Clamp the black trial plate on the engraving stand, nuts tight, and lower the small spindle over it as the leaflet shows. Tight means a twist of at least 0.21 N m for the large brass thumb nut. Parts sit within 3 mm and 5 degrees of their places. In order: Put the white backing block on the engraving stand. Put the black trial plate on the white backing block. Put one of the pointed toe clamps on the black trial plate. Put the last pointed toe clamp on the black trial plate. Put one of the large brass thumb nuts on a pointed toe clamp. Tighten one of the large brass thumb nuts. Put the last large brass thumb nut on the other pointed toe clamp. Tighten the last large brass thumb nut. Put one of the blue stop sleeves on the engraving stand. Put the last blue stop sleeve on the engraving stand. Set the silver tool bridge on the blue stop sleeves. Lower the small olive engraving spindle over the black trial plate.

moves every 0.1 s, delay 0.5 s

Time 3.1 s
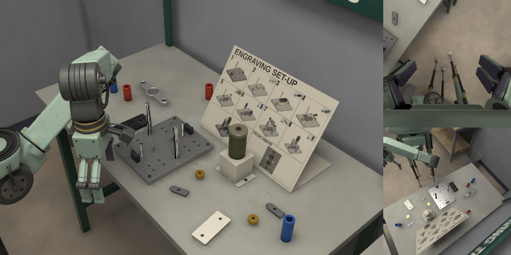C539 R447673422503600496488496401120e433654504

hold
R503502501499499499500
R508505503498496499460
R516511506497492497460
R526518509496488494460
R535525512496484491461
R541529514496481490500
R542530515497481488500e491513517
R543531515499480487500e493510513
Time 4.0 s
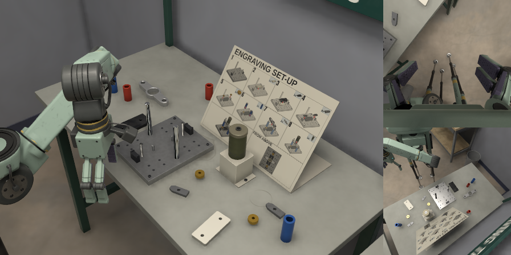C539 R449674423505600494492494401114e433655505

R541531515501480487500e494504507
R539531514504481488500e497499502
R538532514506481488500e503499497
R537530514507482490500e515508492
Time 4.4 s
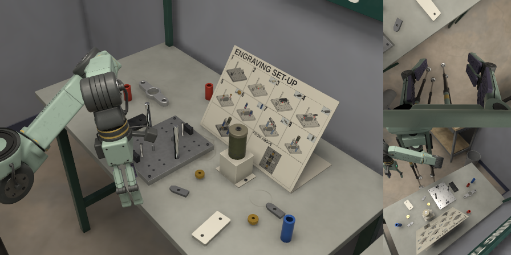C539 R463685428518598492514489402080e429659512

R536531514508482491500e519508488
R535531513509483492500e518501483
R532529512510483493500e517495479
R529526511510484495500e519497477
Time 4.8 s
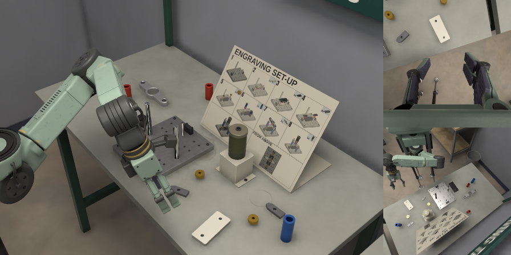C539 R480697434535594502538488408072e427662515

R526524510509486497500
R520519508507489498500
R514513505505493498500
R509508503504495499500
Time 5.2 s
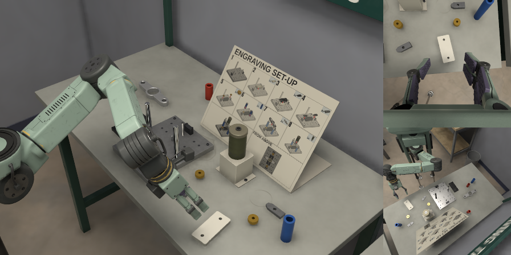C539 R494710440542588522558493419072e434663510

R505504501
hold
hold
R500500500
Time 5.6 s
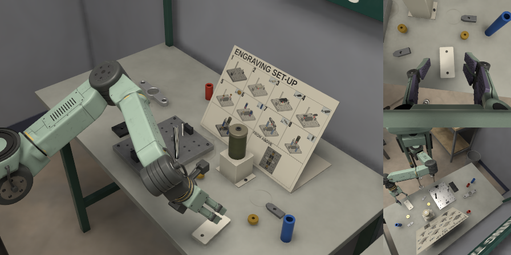C539 R504719444539583540572499431072e441663502

R500505501
R500511502
R501518503
R501522503500499499500
R501525503
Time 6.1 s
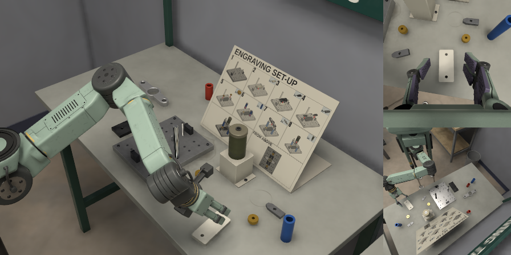C539 R506721444538582543574500433072e443664499

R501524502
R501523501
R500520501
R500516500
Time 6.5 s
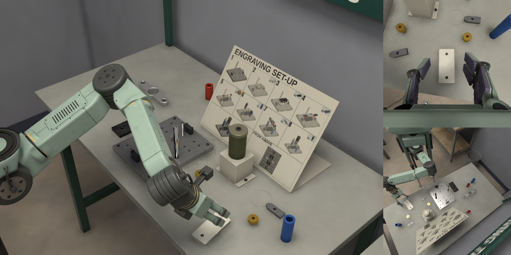C539 R506725445539582543574500433072e444665500

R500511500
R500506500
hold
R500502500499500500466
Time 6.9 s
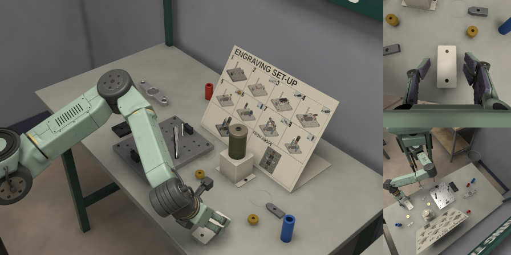C539 R506735446539581544575500434072e446670500

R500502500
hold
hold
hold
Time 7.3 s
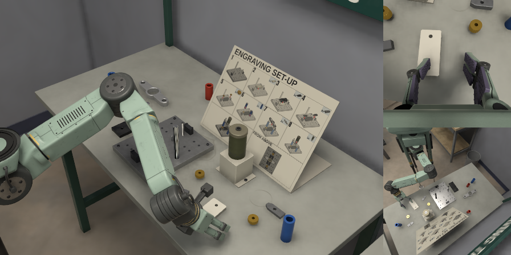C539 R506739446539581544575500434072e447672500

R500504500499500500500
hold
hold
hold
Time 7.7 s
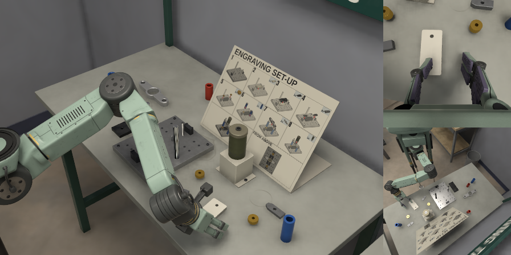C539 R506739446539581544575500434058e447672500

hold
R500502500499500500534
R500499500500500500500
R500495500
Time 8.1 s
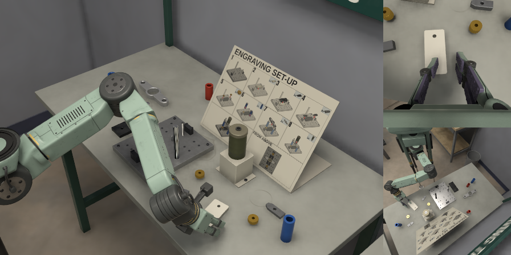C539 R506739446539581544575500434038e447672500

R500488502
R500481508499498499500
R500477515499497500500
R500484521500496500500
R501493524500496500500
R500499519500496500500
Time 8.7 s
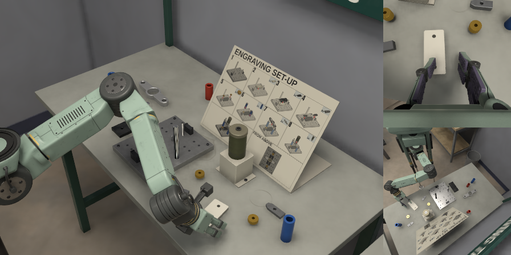C539 R506738446539581544575500434053e447671500

R500499512
R500499505500499500500
hold
hold
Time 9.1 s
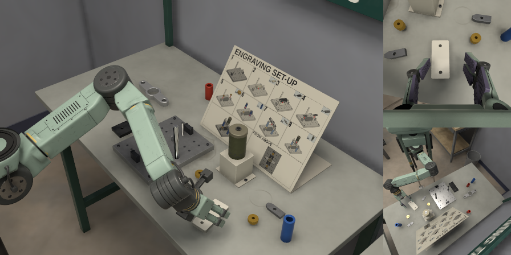C539 R506730451538581545577500436072e442668503

hold
R499506500500501501500
R499512500500502501500
R499518501
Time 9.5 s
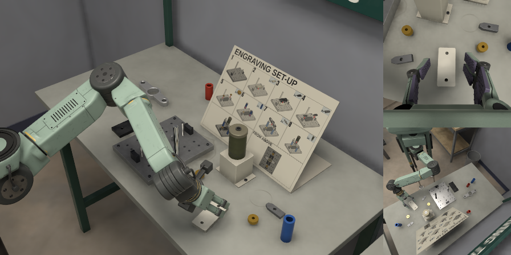C539 R506730457536581546579499439072e440667506

R500520501
R500518500
R500514499
hold
R500502500
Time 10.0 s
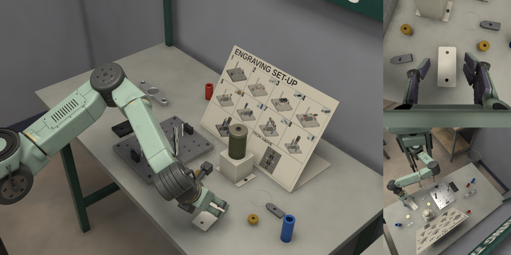C539 R506732457536582546579500438072e440668507

hold
R500500501500500500466
hold
R500500500
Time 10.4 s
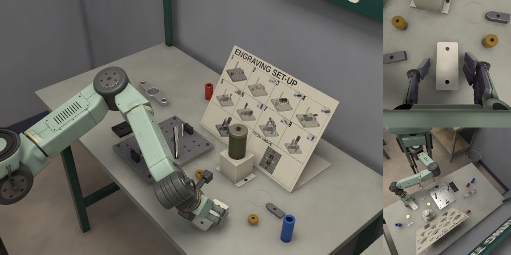C539 R506740457536581546578500438072e441672507

hold
hold
hold
hold
hold
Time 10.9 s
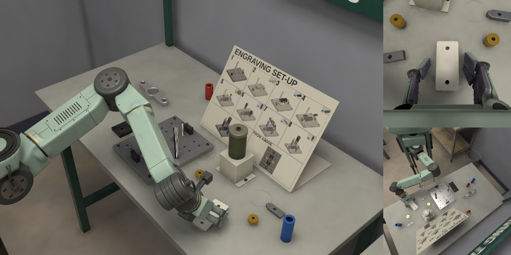C539 R506740457536581545578500438069e441672507

hold
hold
hold
hold
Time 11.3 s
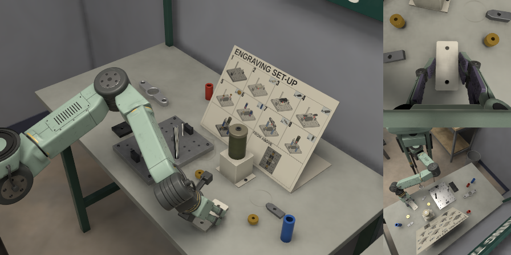C539 R506740457536581545578500438049e441672507

R500494500
R500487501
R499473503
R496463507500501500500
R491457517500502500500
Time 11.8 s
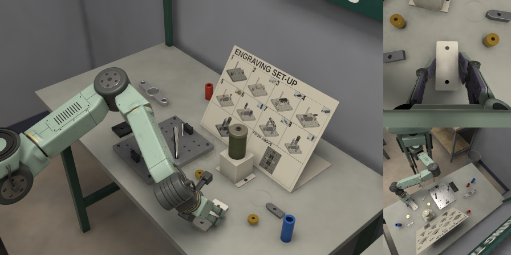C539 R506740457536581545578500438049e441672507

R487456527500502500500
R483459536500503500500e461487528
R480464540500503501500e462504533
R478470543500503501500e460511534
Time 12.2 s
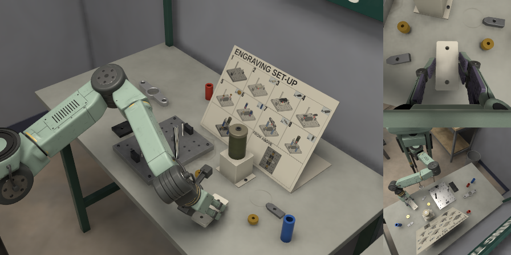C539 R506733458536581545578500438049e440669507

R478472545501503500500e455507531
R478474546501504500500
R477475547501504500500
R477476547500504501500
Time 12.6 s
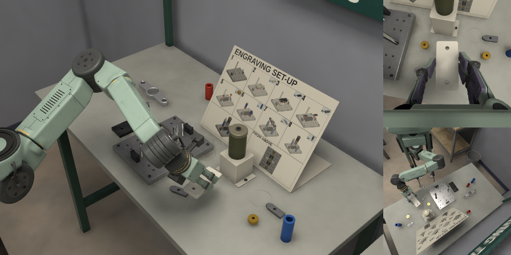C539 R500716469538582543576500434049e427662515

R476478547500504501500
R476485548500503500500e447507514
R475493549501503500500e445512513
R474502550501504500500
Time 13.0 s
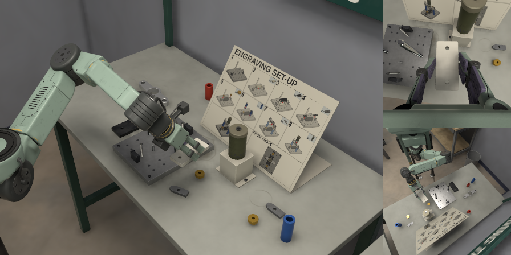C539 R490704487540582541572500430049e409665528

R476511548500504500500
R481525539500503500500
R485539529500502500500
R491548516
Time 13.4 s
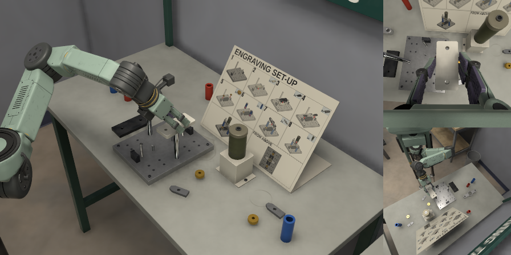C539 R480697507542582539568500427049e388668535

R496549508
R498542503
R499534500500501501500
R499523500
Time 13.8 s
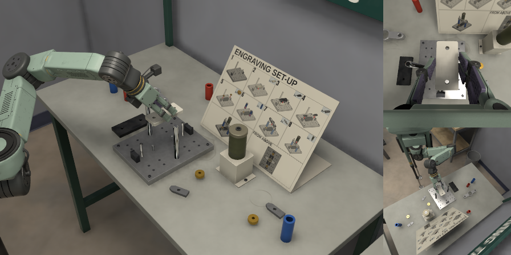C539 R471703525544582537564500423049e368678539

R499513500500500500500
R499506500
hold
hold
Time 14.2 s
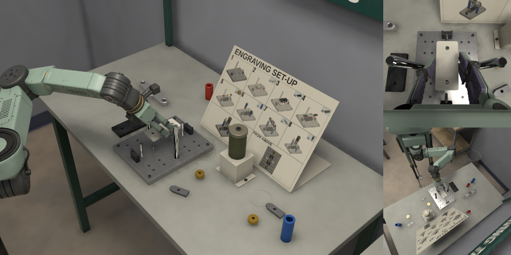C539 R469722528545582537563500423049e361690541

hold
R500500500
R499501500
R499503500
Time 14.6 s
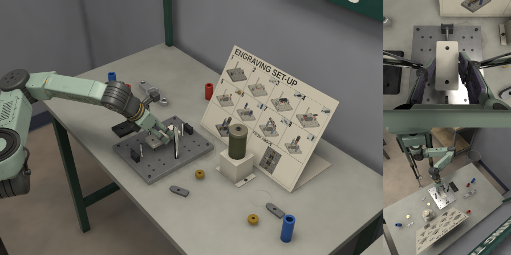C539 R469727528545582536563500422049e360693541

R499504500500500499500
R500505500
R500505499
R500505499
R500505500
R500505500
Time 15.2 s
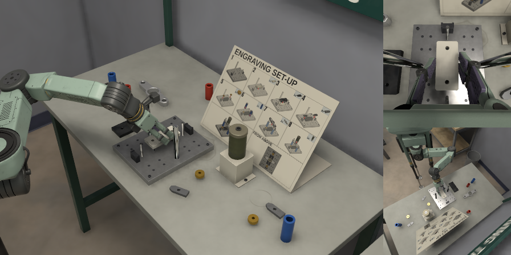C539 R469728528545582537563500422049e360694541

R500506500
R500505500
R500505500
R500505500
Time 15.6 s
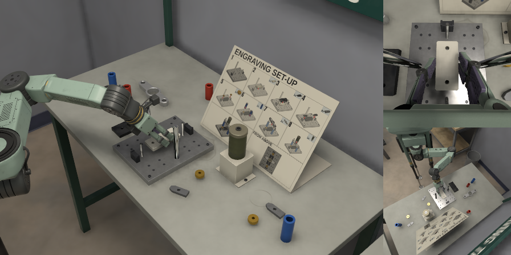C539 R469730528545581537563500422049e359695541

R500505500
R500505500
R500505500
R500503500
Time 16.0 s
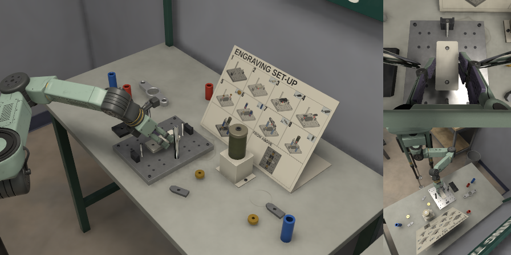C539 R469732528545581536563500422049e359696541

hold
hold
R500501500500500500514
hold
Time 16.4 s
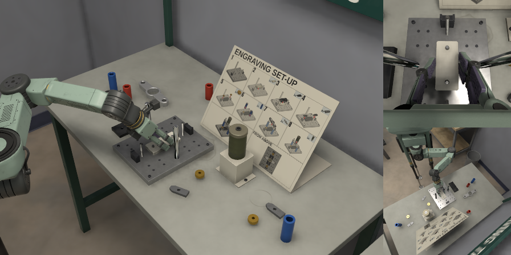C539 R469734528545581537563500422049e359698541

hold
hold
hold
hold
R500496500
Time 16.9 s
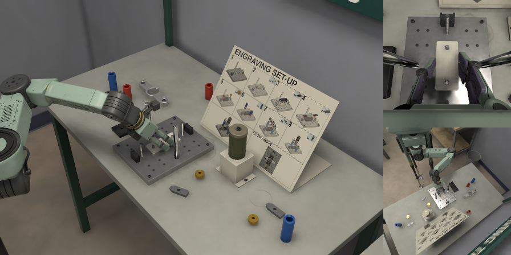C539 R469735528545581537563500422049e359698541

R500489500
R500477500
R500463500
R501450500500500500517
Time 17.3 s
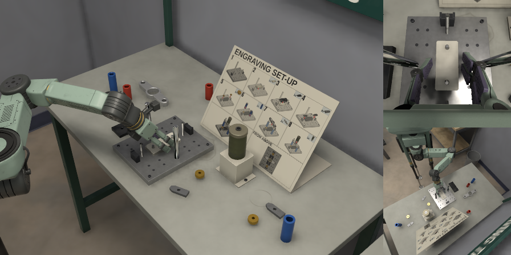C539 R469735528545581536563500422063e359698541

R501439501
R497437504
R491439510
R480455522
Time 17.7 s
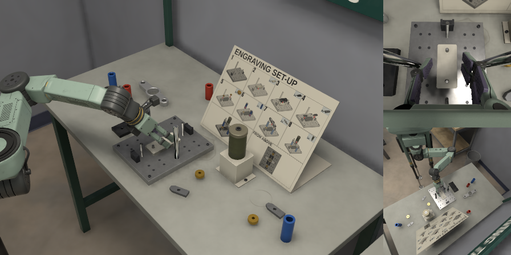C539 R469729528545581536563500422063e359696541

R467477536500500501500
R459500545500501501500
R457514547
R459526544
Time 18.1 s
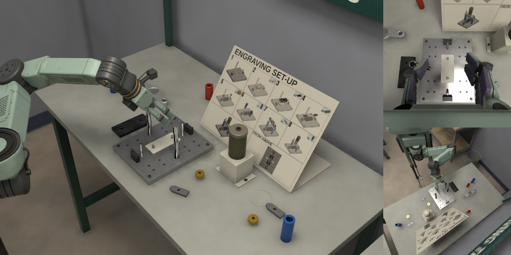C539 R468705529545581536563500422080e361684540

R466538536e465542489
R476548526
R485555516500500500500
R492552508
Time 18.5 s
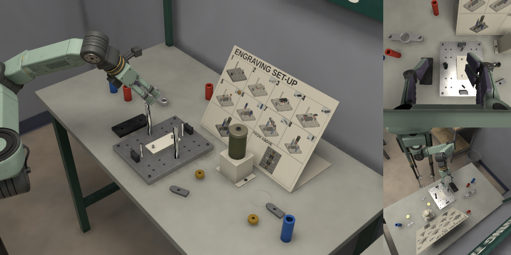C539 R455697543545582536562500422080e350684537

R495545504
R497532503
R498521502
R499511501
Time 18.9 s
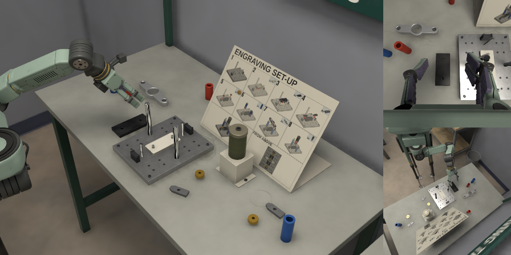C539 R442713557545582536562500422080e334701532

hold
hold
hold
R499505500
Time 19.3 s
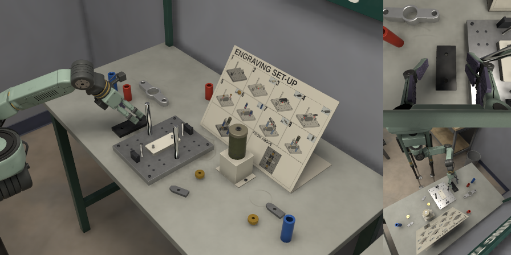C539 R440730559545582536562500421080e329713528

R498510501
R499515501
R499517500
R500515500
R500511500
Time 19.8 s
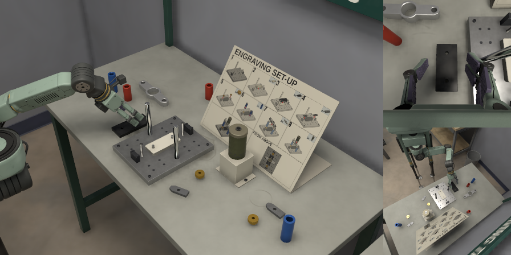C539 R440732559545582536562500422080e328715528

R500505500
hold
hold
R500501500500500500466
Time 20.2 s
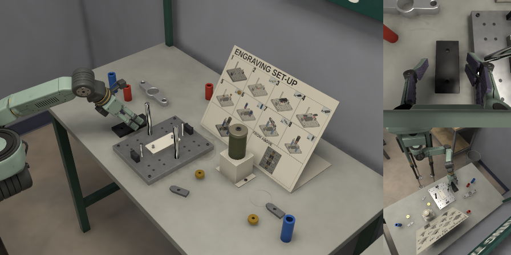C539 R439737559545582536562500422080e327718526

hold
R500500500
hold
hold
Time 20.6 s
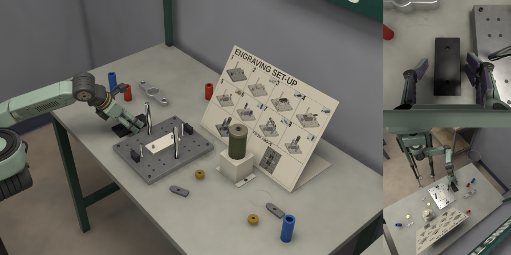C539 R439740559545582536562500422080e327720526

hold
hold
hold
hold
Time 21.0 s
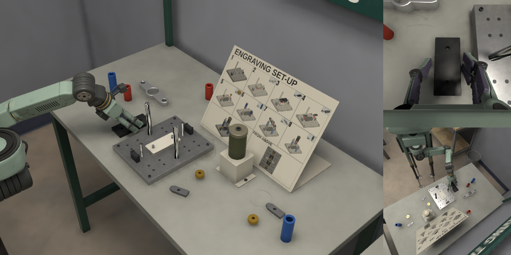C539 R439740559545582536562500422062e327720526

hold
R500494500
R500487500
R501474499
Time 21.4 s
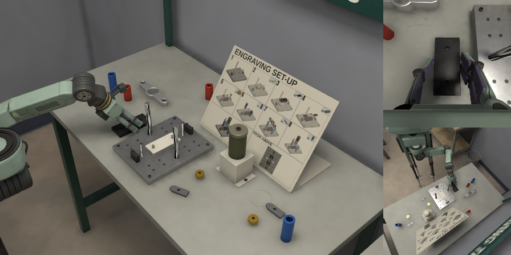C539 R439740559545582536562500422057e327720526

R503463497
R506452494
R508447491
R510446489
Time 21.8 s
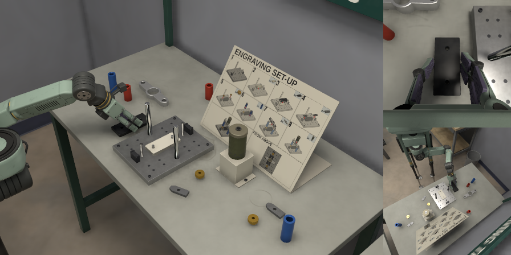C539 R439739559545582536562500422057e327719526

R512448488
R517452483
R522458477
R530472469
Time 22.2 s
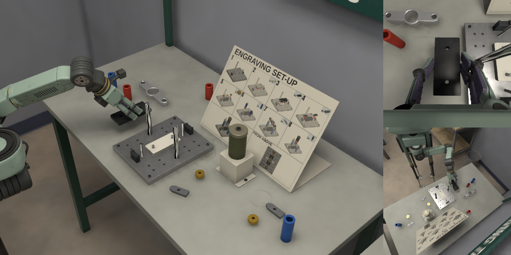C539 R441723557545582536562500422057e330711529

R535488464
R537502461501499500500
R536511461
R528525469
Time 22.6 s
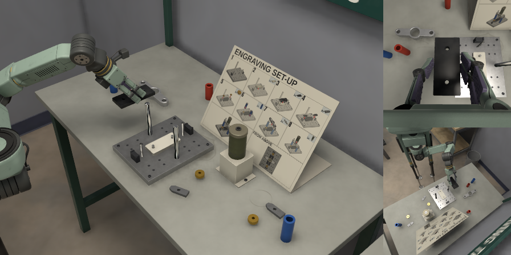C539 R447702551545582535562500422057e337695534

R520539478
R512548487
R506548493
R501541497
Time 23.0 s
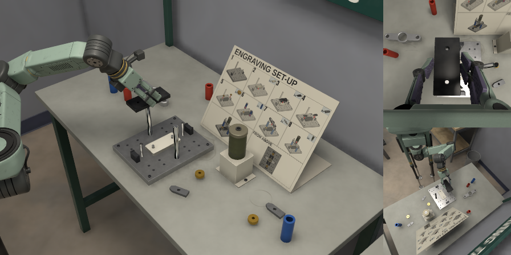C539 R461698536544582537563501422057e352684538

R499532499
R499521500
R500513500
R500506500
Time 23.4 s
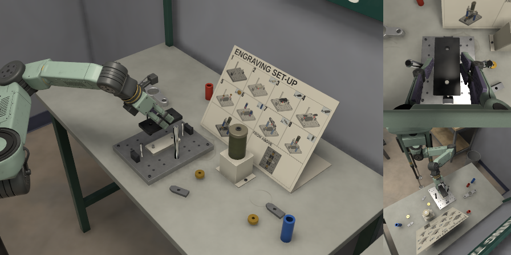C539 R469714528544582537563501422057e361686540

hold
hold
hold
hold
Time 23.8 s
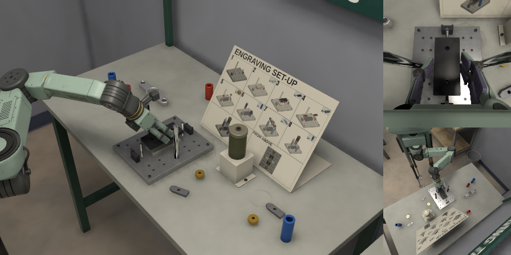C539 R469726528545582537563501422057e360693541

R500501500500499499500
R500503500
R500504500
R500504500
R500505500
R500505500
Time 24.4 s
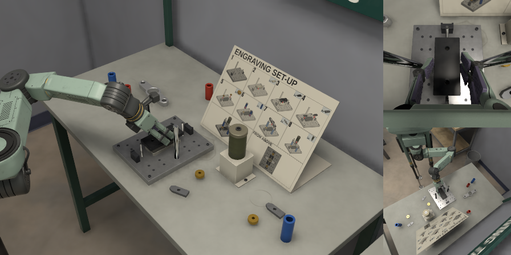C539 R469727528545582537563500422057e360694541

R500505500
R499505500
R499505500
R500503500
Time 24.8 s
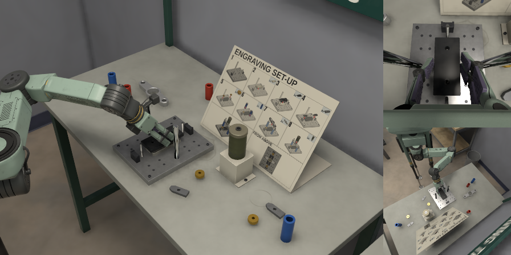C539 R469729528545581537564500423057e360695541

hold
hold
R500501500500500500514
hold
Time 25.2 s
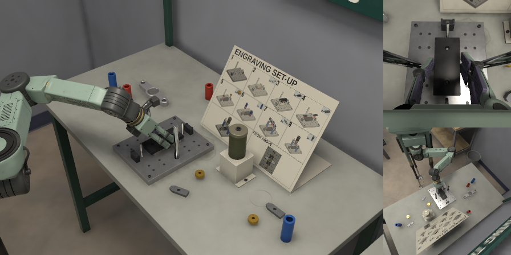C539 R469731528545581537563500423057e359696541

hold
hold
hold
hold
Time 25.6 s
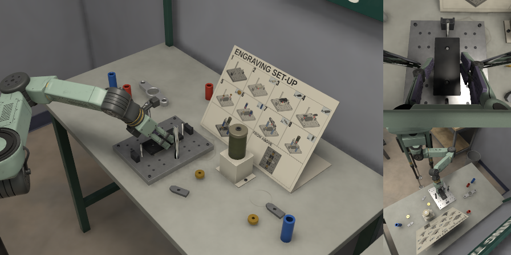C539 R469732528545581537564500423057e359696541

R500496500
R500490500
R500478500
R500465500
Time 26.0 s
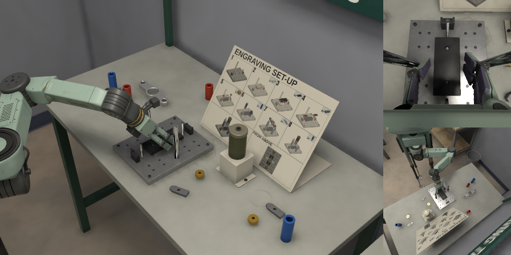C539 R469732528545581537563500423071e359696541

R500451500500500500473
R500443500
R503443494499504501500
R506451484499512501500e513483498
R510465472499520502500
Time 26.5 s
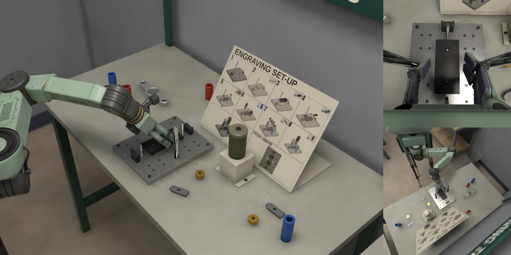C539 R469728528545581537564500423071e360694541

R512483464498526503500
R513498461498529504500
R513508459499530504500
R514514458499530504500
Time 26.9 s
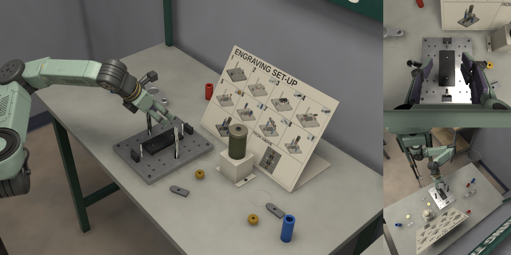C539 R469706527545582536562500422057e362683540

R513518458499529504500
R512527461499528503500
R510539466500525503500
R509548470500522503500
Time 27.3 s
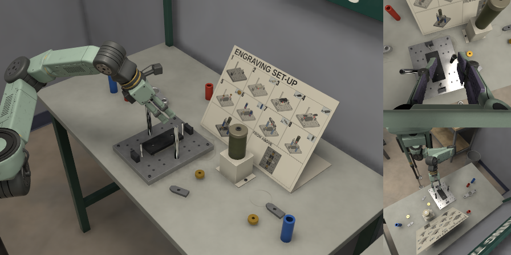C539 R473697514551584517533500406044e369683540

R508550473501519502500
R506546476501517502500
R505536481500514502500
R504526485500511501500
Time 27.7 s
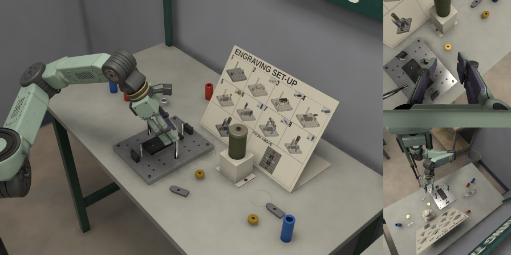C539 R479704497549587496492500400044e379689542

R503517491500507500500e507514498
R501509495
R500503498500501500500
hold
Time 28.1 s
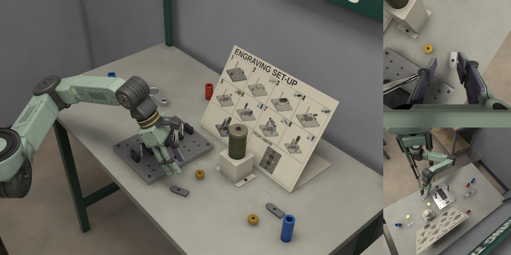C539 R482724486543589484465500406044e385701542

hold
hold
R501505501500499501500
R501510501501498501500
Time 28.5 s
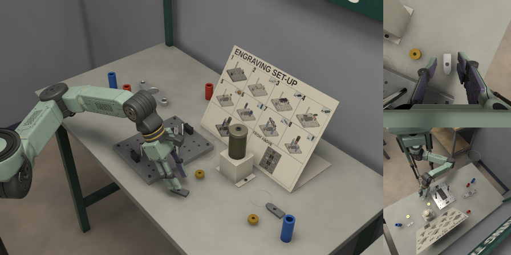C539 R484732481540589479454500411044e388707541

R501515501
R500516500
R500515500
R500511500
R500506500
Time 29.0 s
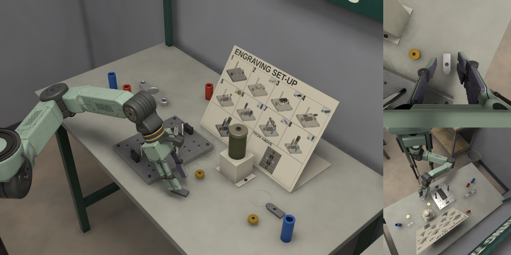C539 R484733481539590479454500411044e388707541

hold
hold
R500500500500500500468
hold
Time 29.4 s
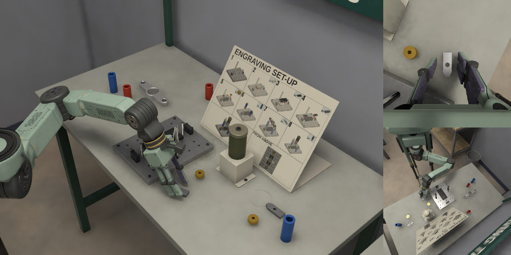C539 R484739481539590481456500410044e388709541

hold
hold
hold
hold
hold
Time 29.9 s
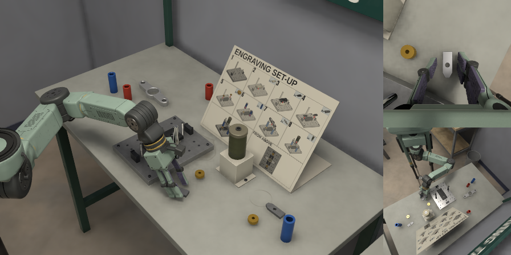C539 R484740481539590481456500410044e387710541

hold
hold
hold
hold
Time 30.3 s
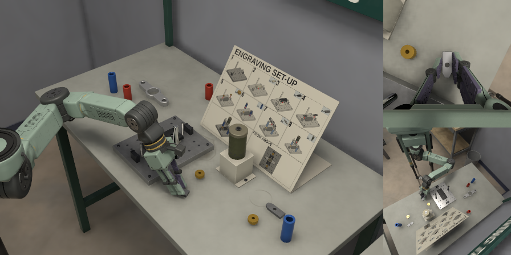C539 R484740481539590481456500410022e387710541

hold
R500495500
R500487501
R500474503500498500500
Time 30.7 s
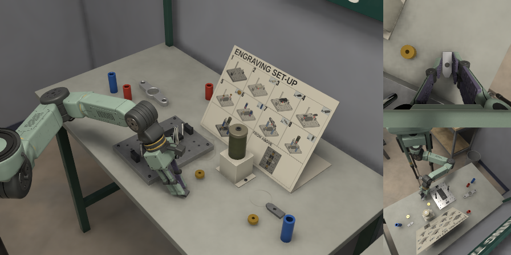C539 R484740481539590481456500410021e387710541

R500463507500496500500
R501455515500492500500
R501454523500488500500
R501455529500484500500
R501458531500482500500
R501461533500481500500
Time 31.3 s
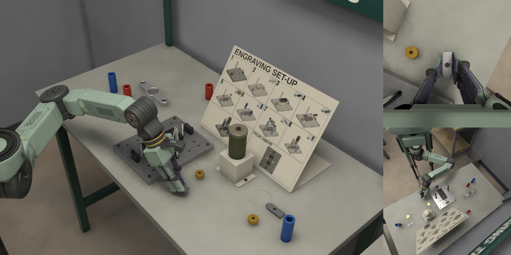C539 R484735482539590481456500410021e388707541

R501464534500481500500
R501467536500480500500
R502471536500479499500e495480497
R501481537501479499500
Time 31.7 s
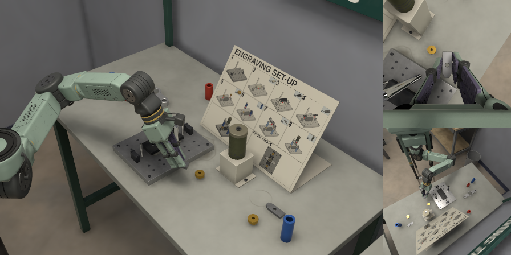C539 R484717490542590487471500404021e387696541

R501493539501478500500
R501506540500478500500
R501514539500478500500
R501521538500478500500
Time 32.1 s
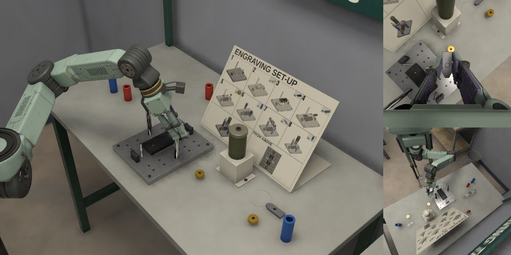C539 R484702504543590498498499400021e384685541

R501524538501479500500
R501528535500480500500
R501530531500482500500
R500530520500488500500
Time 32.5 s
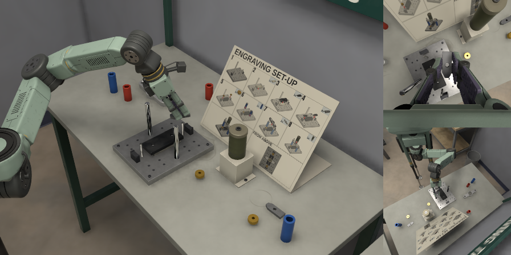C539 R485698520542590512529499404021e381680540

R500528510501494500500
R500521503
R500513501
hold
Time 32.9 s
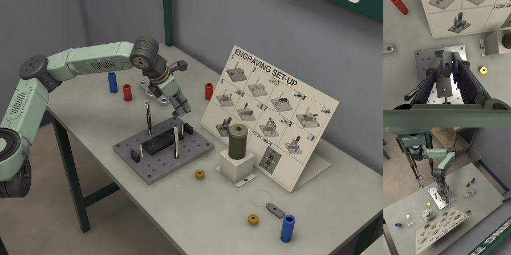C539 R485708535536590524556500417021e379681540

hold
hold
R500500500
R501501500
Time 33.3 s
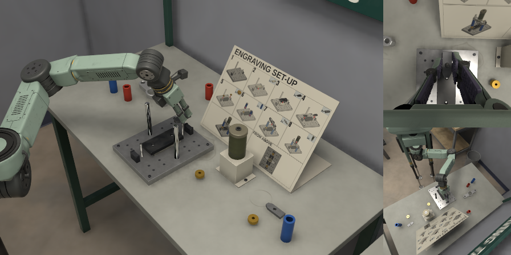C539 R485719541533590528565500424021e379685541

R501503499
R501504499
R500504500
R500505500
R500505500
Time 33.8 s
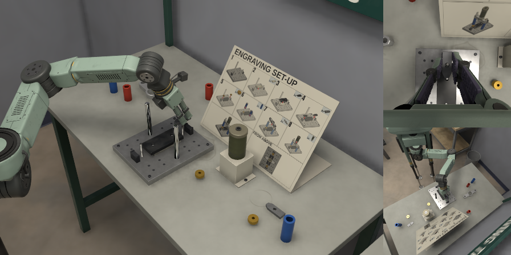C539 R485720541533590528565500424021e378686541

R500505500
R500505500
R500505500
R500505500
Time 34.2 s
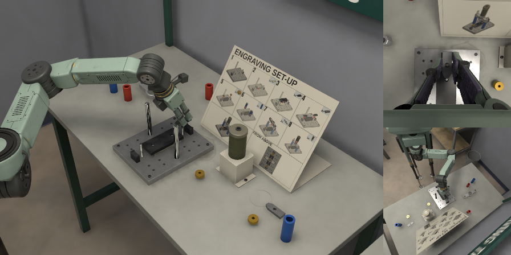C539 R485722541533590528565500424021e379687541

R500505500
R500505500
R499505500
R499505500
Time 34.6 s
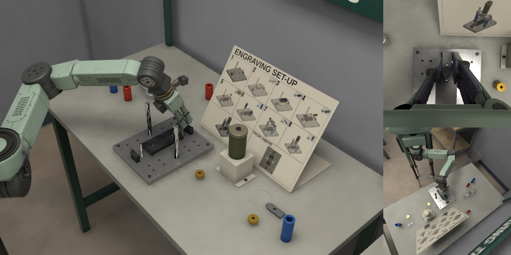C539 R485724541533590528565500424021e378688541

R500505500
R500505500
R500505500
R500504500
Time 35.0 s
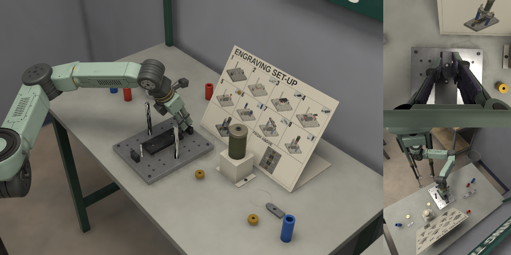C539 R486727541533590528565500424021e378689542

R500503500
hold
hold
R500500500
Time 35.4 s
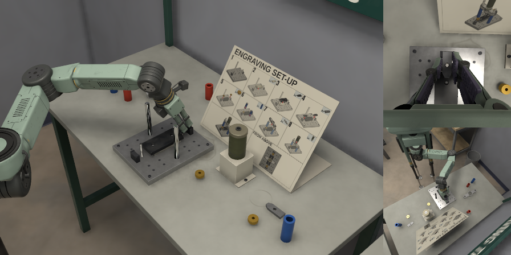C539 R485729541533590528565500424021e378690542

hold
hold
hold
R500500500500500500514
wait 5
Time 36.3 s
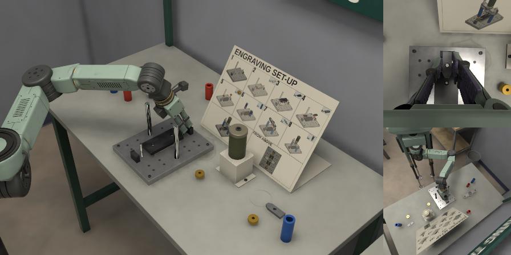C539 R485729541533590528565500424021e378690542

R500498500
R500493500
R502483498499499500500
R505469494498497500500
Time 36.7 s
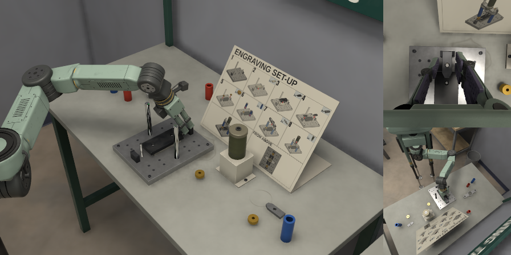C539 R485729541533590528565500424035e378690542

R510460487497493500509
R519455477494488499500
R528458468491483499500
R533464461489480499500
R535470458489478500500
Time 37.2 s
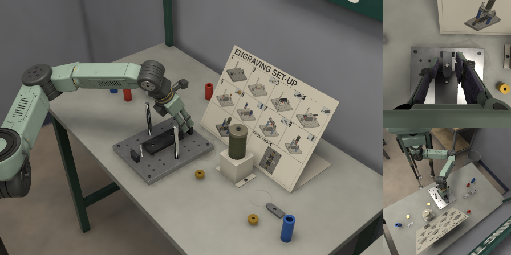C539 R486726541533590528565500424035e378689542

R535473458489477500500
R537476456489476500500
R538481455490475500500
R537487456491475501500
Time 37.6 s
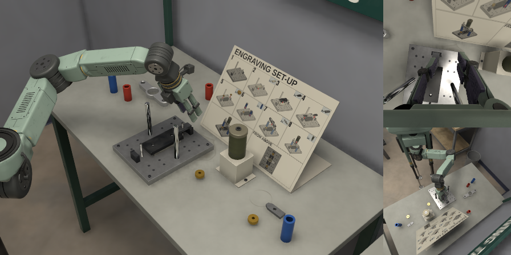C539 R493709533530592525576493435044e390679538

R538493454491474501500
R538502455491475502500
R536515458492476502500
R533528460493477502500
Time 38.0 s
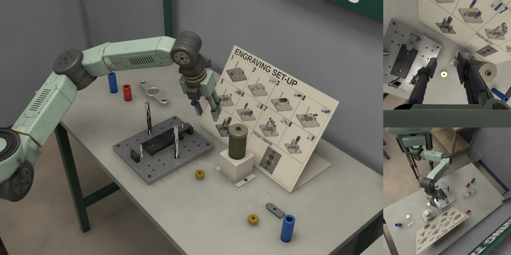C539 R507698515523596519593485465044e412669528

R530539463494479502500
R529545466495481502500
R528547468495481502500
R527547468495481502500
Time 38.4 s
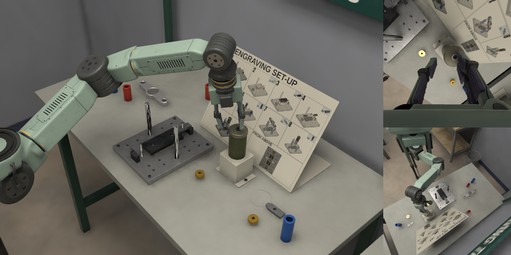C539 R523694497514598513599485502044e433666513

R526545469496482502500
R524540472497484502500
R521534476497487502500
R516525483498490501500
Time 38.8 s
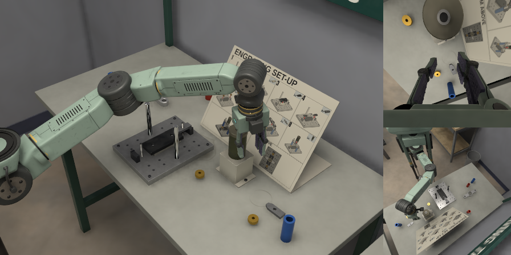C539 R536708482507600507594491533044e447672499

R510517489499493500500
R506509495
R503504498500499500500
hold
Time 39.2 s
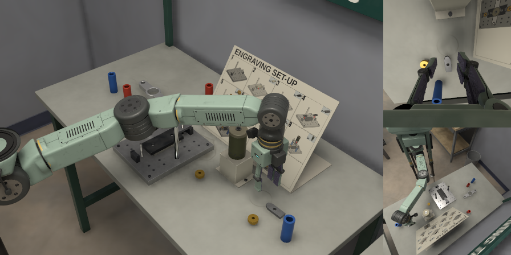C539 R546726469502600502583498556044e458682484

hold
hold
R499504501
R498509500
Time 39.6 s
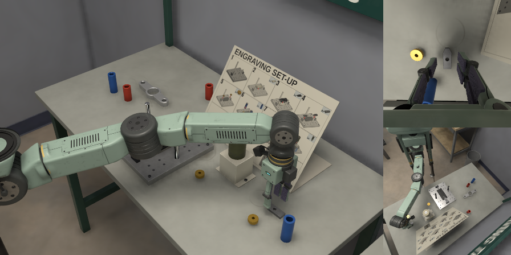C539 R551734464500600500576500565044e462686473

R499514500
R500516500
R500514501
R500511501
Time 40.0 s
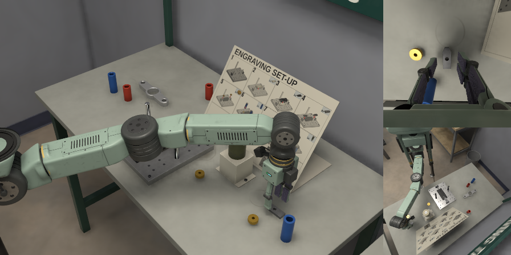C539 R551734464500600500576500565044e462686472

R500506500500500499500
hold
hold
R500499500500500500468
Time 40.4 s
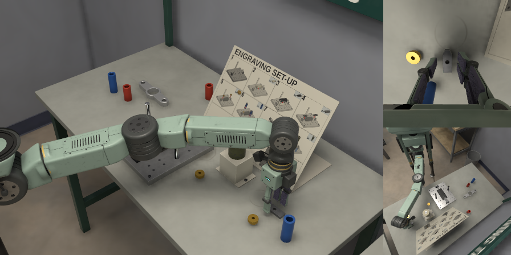C539 R551739464500600500576500565044e462689475

hold
hold
hold
hold
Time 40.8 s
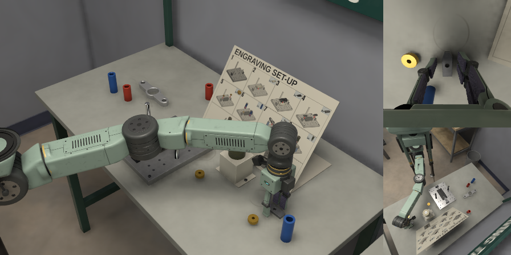C539 R551742464501600500576499565044e462690477

hold
hold
hold
hold
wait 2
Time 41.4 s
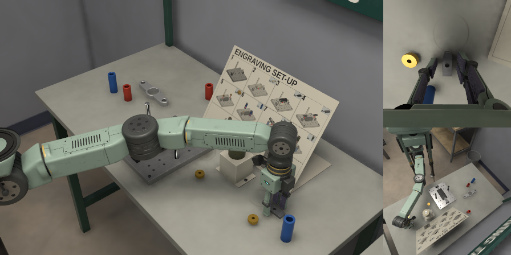C539 R551742464501600500576499565040e462690477

hold
hold
hold
R500494500
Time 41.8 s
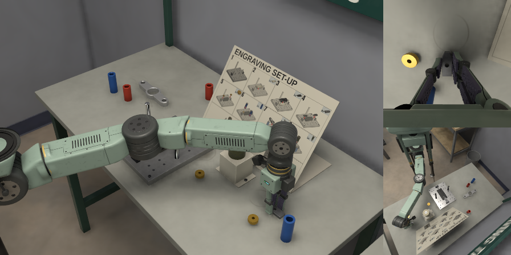C539 R551742464501600500576499565022e462690477

R500486500
R497473502500502500500
R491464505500504500500
R480460512500509500500
R470462517500514500500e480486545
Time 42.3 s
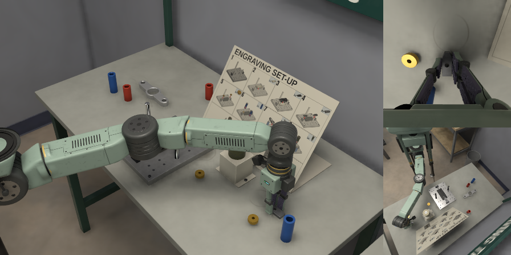C539 R551742464501600500576499565021e462690477

R463470521499517501500e475489550
R459475523499519501500e473490549
R457480524499520501500
R457481524500521501500e467487541
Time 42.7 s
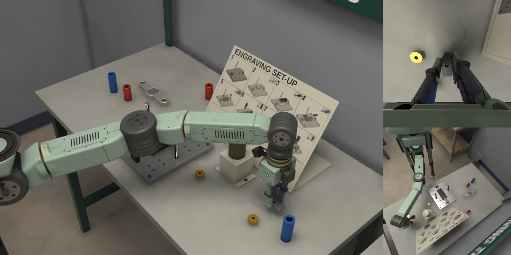C539 R550733464501600500578499563021e461685478

R458483524500521502500e464483536
R456482524500521502500
R456483525499521501500
R457485525499520501500
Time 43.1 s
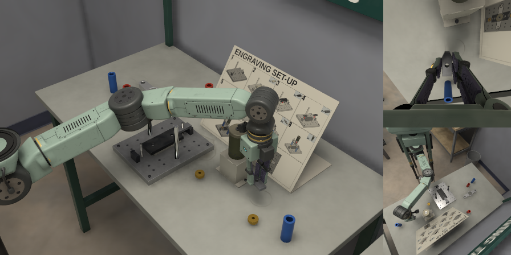C539 R536719472502600500590498544021e451679498

R457486524499520501500
R457487524500521501500e458487523
R456487524500521501500e457487521
R457488524500520501500e459494519
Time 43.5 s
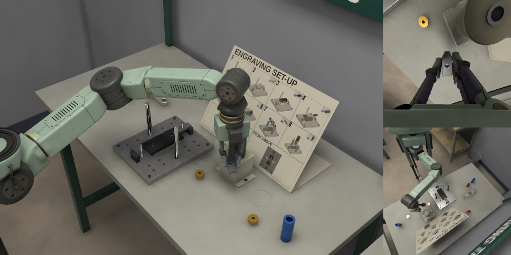C539 R518712482501600500599499517021e436674514

R457489525499521501500e460500518
R456491525499521501500e455492514
R456496524499521501500e454495513
R457502524500521501500e455503513
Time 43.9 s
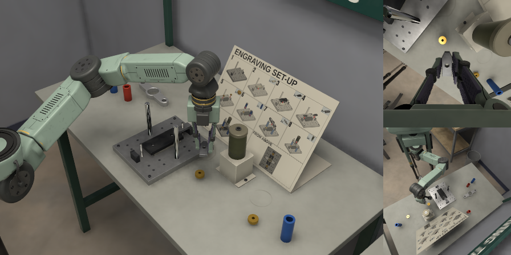C539 R500706492501600500599499488021e420671525

R458512525500521501500e452505511
R460520524500519501500e453510510
R462527521500517501500e454509507
R467530518499515501500e458508504
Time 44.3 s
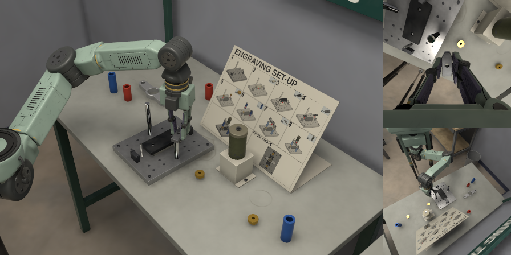C539 R483702501501600499591499460021e402669532

R478530512499511501500
R488528507500506500500
R496521502
R499513501500501500500
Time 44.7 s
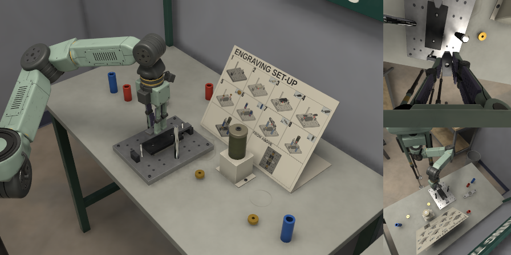C539 R465706511500600500576500435021e382670537

R499506500
hold
hold
hold
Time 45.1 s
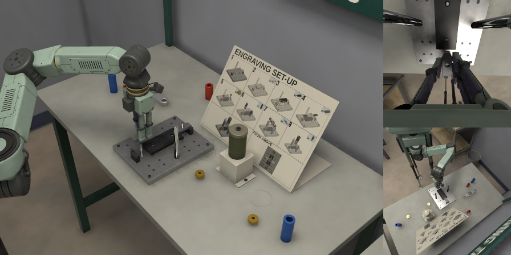C539 R455718516500600499565499424021e370675538

R501500500
R501501499
R501503499
R500504500
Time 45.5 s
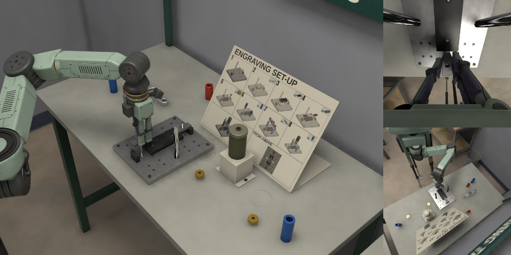C539 R455722517500600499564499423021e369677539

R500505500
R500505500
R500505500
R500505500
R500505500
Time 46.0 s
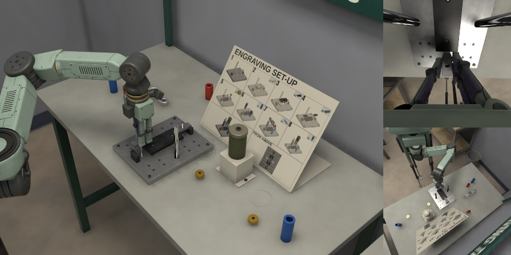C539 R455723516500600499564499423021e369677539

R500505500
R500505500
R500504500
R500505500
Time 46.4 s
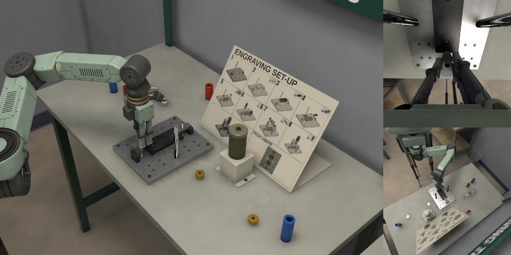C539 R455725516500600499564500423021e369678539

R500505500
R500505500
R500504500
R500505500
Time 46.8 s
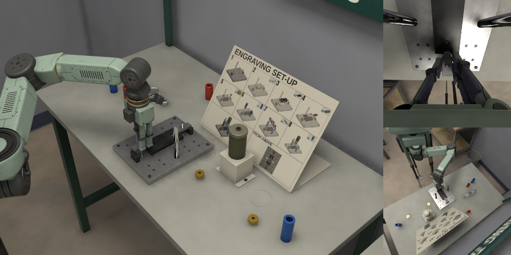C539 R455727516500600499564499423021e369679540

R500505500
R500504500
hold
hold
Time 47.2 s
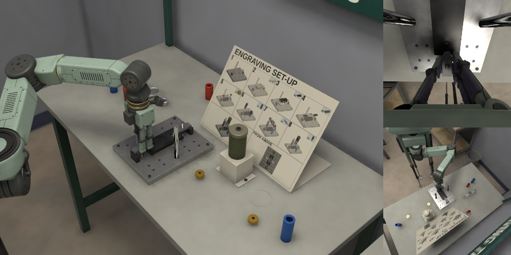C539 R455729516500600499564499423021e369680540

R500501500500499500513
hold
R500501500500500500500
hold
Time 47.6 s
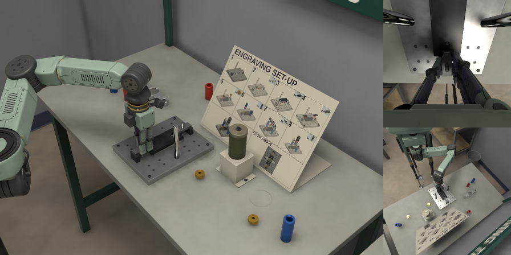C539 R455731516500600499564499423021e369681540

hold
hold
R500498500
R500492500501500499500
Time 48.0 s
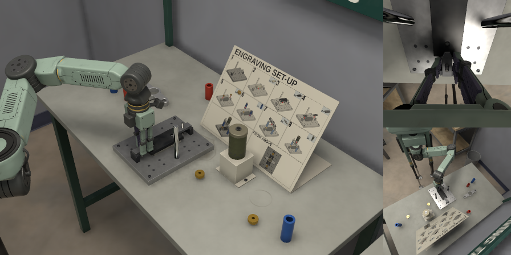C539 R455731516500600499565499424028e368681540

R501484500502500498500
R507472497502501496500
R515461493503503494518
R525457488504506490500
R534458484506508487500
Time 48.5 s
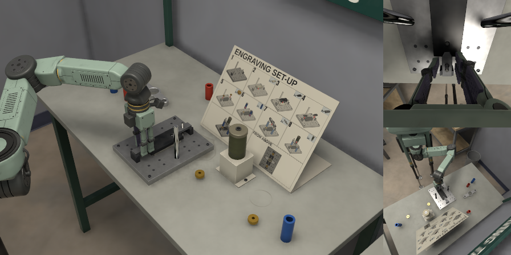C539 R455730516500600499565499424034e368681540

R540464482507509485500
R542470481508510484500
R545477479509510483500
R543488479510510483500
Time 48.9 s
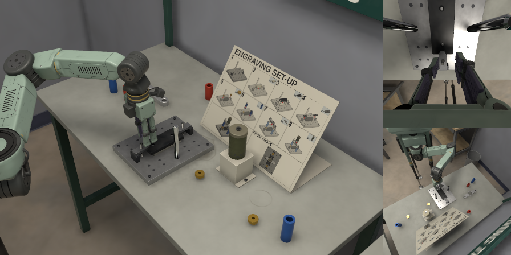C539 R459718515507600503562498422036e369676539

R540511481510509484500
R536533484509508486500
R529549488507506489500e514525507
R521553490505504491500
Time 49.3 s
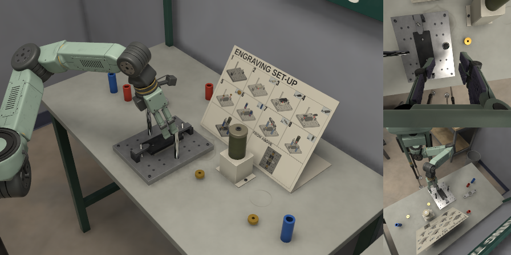C539 R476703507528595511551495414052e378669537

R515547492504503493500
R511539494503503495500
R508527496502502497500
R504517498501501498500
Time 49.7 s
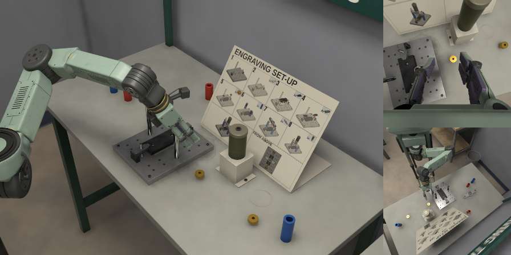C539 R492710500548586519539498408052e386670536

R501508499
hold
R500500500
hold
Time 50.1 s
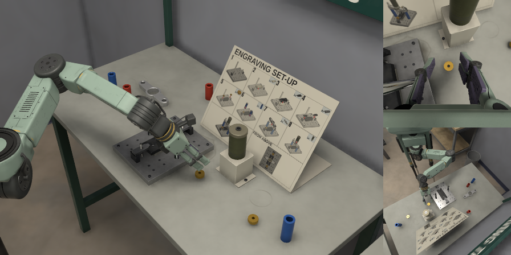C539 R498727497556580521535500406052e391679538

R500501500
R500505500
R500511501499501501500
R500516501
R500519500
R500517499
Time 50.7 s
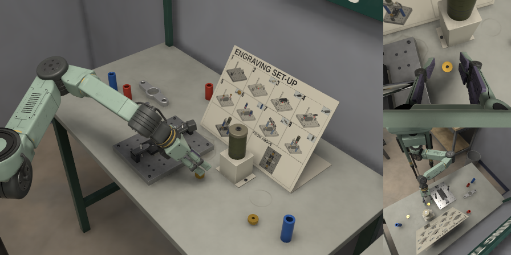C539 R499730497557579522535500406052e392681539

R500513500
R499507500
hold
R500500500
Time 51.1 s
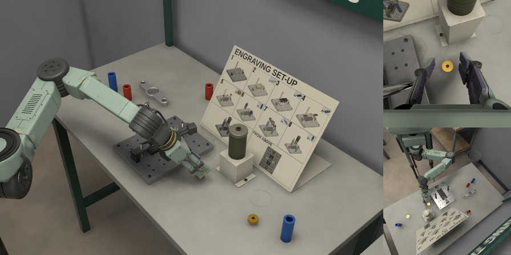C539 R499734497557580520534500406052e392684539

R500499500500500500465
hold
R500500500
hold
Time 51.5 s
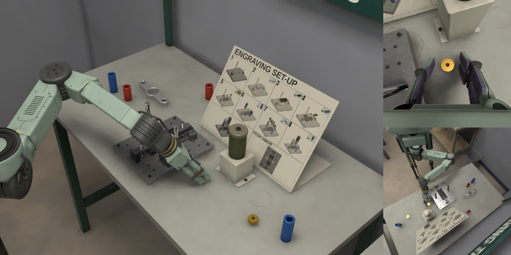C539 R499739497557580520534500406052e392686540

hold
hold
hold
hold
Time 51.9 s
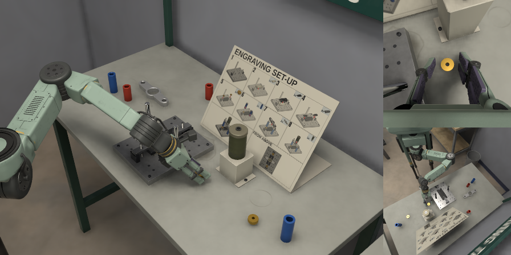C539 R498739497557580520534500406047e392686540

hold
hold
R500494500
R500487500
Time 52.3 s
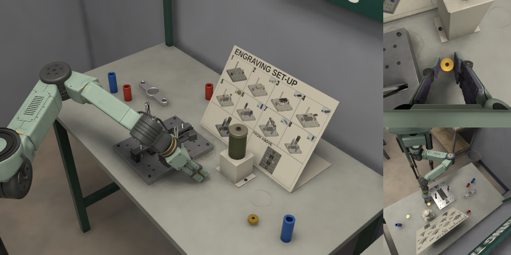C539 R499739497557580520534500406029e392686540

R499474503
R498464506501499500500
R496456513501497500500
R495453519500495500500
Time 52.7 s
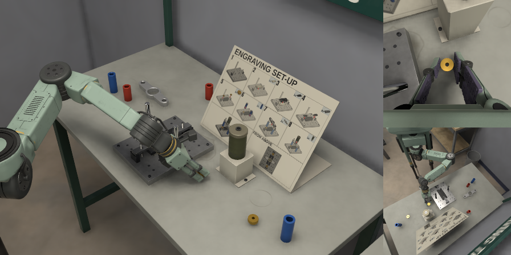C539 R499739497557580520534500406029e392686540

R492453526500494500500
R491458531500493500500
R488470540500491500500
R486482548500489500500
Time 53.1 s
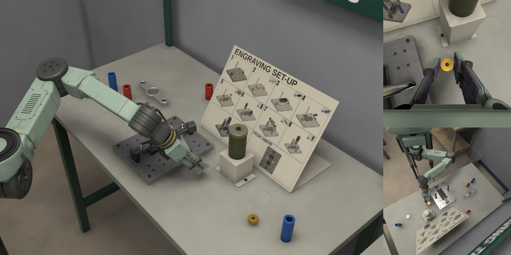C539 R498730498557580521535500406029e391682539

R484494551500489499500
R485501551500489499500
R485510549501489500500
R487518543501490500500
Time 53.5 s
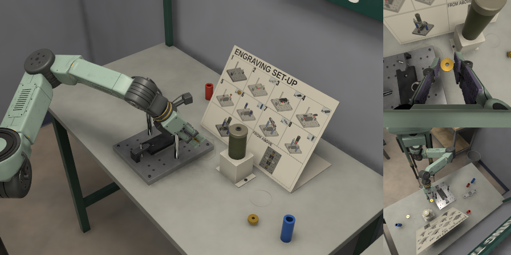C539 R495712508555580525542500409029e384674538

R491524529501493500500
R496525514500497500500
R499520504
R499514501
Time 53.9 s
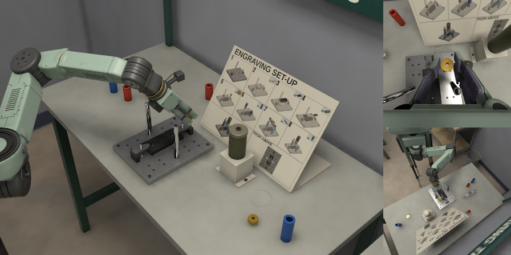C539 R489707528551580533555499416029e374674538

hold
R500501500
hold
hold
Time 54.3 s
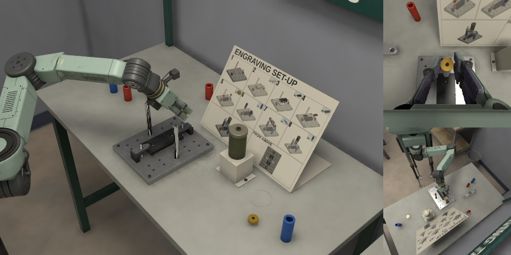C539 R485716540547579538563500422029e369679539

R500500500
R500501500
R500502500
R500504500
R500505500
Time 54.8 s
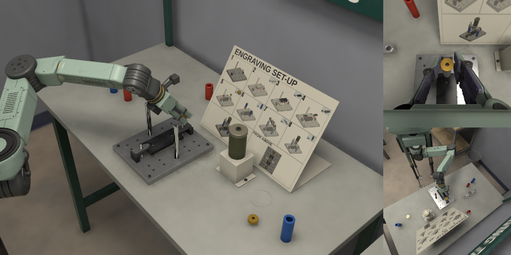C539 R485719541547580538563500422029e369680540

R500505500
R500504500
R500504500
R500505500
R500505500
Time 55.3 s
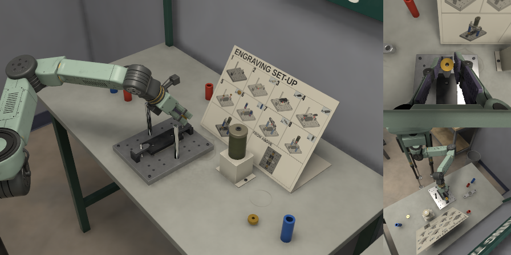C539 R485720541547580538563500422029e369681540

R500505500
R499505500
R500505500
R500503500500499500500
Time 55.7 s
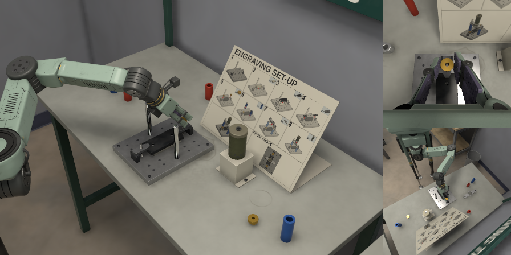C539 R485722541547580538563500422029e369682540

hold
hold
R500500500500500500500
hold
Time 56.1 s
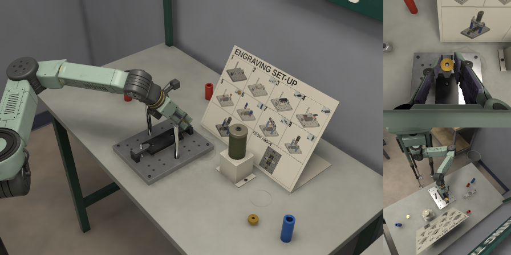C539 R485724541547580538563500422029e369683540

hold
hold
R500500500500500500511
hold
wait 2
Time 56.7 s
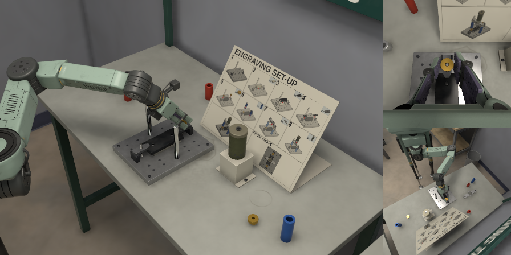C539 R485724541547579538563500423029e369683540

hold
R500501500498499501500
R500502500496498502500
R500503500493495504500
R500503501490492505500
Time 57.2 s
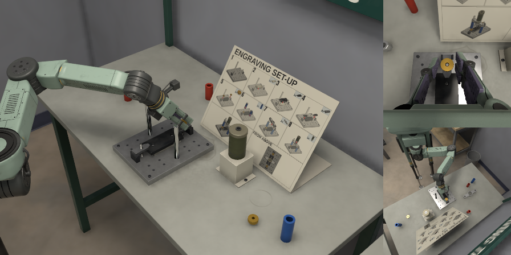C539 R485724541547579538563500423039e369683540

R501502501487490506500
R501502501485488508500
R501502501485486509500
R501502500486486510500
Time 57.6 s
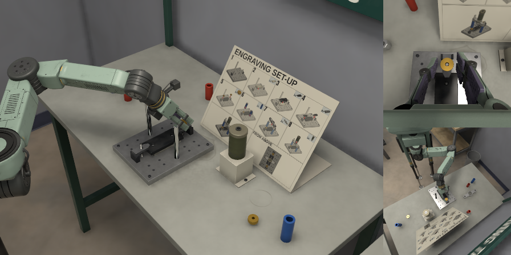C539 R485725541546581537564498423040e369683540

R500503500487486510500
R500503501487486510500
R501502501488485510500
R501501501489486511500
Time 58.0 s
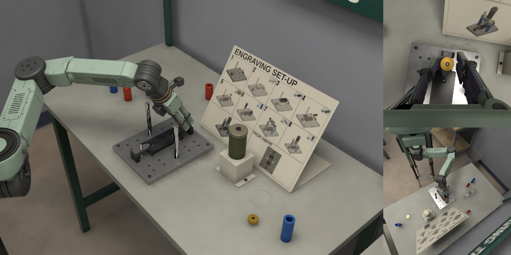C539 R485726541534590527574492434040e376682540

R501501500491488510500
R500501500493491508500
R500501500496493505500
R500500501498496503500
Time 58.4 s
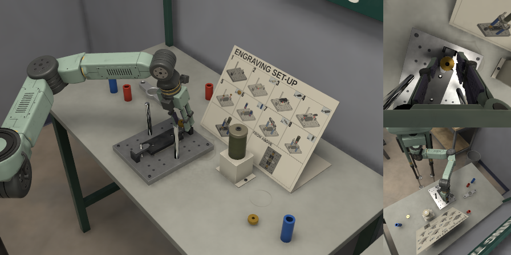C539 R485727541517598514587492452040e386681540

R500500500499498502500
hold
hold
hold
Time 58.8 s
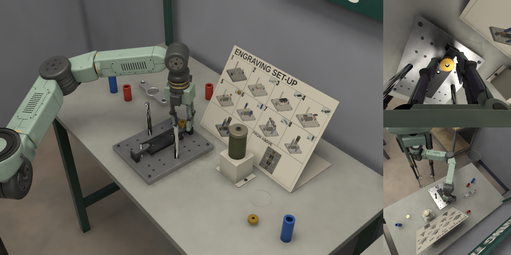C539 R485727541502600502595498468040e395681538

R500499501500500500497
R500499501500496500497
R500499500500476500500
R499499500501454500500
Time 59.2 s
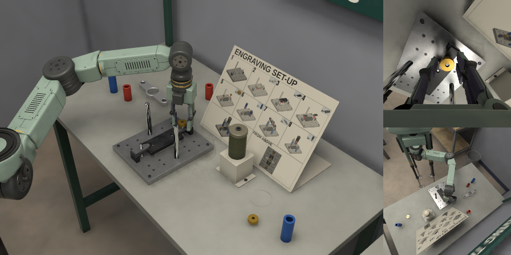C539 R485727541499600499596501472040e397681537

R499500500501441500500
R500500500501440500500
R501500500500439500500
R501500500500448500484e499496499
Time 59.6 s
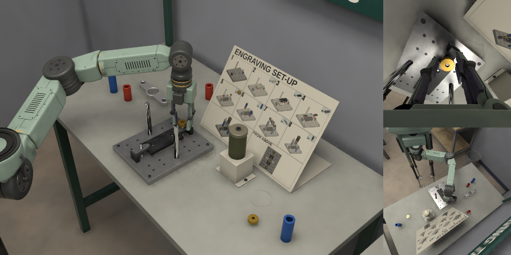C539 R485727542499600499597501476037e397680537

R500500500500486500500
R499500500500531500500
R500500500500557500500
R500500500500561500500
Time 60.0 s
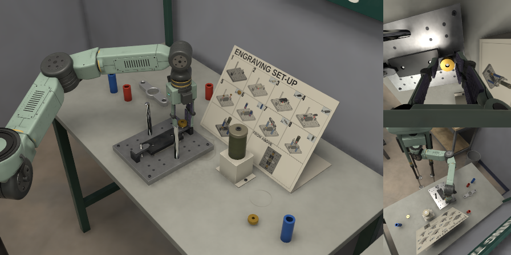C539 R485727542499600500585501553037e396677537

R500500500499562500500
R500500500499563500500
R499499500499563500490
R499499500499563500500
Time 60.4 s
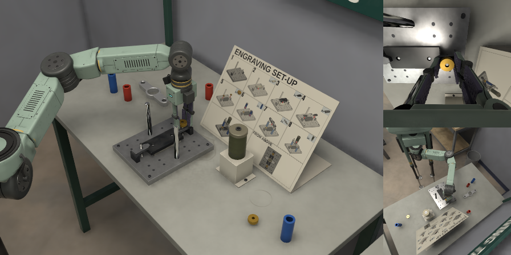C539 R485727542499600500584501555029e396677537

R499499500499563500500
R499499500499562500500
R498499500499562500500
R498499500499562500500e498498500
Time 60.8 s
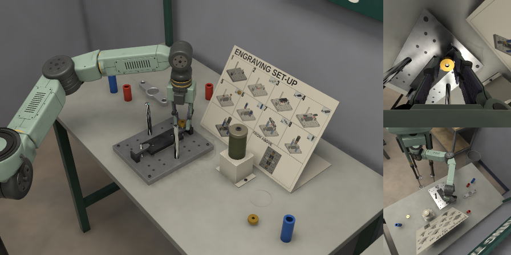C539 R485727542499600500596501471028e397680537

R498499501499562500500
R498499501499562500500
R498499501500561501500
R498499501500561501500
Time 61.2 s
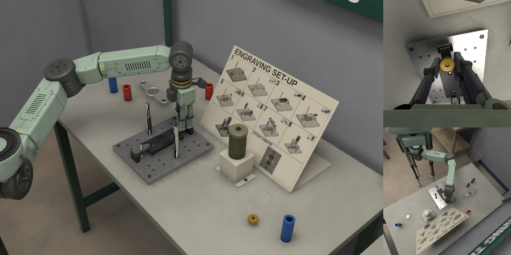C539 R486727541499600500538500408028e397682538

R498499502500561501500e499494499
R498499502499562500500e498492499
R498499502500561501500
R499499502500561501500
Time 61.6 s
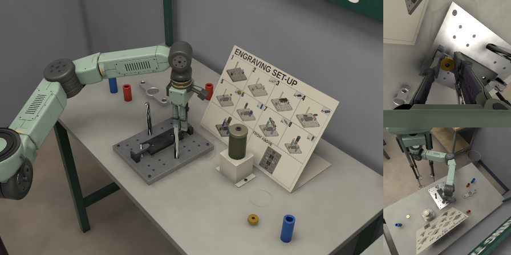C539 R486727541500600500453500412028e397683538

R499499502500563500500
R499499502500562500500e500496499
R499499502500561500500e498492499
R499499502500558500500
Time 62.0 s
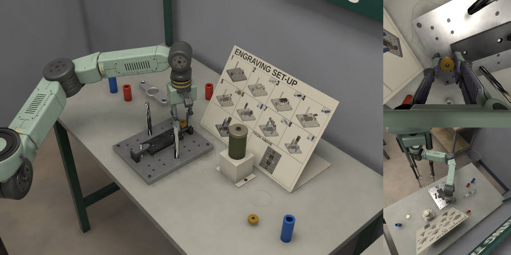C539 R486727541500600499402500478028e397682538

R500499502500539500500
R500499502
hold
hold
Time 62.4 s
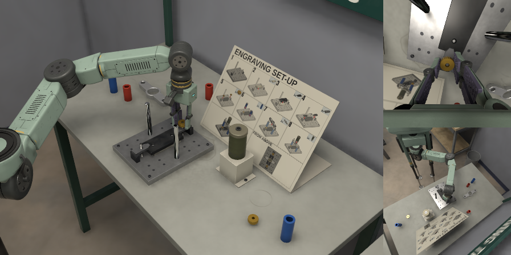C539 R485727541499600499421500561028e397683538

R500500500500500500500
hold
hold
hold
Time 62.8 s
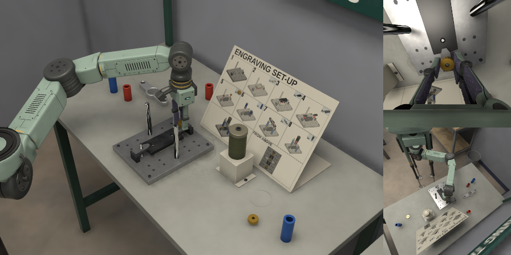C539 R485727541499600500456500590028e397682538

R500498501500475500510
R500498502500451500500
R500497502501437500500
R500499501501438500500
R500500500501437500500
R500501500500438500500
R500500500500437500500
R500499500501438500500
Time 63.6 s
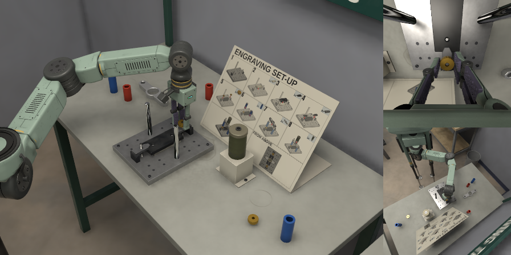C539 R485727541499600499430500571032e397681538

R500500500501438500500
R500500500501437500500
R500500500500438500500
R500500500500439500500
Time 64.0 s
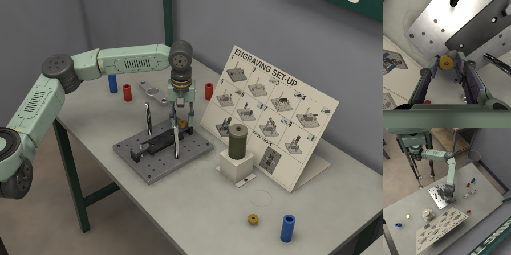C539 R485727542499600500400499492038e397678537

R500500500501438500500
R500500500501438500500
R500499499501438500500
R500499500500438500500e499499500
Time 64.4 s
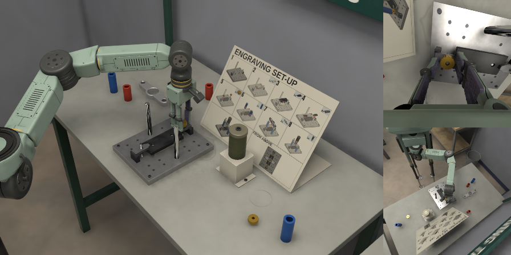C539 R485727542499600500443499418038e396674536

R500500500500438500500
R500501500500437500500e500500500
R500500500501437500500e500503501
R500499500501437500500
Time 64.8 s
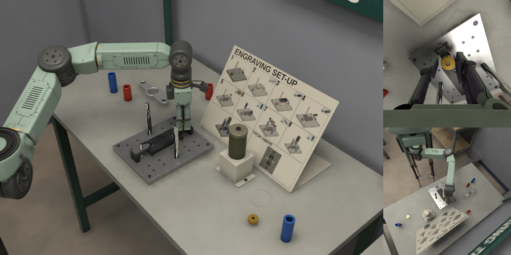C539 R485727542499600500526500403038e396670535

R500500500500438500500e500498499
R500500500500439500500e501501500
R500500500500439500500
R500500500501446500484
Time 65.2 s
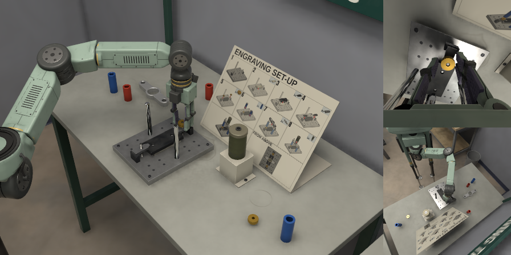C539 R485727542499600499591500458038e396668534

R500500500500486500500
R500500499500532500500
R500500500499557500500
R500500500500561500500
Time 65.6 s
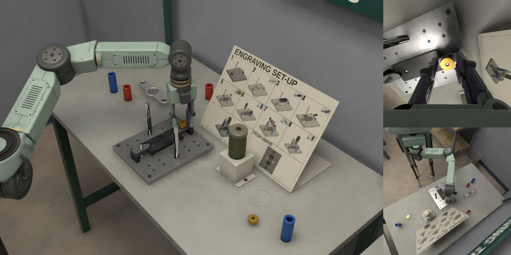C539 R485727542500600500590501543038e396669534

R500500500500562500500
R500500500500562500500
R499500500499562500490
R499500500499561500500
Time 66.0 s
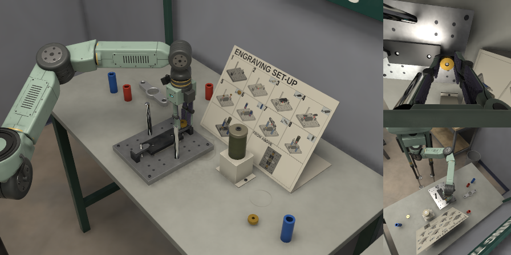C539 R485727541500600500578500563029e395668534

R499500500499563501500
R499500500499562500500
R499500500499563500500
R499500500500562500500
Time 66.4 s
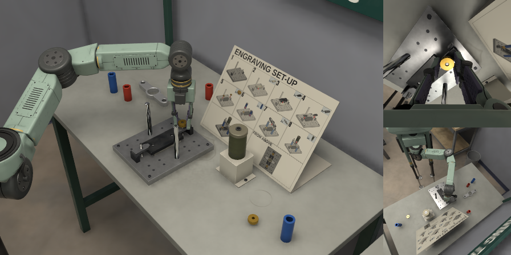C539 R485727541500600500598500480028e396673536

R499500501499561500500
R498500501499562500500
R498500501499562500500
R499499501500562501500
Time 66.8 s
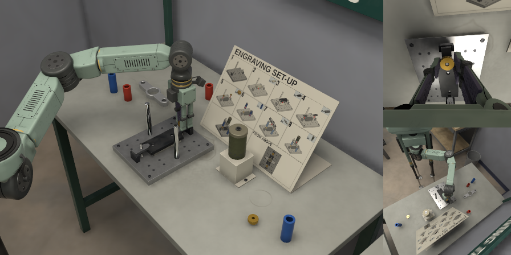C539 R486727541499600500548500412028e396677537

R499499501500562501500
R499499502500561500500
R499499502499562500500e499496500
R499499502500563500500
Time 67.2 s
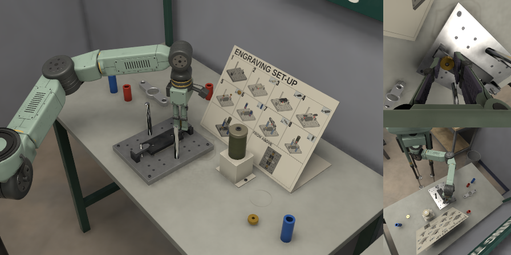C539 R486727541500600500463500407028e397680537

R499499502500562500500
R499499502500562500500
R500499502500561500500
R500499502500558500500
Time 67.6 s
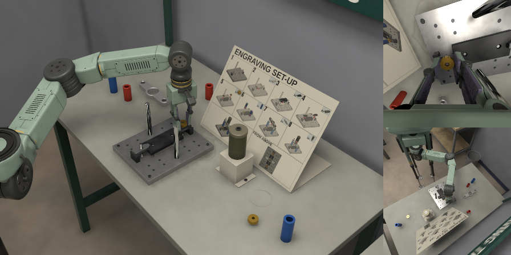C539 R486727541500600500405500468028e397683538

R500499502500538500500
R500499502500516500500
hold
hold
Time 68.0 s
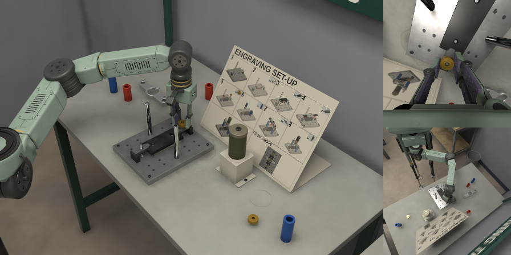C539 R485727541499600499415500553028e397683538

R500500500500500500500
hold
hold
hold
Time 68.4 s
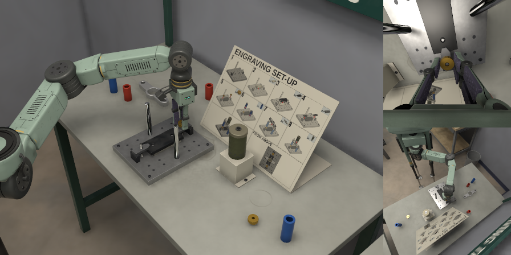C539 R485727541499600500456500590028e397684538

R500498501500474500510
R500498502500450500500
R500498502501438500500
R500498500501437500500
R500500500501439500500
R500501500500439500500
R500500500500439500500
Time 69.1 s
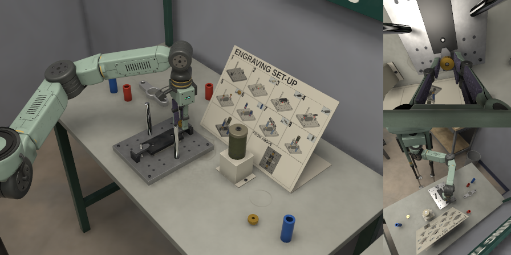C539 R485727541499600500447500585028e398684538

R500499500501437500500
R500500500501438500500
R500500500501438500500
R500500500500437500500
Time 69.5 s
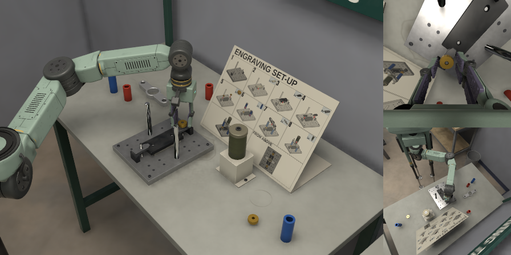C539 R485726542499600500401499513038e397681538

R500500500500438500500
R500500500501438500500
R500499500501438500500
R500500499501438500500
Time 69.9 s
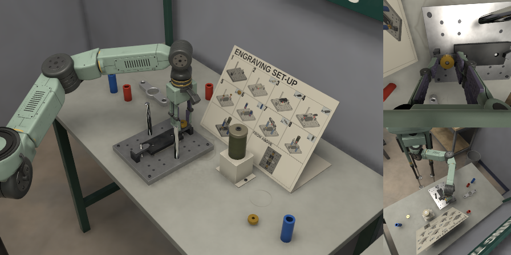C539 R485726542499600500426499433038e397678537

R500500500500438500500
R500500500500438500500
R500500500501437500500
R500500500501439500500e499499500
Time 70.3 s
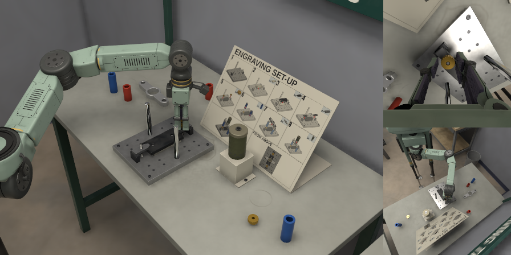C539 R485726542499600500505500400038e396674536

R500500500501438500500e499503501
R500500500500438500500
R500500500500437500500e500501501
R500499500500437500500
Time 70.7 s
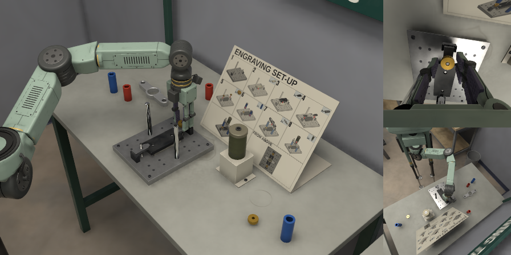C539 R485726542499600499580500440038e396669535

R500500500500445500484e499499500
R500500500501487500500
R500500499500531500500
R500500500499556500500
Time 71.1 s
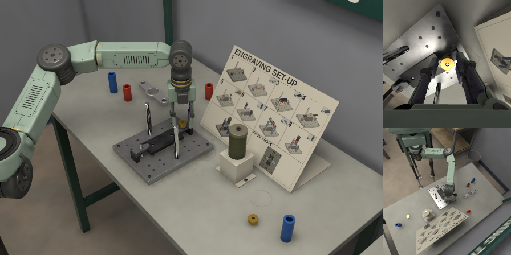C539 R485727542499600500598501522038e396668534

R500500500499562500500
R500500500500563500500
R500500500500562500500
R500500500499563500490
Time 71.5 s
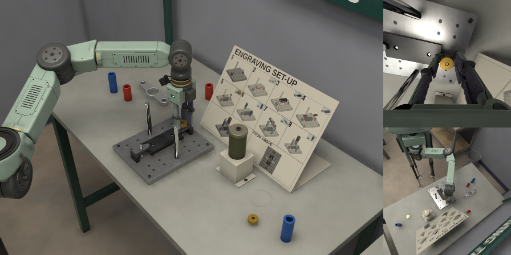C539 R485726542499600500566501575033e396668534

R499500500499562500500
R499500500499563500500
R499500500499562500500
R499500500499562500500
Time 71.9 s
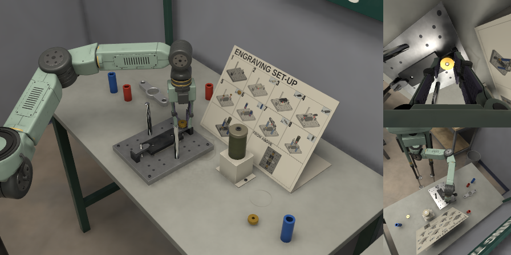C539 R485726542499600500600501503028e396672536

R498500500499561500500
R498500501499561500500
R498499501499563500500
R498499501499562501500
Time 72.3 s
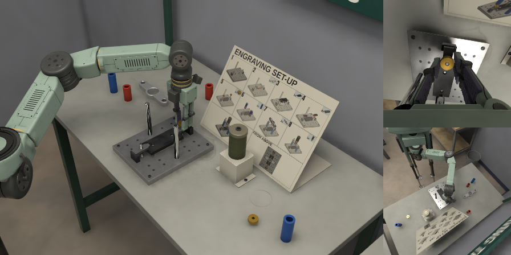C539 R486726541499600500566501425028e396676537

R498499501499561501500
R498499501499561501500
R498499502499563501500e500496499
R499499502500561501500
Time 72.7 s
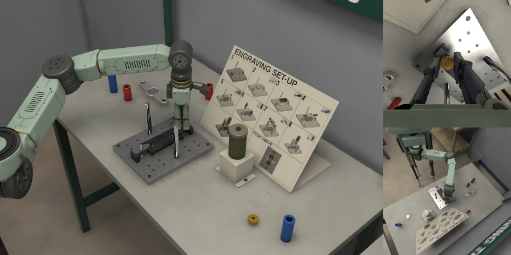C539 R486727541500600500484500401028e397680537

R499499502500562501500
R499499502500562500500
R499499502500563500500
R499499502500563500500
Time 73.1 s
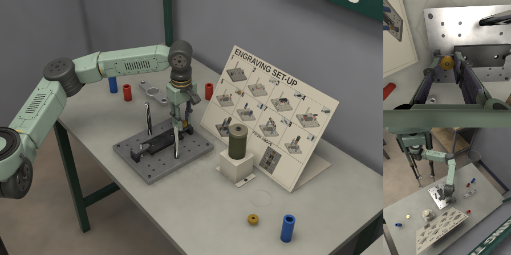C539 R486727541500600500414500449028e397682538

R500499502500558500500
R500499502500538500500
hold
hold
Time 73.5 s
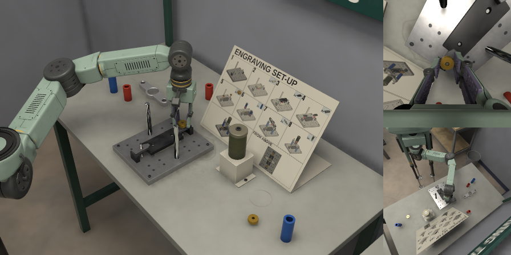C539 R485727541500600499405500532028e397683538

hold
R500500500500500500500
hold
hold
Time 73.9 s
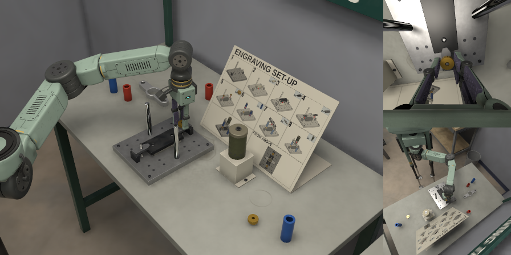C539 R485727541499600500454500589028e398684538

hold
R500499501500475500510e496484498
R500499502501451500500
R500499502501438500500
R500500500501438499500
R500501500500438500500
R500500500500437500500
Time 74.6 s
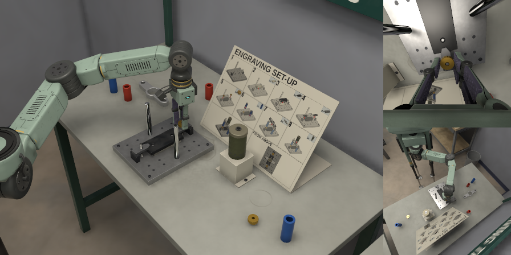C539 R485727541499600500455500589028e398684538

R500500500500438500500
R500500500501438500500
R500500500501438500500
R500499500501438500500e499494498
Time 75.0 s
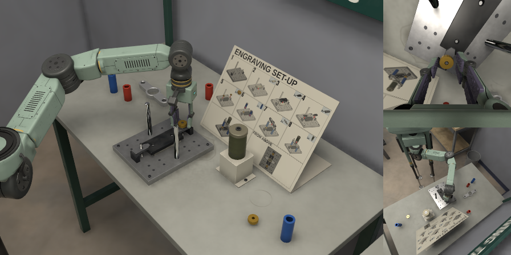C539 R485727542499600500403499525038e397678537

R500500500500439500500
R500500500500438500500
R500500500501437500500
R500500500501438500500
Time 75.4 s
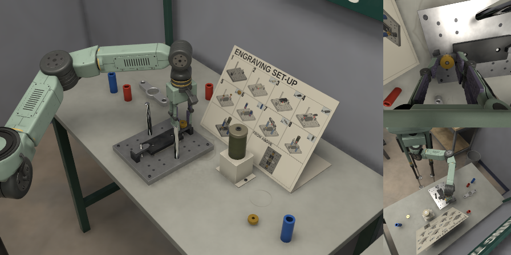C539 R485727542499600500420499440038e396675536

R500500500500438500500
R500500500500439500500e500493498
R500499500501438500500e500502501
R500499500501438500500e500504502
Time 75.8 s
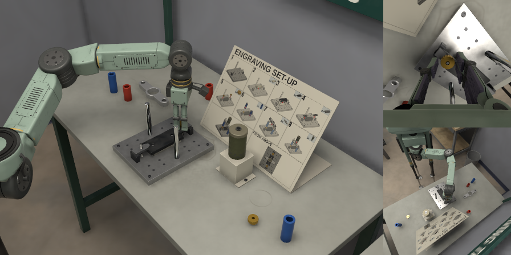C539 R485727542499600499493499400038e396672535

R500500500500437500500
R500500500500438500500e500500500
R500500500500439500500e500501500
R500501500501438500500
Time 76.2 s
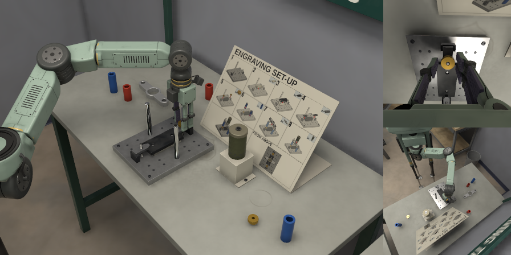C539 R485727542499600500572500431038e396668534

R500500500501438501500e501501500
R500499499500446500483
R500501500500487500500
R500500501500532500500
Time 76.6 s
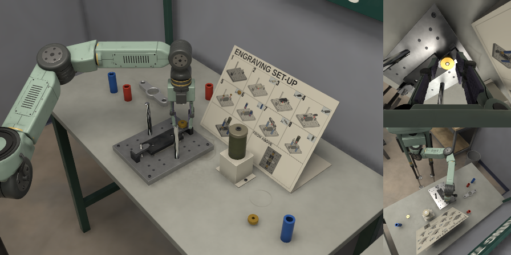C539 R485726542499600500599501511038e396668534

R500500500499557500500
R500500500499562500500
R500500500500562500500
R500499500500562500500e501514504
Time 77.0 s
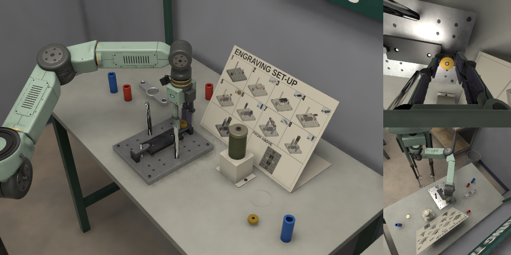C539 R485726542500600500562501578036e396669534

R500499500499562500490
R499499500499562500500
R499499500499562500500
R499499500499561500500
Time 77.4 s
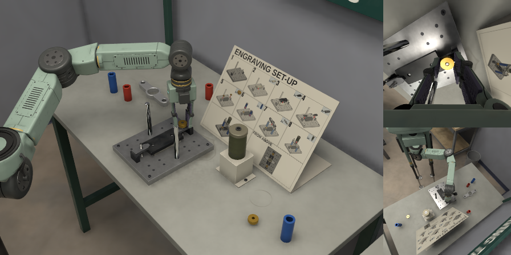C539 R485727542499600500599501512028e396672535

R499499500499563500500
R498499500499562500500
R498499500499561500500
R498499501499562500500
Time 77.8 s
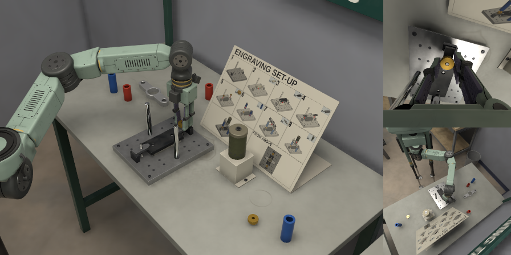C539 R486727542499600500573501432028e397677537

R498499501500563500500
R498499501500562500500
R499499501500562501500e500497499
R499499501500562501500e500493499
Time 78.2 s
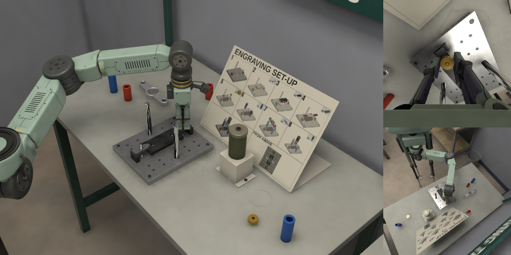C539 R486727541500600500495500400028e397680537

R499499502500562500500
R499499502500562500500
R499499502500561500500
R499499502500561500500e500501500
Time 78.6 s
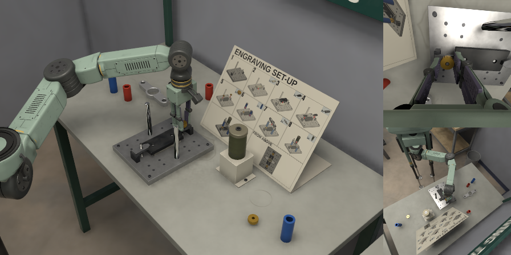C539 R486727541500600500419500441028e397683538

R499499502500563500500e499492499
R499499502500559500500
R499499502500539500500
hold
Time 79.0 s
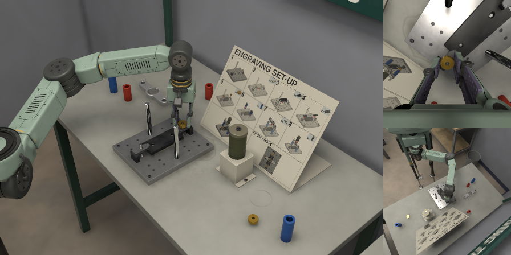C539 R485727541499600500403500523028e397682538

hold
hold
R500500500500500500500
hold
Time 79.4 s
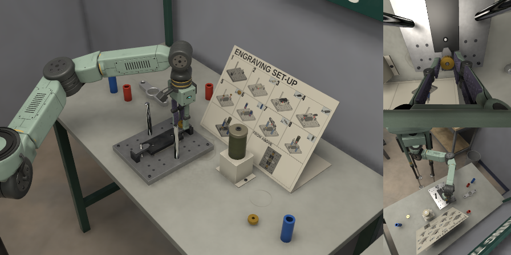C539 R485727541499600500452500588028e397681538

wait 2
R500498501500475500510
R500498502500452500500
R499499502501440500500
R499500501501439500500
R500500500500439500500
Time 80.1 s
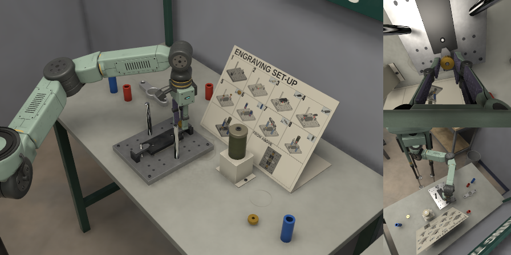C539 R485727541499600500457500590028e397682538

R500500500500438500500
R500500500501439500500
R500500500501439500500
R500500500500439500500
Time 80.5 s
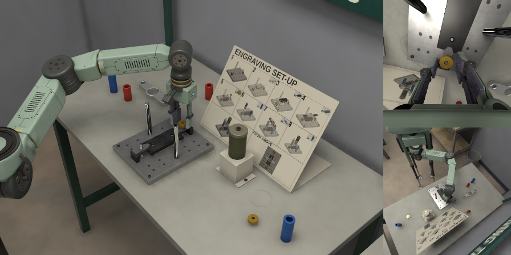C539 R485726542499600500412499548038e397680538

R500500500500440500500
R500500500501440500500
R500500500501440500500
R500499499501439500500
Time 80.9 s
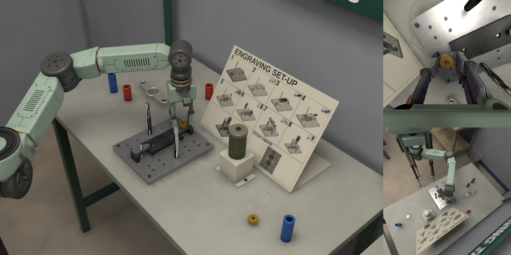C539 R485726542499600500407499464038e396677537

R500499500500439500500
R501500500500440500500
R500500500500440500500e500499500
R500500500501440500500
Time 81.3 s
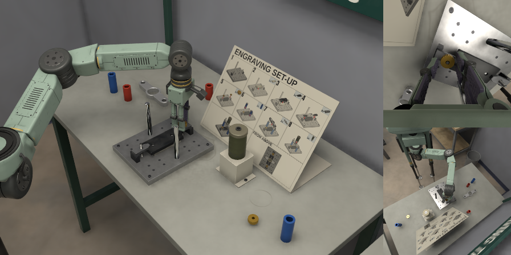C539 R485727542499600500466500406038e396673536

R500500500501439500500e499499500
R500500500501439500500e500503501
R500500499500439500500
R500500500500439500500e500500500
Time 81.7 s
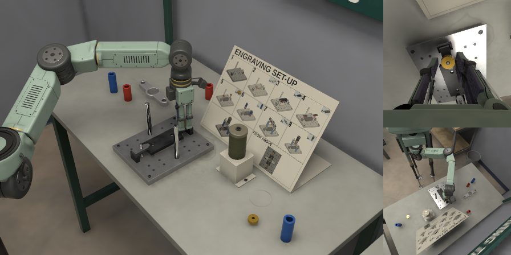C539 R485726542499600499548500412038e396668534

R500499500501441500500e500502501
R500500500501439500500
R500501500500446500483
R500500500500486500500
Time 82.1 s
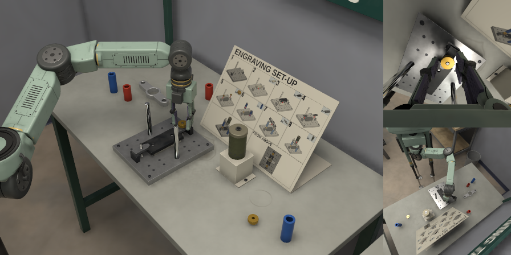C539 R485726542499600500598501480038e396669534

R500500500499531500500
R500500500499556500500
R500500500499561500500
R500500500500560500500
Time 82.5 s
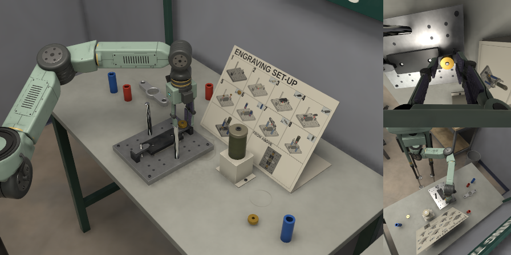C539 R485726542499600500580500560038e396668534

R499500500500560500500
R499500500500561500490
R499500500499560500500
R499500500499561500500
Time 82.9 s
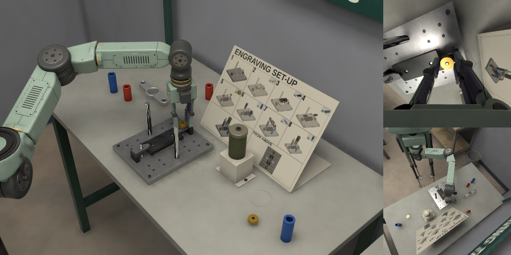C539 R485726542499600499597501523029e396670535

R499500500499561500500
R498500500499561500500
R498500501499561500500
R498500501499560501500
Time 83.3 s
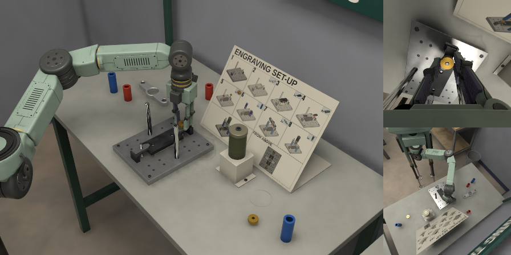C539 R486726542499600500582501442028e396674536

R498500501500560501500
R498500501500561501500
R498499501499561500500
R498499502499559501500
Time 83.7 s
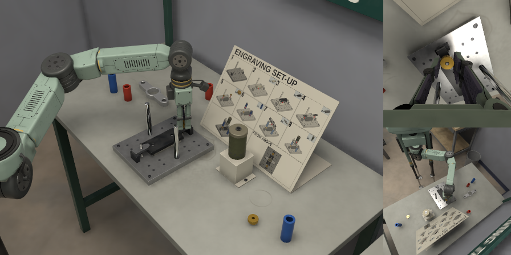C539 R486726541500600500509500400028e396677537

R499499502500560501500
R499499502500560500500e500495499
R499499502500561500500
R499499502500560500500
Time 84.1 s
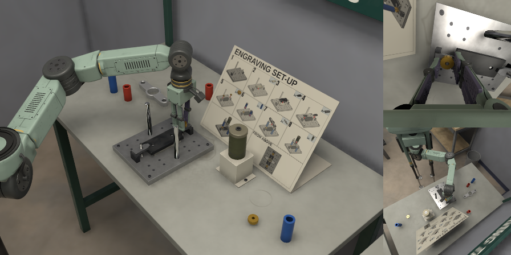C539 R486727541500600500431500428028e397680538

R499499502500561500500
R499499502500561500500
R500499502500556500500
R500499502500537500500
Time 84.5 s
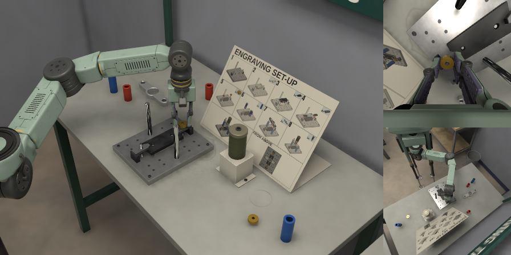C539 R485727541500600499400500504028e397682538

R500499502500516499500
hold
hold
R500499502500477500510
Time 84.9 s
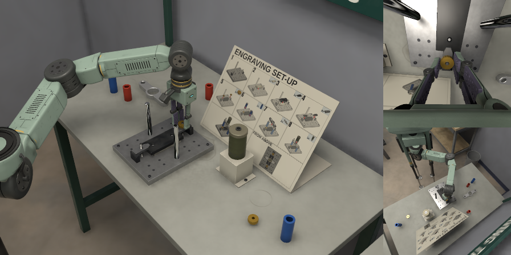C539 R485727541499600500437500577028e397683538

R501499503500456500500
R501499503501444500500
R500500502501444500500
R499500502500444500500
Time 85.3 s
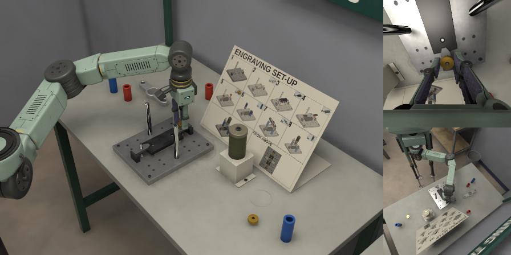C539 R485727541499600500457500590028e397684538

R498500502500444500500
R498500502500445500500
R498499501501445500500
R498500500501445500500
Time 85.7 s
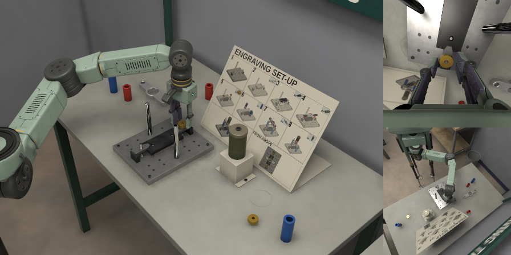C539 R486726542499600500415499552038e397682538

R497500499501444500500
R498500499500445500500
R498499499500451500479
R499500500500487500500
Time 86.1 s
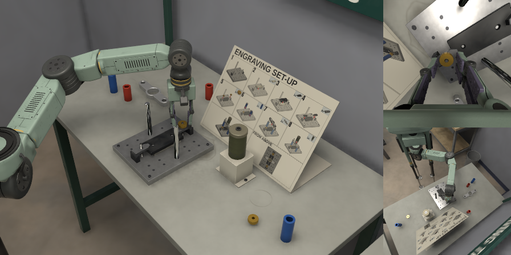C539 R485726543499600499403499477038e397680538

R501500501500524500500
R502500502500540500500
R502500502500536500500
R502500501500529500500
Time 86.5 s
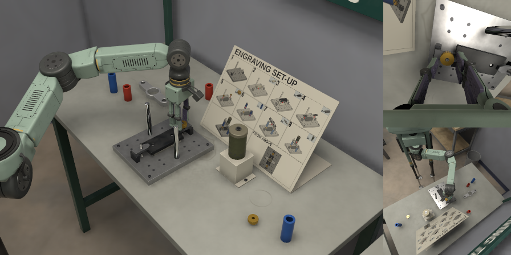C539 R484726542499600500447499415038e395677537

R501500501499523500500
R501500500499520500500
R501500500500520500500
R501500500500520500500
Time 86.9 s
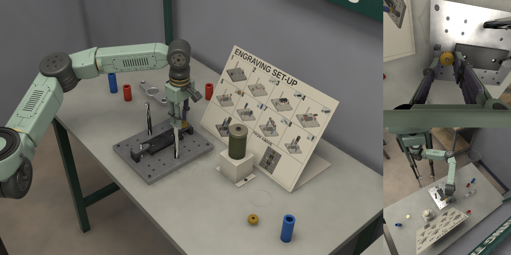C539 R484726543499600500427499432029e395677537

R501500500500520500500
R501500500500520500500
R501500500500520500500
R501500500499520500500
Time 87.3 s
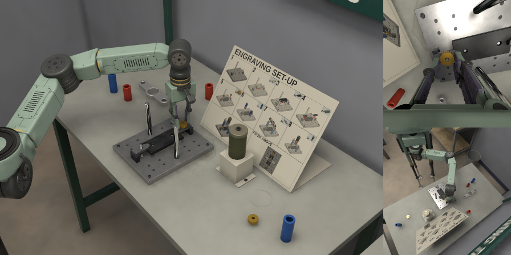C539 R485726543499600500409499459028e396679537

R501500500499520500500
R500500500500520500500
R500500499500520500500
R500500499500520500500
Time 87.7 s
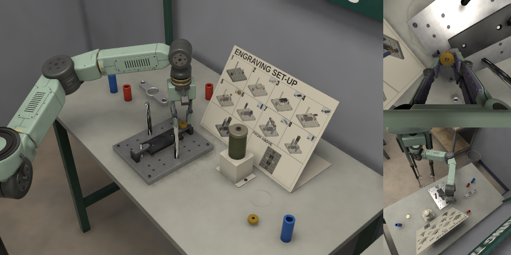C539 R485726543499600500401499487028e397680537

R500500499500520500500
R500500499499516500500
R499500499499511500500
R499500499500508500500
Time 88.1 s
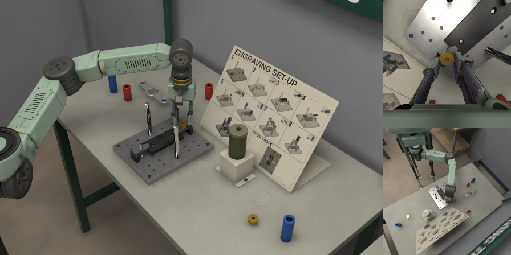C539 R486726543499600500401499514028e397681538

R499500499500508501500
R499500499500508501500
R499500498499507501500
R498500498499507501500
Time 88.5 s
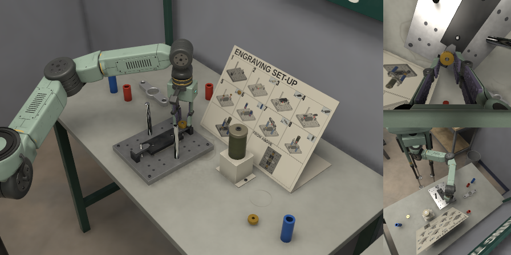C539 R486726543500600500407500536029e398681538

R498500498499508501500
R498500498499508501500
R498500497499508501500
R498500497500507501500
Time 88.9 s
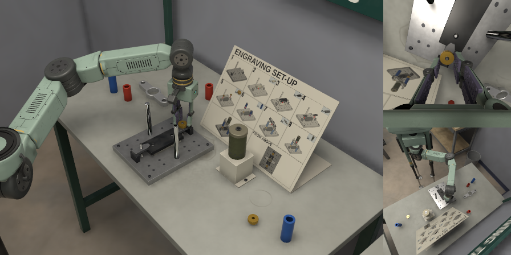C539 R486726544500600500411500545029e398682538

R497500497500508501500
R497500496499513501500
R497500496499518501500
R497500496499520502500
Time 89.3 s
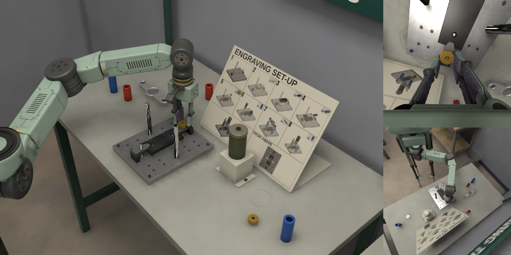C539 R487726544500600500415500553028e398682538

R496500495499521502500
R499499500500496500500
R498499500
hold
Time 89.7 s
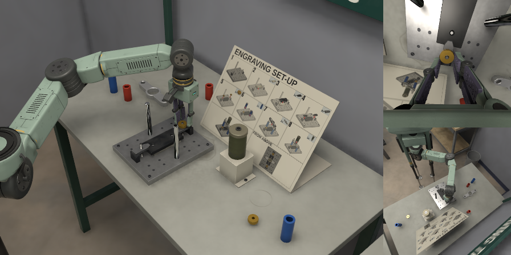C539 R487726544501600501423500564028e398682538

hold
hold
R500499500500500500500
hold
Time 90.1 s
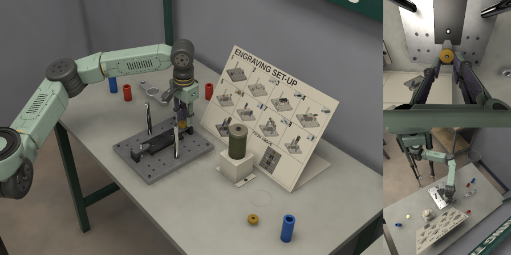C539 R488726544501600502429500570027e398682538

hold
hold
R500499499500499500515
hold
hold
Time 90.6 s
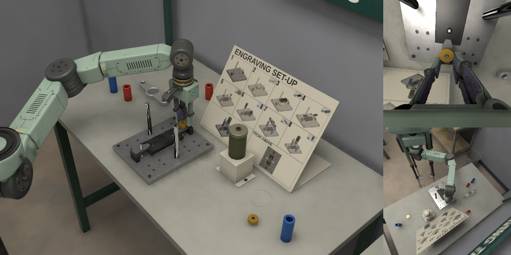C539 R488726544502600502428500570026e398682538

R500500500500500500500
hold
hold
R499499500
R499492499498499500500
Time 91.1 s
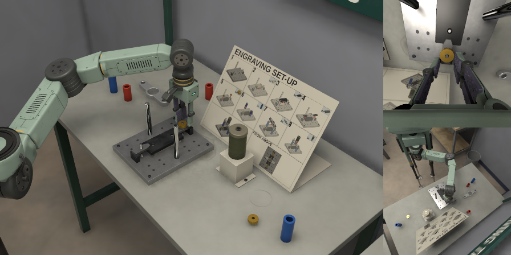C539 R488726544502600502428500569034e398682538

R499483498496498500500
R503471493497495499500
R507462487498491498511
R514459474498484495500
R518464465496477493500
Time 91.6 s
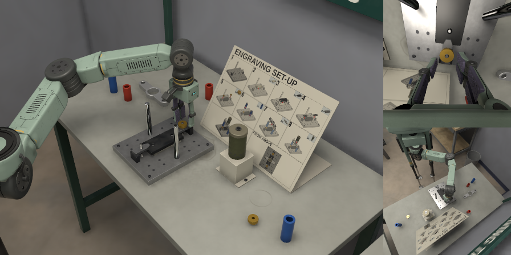C539 R488726544502600502428500569041e398682538

R523470456495472492500
R525476453493470492500
R526480452492469493500
R525483453491469493500
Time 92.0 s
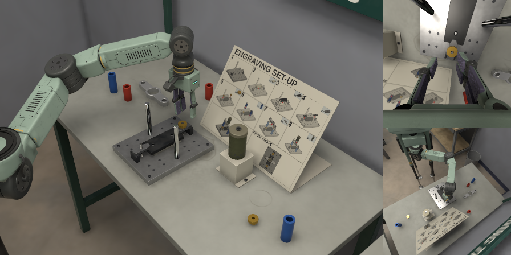C539 R490713540504600498422504562043e400677536

R525484452490469493500
R525487452489470493500
R525491452488470493500
R525498452487470493500
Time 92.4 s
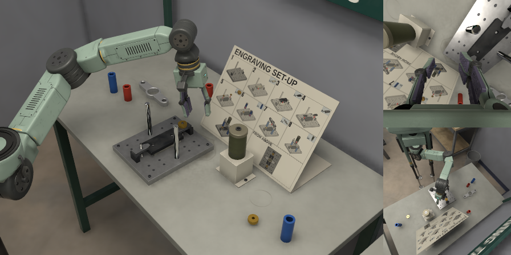C539 R499702522516598495405517526052e403671533

R525508453486471493500
R524518455485473494500
R523529457485474494500
R522537458485475495500
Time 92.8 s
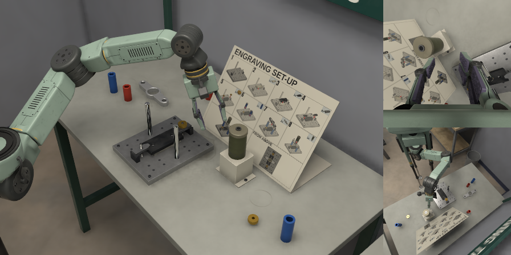C539 R510695503529595491406527481052e409667529

R521541460485477495500
R520541461485478496500
R519540463485479496500
R518537464485481496500
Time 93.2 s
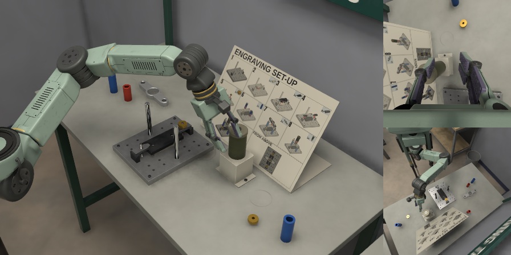C539 R520699484541590487424526441052e414666527

R516532470487484497500
R512525476490487497500
R508517484493491498500
R505511491496495499500
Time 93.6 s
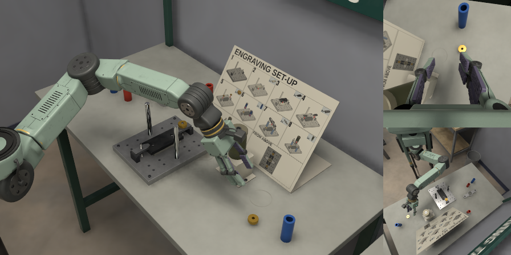C539 R529715467551585485449515415052e420671525

R503504496498498499500
R501502499
hold
hold
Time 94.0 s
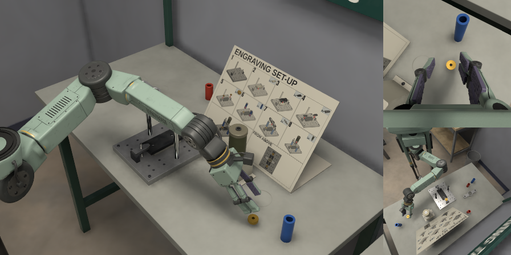C539 R535727455558580483470502405052e427676522

hold
hold
R500502501
hold
hold
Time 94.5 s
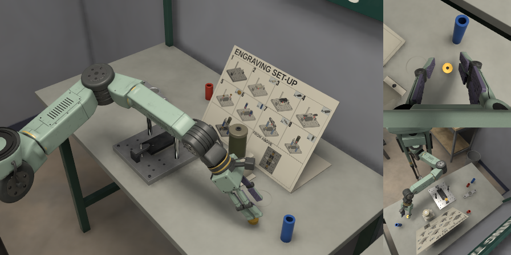C539 R536729454559579482472499404052e429677521

R500501500
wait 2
R499504499
R497510499500501500500
R497517499
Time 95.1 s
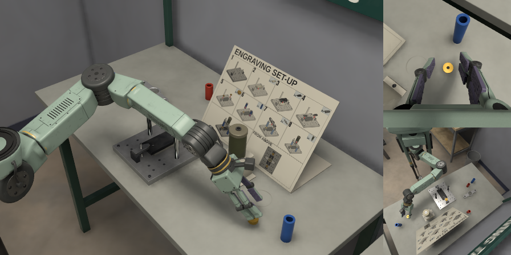C539 R536729454559579482472499404052e429677521

R499521500
R500518499
R500515499
R500508500
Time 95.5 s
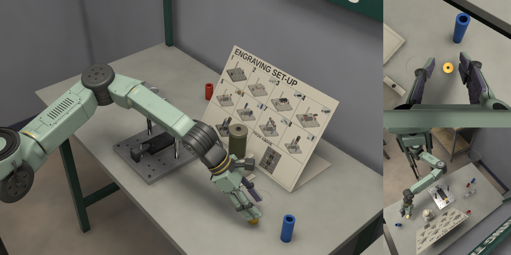C539 R536730454559579482472499404052e429678521

hold
hold
R500500500501500500465
hold
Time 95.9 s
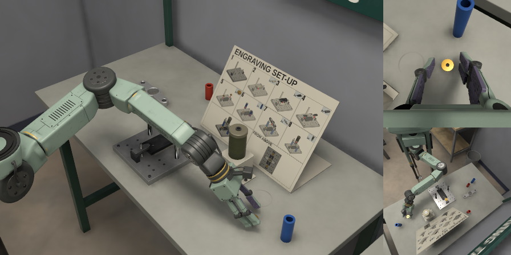C539 R535737454559579482471499404052e429681522

hold
hold
hold
hold
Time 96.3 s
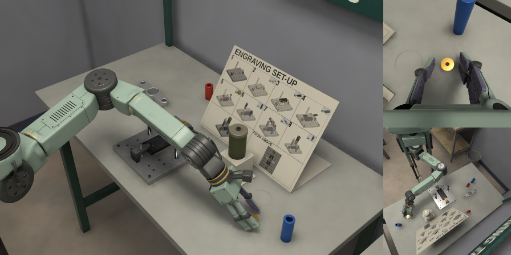C539 R535740454559578482471499404052e430682522

hold
hold
hold
hold
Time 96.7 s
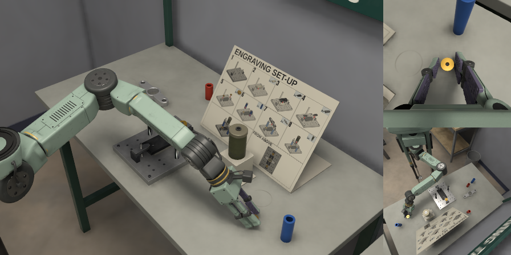C539 R535740453559579483471500404030e430682522

R500494500
R499486500
R496474503
R492466506500499500500
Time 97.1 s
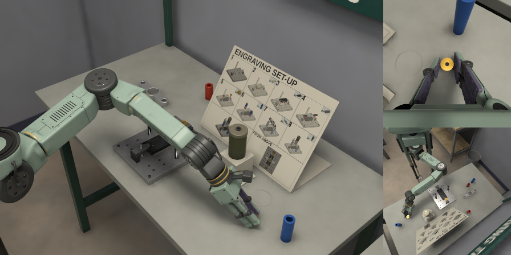C539 R535740454559579483471500404029e430682522

R481463515500498500500
R470465523500497500500
R461472530500496500500
R458480532499496501500
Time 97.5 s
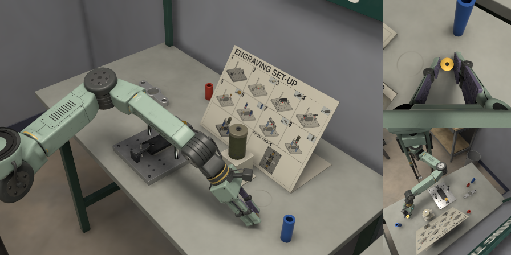C539 R535737454559579483471500404029e429681522

R457486533499496501500
R457488534500496501500
R456489534500496500500
R455489535500496500500
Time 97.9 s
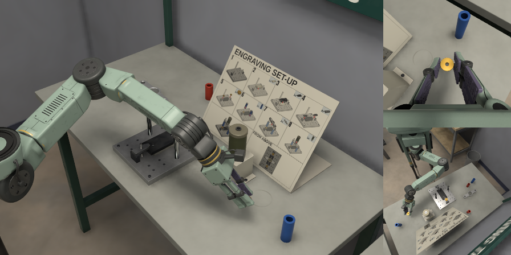C539 R528723459560578484474501403029e421673526

R455491534500496501500
R456492534500496501500
R455493535500496501500
R456494534500496501500
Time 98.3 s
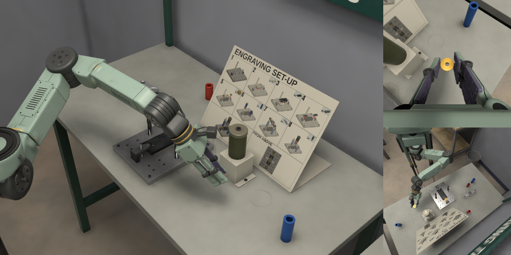C539 R510716472561578487480500402029e400670534

R455495535500495501500
R456496534500495500500
R455498535500496500500
R455499535500496500500
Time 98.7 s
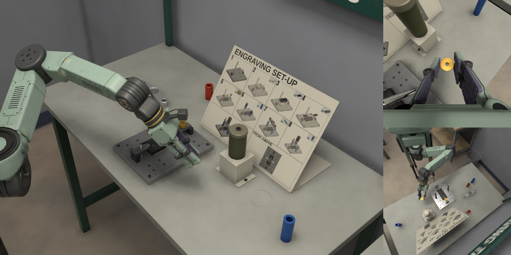C539 R492712486561578491485500401029e377671538

R458505533500496501500
R463512529500496501500
R474519520
R485524511
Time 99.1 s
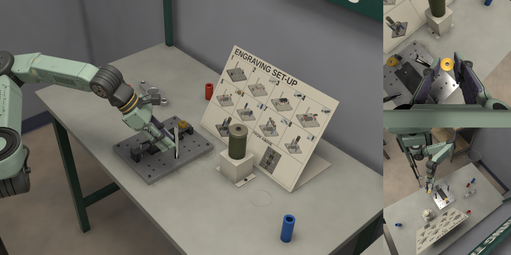C539 R473710500562578495492500400029e353676536

R495521503
R499514501
R500506501500499500500
hold
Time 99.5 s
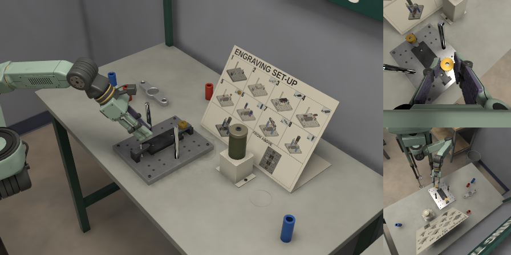C539 R456711512562578498497500400029e332686530

hold
hold
R500500500
R501502500
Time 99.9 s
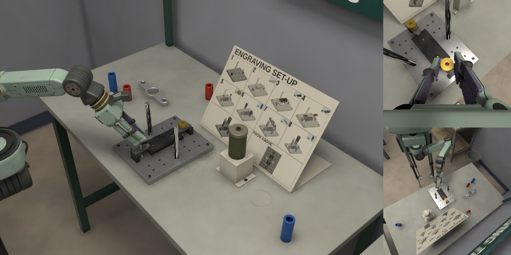C539 R452719515562579499498500400029e327692528

R501503500
R500504500
R500505500
R500506500
R500506500
R500505500
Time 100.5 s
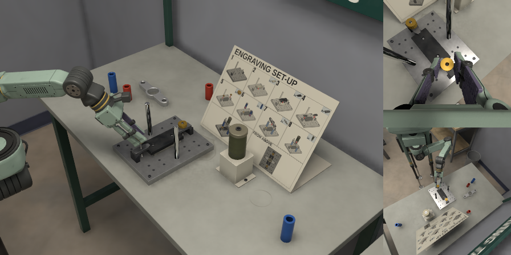C539 R452720516562579499499500400029e327692528

R500505500
R500505500
R500504500
hold
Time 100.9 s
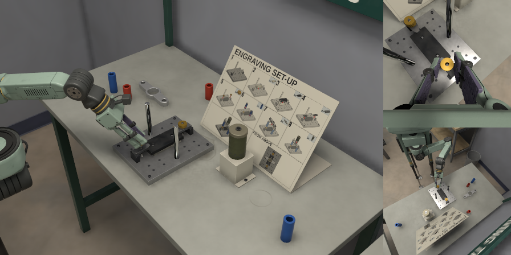C539 R453722516562579499499500400029e327693528

R500501500
hold
hold
R500501500500500500511
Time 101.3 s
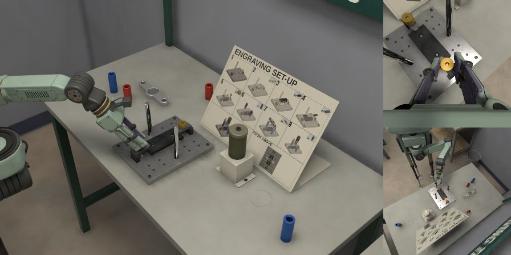C539 R453724515562579499499500400029e327694528

hold
hold
hold
hold
hold
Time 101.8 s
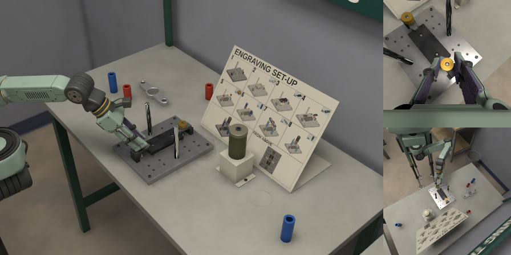C539 R453725515562578499499500400029e327694528

R500500500499500501500
R500501500498498503500
R501501500497496506500
R501501500496493510500
R501501500495491513500
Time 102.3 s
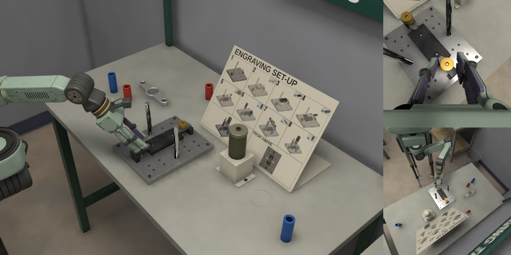C539 R453725515562578499499500400040e327694528

R501502500494488515500
R501503500494487517500
R501502500494486517500
R501501500495486517500
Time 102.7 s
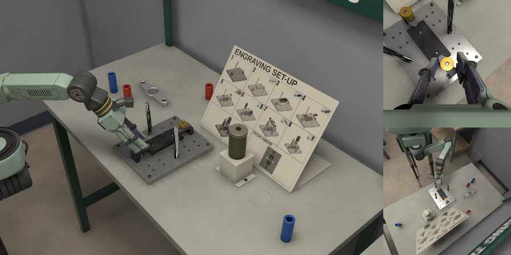C539 R453725515557582499502497400040e329692529

R500502500496486517500
R500502500497486517500e536486506
R501502500498486515500e535493506
R501501500499487514500e532496505
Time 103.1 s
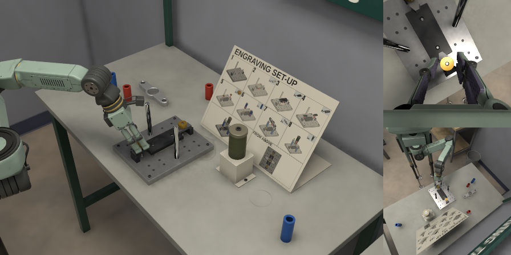C539 R453726516538592499520491403040e339679532

R501501500500490512500e527501505
R500501500500493508500e520506505
R500501500500496505500
R500500500500497503500
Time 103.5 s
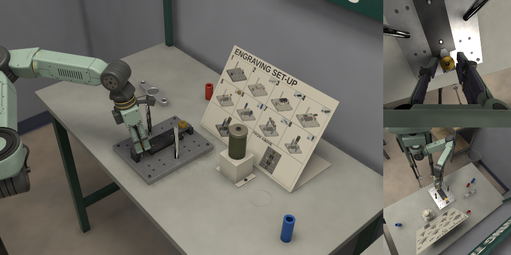C539 R453727515516599499541492409040e353669534

hold
hold
R501500500501501500497
R501499500501497500497
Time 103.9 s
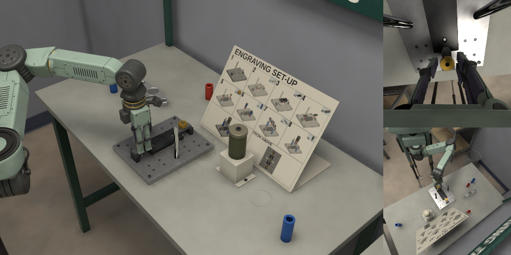C539 R454727516502600499554499416040e364670536

R501499500500476500497e500500500
R500499500500454500500e500502501
R500500500500442500500e499497499
R500500500500440500500e500499500
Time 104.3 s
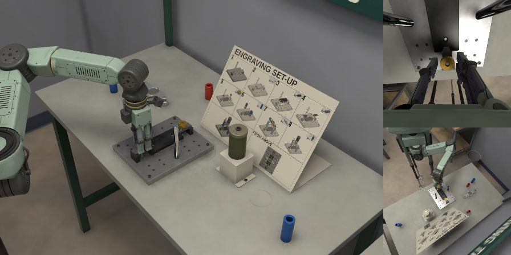C539 R453727516500600499555500417040e366669537

R500500500500439500500e499497499
R500500500500438500500e500503501
R500500500501439500500
R500500500500447500484e499490496
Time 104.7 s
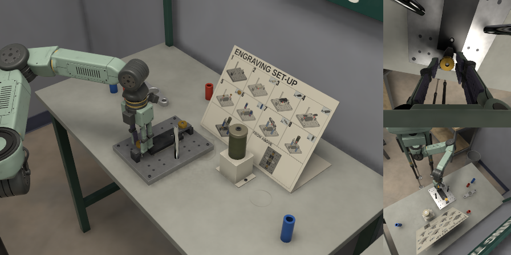C539 R454727516499600500584500446037e366669537

R500500500500486500500
R500500500500531500500
R500501500500557500500
R501500501500563500500
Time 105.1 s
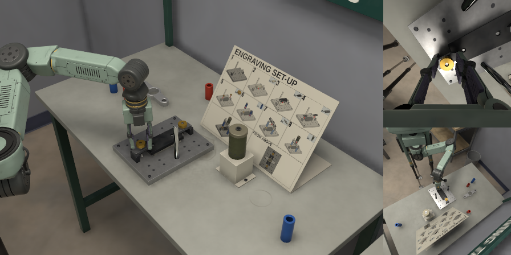C539 R454727516500600500596500529037e366669536

R501500501500564500500
R501500501499563500500e505524507
R501500501499563500490
R501500501500563500500e502509503
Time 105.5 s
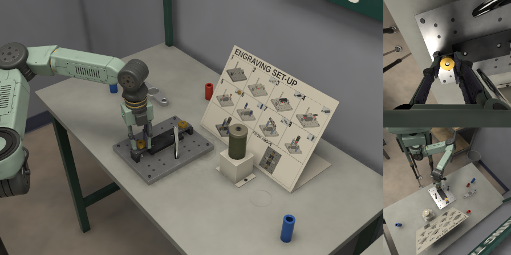C539 R454727515500600500595500531028e366668536

R501500501500563499500e501504501
R501500500500563499500e499499500
R501500500499563499500e499499500
R501500500499563500500
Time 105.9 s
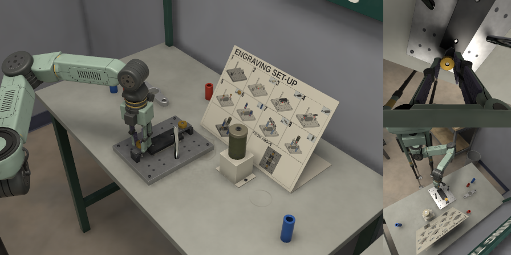C539 R454727515499600500584500446028e367677539

R501500500499563500500e500500500
R501500500499562500500
R501500500499562500500e499496499
R500500500499562500500e499498500
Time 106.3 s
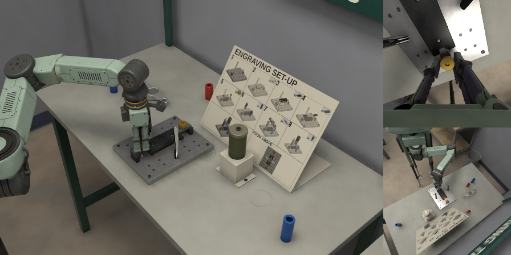C539 R454727516499600500513500401027e368680540

R500500500499563500500
R500500500499562500500e500500500
R500500500499563500500
R500500500500561500500e499494499
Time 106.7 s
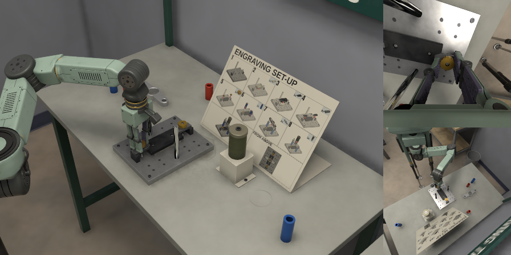C539 R454727516499600500432500427027e368680540

R500500500500562500500e501497499
R500500501500562500500e500500500
R500499501500563500500e500500500
R500499501500558500500
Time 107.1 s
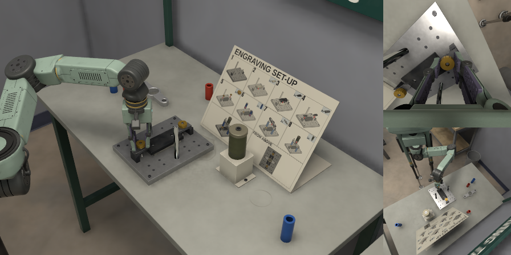C539 R454727515500600500400500506027e368681540

R500499501500538500500
R500499501500515500500
hold
R500499501500500500500
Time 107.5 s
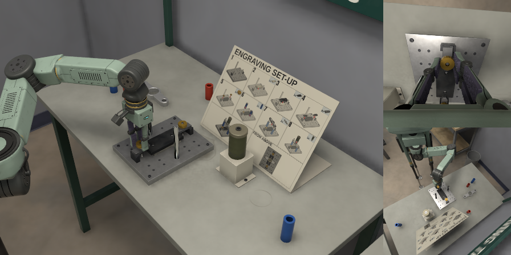C539 R454727515500600500441500580027e368681540

hold
R500499501500496500510
R500499501500475500500e497488497
R500500501500453500500
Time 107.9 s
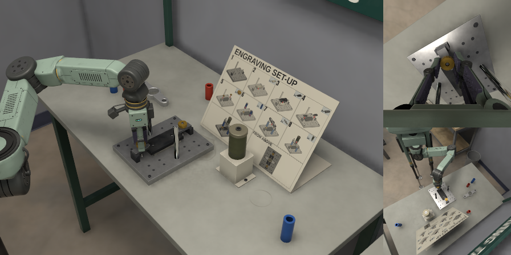C539 R454727515500600500482500598027e369682540

R500500500500440500500
R500500500500440500500
R500500500500439500500
R500500500500439500500
R500500500500439500500e498490497
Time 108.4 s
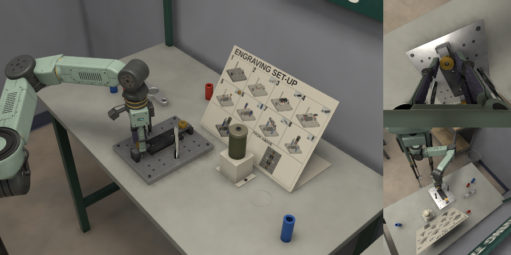C539 R454727516500600500460500592037e368681540

R500500500500439500500e498494498
R500500500500440500500e500502501
R500499500501438500500e499498499
R500500500501438500500e501503501
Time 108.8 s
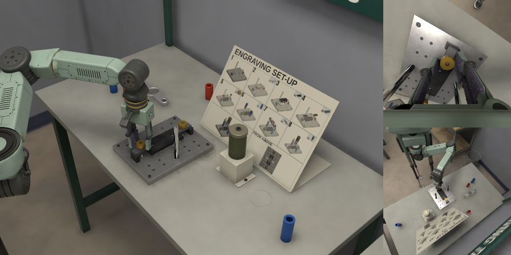C539 R454727516500600500405500530038e367672538

R500500500500439500500
R500500500500438500500e500501501
R500500500500439500500e499500500
R500500500500439500500e500504502
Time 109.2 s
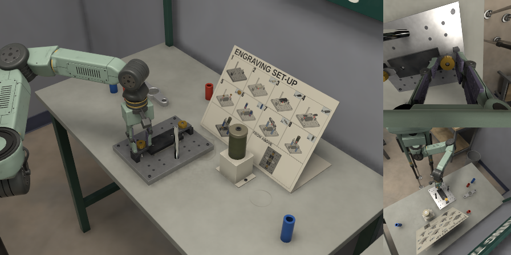C539 R454727516499600499415499447038e366669536

R500500500501439500500e500498499
R500500500501439500500e500502501
R500500500500439500500e500498499
R500500500500438500500e500502501
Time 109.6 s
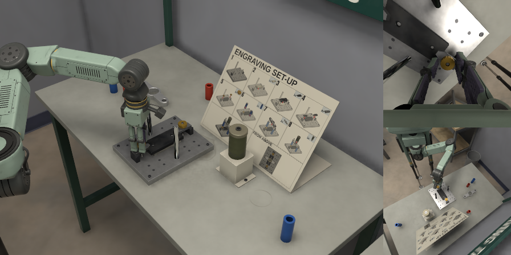C539 R454727516499600500486500401038e366668536

R500500500500439500500e500498499
R500500500500440500500e500503501
R500500500500440500500e500499500
R500500500500438500500e501503501
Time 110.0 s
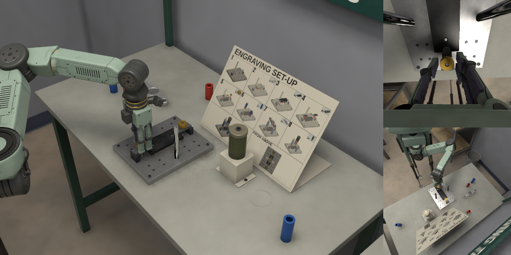C539 R454727516500600500567500425038e366669536

R500500500500447500484e501501501
R500500500500487500500
R500500500500531500500
R500500500500556500500e505522507
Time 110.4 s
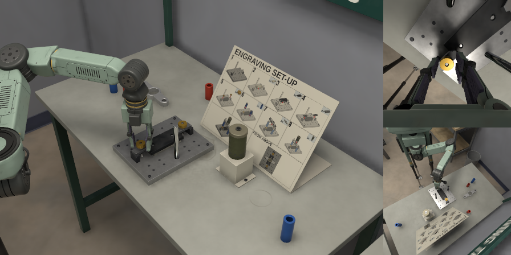C539 R454727516500600500600500502038e366669536

R501500501500563500500
R501500501500564500500
R501500501500563500500e502511503
R501500501499563500490e501504501
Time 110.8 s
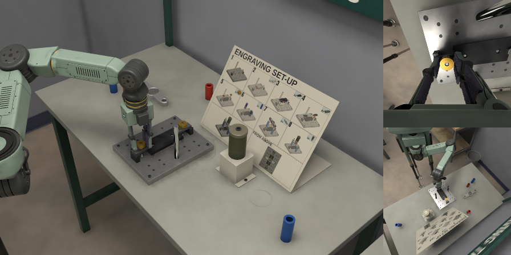C539 R454727515500600500590500544029e366670537

R501500501500563500500
R501500501500562499500e499499500
R501500501500563499500
R501500500500563500500e499495499
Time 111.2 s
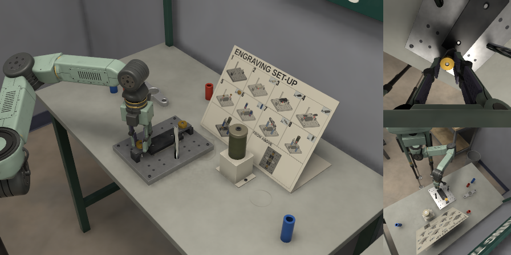C539 R454727515499600500592501461028e368678539

R501500500499564500500e500499500
R501500500499564500500
R501499501499563500500e500500500
R501499500499561500500
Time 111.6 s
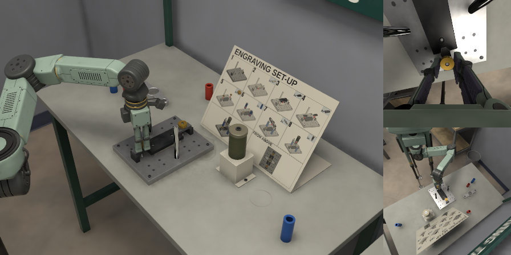C539 R454727515499600500530500404028e368680540

R500499500499561500500e498494499
R500499500499562500500e499498500
R500499500500563500500e500500500
R500499500500561500500e501499500
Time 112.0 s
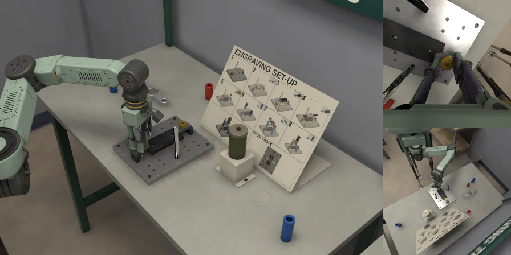C539 R454727515499600500444500417028e368681540

R500499500500563500500e501501500
R500499501500562500500e500495499
R500499501500562500500e501500500
R500499501500562500500
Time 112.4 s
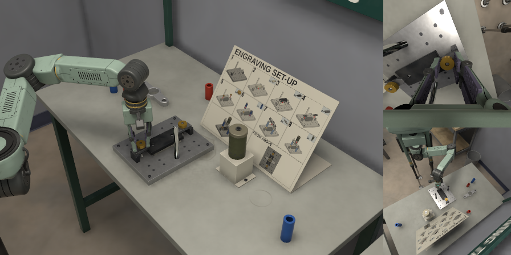C539 R454727515500600500401500489028e368680540

R500499501500558500500
R500499501500537500500
R500499501500515500500
hold
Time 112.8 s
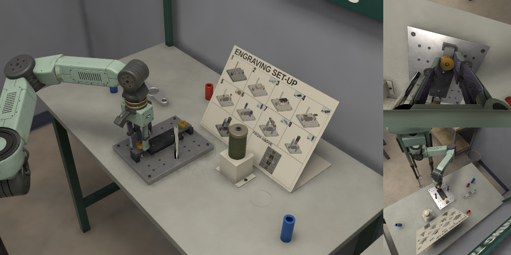C539 R454727515500600500428500570028e368680540

hold
R500499501500475500510
R500499501500451500500
R500499501500437500500
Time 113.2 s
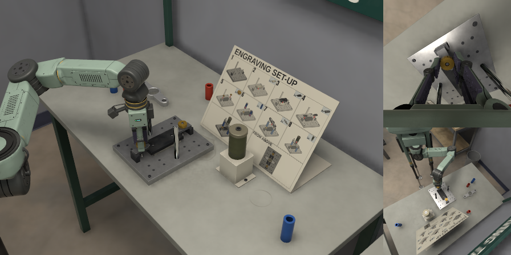C539 R454727515500600500486500599028e369685541

R500500500500437500500e495477494
R500500500500437500500
R500500500500438500500
R500500500500439500500
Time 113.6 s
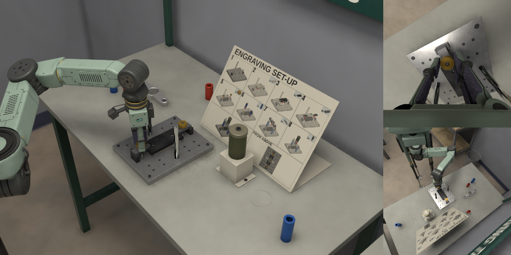C539 R454727516500600500467500594031e369684541

R500500500500438500500e497486495
R500500500500438500500e499492497
R500500500500438500500e499495498
R500499500501439500500e500499500
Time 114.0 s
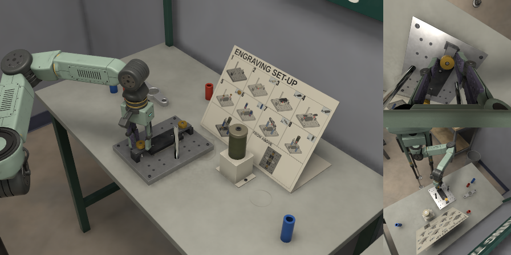C539 R454727516499600500406500534038e367675539

R500500500501439500500e499500500
R500500500500438500500e500502501
R500500500500438500500e499499500
R500500500500439500500e500501501
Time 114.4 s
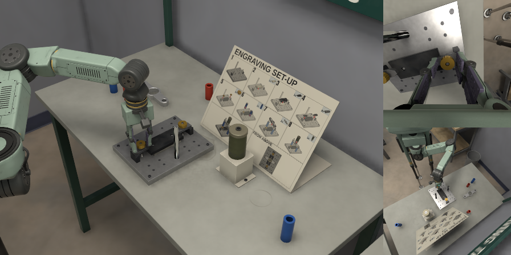C539 R454727516499600500414499449038e366669536

R500500500500437500500e500499499
R500500500500437500500e500501500
R500500500501439500500e500499500
R500500500501438500500e500502501
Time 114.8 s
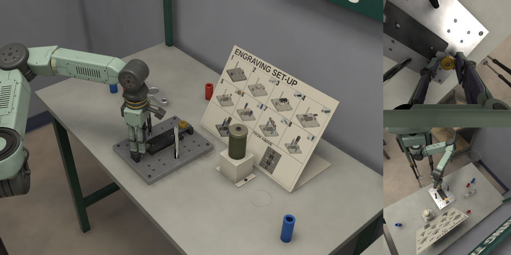C539 R454727516499600500483500402038e366669536

R500500500500438500500e500499500
R500500500500439500500e500500500
R500500500500438500500e500498500
R500500500500438500500e501502501
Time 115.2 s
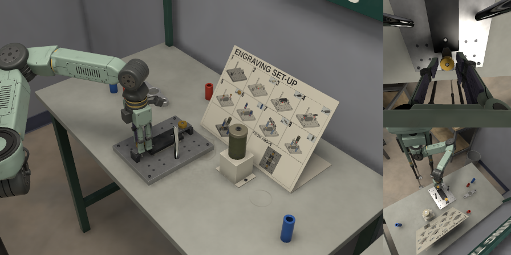C539 R454727516500600500565500424038e366669536

R500500500500446500484
R500500500500487500500
R499500500500531500500e502514505
R500500500500556500500
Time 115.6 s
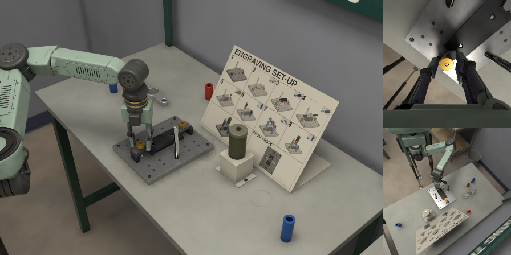C539 R454727516500600500600500500038e366669536

R501500501500563500500
R501500500500562500500
R501500501500564500500
R501500500499562500490e502510503
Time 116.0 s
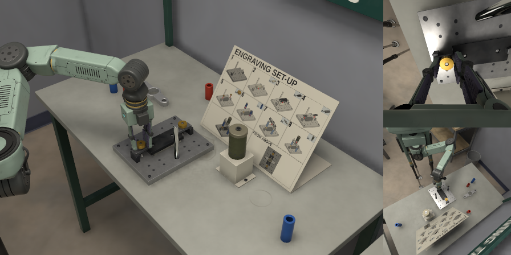C539 R454727515500600500590500544029e366668536

R501500500499564500500e502505501
R501500500500562500500e501500500
R501500500500562499500e499500500
R501500500499562499500
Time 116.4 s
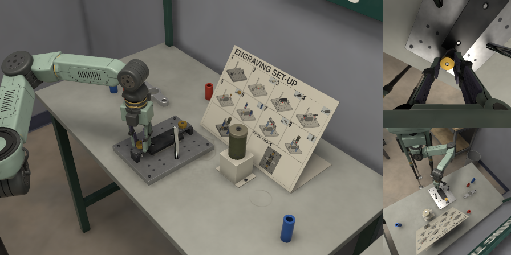C539 R454727515499600500592501461028e367677539

R500500500499562500500e499500500
R500499500499562500500e500500500
R500499500500563500500e499496499
R500499500500562500500e500499500
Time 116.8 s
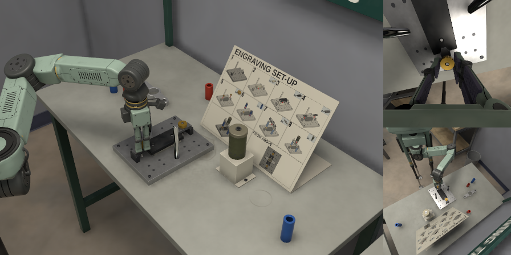C539 R454727515499600500528500404028e368680540

R500499500499563500500
R500499501499562500500e500499500
R500499501499563500500
R500499501500562500500e499492498
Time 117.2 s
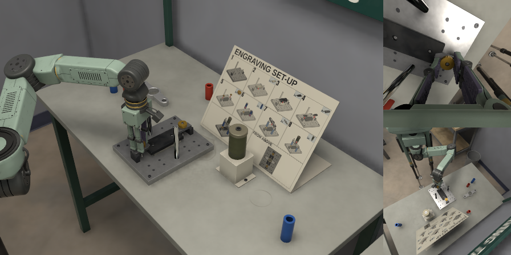C539 R454727515500600500444500417028e368680540

R500499501500562500500e500497499
R500499501500562500500e501500500
R500499501500563500500e500499500
R500499501500563500500
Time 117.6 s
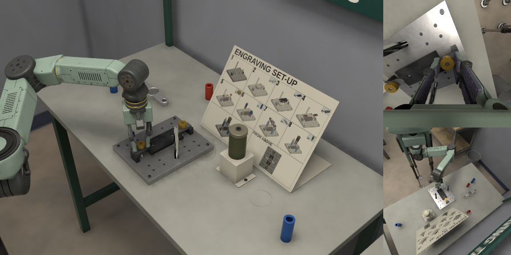C539 R454727515500600499401500490028e368681540

R500499501500558500500
R501499501500538500500
R501499501500516499500
hold
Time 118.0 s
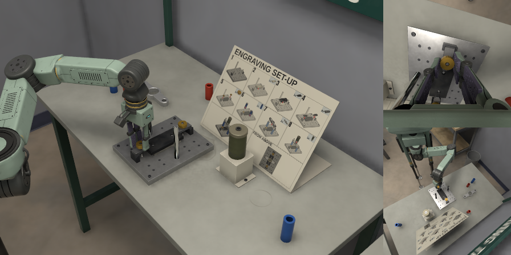C539 R454727515499600499429500570027e368681540

hold
R500500500500500500500
hold
hold
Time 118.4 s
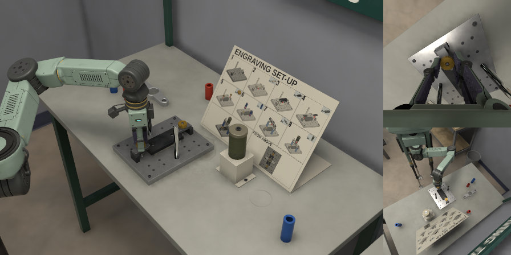C539 R454727515499600500487500599027e369684541

hold
R500498501500474500510
R501498501500450500500
R501498501500438500500
R500500500500438500500
R500501500501437500500
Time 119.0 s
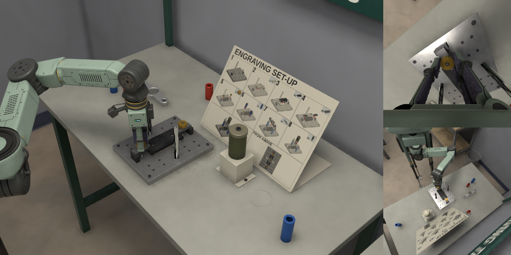C539 R454727515499600500489500599027e369684541

R499500500501438500500
R499500500500438500500e495475492
R500500500500438499500e496485495
R500500500500438500500e498492497
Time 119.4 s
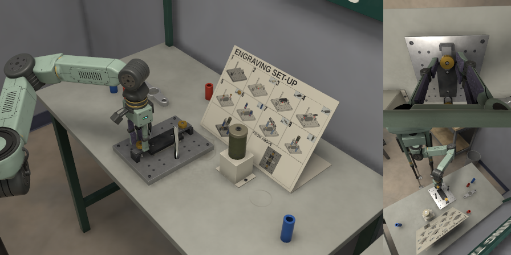C539 R454727516499600499430500572038e368679540

R500500500500439500500e500501501
R500499500500438500500e500500500
R500500499500439500500e500502501
R500500500501439500500e500499500
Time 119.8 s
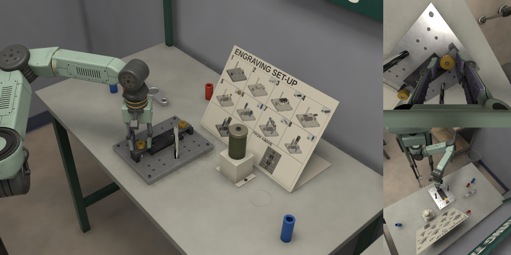C539 R454727516499600500400499491038e366670537

R500500500501437500500e500502501
R500500500500437500500e500499500
R500500500500438500500e499500500
R500500500500439500500e500499500
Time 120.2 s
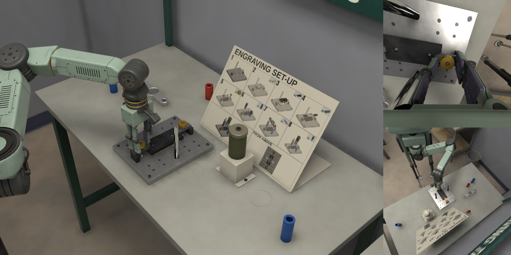C539 R454727516500600500442499418038e366669536

R500500500500438500500e500502501
R500500500500439500500e500499500
R500500500501438500500e501501500
R500500500501438500500e501499500
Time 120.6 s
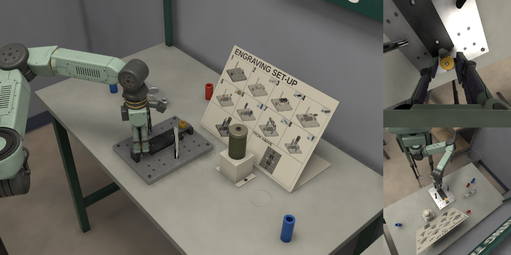C539 R454727515500600499527500404038e366669536

R500500500500438500500e501501501
R500500500500439500500e500499500
R500500500500446500484
R500500500500486500500
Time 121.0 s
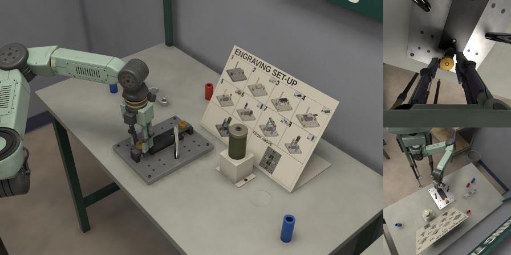C539 R454727516500600499591500459038e366669536

R500500500500531500500
R500500500499556500500e504524509
R501500501500562500500
R501500501500563500500
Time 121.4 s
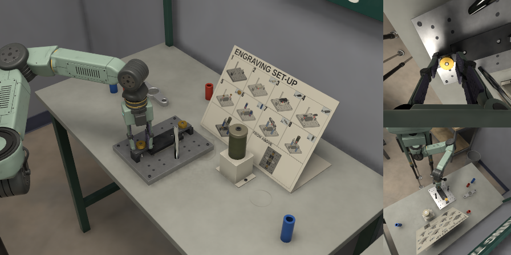C539 R454727515500600500590500543038e366669536

R501500501500563500500
R501500501499563500490e503514504
R501500500499564500500e502504501
R501500500500563499500
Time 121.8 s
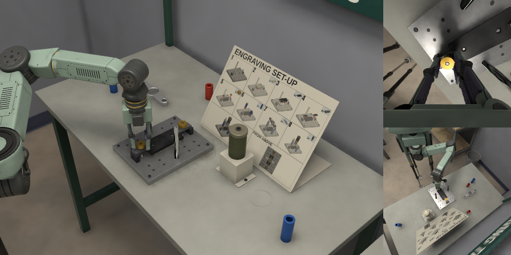C539 R454727515499600499600501504028e366672537

R501500500500563499500e498498500
R501500500499563499500
R501500500499561500500e499499500
R501500500499562500500e500500500
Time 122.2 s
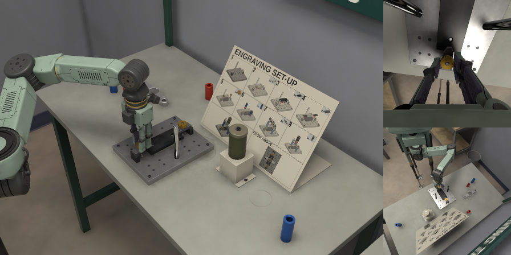C539 R454727515499600500567500426028e368679540

R500500500499561500500e500500500
R500500500499562500500e499498500
R500500500499563500500
R500499500499561500500e500499500
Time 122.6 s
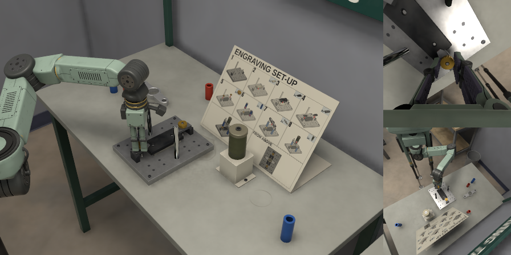C539 R454727516500600500485500401028e368680540

R500499500499563501500e502500500
R500499500500563501500e501497500
R500499500500561500500e501498500
R500499500500563500500
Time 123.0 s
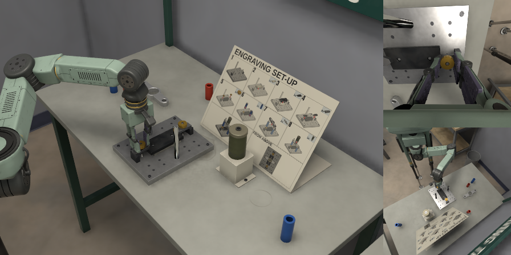C539 R454727515500600500414500448028e368680540

R500499501500561500500e501498500
R500499501500562500500e501498500
R500499501500559500500
R500499501500539500500
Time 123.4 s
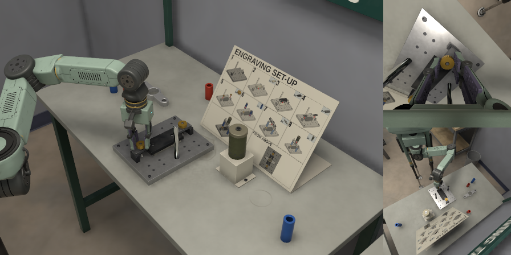C539 R454727515500600500406500533028e368680540

hold
hold
hold
R500499501500476500510
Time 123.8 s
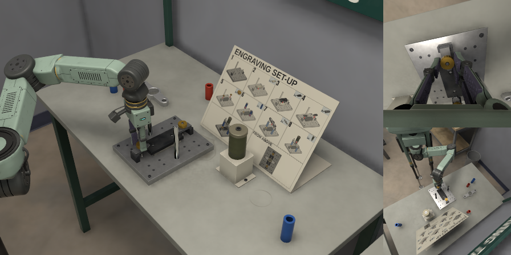C539 R454727515500600500465500594028e368680540

R500499501500452500500
R500499501500439500500
R500500500500438500500e495476493
R500500500501438500500
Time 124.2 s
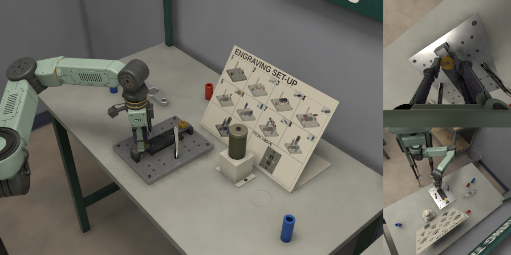C539 R454727515500600500487500599028e369683540

R500500500500439500500
R500500500500439500500e497486496
R500500500500439500500e500494498
R500500500500439500500e499494498
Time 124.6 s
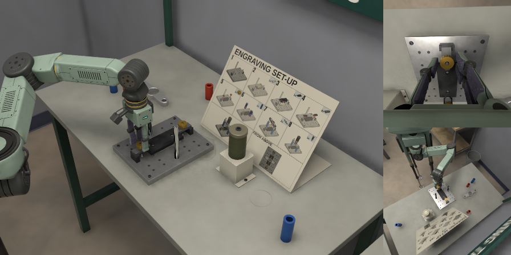C539 R454727516500600500430500572038e368678539

R500500500500439500500e499500500
R500500500500439500500e499498499
R500500500500439500500e500503501
R500499500501440500500e500498500
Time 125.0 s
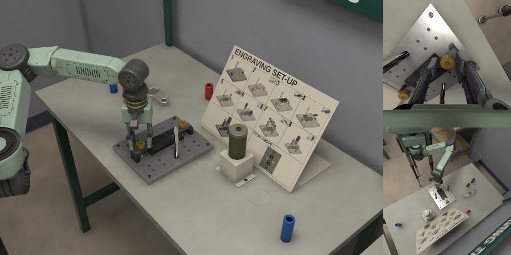C539 R454727516499600500400499493038e366670537

R500500500500439500500e500503501
R500500500500438500500e500498499
R500500500500439500500e500503501
R500500500501439500500e500498500
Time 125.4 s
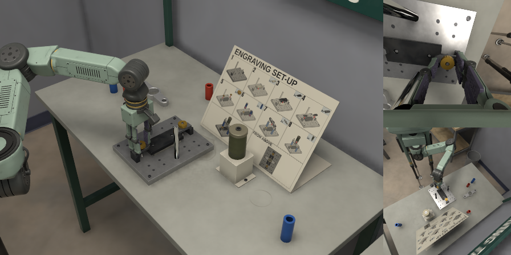C539 R454727516500600500440499420038e366669536

R500500500500440500500e501503501
R500500500500439500500e500499500
R500500500500438500500e501503501
R500500500500439501500e500498500
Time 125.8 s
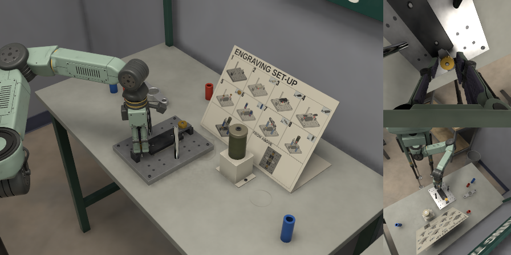C539 R454727516500600500522500402038e366669536

R500500500500440500500e501503501
R500500500500438500500e499495498
R500500500500446500484e500504502
R500500500500487500500e503515505
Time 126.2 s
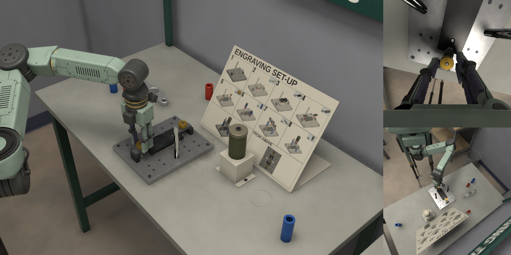C539 R454727516500600500588500453038e366669536

R500500500500530500500
R500500500500556500500
R500500500500560500500
R500501500500561500500
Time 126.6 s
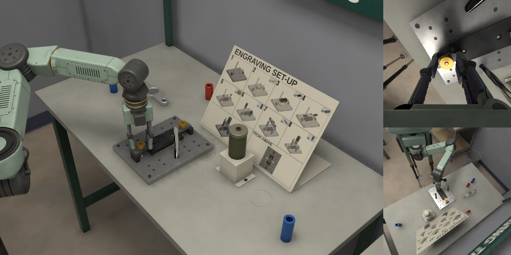C539 R454727516500600500594500535038e366669536

R500501500500562500500e502506502
R501500500500560500500
R501500500500562500500e500499500
R500500500500561500500e499499500
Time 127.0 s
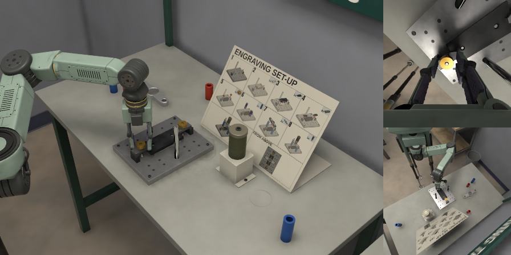C539 R454727516500600499600500496037e367675539

R500500500500562499490e499499500
R500500500500561500500e500497499
R500500500500561500500
R500500500499561500500e499499500
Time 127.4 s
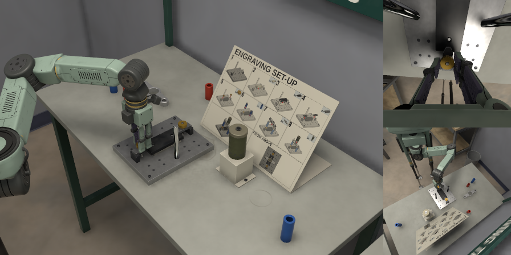C539 R454727516499600500562500422028e368680540

R500500500499562500500e500499500
R500500500499560500500
R500499501500560500500e500500500
R500499501500561500500
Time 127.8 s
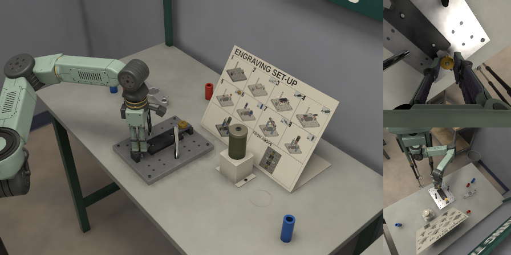C539 R454727515500600500481500402028e368680540

R500499501500561500500e500493498
R500499501500561500500e500496499
R500499501500561500500e501499500
R500499501500562500500e500499500
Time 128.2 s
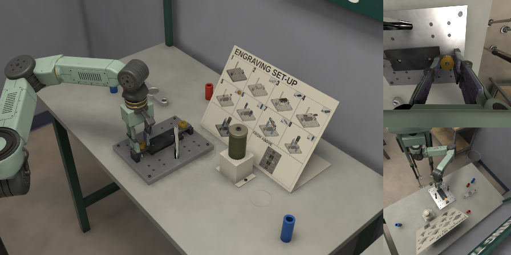C539 R454727515500600500413500451028e368681540

R500499501500560500500
R501499501500561500500
R501499501500558500500
R501499501500538499500
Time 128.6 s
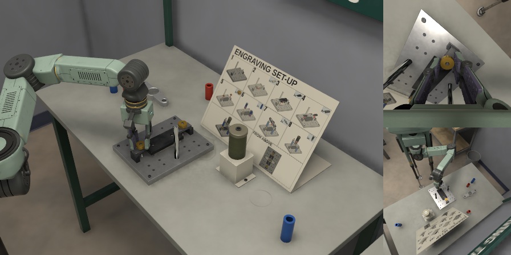C539 R454727515500600500406500535028e368680540

R501499501500514499500
hold
hold
R501499501500478500510e493471494
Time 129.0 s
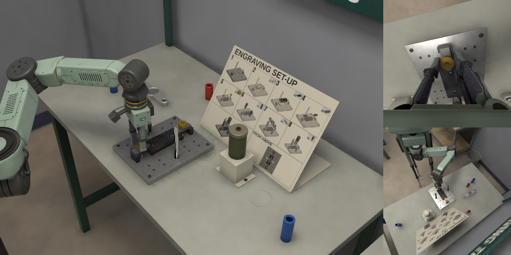C539 R454727515499600500465500594028e369683540

R502499502500457500500
R501499502501445500500e493468492
R501500501500445499500e496485496
R500500502500444499500
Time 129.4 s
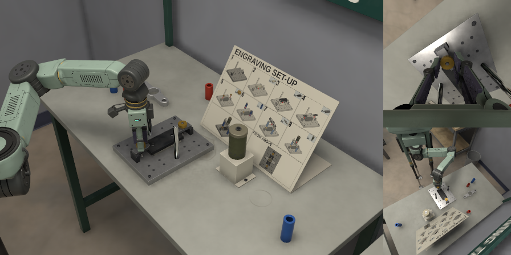C539 R454727515499600500487500599028e370686541

R499500502500445500500
R498500502500446500500
R498500502500444500500e496489496
R498500502500445500500e497496498
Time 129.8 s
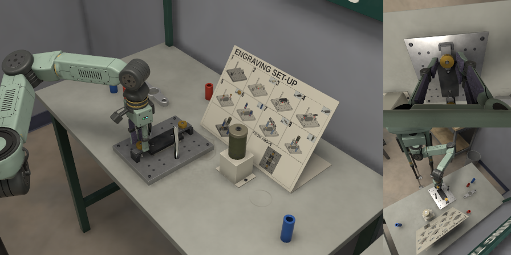C539 R454727516499600500435499576038e368676539

R497500501500445500500e498503501
R497500500500446500500e497502500
R498500499500453500479e499507503
R500500500500486500500
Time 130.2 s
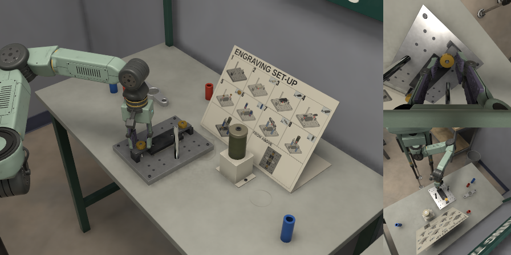C539 R454727517500600500400500509038e366669537

R501500500500523500500
R502500501500540500500
R502500502500537500500
R502500501500529500500
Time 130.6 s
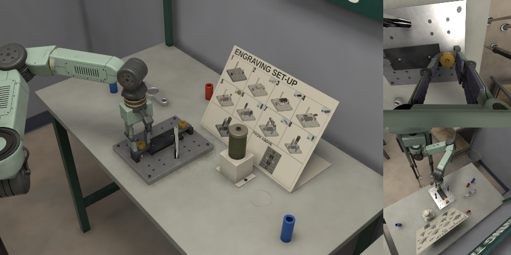C539 R453727517500600499422499437038e365669536

R502500501501524500500
R502500501500521500500
R502500501500520500500
R502500501500520499500
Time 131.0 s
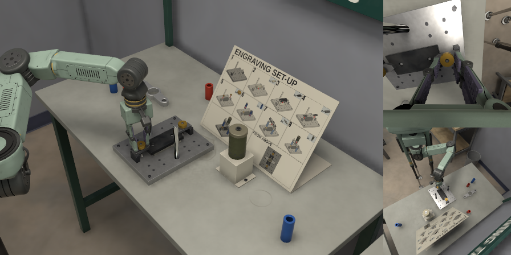C539 R453727517500600499409499459029e366674538

R502500501500519499500
R502500501500520500500
R502500500500519500500
R502500500500520500500e501502501
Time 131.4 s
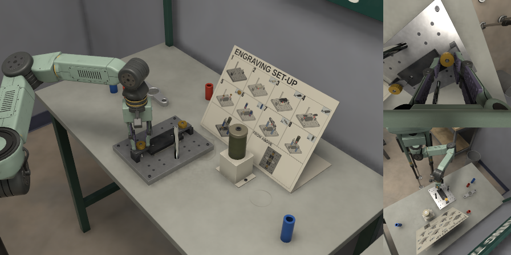C539 R454727517499600499400499492028e367678539

R501500500500520499500e499491498
R501500500500520499500
R501500499500520500500
R501500499500520500500
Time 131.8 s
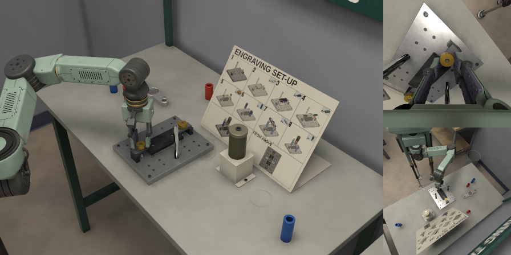C539 R454727517499600499402499520028e368680540

R501500499500520500500
R501500499500521500500
R501500499500520500500
R501500499500515500500e500498500
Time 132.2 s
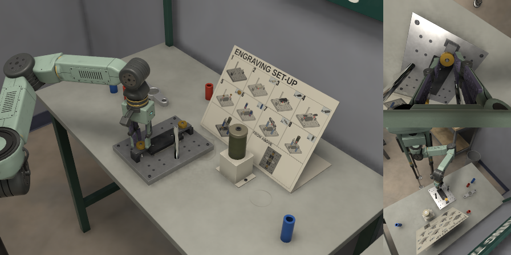C539 R454727517500600500411500546028e368679540

R500500500500510500500
R500500500500508500500e499492498
R500500500500508500500
R500500500500508500500e499493498
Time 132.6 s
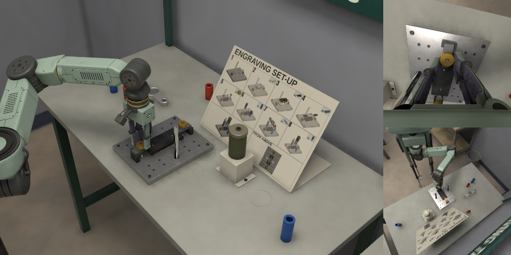C539 R455727517500600500427500568028e369681540

R500500500500508500500
R500500500500499500500e500502501
hold
hold
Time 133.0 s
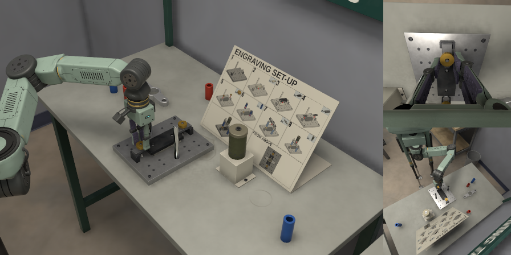C539 R455727517499600500437500577028e369680540

hold
hold
R500500500500499500514
hold
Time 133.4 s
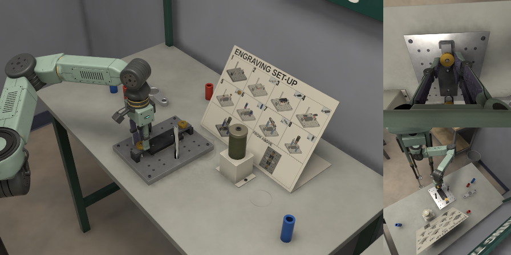C539 R455727516500600500440500580028e369679540

hold
hold
R500499500
R500492500500500499500
R501483499500499499500
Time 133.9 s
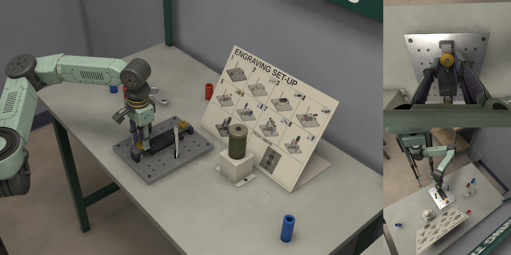C539 R455727516500600500439500579031e369680540

R507473495500495498500
R515466489500490497517
R527468480499482494500
R537476472498475492500
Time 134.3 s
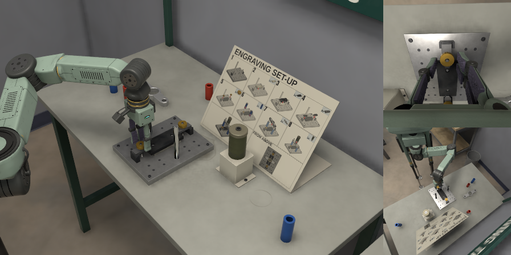C539 R455727516500600500439500579042e369680540

R543486468497471491500
R546491465496469491500
R545495466494469491500e537497495
R546497466493470491500e537502495
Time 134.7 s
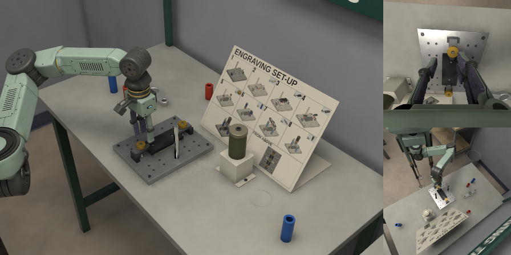C539 R459715514503600500431503572044e371675539

R546498466492470490500e539508495
R546499466492470490500e539508493
R546500464490469490500e538505490
R547502465490470490500e535498486
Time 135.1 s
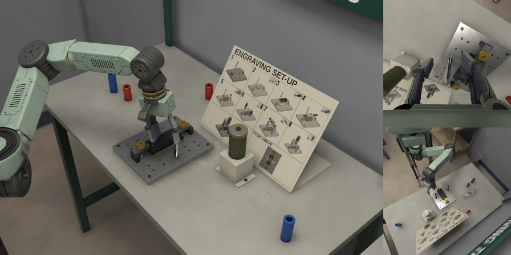C539 R477709500515599500409514538059e384666536

R546503466489471491500
R546503465488471490500
R545504466487471490500
R546505466486472490500e536510483
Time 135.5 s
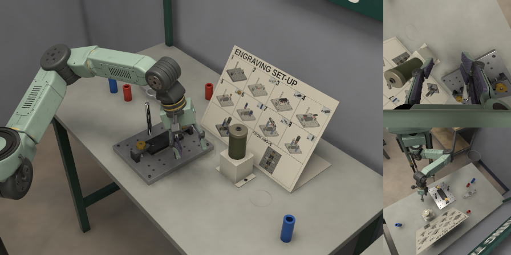C539 R496708487528596498404528495059e400668533

R546506466484472491500e539521483
R546507466484473491500e537519480
R546507466483473491500
R545507466483474491500
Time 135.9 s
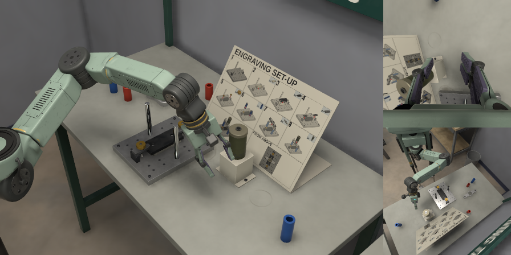C539 R514709472540591498419535453059e415667526

R543506468482476491500
R541506469483478491500
R535505474485481493500
R528504480488485494500
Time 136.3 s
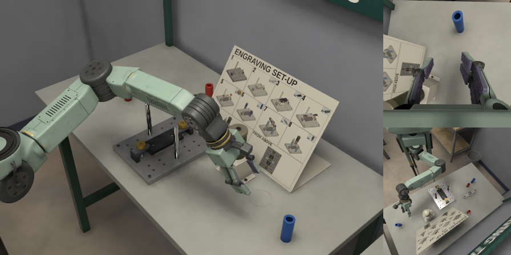C539 R533711459552585497449528419059e430672518

R519503487491490496500
R511502493495495497500
R505501497498498498500
hold
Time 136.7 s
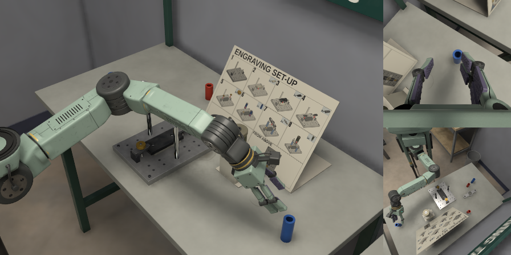C539 R550714446562578496481511402059e443676508

hold
hold
R500506500
R499511499
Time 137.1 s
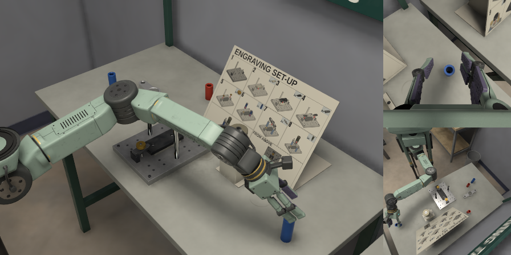C539 R557714441566575496494500400059e448679501

R499516499
R499517499
R499517498
R499515498500501501500
R499514498
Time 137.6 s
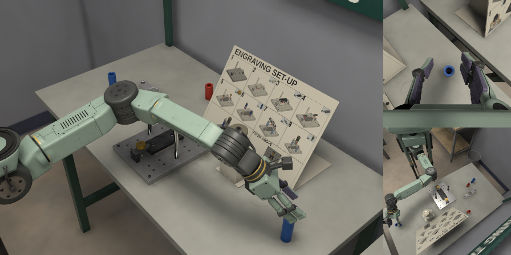C539 R557715440567574496494500400059e448679501

R500514500
R500513500
R500513501
R500512500
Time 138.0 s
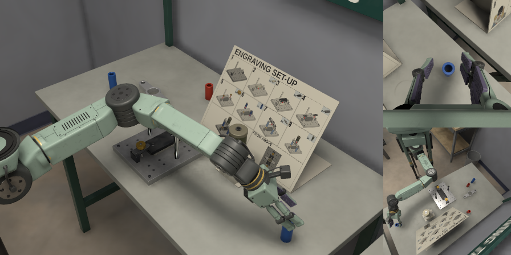C539 R557722440567574496494500400059e449682502

R500512500
R500511499
R500510500
R500506500
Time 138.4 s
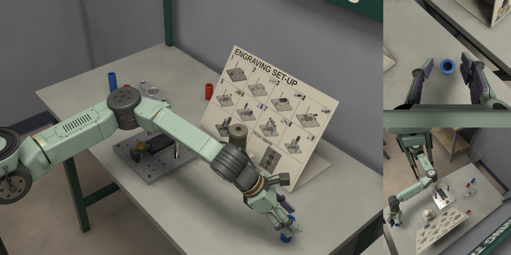C539 R557727440566575495493500400059e449685502

hold
hold
R500500500500500500460
R500500500500500500460
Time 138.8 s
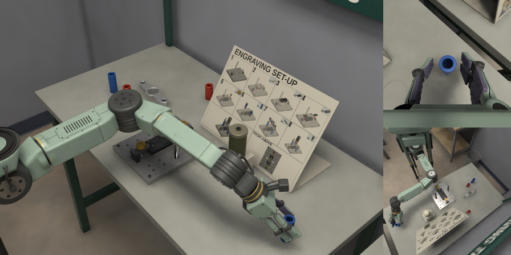C539 R557732439566575495493500400059e449687503

R500500500500500500460
R500500500500500500465
hold
hold
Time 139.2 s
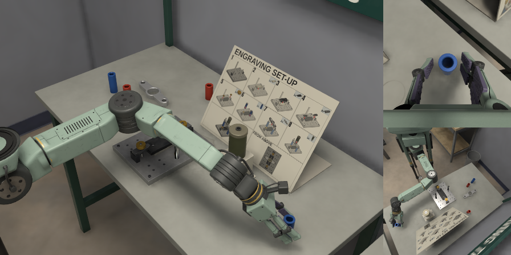C539 R557734439566575495493500400059e449688503

hold
hold
hold
hold
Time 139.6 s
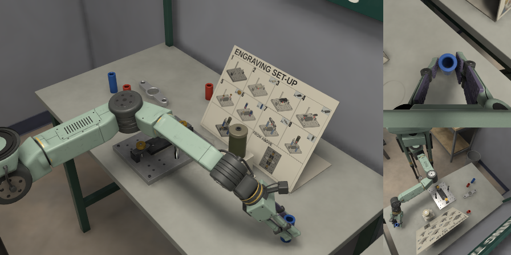C539 R557734439566575495493500400032e449688503

hold
hold
R500494500
R499486501
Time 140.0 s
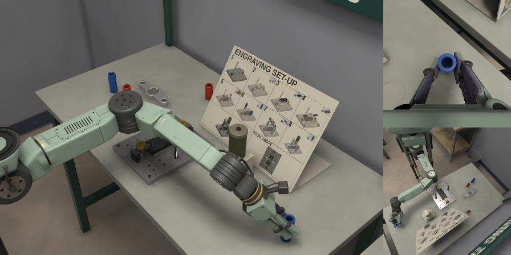C539 R557734439566575495493500400028e449688503

R496473504500499500500
R492463509500498500500
R483458517500496500500
R474460526500494500500
R467468533500492500500
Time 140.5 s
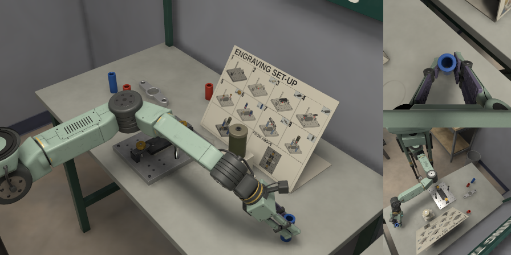C539 R557733439566575495493500400028e449688503

R463472537500491500500
R462476538500491500500
R462479538500491501500
R462481539500491501500
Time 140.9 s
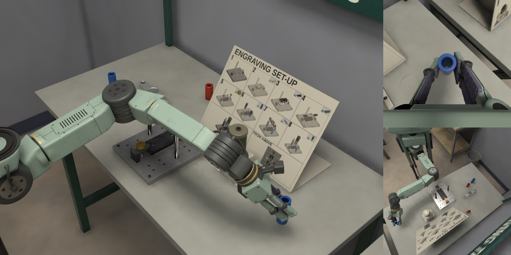C539 R552718444566575498497500400028e446681505

R461481540500491501500
R461481540500491501500
R460482541500490501500
R460484540500490500500
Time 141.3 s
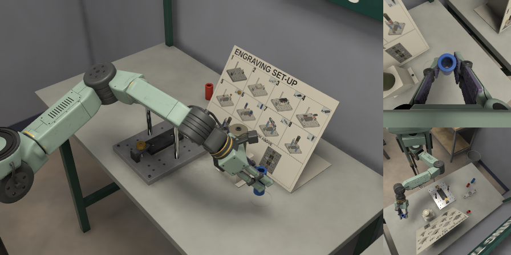C539 R537707459567574506509500400028e433673516

R460485540500490500500
R460486541500491501500
R461486541500491501500
R459487542500490501500
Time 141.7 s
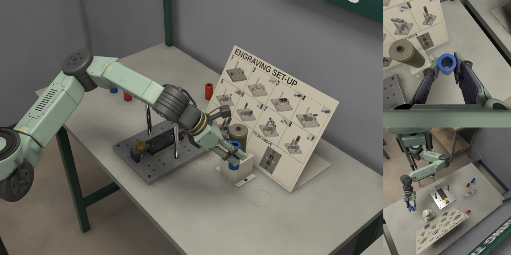C539 R521699475565575514521500402028e417668526

R459488541500490500500
R461492539500491500500
R464497537500491501500
R472506529500493501500
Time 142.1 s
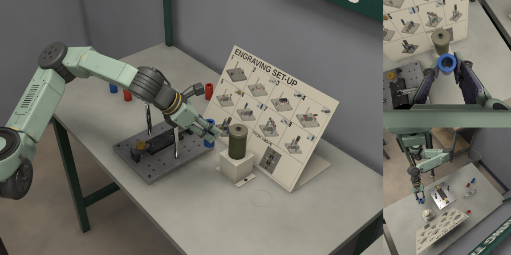C539 R504693491563575522534500406028e399666532

R482514519500495500500
R492516509
R497512503
R500506500
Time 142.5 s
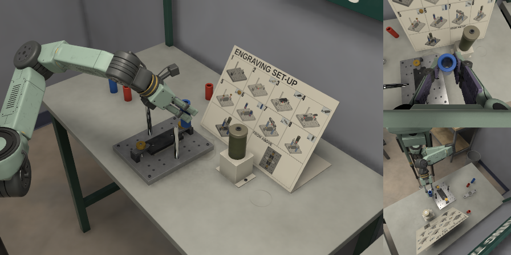C539 R488689507560574530546499411028e380667536

hold
hold
hold
R500501500500500501500
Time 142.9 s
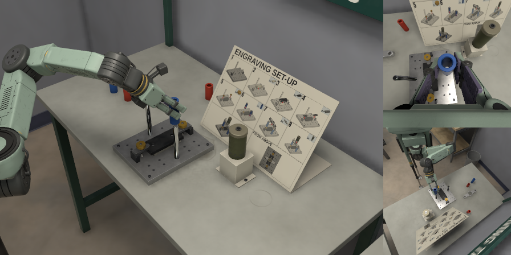C539 R481693514558574534551499414028e370670537

R501503500
R501505500
R500506500
R499507500
R500508500
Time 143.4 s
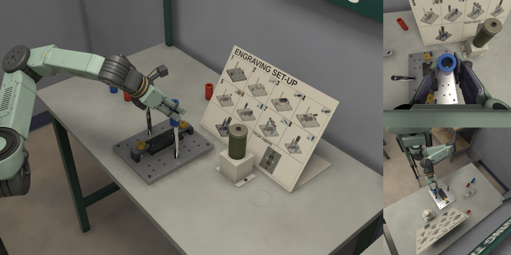C539 R481694514558575534551500414028e370671538

R500511500
R500515500
R499520500
R499526500
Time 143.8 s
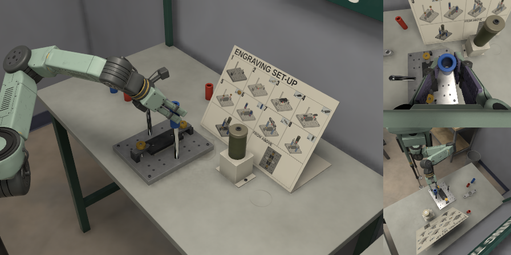C539 R482697514557575534551500414028e371671538

R500530500
R500532500
R499532500
R499530500
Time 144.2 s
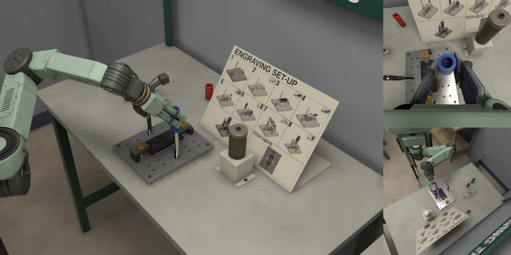C539 R482702514557575534551500414028e370673538

R499527500
R499525500
R499519500
R499514500
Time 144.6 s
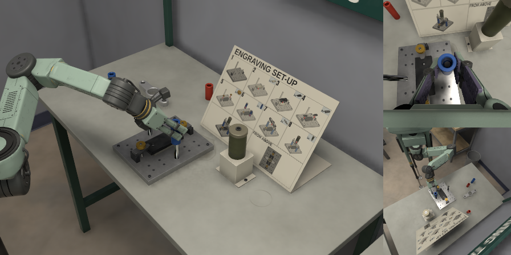C539 R482714514557575534551500414028e370679540

R499509500
R499506500
hold
hold
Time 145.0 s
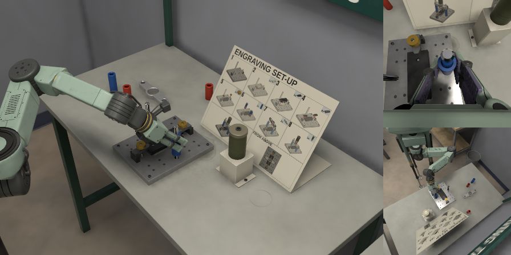C539 R482725514557575534551500414028e370685541

R500500500500500500500
hold
hold
hold
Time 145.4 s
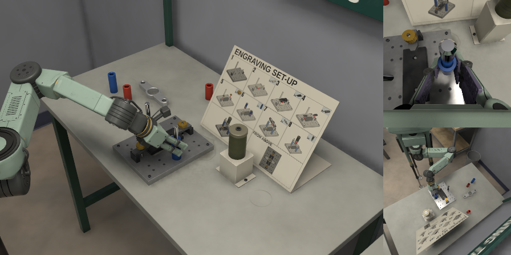C539 R482729514557575534551500414028e370687541

hold
hold
hold
hold
R500500500500500500519
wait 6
R500495500
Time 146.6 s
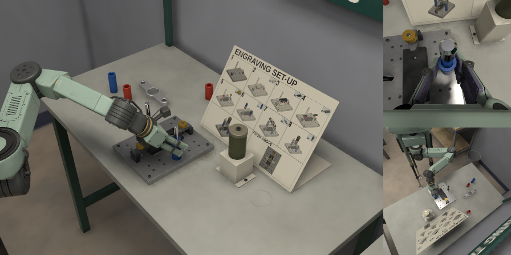C539 R481729514557575534551500414036e370687541

R500490500
R500478500
R500465501500500501512
R499451502
R498444503
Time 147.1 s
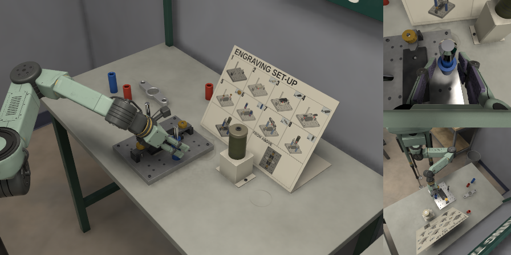C539 R482729514557575534551500414047e370687541

R491448514500498500500
R482458529500496500500
R473474544500494500500
R469489551500493500500
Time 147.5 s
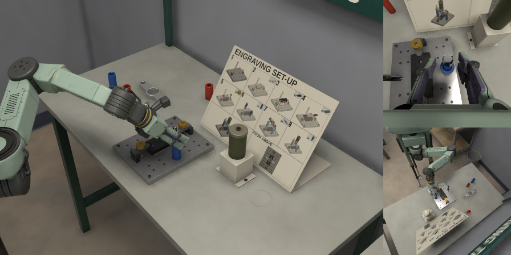C539 R481718514557575533551500414049e370683541

R467499554500492500500
R467504553500492500500
R467506552500492500500
R467508553500492500500
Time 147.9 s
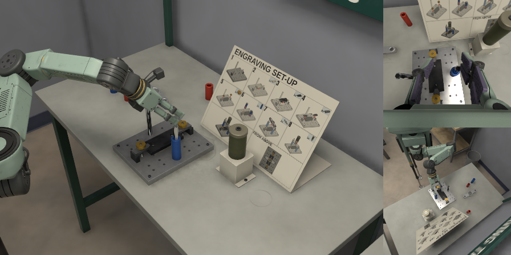C539 R476698522556575535554500416059e365675538

R467509553500492501500
R468509551500493501500
R468511551500493500500
R467513552501492500500
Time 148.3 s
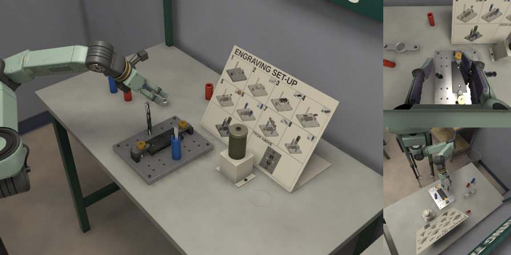C539 R463698543552575541562500422059e349680536

R467513552501492500500
R467514550500493501500
R467514551500493500500
R468515551501492500500
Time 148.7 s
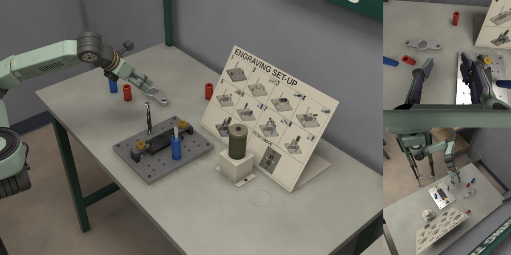C539 R449701564547576545570499428059e337687533

R468515550501492500500
R470513547501493500500
R474511541500494501500
R478509535500495501500
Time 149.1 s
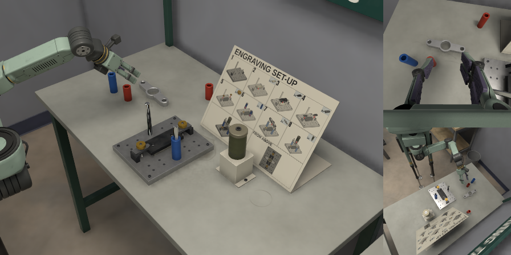C539 R435707586542576550577500436059e330693530

R485506524501496500500
R491504515
R496501507
hold
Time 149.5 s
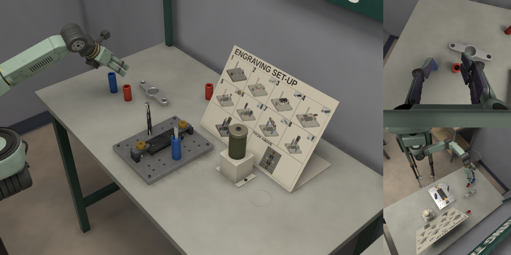C539 R422713605537576554583500444059e327697528

R500500500
hold
hold
R501503500
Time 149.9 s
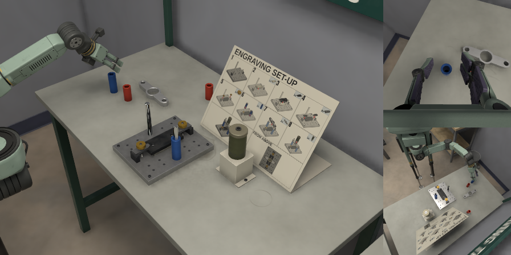C539 R417715615534576556585500448059e328698529

R501508500
R500513500
R499516500500499500500
R500516500
R500515499
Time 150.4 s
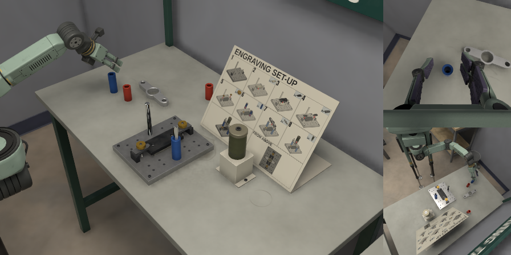C539 R416715615534576556585500448059e328699529

R500513499
R500513499
R500513500
R500513500
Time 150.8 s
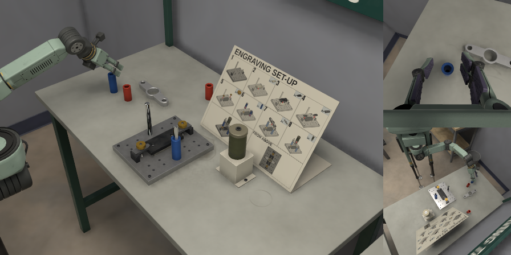C539 R416721615534576556586500448059e327701528

R500512500
R500512500
R500511500
R500510500
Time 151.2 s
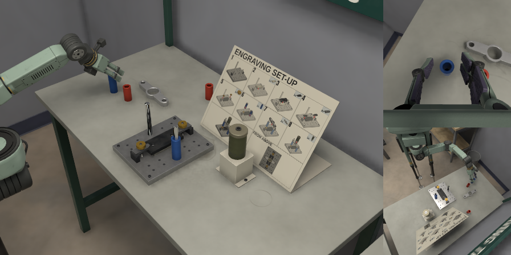C539 R417726614534576556586500448059e327704528

R500507500
hold
hold
R500500500500500500460
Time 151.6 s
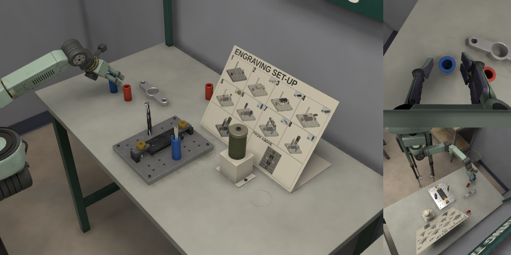C539 R417732615534576556586500448059e326707527

R500500500500500500460
R500500500500500500460
hold
hold
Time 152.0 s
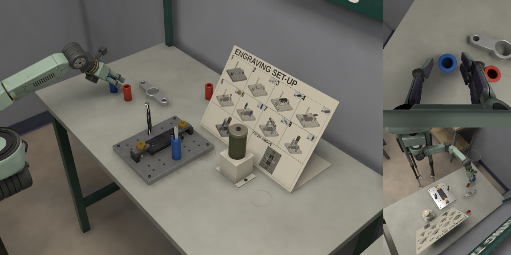C539 R417734615534576556586500448059e326709527

hold
hold
hold
hold
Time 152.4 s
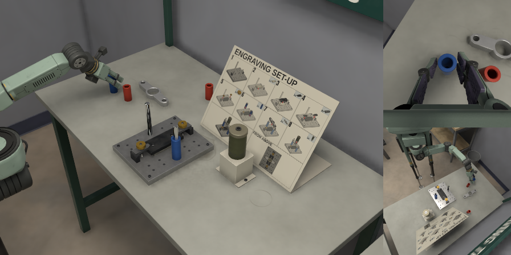C539 R417734615534576556586500448039e326709527

hold
hold
hold
R500494500
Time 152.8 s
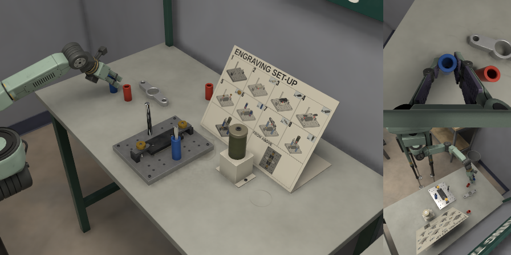C539 R417734615534576556586500448029e326709527

R500486500
R502472496
R505463490500501500500
R512457479500502500500
R518458469500503500500
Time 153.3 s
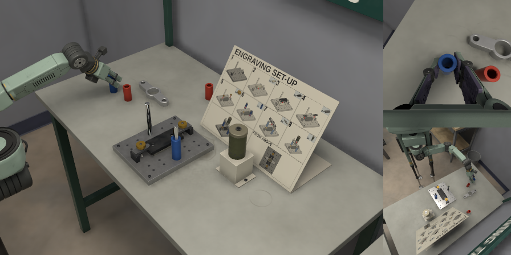C539 R417734615534576556586500448028e326709527

R522464461500503500500
R525468456499503500500
R527472454499504500500
R527475454500504500500
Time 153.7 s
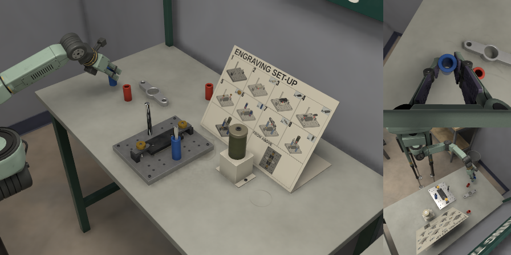C539 R418722612534576556585500448028e326703528

R528477452500504500500
R527478452499504500500
R528478451499504500500
R529479451500504500500
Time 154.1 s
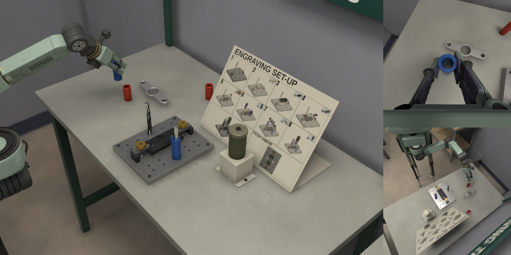C539 R427707596536576554583500444028e327694528

R529481451500504500500
R529482451500504500500
R527486453499504500500
R525491455499504500500
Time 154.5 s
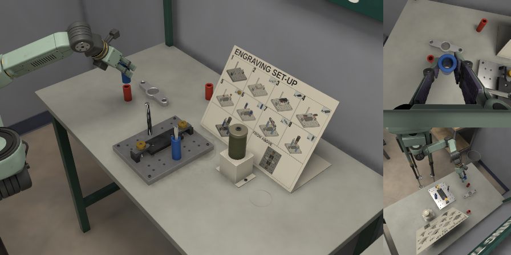C539 R438698577539576552580500440028e331687530

R520502465
R513511478500502500500
R506514490
R502511497
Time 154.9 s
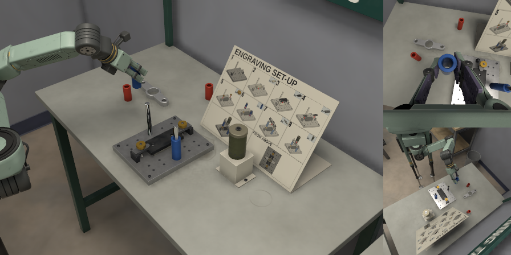C539 R450690557542575550577500436028e339678532

R500506500
hold
hold
R500500500
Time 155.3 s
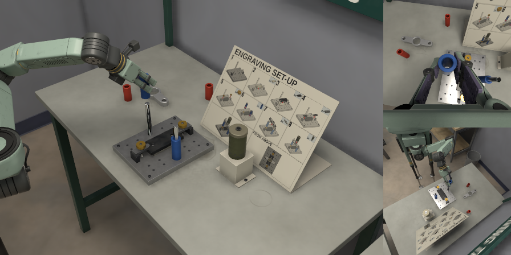C539 R458692544543576549574501433028e347673533

hold
R500501499499500499500
R500502499498501498500
R499504499
R500506499
R500508499
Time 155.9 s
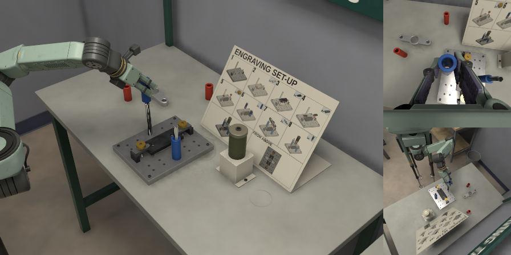C539 R458694544544576548574500433028e347674534

R500509500
R500511500
R500514500
R500520500
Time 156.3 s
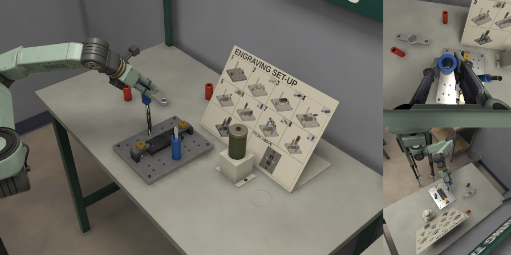C539 R458695543545576547573498432028e346676534

R500526500
R500531500
R500533500
R499532500
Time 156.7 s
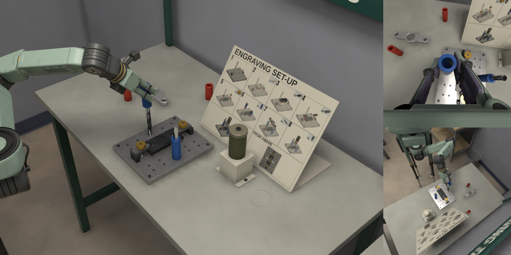C539 R458700543545576547573498432028e346678534

R499530500
R500527500
R500525499
R500519499
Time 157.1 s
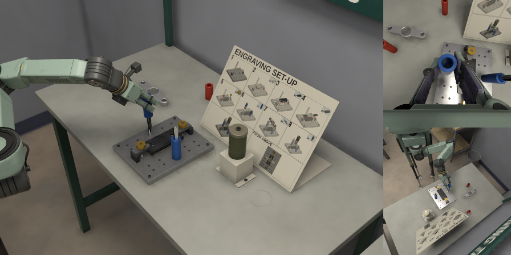C539 R458711543545576547573498432028e344683535

R500513500
R500509500
R500506500
R500503500
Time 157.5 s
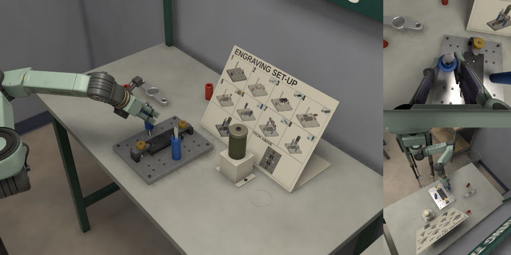C539 R458723543545576547574498432028e343689536

R500501500
hold
hold
R500501500500500500519
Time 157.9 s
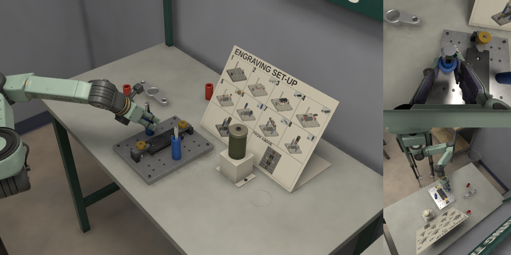C539 R458728543545576547574498432028e343693536

hold
hold
hold
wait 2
R500496500
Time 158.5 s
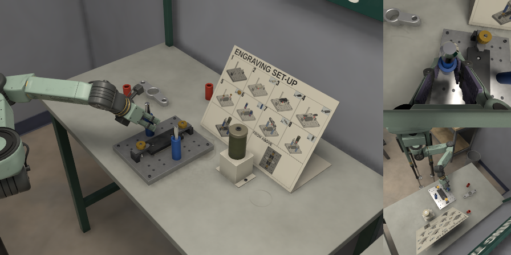C539 R458729543545576547574498432029e343693536

R500489500
R500478503498498500500
R499466508496496499500
R499458516492493499533
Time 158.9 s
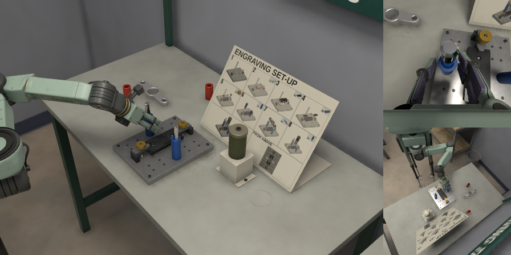C539 R458729543545576547574498432048e343693536

R499456524488489499500
R500469533484483499500
R500491541481478499500
R499511546480475500500
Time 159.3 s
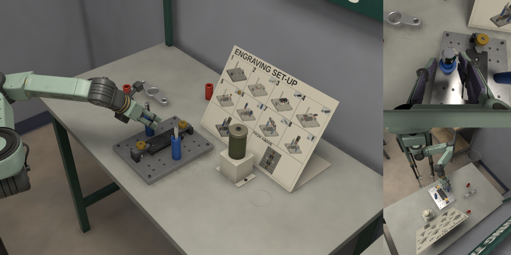C539 R458725544545576547574497433048e343691536

R499519549480473501500
R499521548481473502500
R498522547482472503500
R498524547484472504500
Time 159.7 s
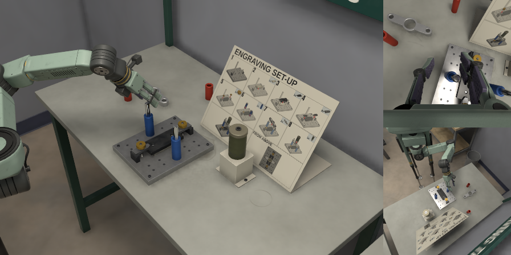C539 R457708553540582540583486447059e347684536

R499525548485471505500
R499525546486472506500
R499524544488473507500
R499521540490475507500
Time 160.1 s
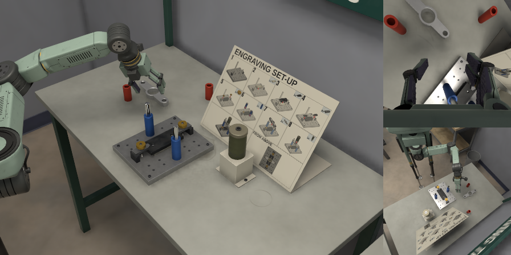C539 R457714572526593526596477486081e357685539

R499517533493479506500
R499512523496485505500
R499508515498491504500
R500504509500495503500
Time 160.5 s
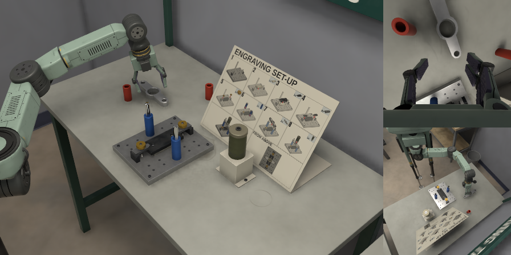C539 R456724591512599511595485529081e373686541

hold
R500500502
hold
hold
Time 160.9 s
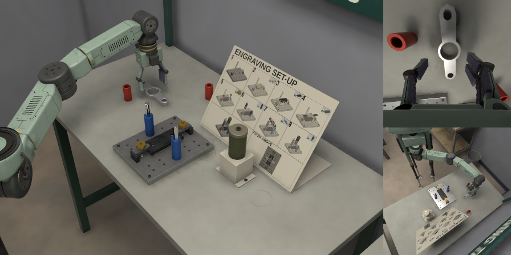C539 R456731604503600500582498557081e393687540

R499506501
R499512502
R499518502
R500520501
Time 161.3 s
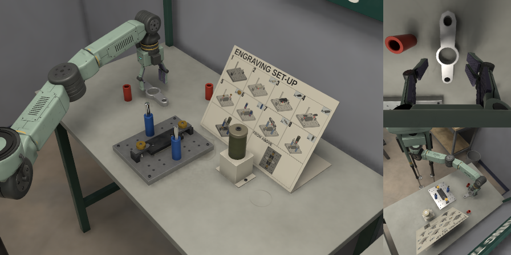C539 R456732607500600500580500560081e399686538

R500518500
R500513500
R500508500
hold
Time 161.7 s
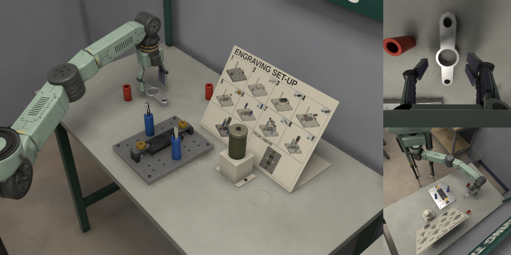C539 R455734607500600500580500560081e399688538

hold
R500499500500501500466
hold
hold
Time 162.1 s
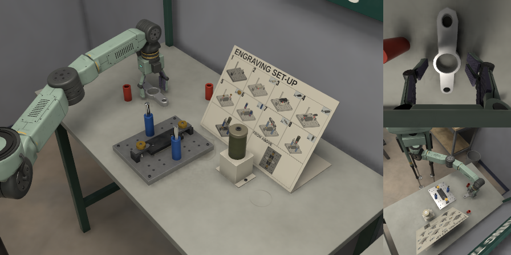C539 R455741607500600500580500560081e397691539

hold
hold
hold
hold
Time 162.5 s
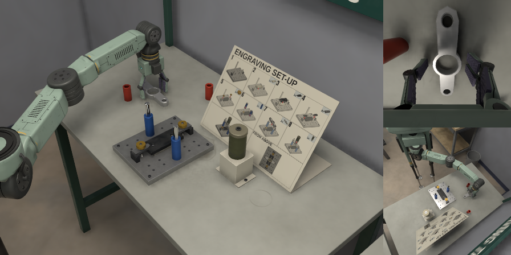C539 R455742607500600500580500560079e397692539

hold
hold
hold
R500494500
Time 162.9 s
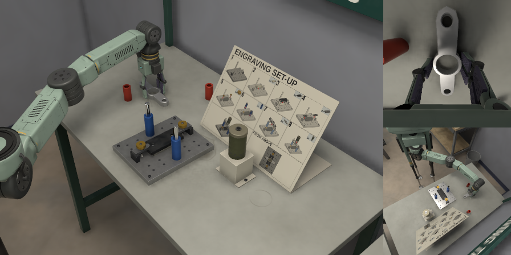C539 R455742607500600500580500559058e397692539

R500486499
R501473495
R501462489
R503458477500499500500
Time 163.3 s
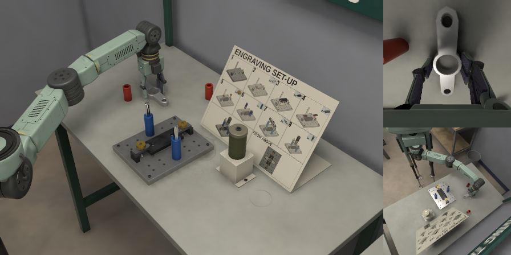C539 R455742607500600500580500560058e397692539

R505459466
R507462457
R508467453e478480499
R509471450499499500500e480480498
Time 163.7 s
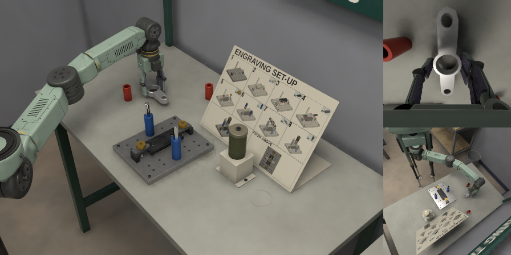C539 R456737607500600500580500560058e397689539

R508474449
R509475448499499500500
R509477448
R510477446499499500500
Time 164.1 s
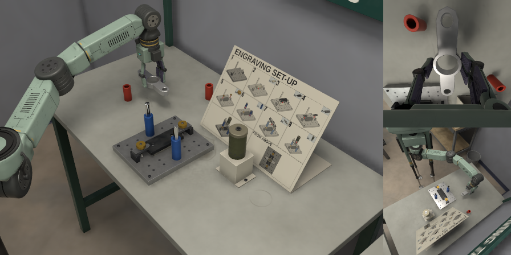C539 R457720594500600501580499560058e389681539

R509478445
R509481446499499500500
R510484445
R510488446499499500500
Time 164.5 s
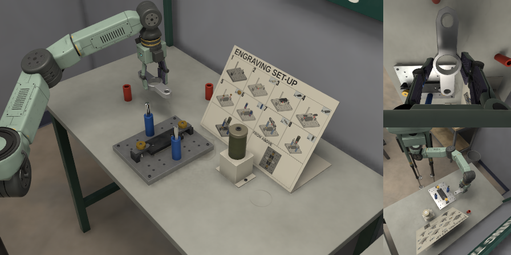C539 R461709574500600501579499561058e382674538

R509493450
R507501459
R505509473
R503512486499499500500
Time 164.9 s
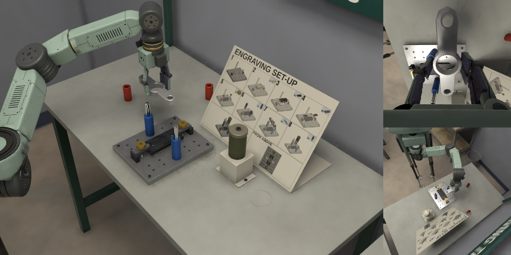C539 R465701552500600501578499562058e381669537

R502510495
R501505500
hold
hold
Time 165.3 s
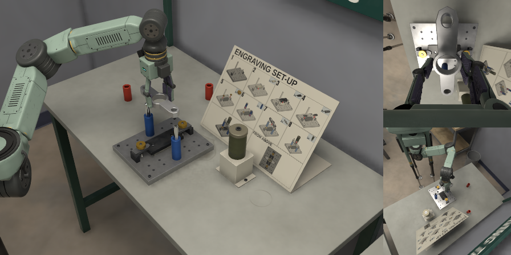C539 R469698532500600501578499563058e383665535

hold
R499500500499501500500
R498501499
R499503499499501499500
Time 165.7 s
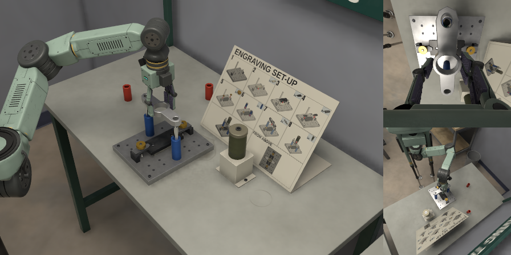C539 R470703529500600500577500563058e383666536

R500504499
R500505500
R500505500e501506502
R500504500
R500504500
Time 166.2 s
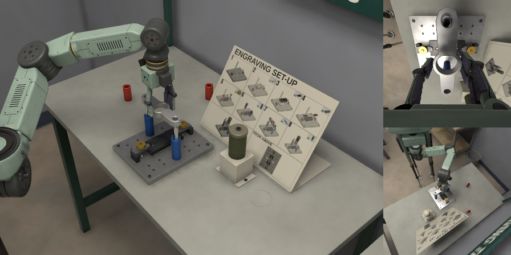C539 R469703529500600500578500563058e383667536

R499505500
R499505500
R500505500
R500505500
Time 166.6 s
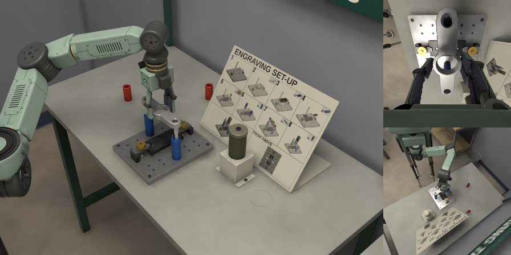C539 R469705529501600499578500562058e382669537

R500505500
R500505500
R500504500
R500505500
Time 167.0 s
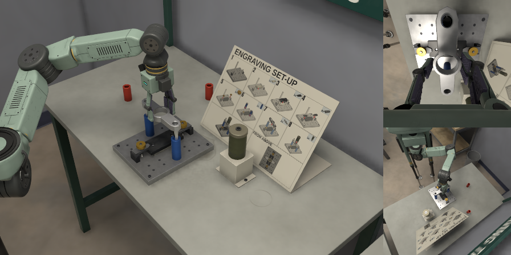C539 R469707529501600499578500562058e382670537

R500505500
R499505500
R499504500
R500505500
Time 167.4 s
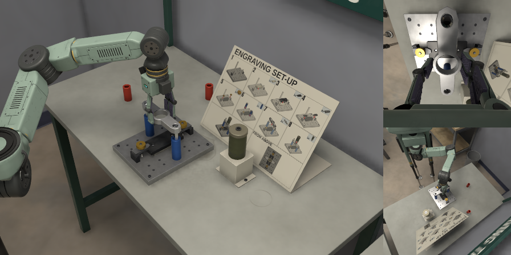C539 R469710529501600499578500562058e382671537

R500505500
R500505500
R500504499
R500505499
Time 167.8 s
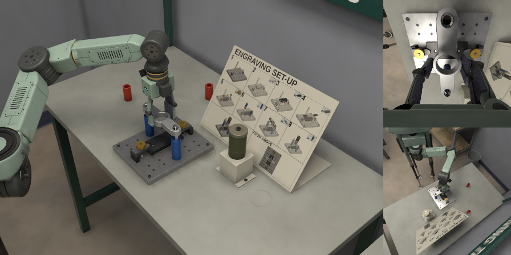C539 R469712529501600499578500562058e381672538

R500505500
R499505500
R499503500
R500501500
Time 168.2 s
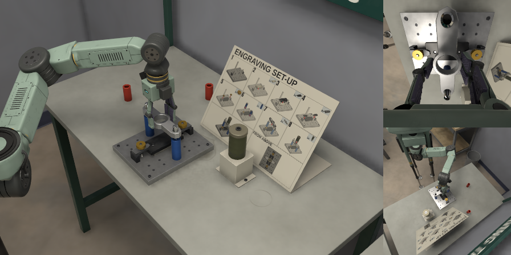C539 R469714529501600499578500562058e381673538

hold
hold
R500499500
hold
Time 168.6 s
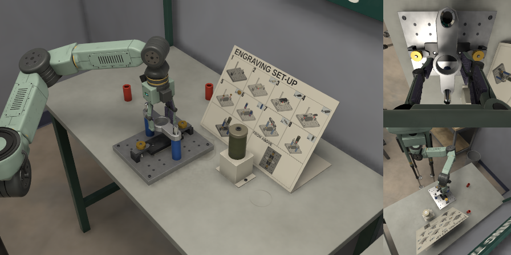C539 R469717528501600499578500562058e381674539

hold
hold
R500500500500500500514
hold
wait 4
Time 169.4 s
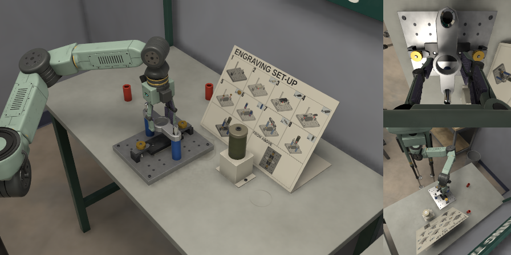C539 R469717528501600499578500562058e381674539

R500498500
R500492500501500500500
R501483500502502500500
R505470498502505498500
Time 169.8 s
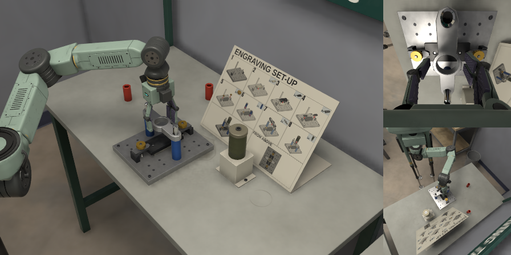C539 R469717528501600499578500562072e381674539

R513462494503510496506
R525462488506520494500
R535469483509528492500
R541480481511532492500
R542487480513533492500
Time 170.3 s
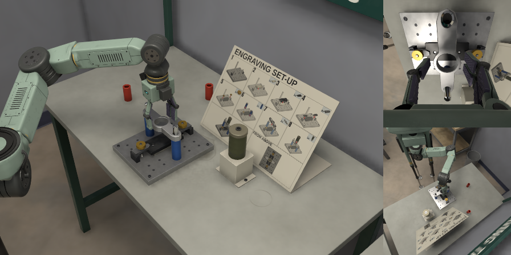C539 R469713529501600501579499562072e381672538

R542492480515533492500
R541494480516532492500
R541496480517532494500
R542497480518531495500
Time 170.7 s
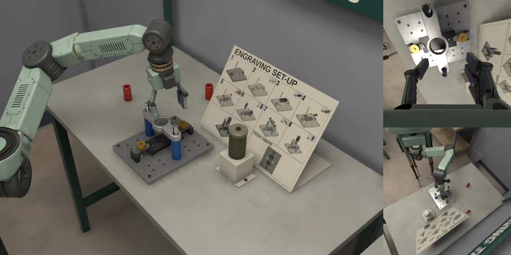C539 R478699524509599507591489540078e388666535

R542498480520531496500e525501491
R542498481521530496500e529511493
R540499481521528497500e529512492
R536499483520525498500e523505491
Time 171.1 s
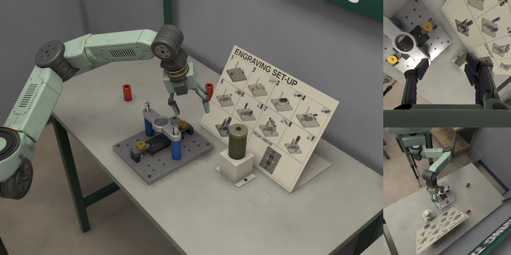C539 R495695516525595518597476491078e398664532

R530498486518520498500e518499490
R522497490514515499500e515505494
R515498494509509499500e512510497
R508499496505505499500e508509499
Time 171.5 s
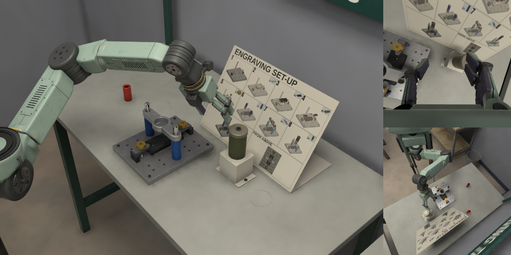C539 R512693508540587529581481445078e409665528

R503500498
R501500499501501500500
hold
hold
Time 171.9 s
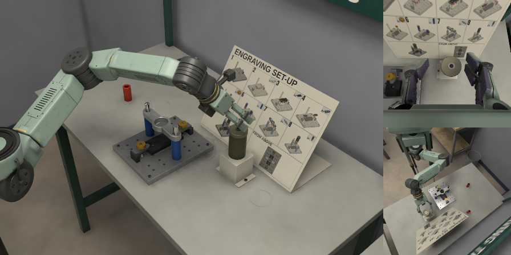C539 R525693503551578536561496421078e418667525

R500506500
R500513500
R500521500
R500525500
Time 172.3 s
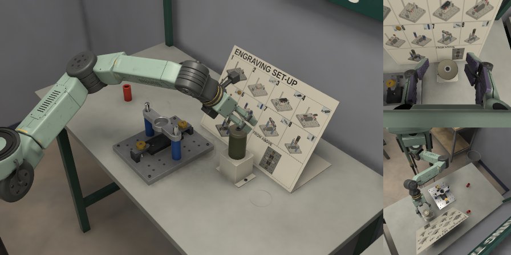C539 R527692502553576537558500418078e420669524

R500528499500500499500
R500529499
R500529500
R500524501
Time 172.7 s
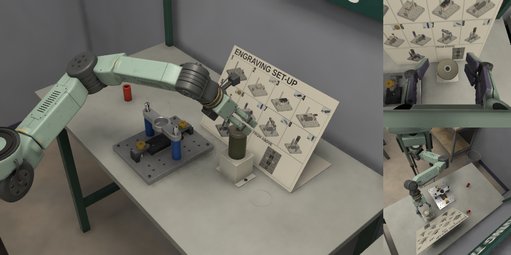C539 R527695502553576537557500418078e420670525

R500519500
R500513500
hold
R499502500
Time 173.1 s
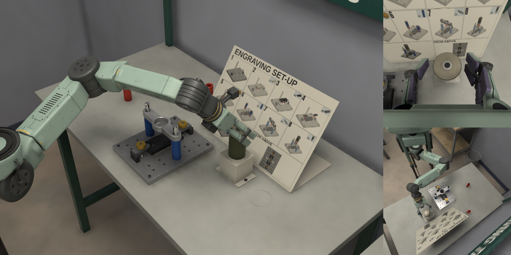C539 R527706501553576537558500418078e420675527

hold
R500500500500500500462
hold
hold
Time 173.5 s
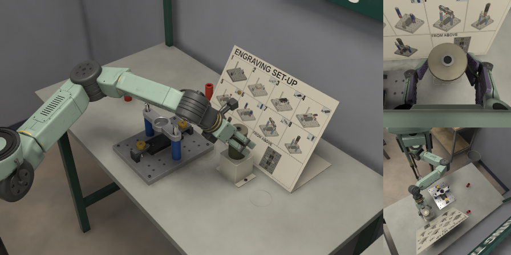C539 R528714501553576537558500418078e420679528

hold
hold
hold
hold
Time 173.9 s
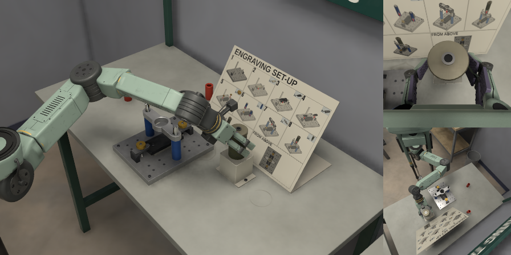C539 R527714502553576537558500418078e420679528

hold
hold
hold
hold
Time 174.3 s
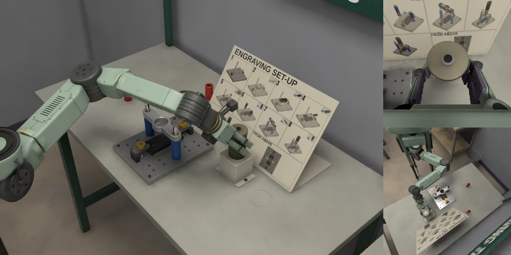C539 R527714501554576537558499418052e420679528

hold
R500494500
R500487500
R500472500
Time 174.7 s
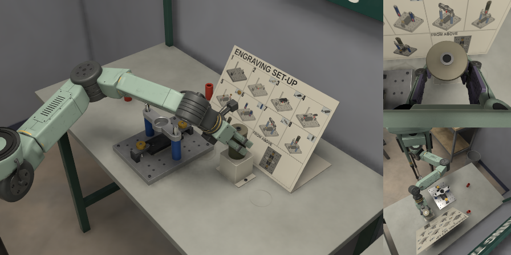C539 R527714501553576538558500418051e420679528

R499458500
R499446499
R497444500
R488445504
R477452510
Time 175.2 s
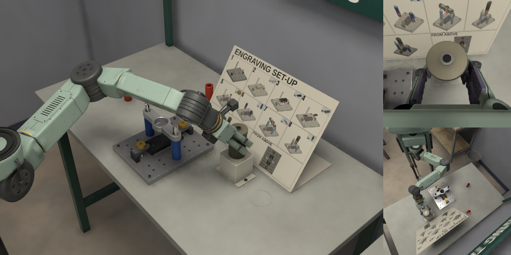C539 R528713502553576537558500418051e420678528

R465462517
R458472520
R453480523
R452485523e459504517
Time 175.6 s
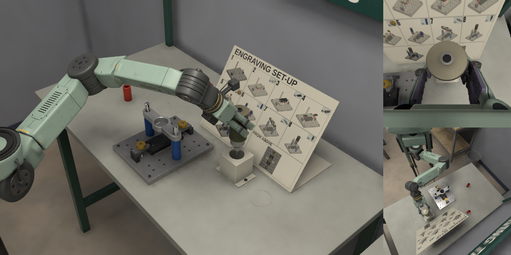C539 R527695502553576537558499418051e420670525

R450489524
R451491524
R450492525
R450494524
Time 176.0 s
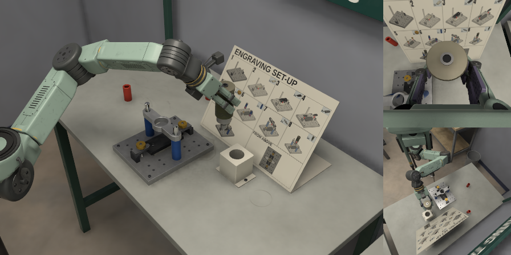C539 R515679507554576537557499418051e409664528

R451502523
R454511522
R465525517
R479535510
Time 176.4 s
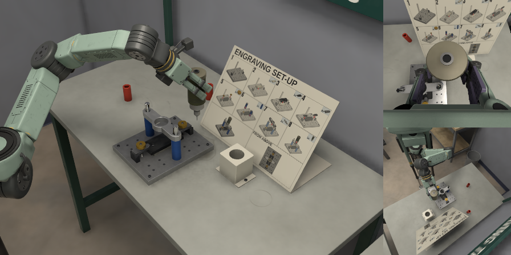C539 R495675517554576537557499418051e391666534

R490537503
R496530500
R498519499
R499512499
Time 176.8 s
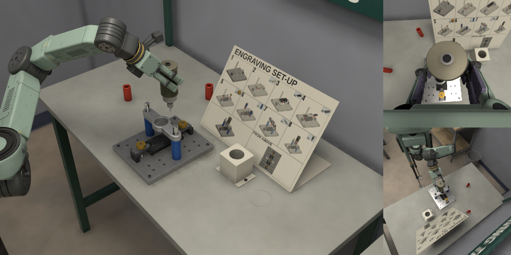C539 R475676526554576537557499418051e371673538

hold
hold
hold
hold
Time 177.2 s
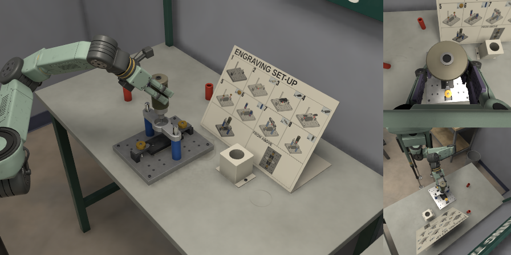C539 R470690529554576537558500418051e363683540

R499498500
hold
R499498500501500500500
R499499499
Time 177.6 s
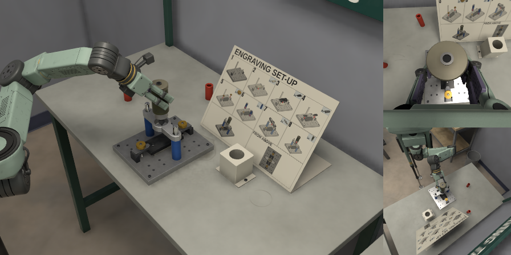C539 R470693529553576537558499418051e363685540

R499501499501499500500
R499503499
R499503499
R499503500
R499503500
R499503500
R499503499
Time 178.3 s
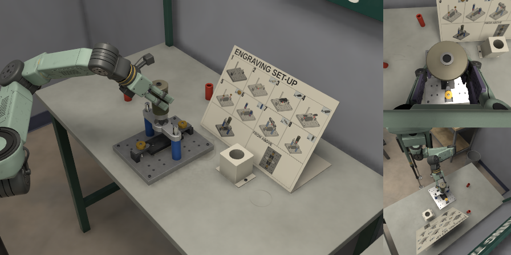C539 R470694529553576538558500419051e363685540

R499504499
R499504499
R499503499
R499503499
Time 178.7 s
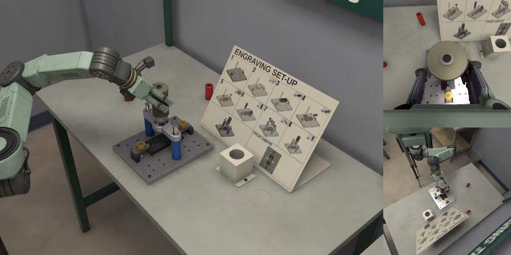C539 R470697529553576539558501419051e362686540

R499503500
R500503500
R500503500
R499504499
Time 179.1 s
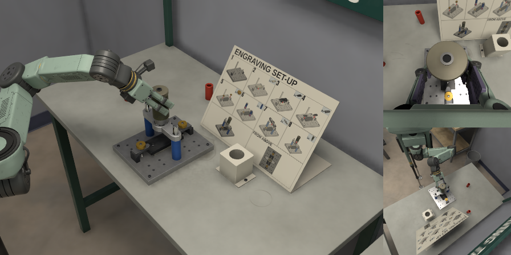C539 R470699529553576538558501419051e362687540

R499503499
R499503499
R499503500
R499502500
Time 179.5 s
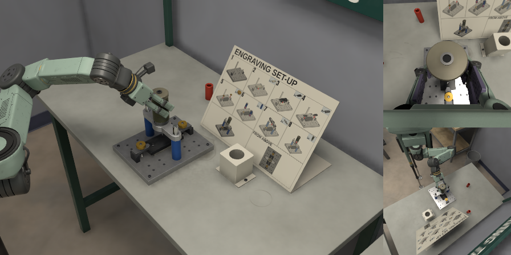C539 R470701529553576538558500419051e361689541

R499500500
hold
hold
R499498500
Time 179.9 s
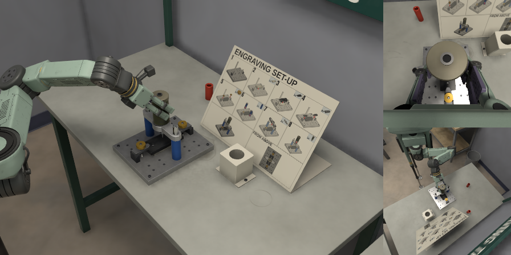C539 R470704529553576538558501419051e361690541

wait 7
R500500500500500500521
hold
hold
hold
hold
hold
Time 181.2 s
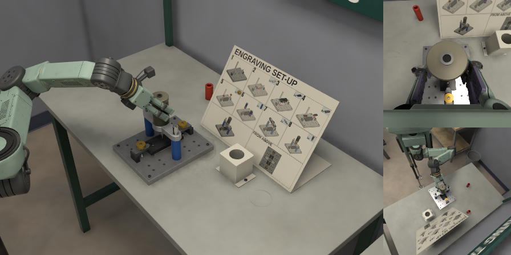C539 R470704529553576538558500419051e361691541

R500498500
R500493500
R500486499
R500473499
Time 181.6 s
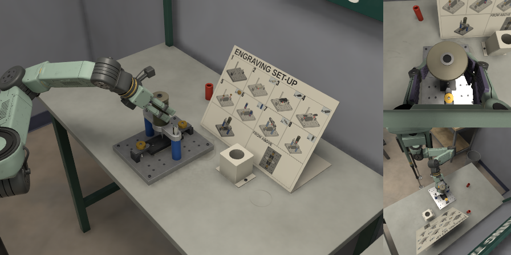C539 R470704529553576538558500419072e361691541

R499460499500500500518
R494450496
R487449491
R475463483
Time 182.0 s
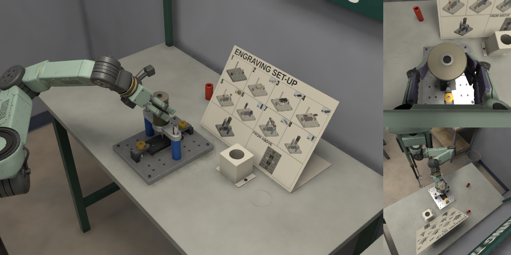C539 R470703529553576538558500419072e361690541

R466479477e475482491
R465492476e467484489
R472498481e474490491
R482500487
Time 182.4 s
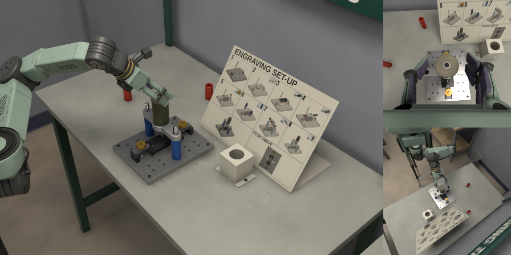C539 R468686527553576538558500419083e363681540

R489500492
hold
R498500499
hold
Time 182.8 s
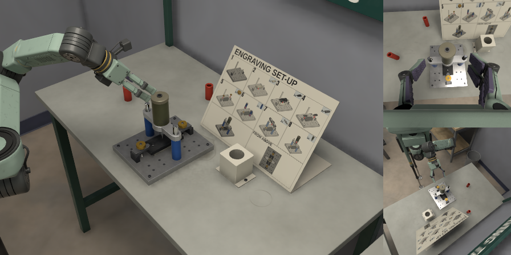C539 R456677519553575539558500419090e355673536

hold
hold
hold
hold
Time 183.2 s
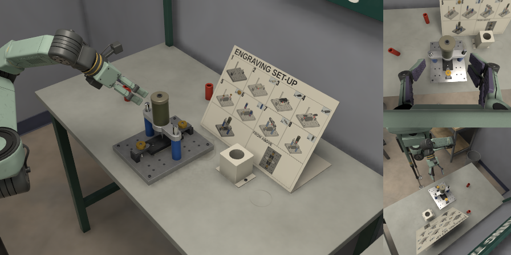C539 R451677516553575539558500419090e351672534

hold
hold
hold
hold
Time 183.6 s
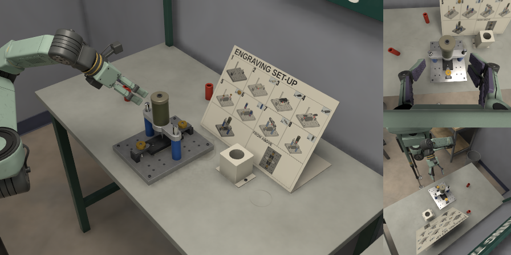C539 R451677516553576538558500419090e351672534

hold
hold
hold
hold
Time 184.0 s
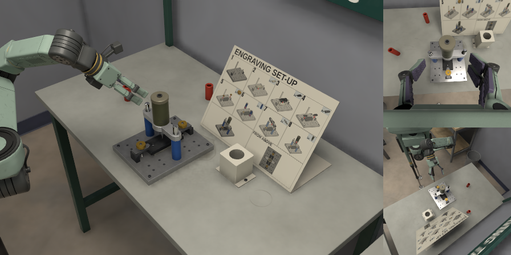C539 R451677516553576538558500419090e351672534

done
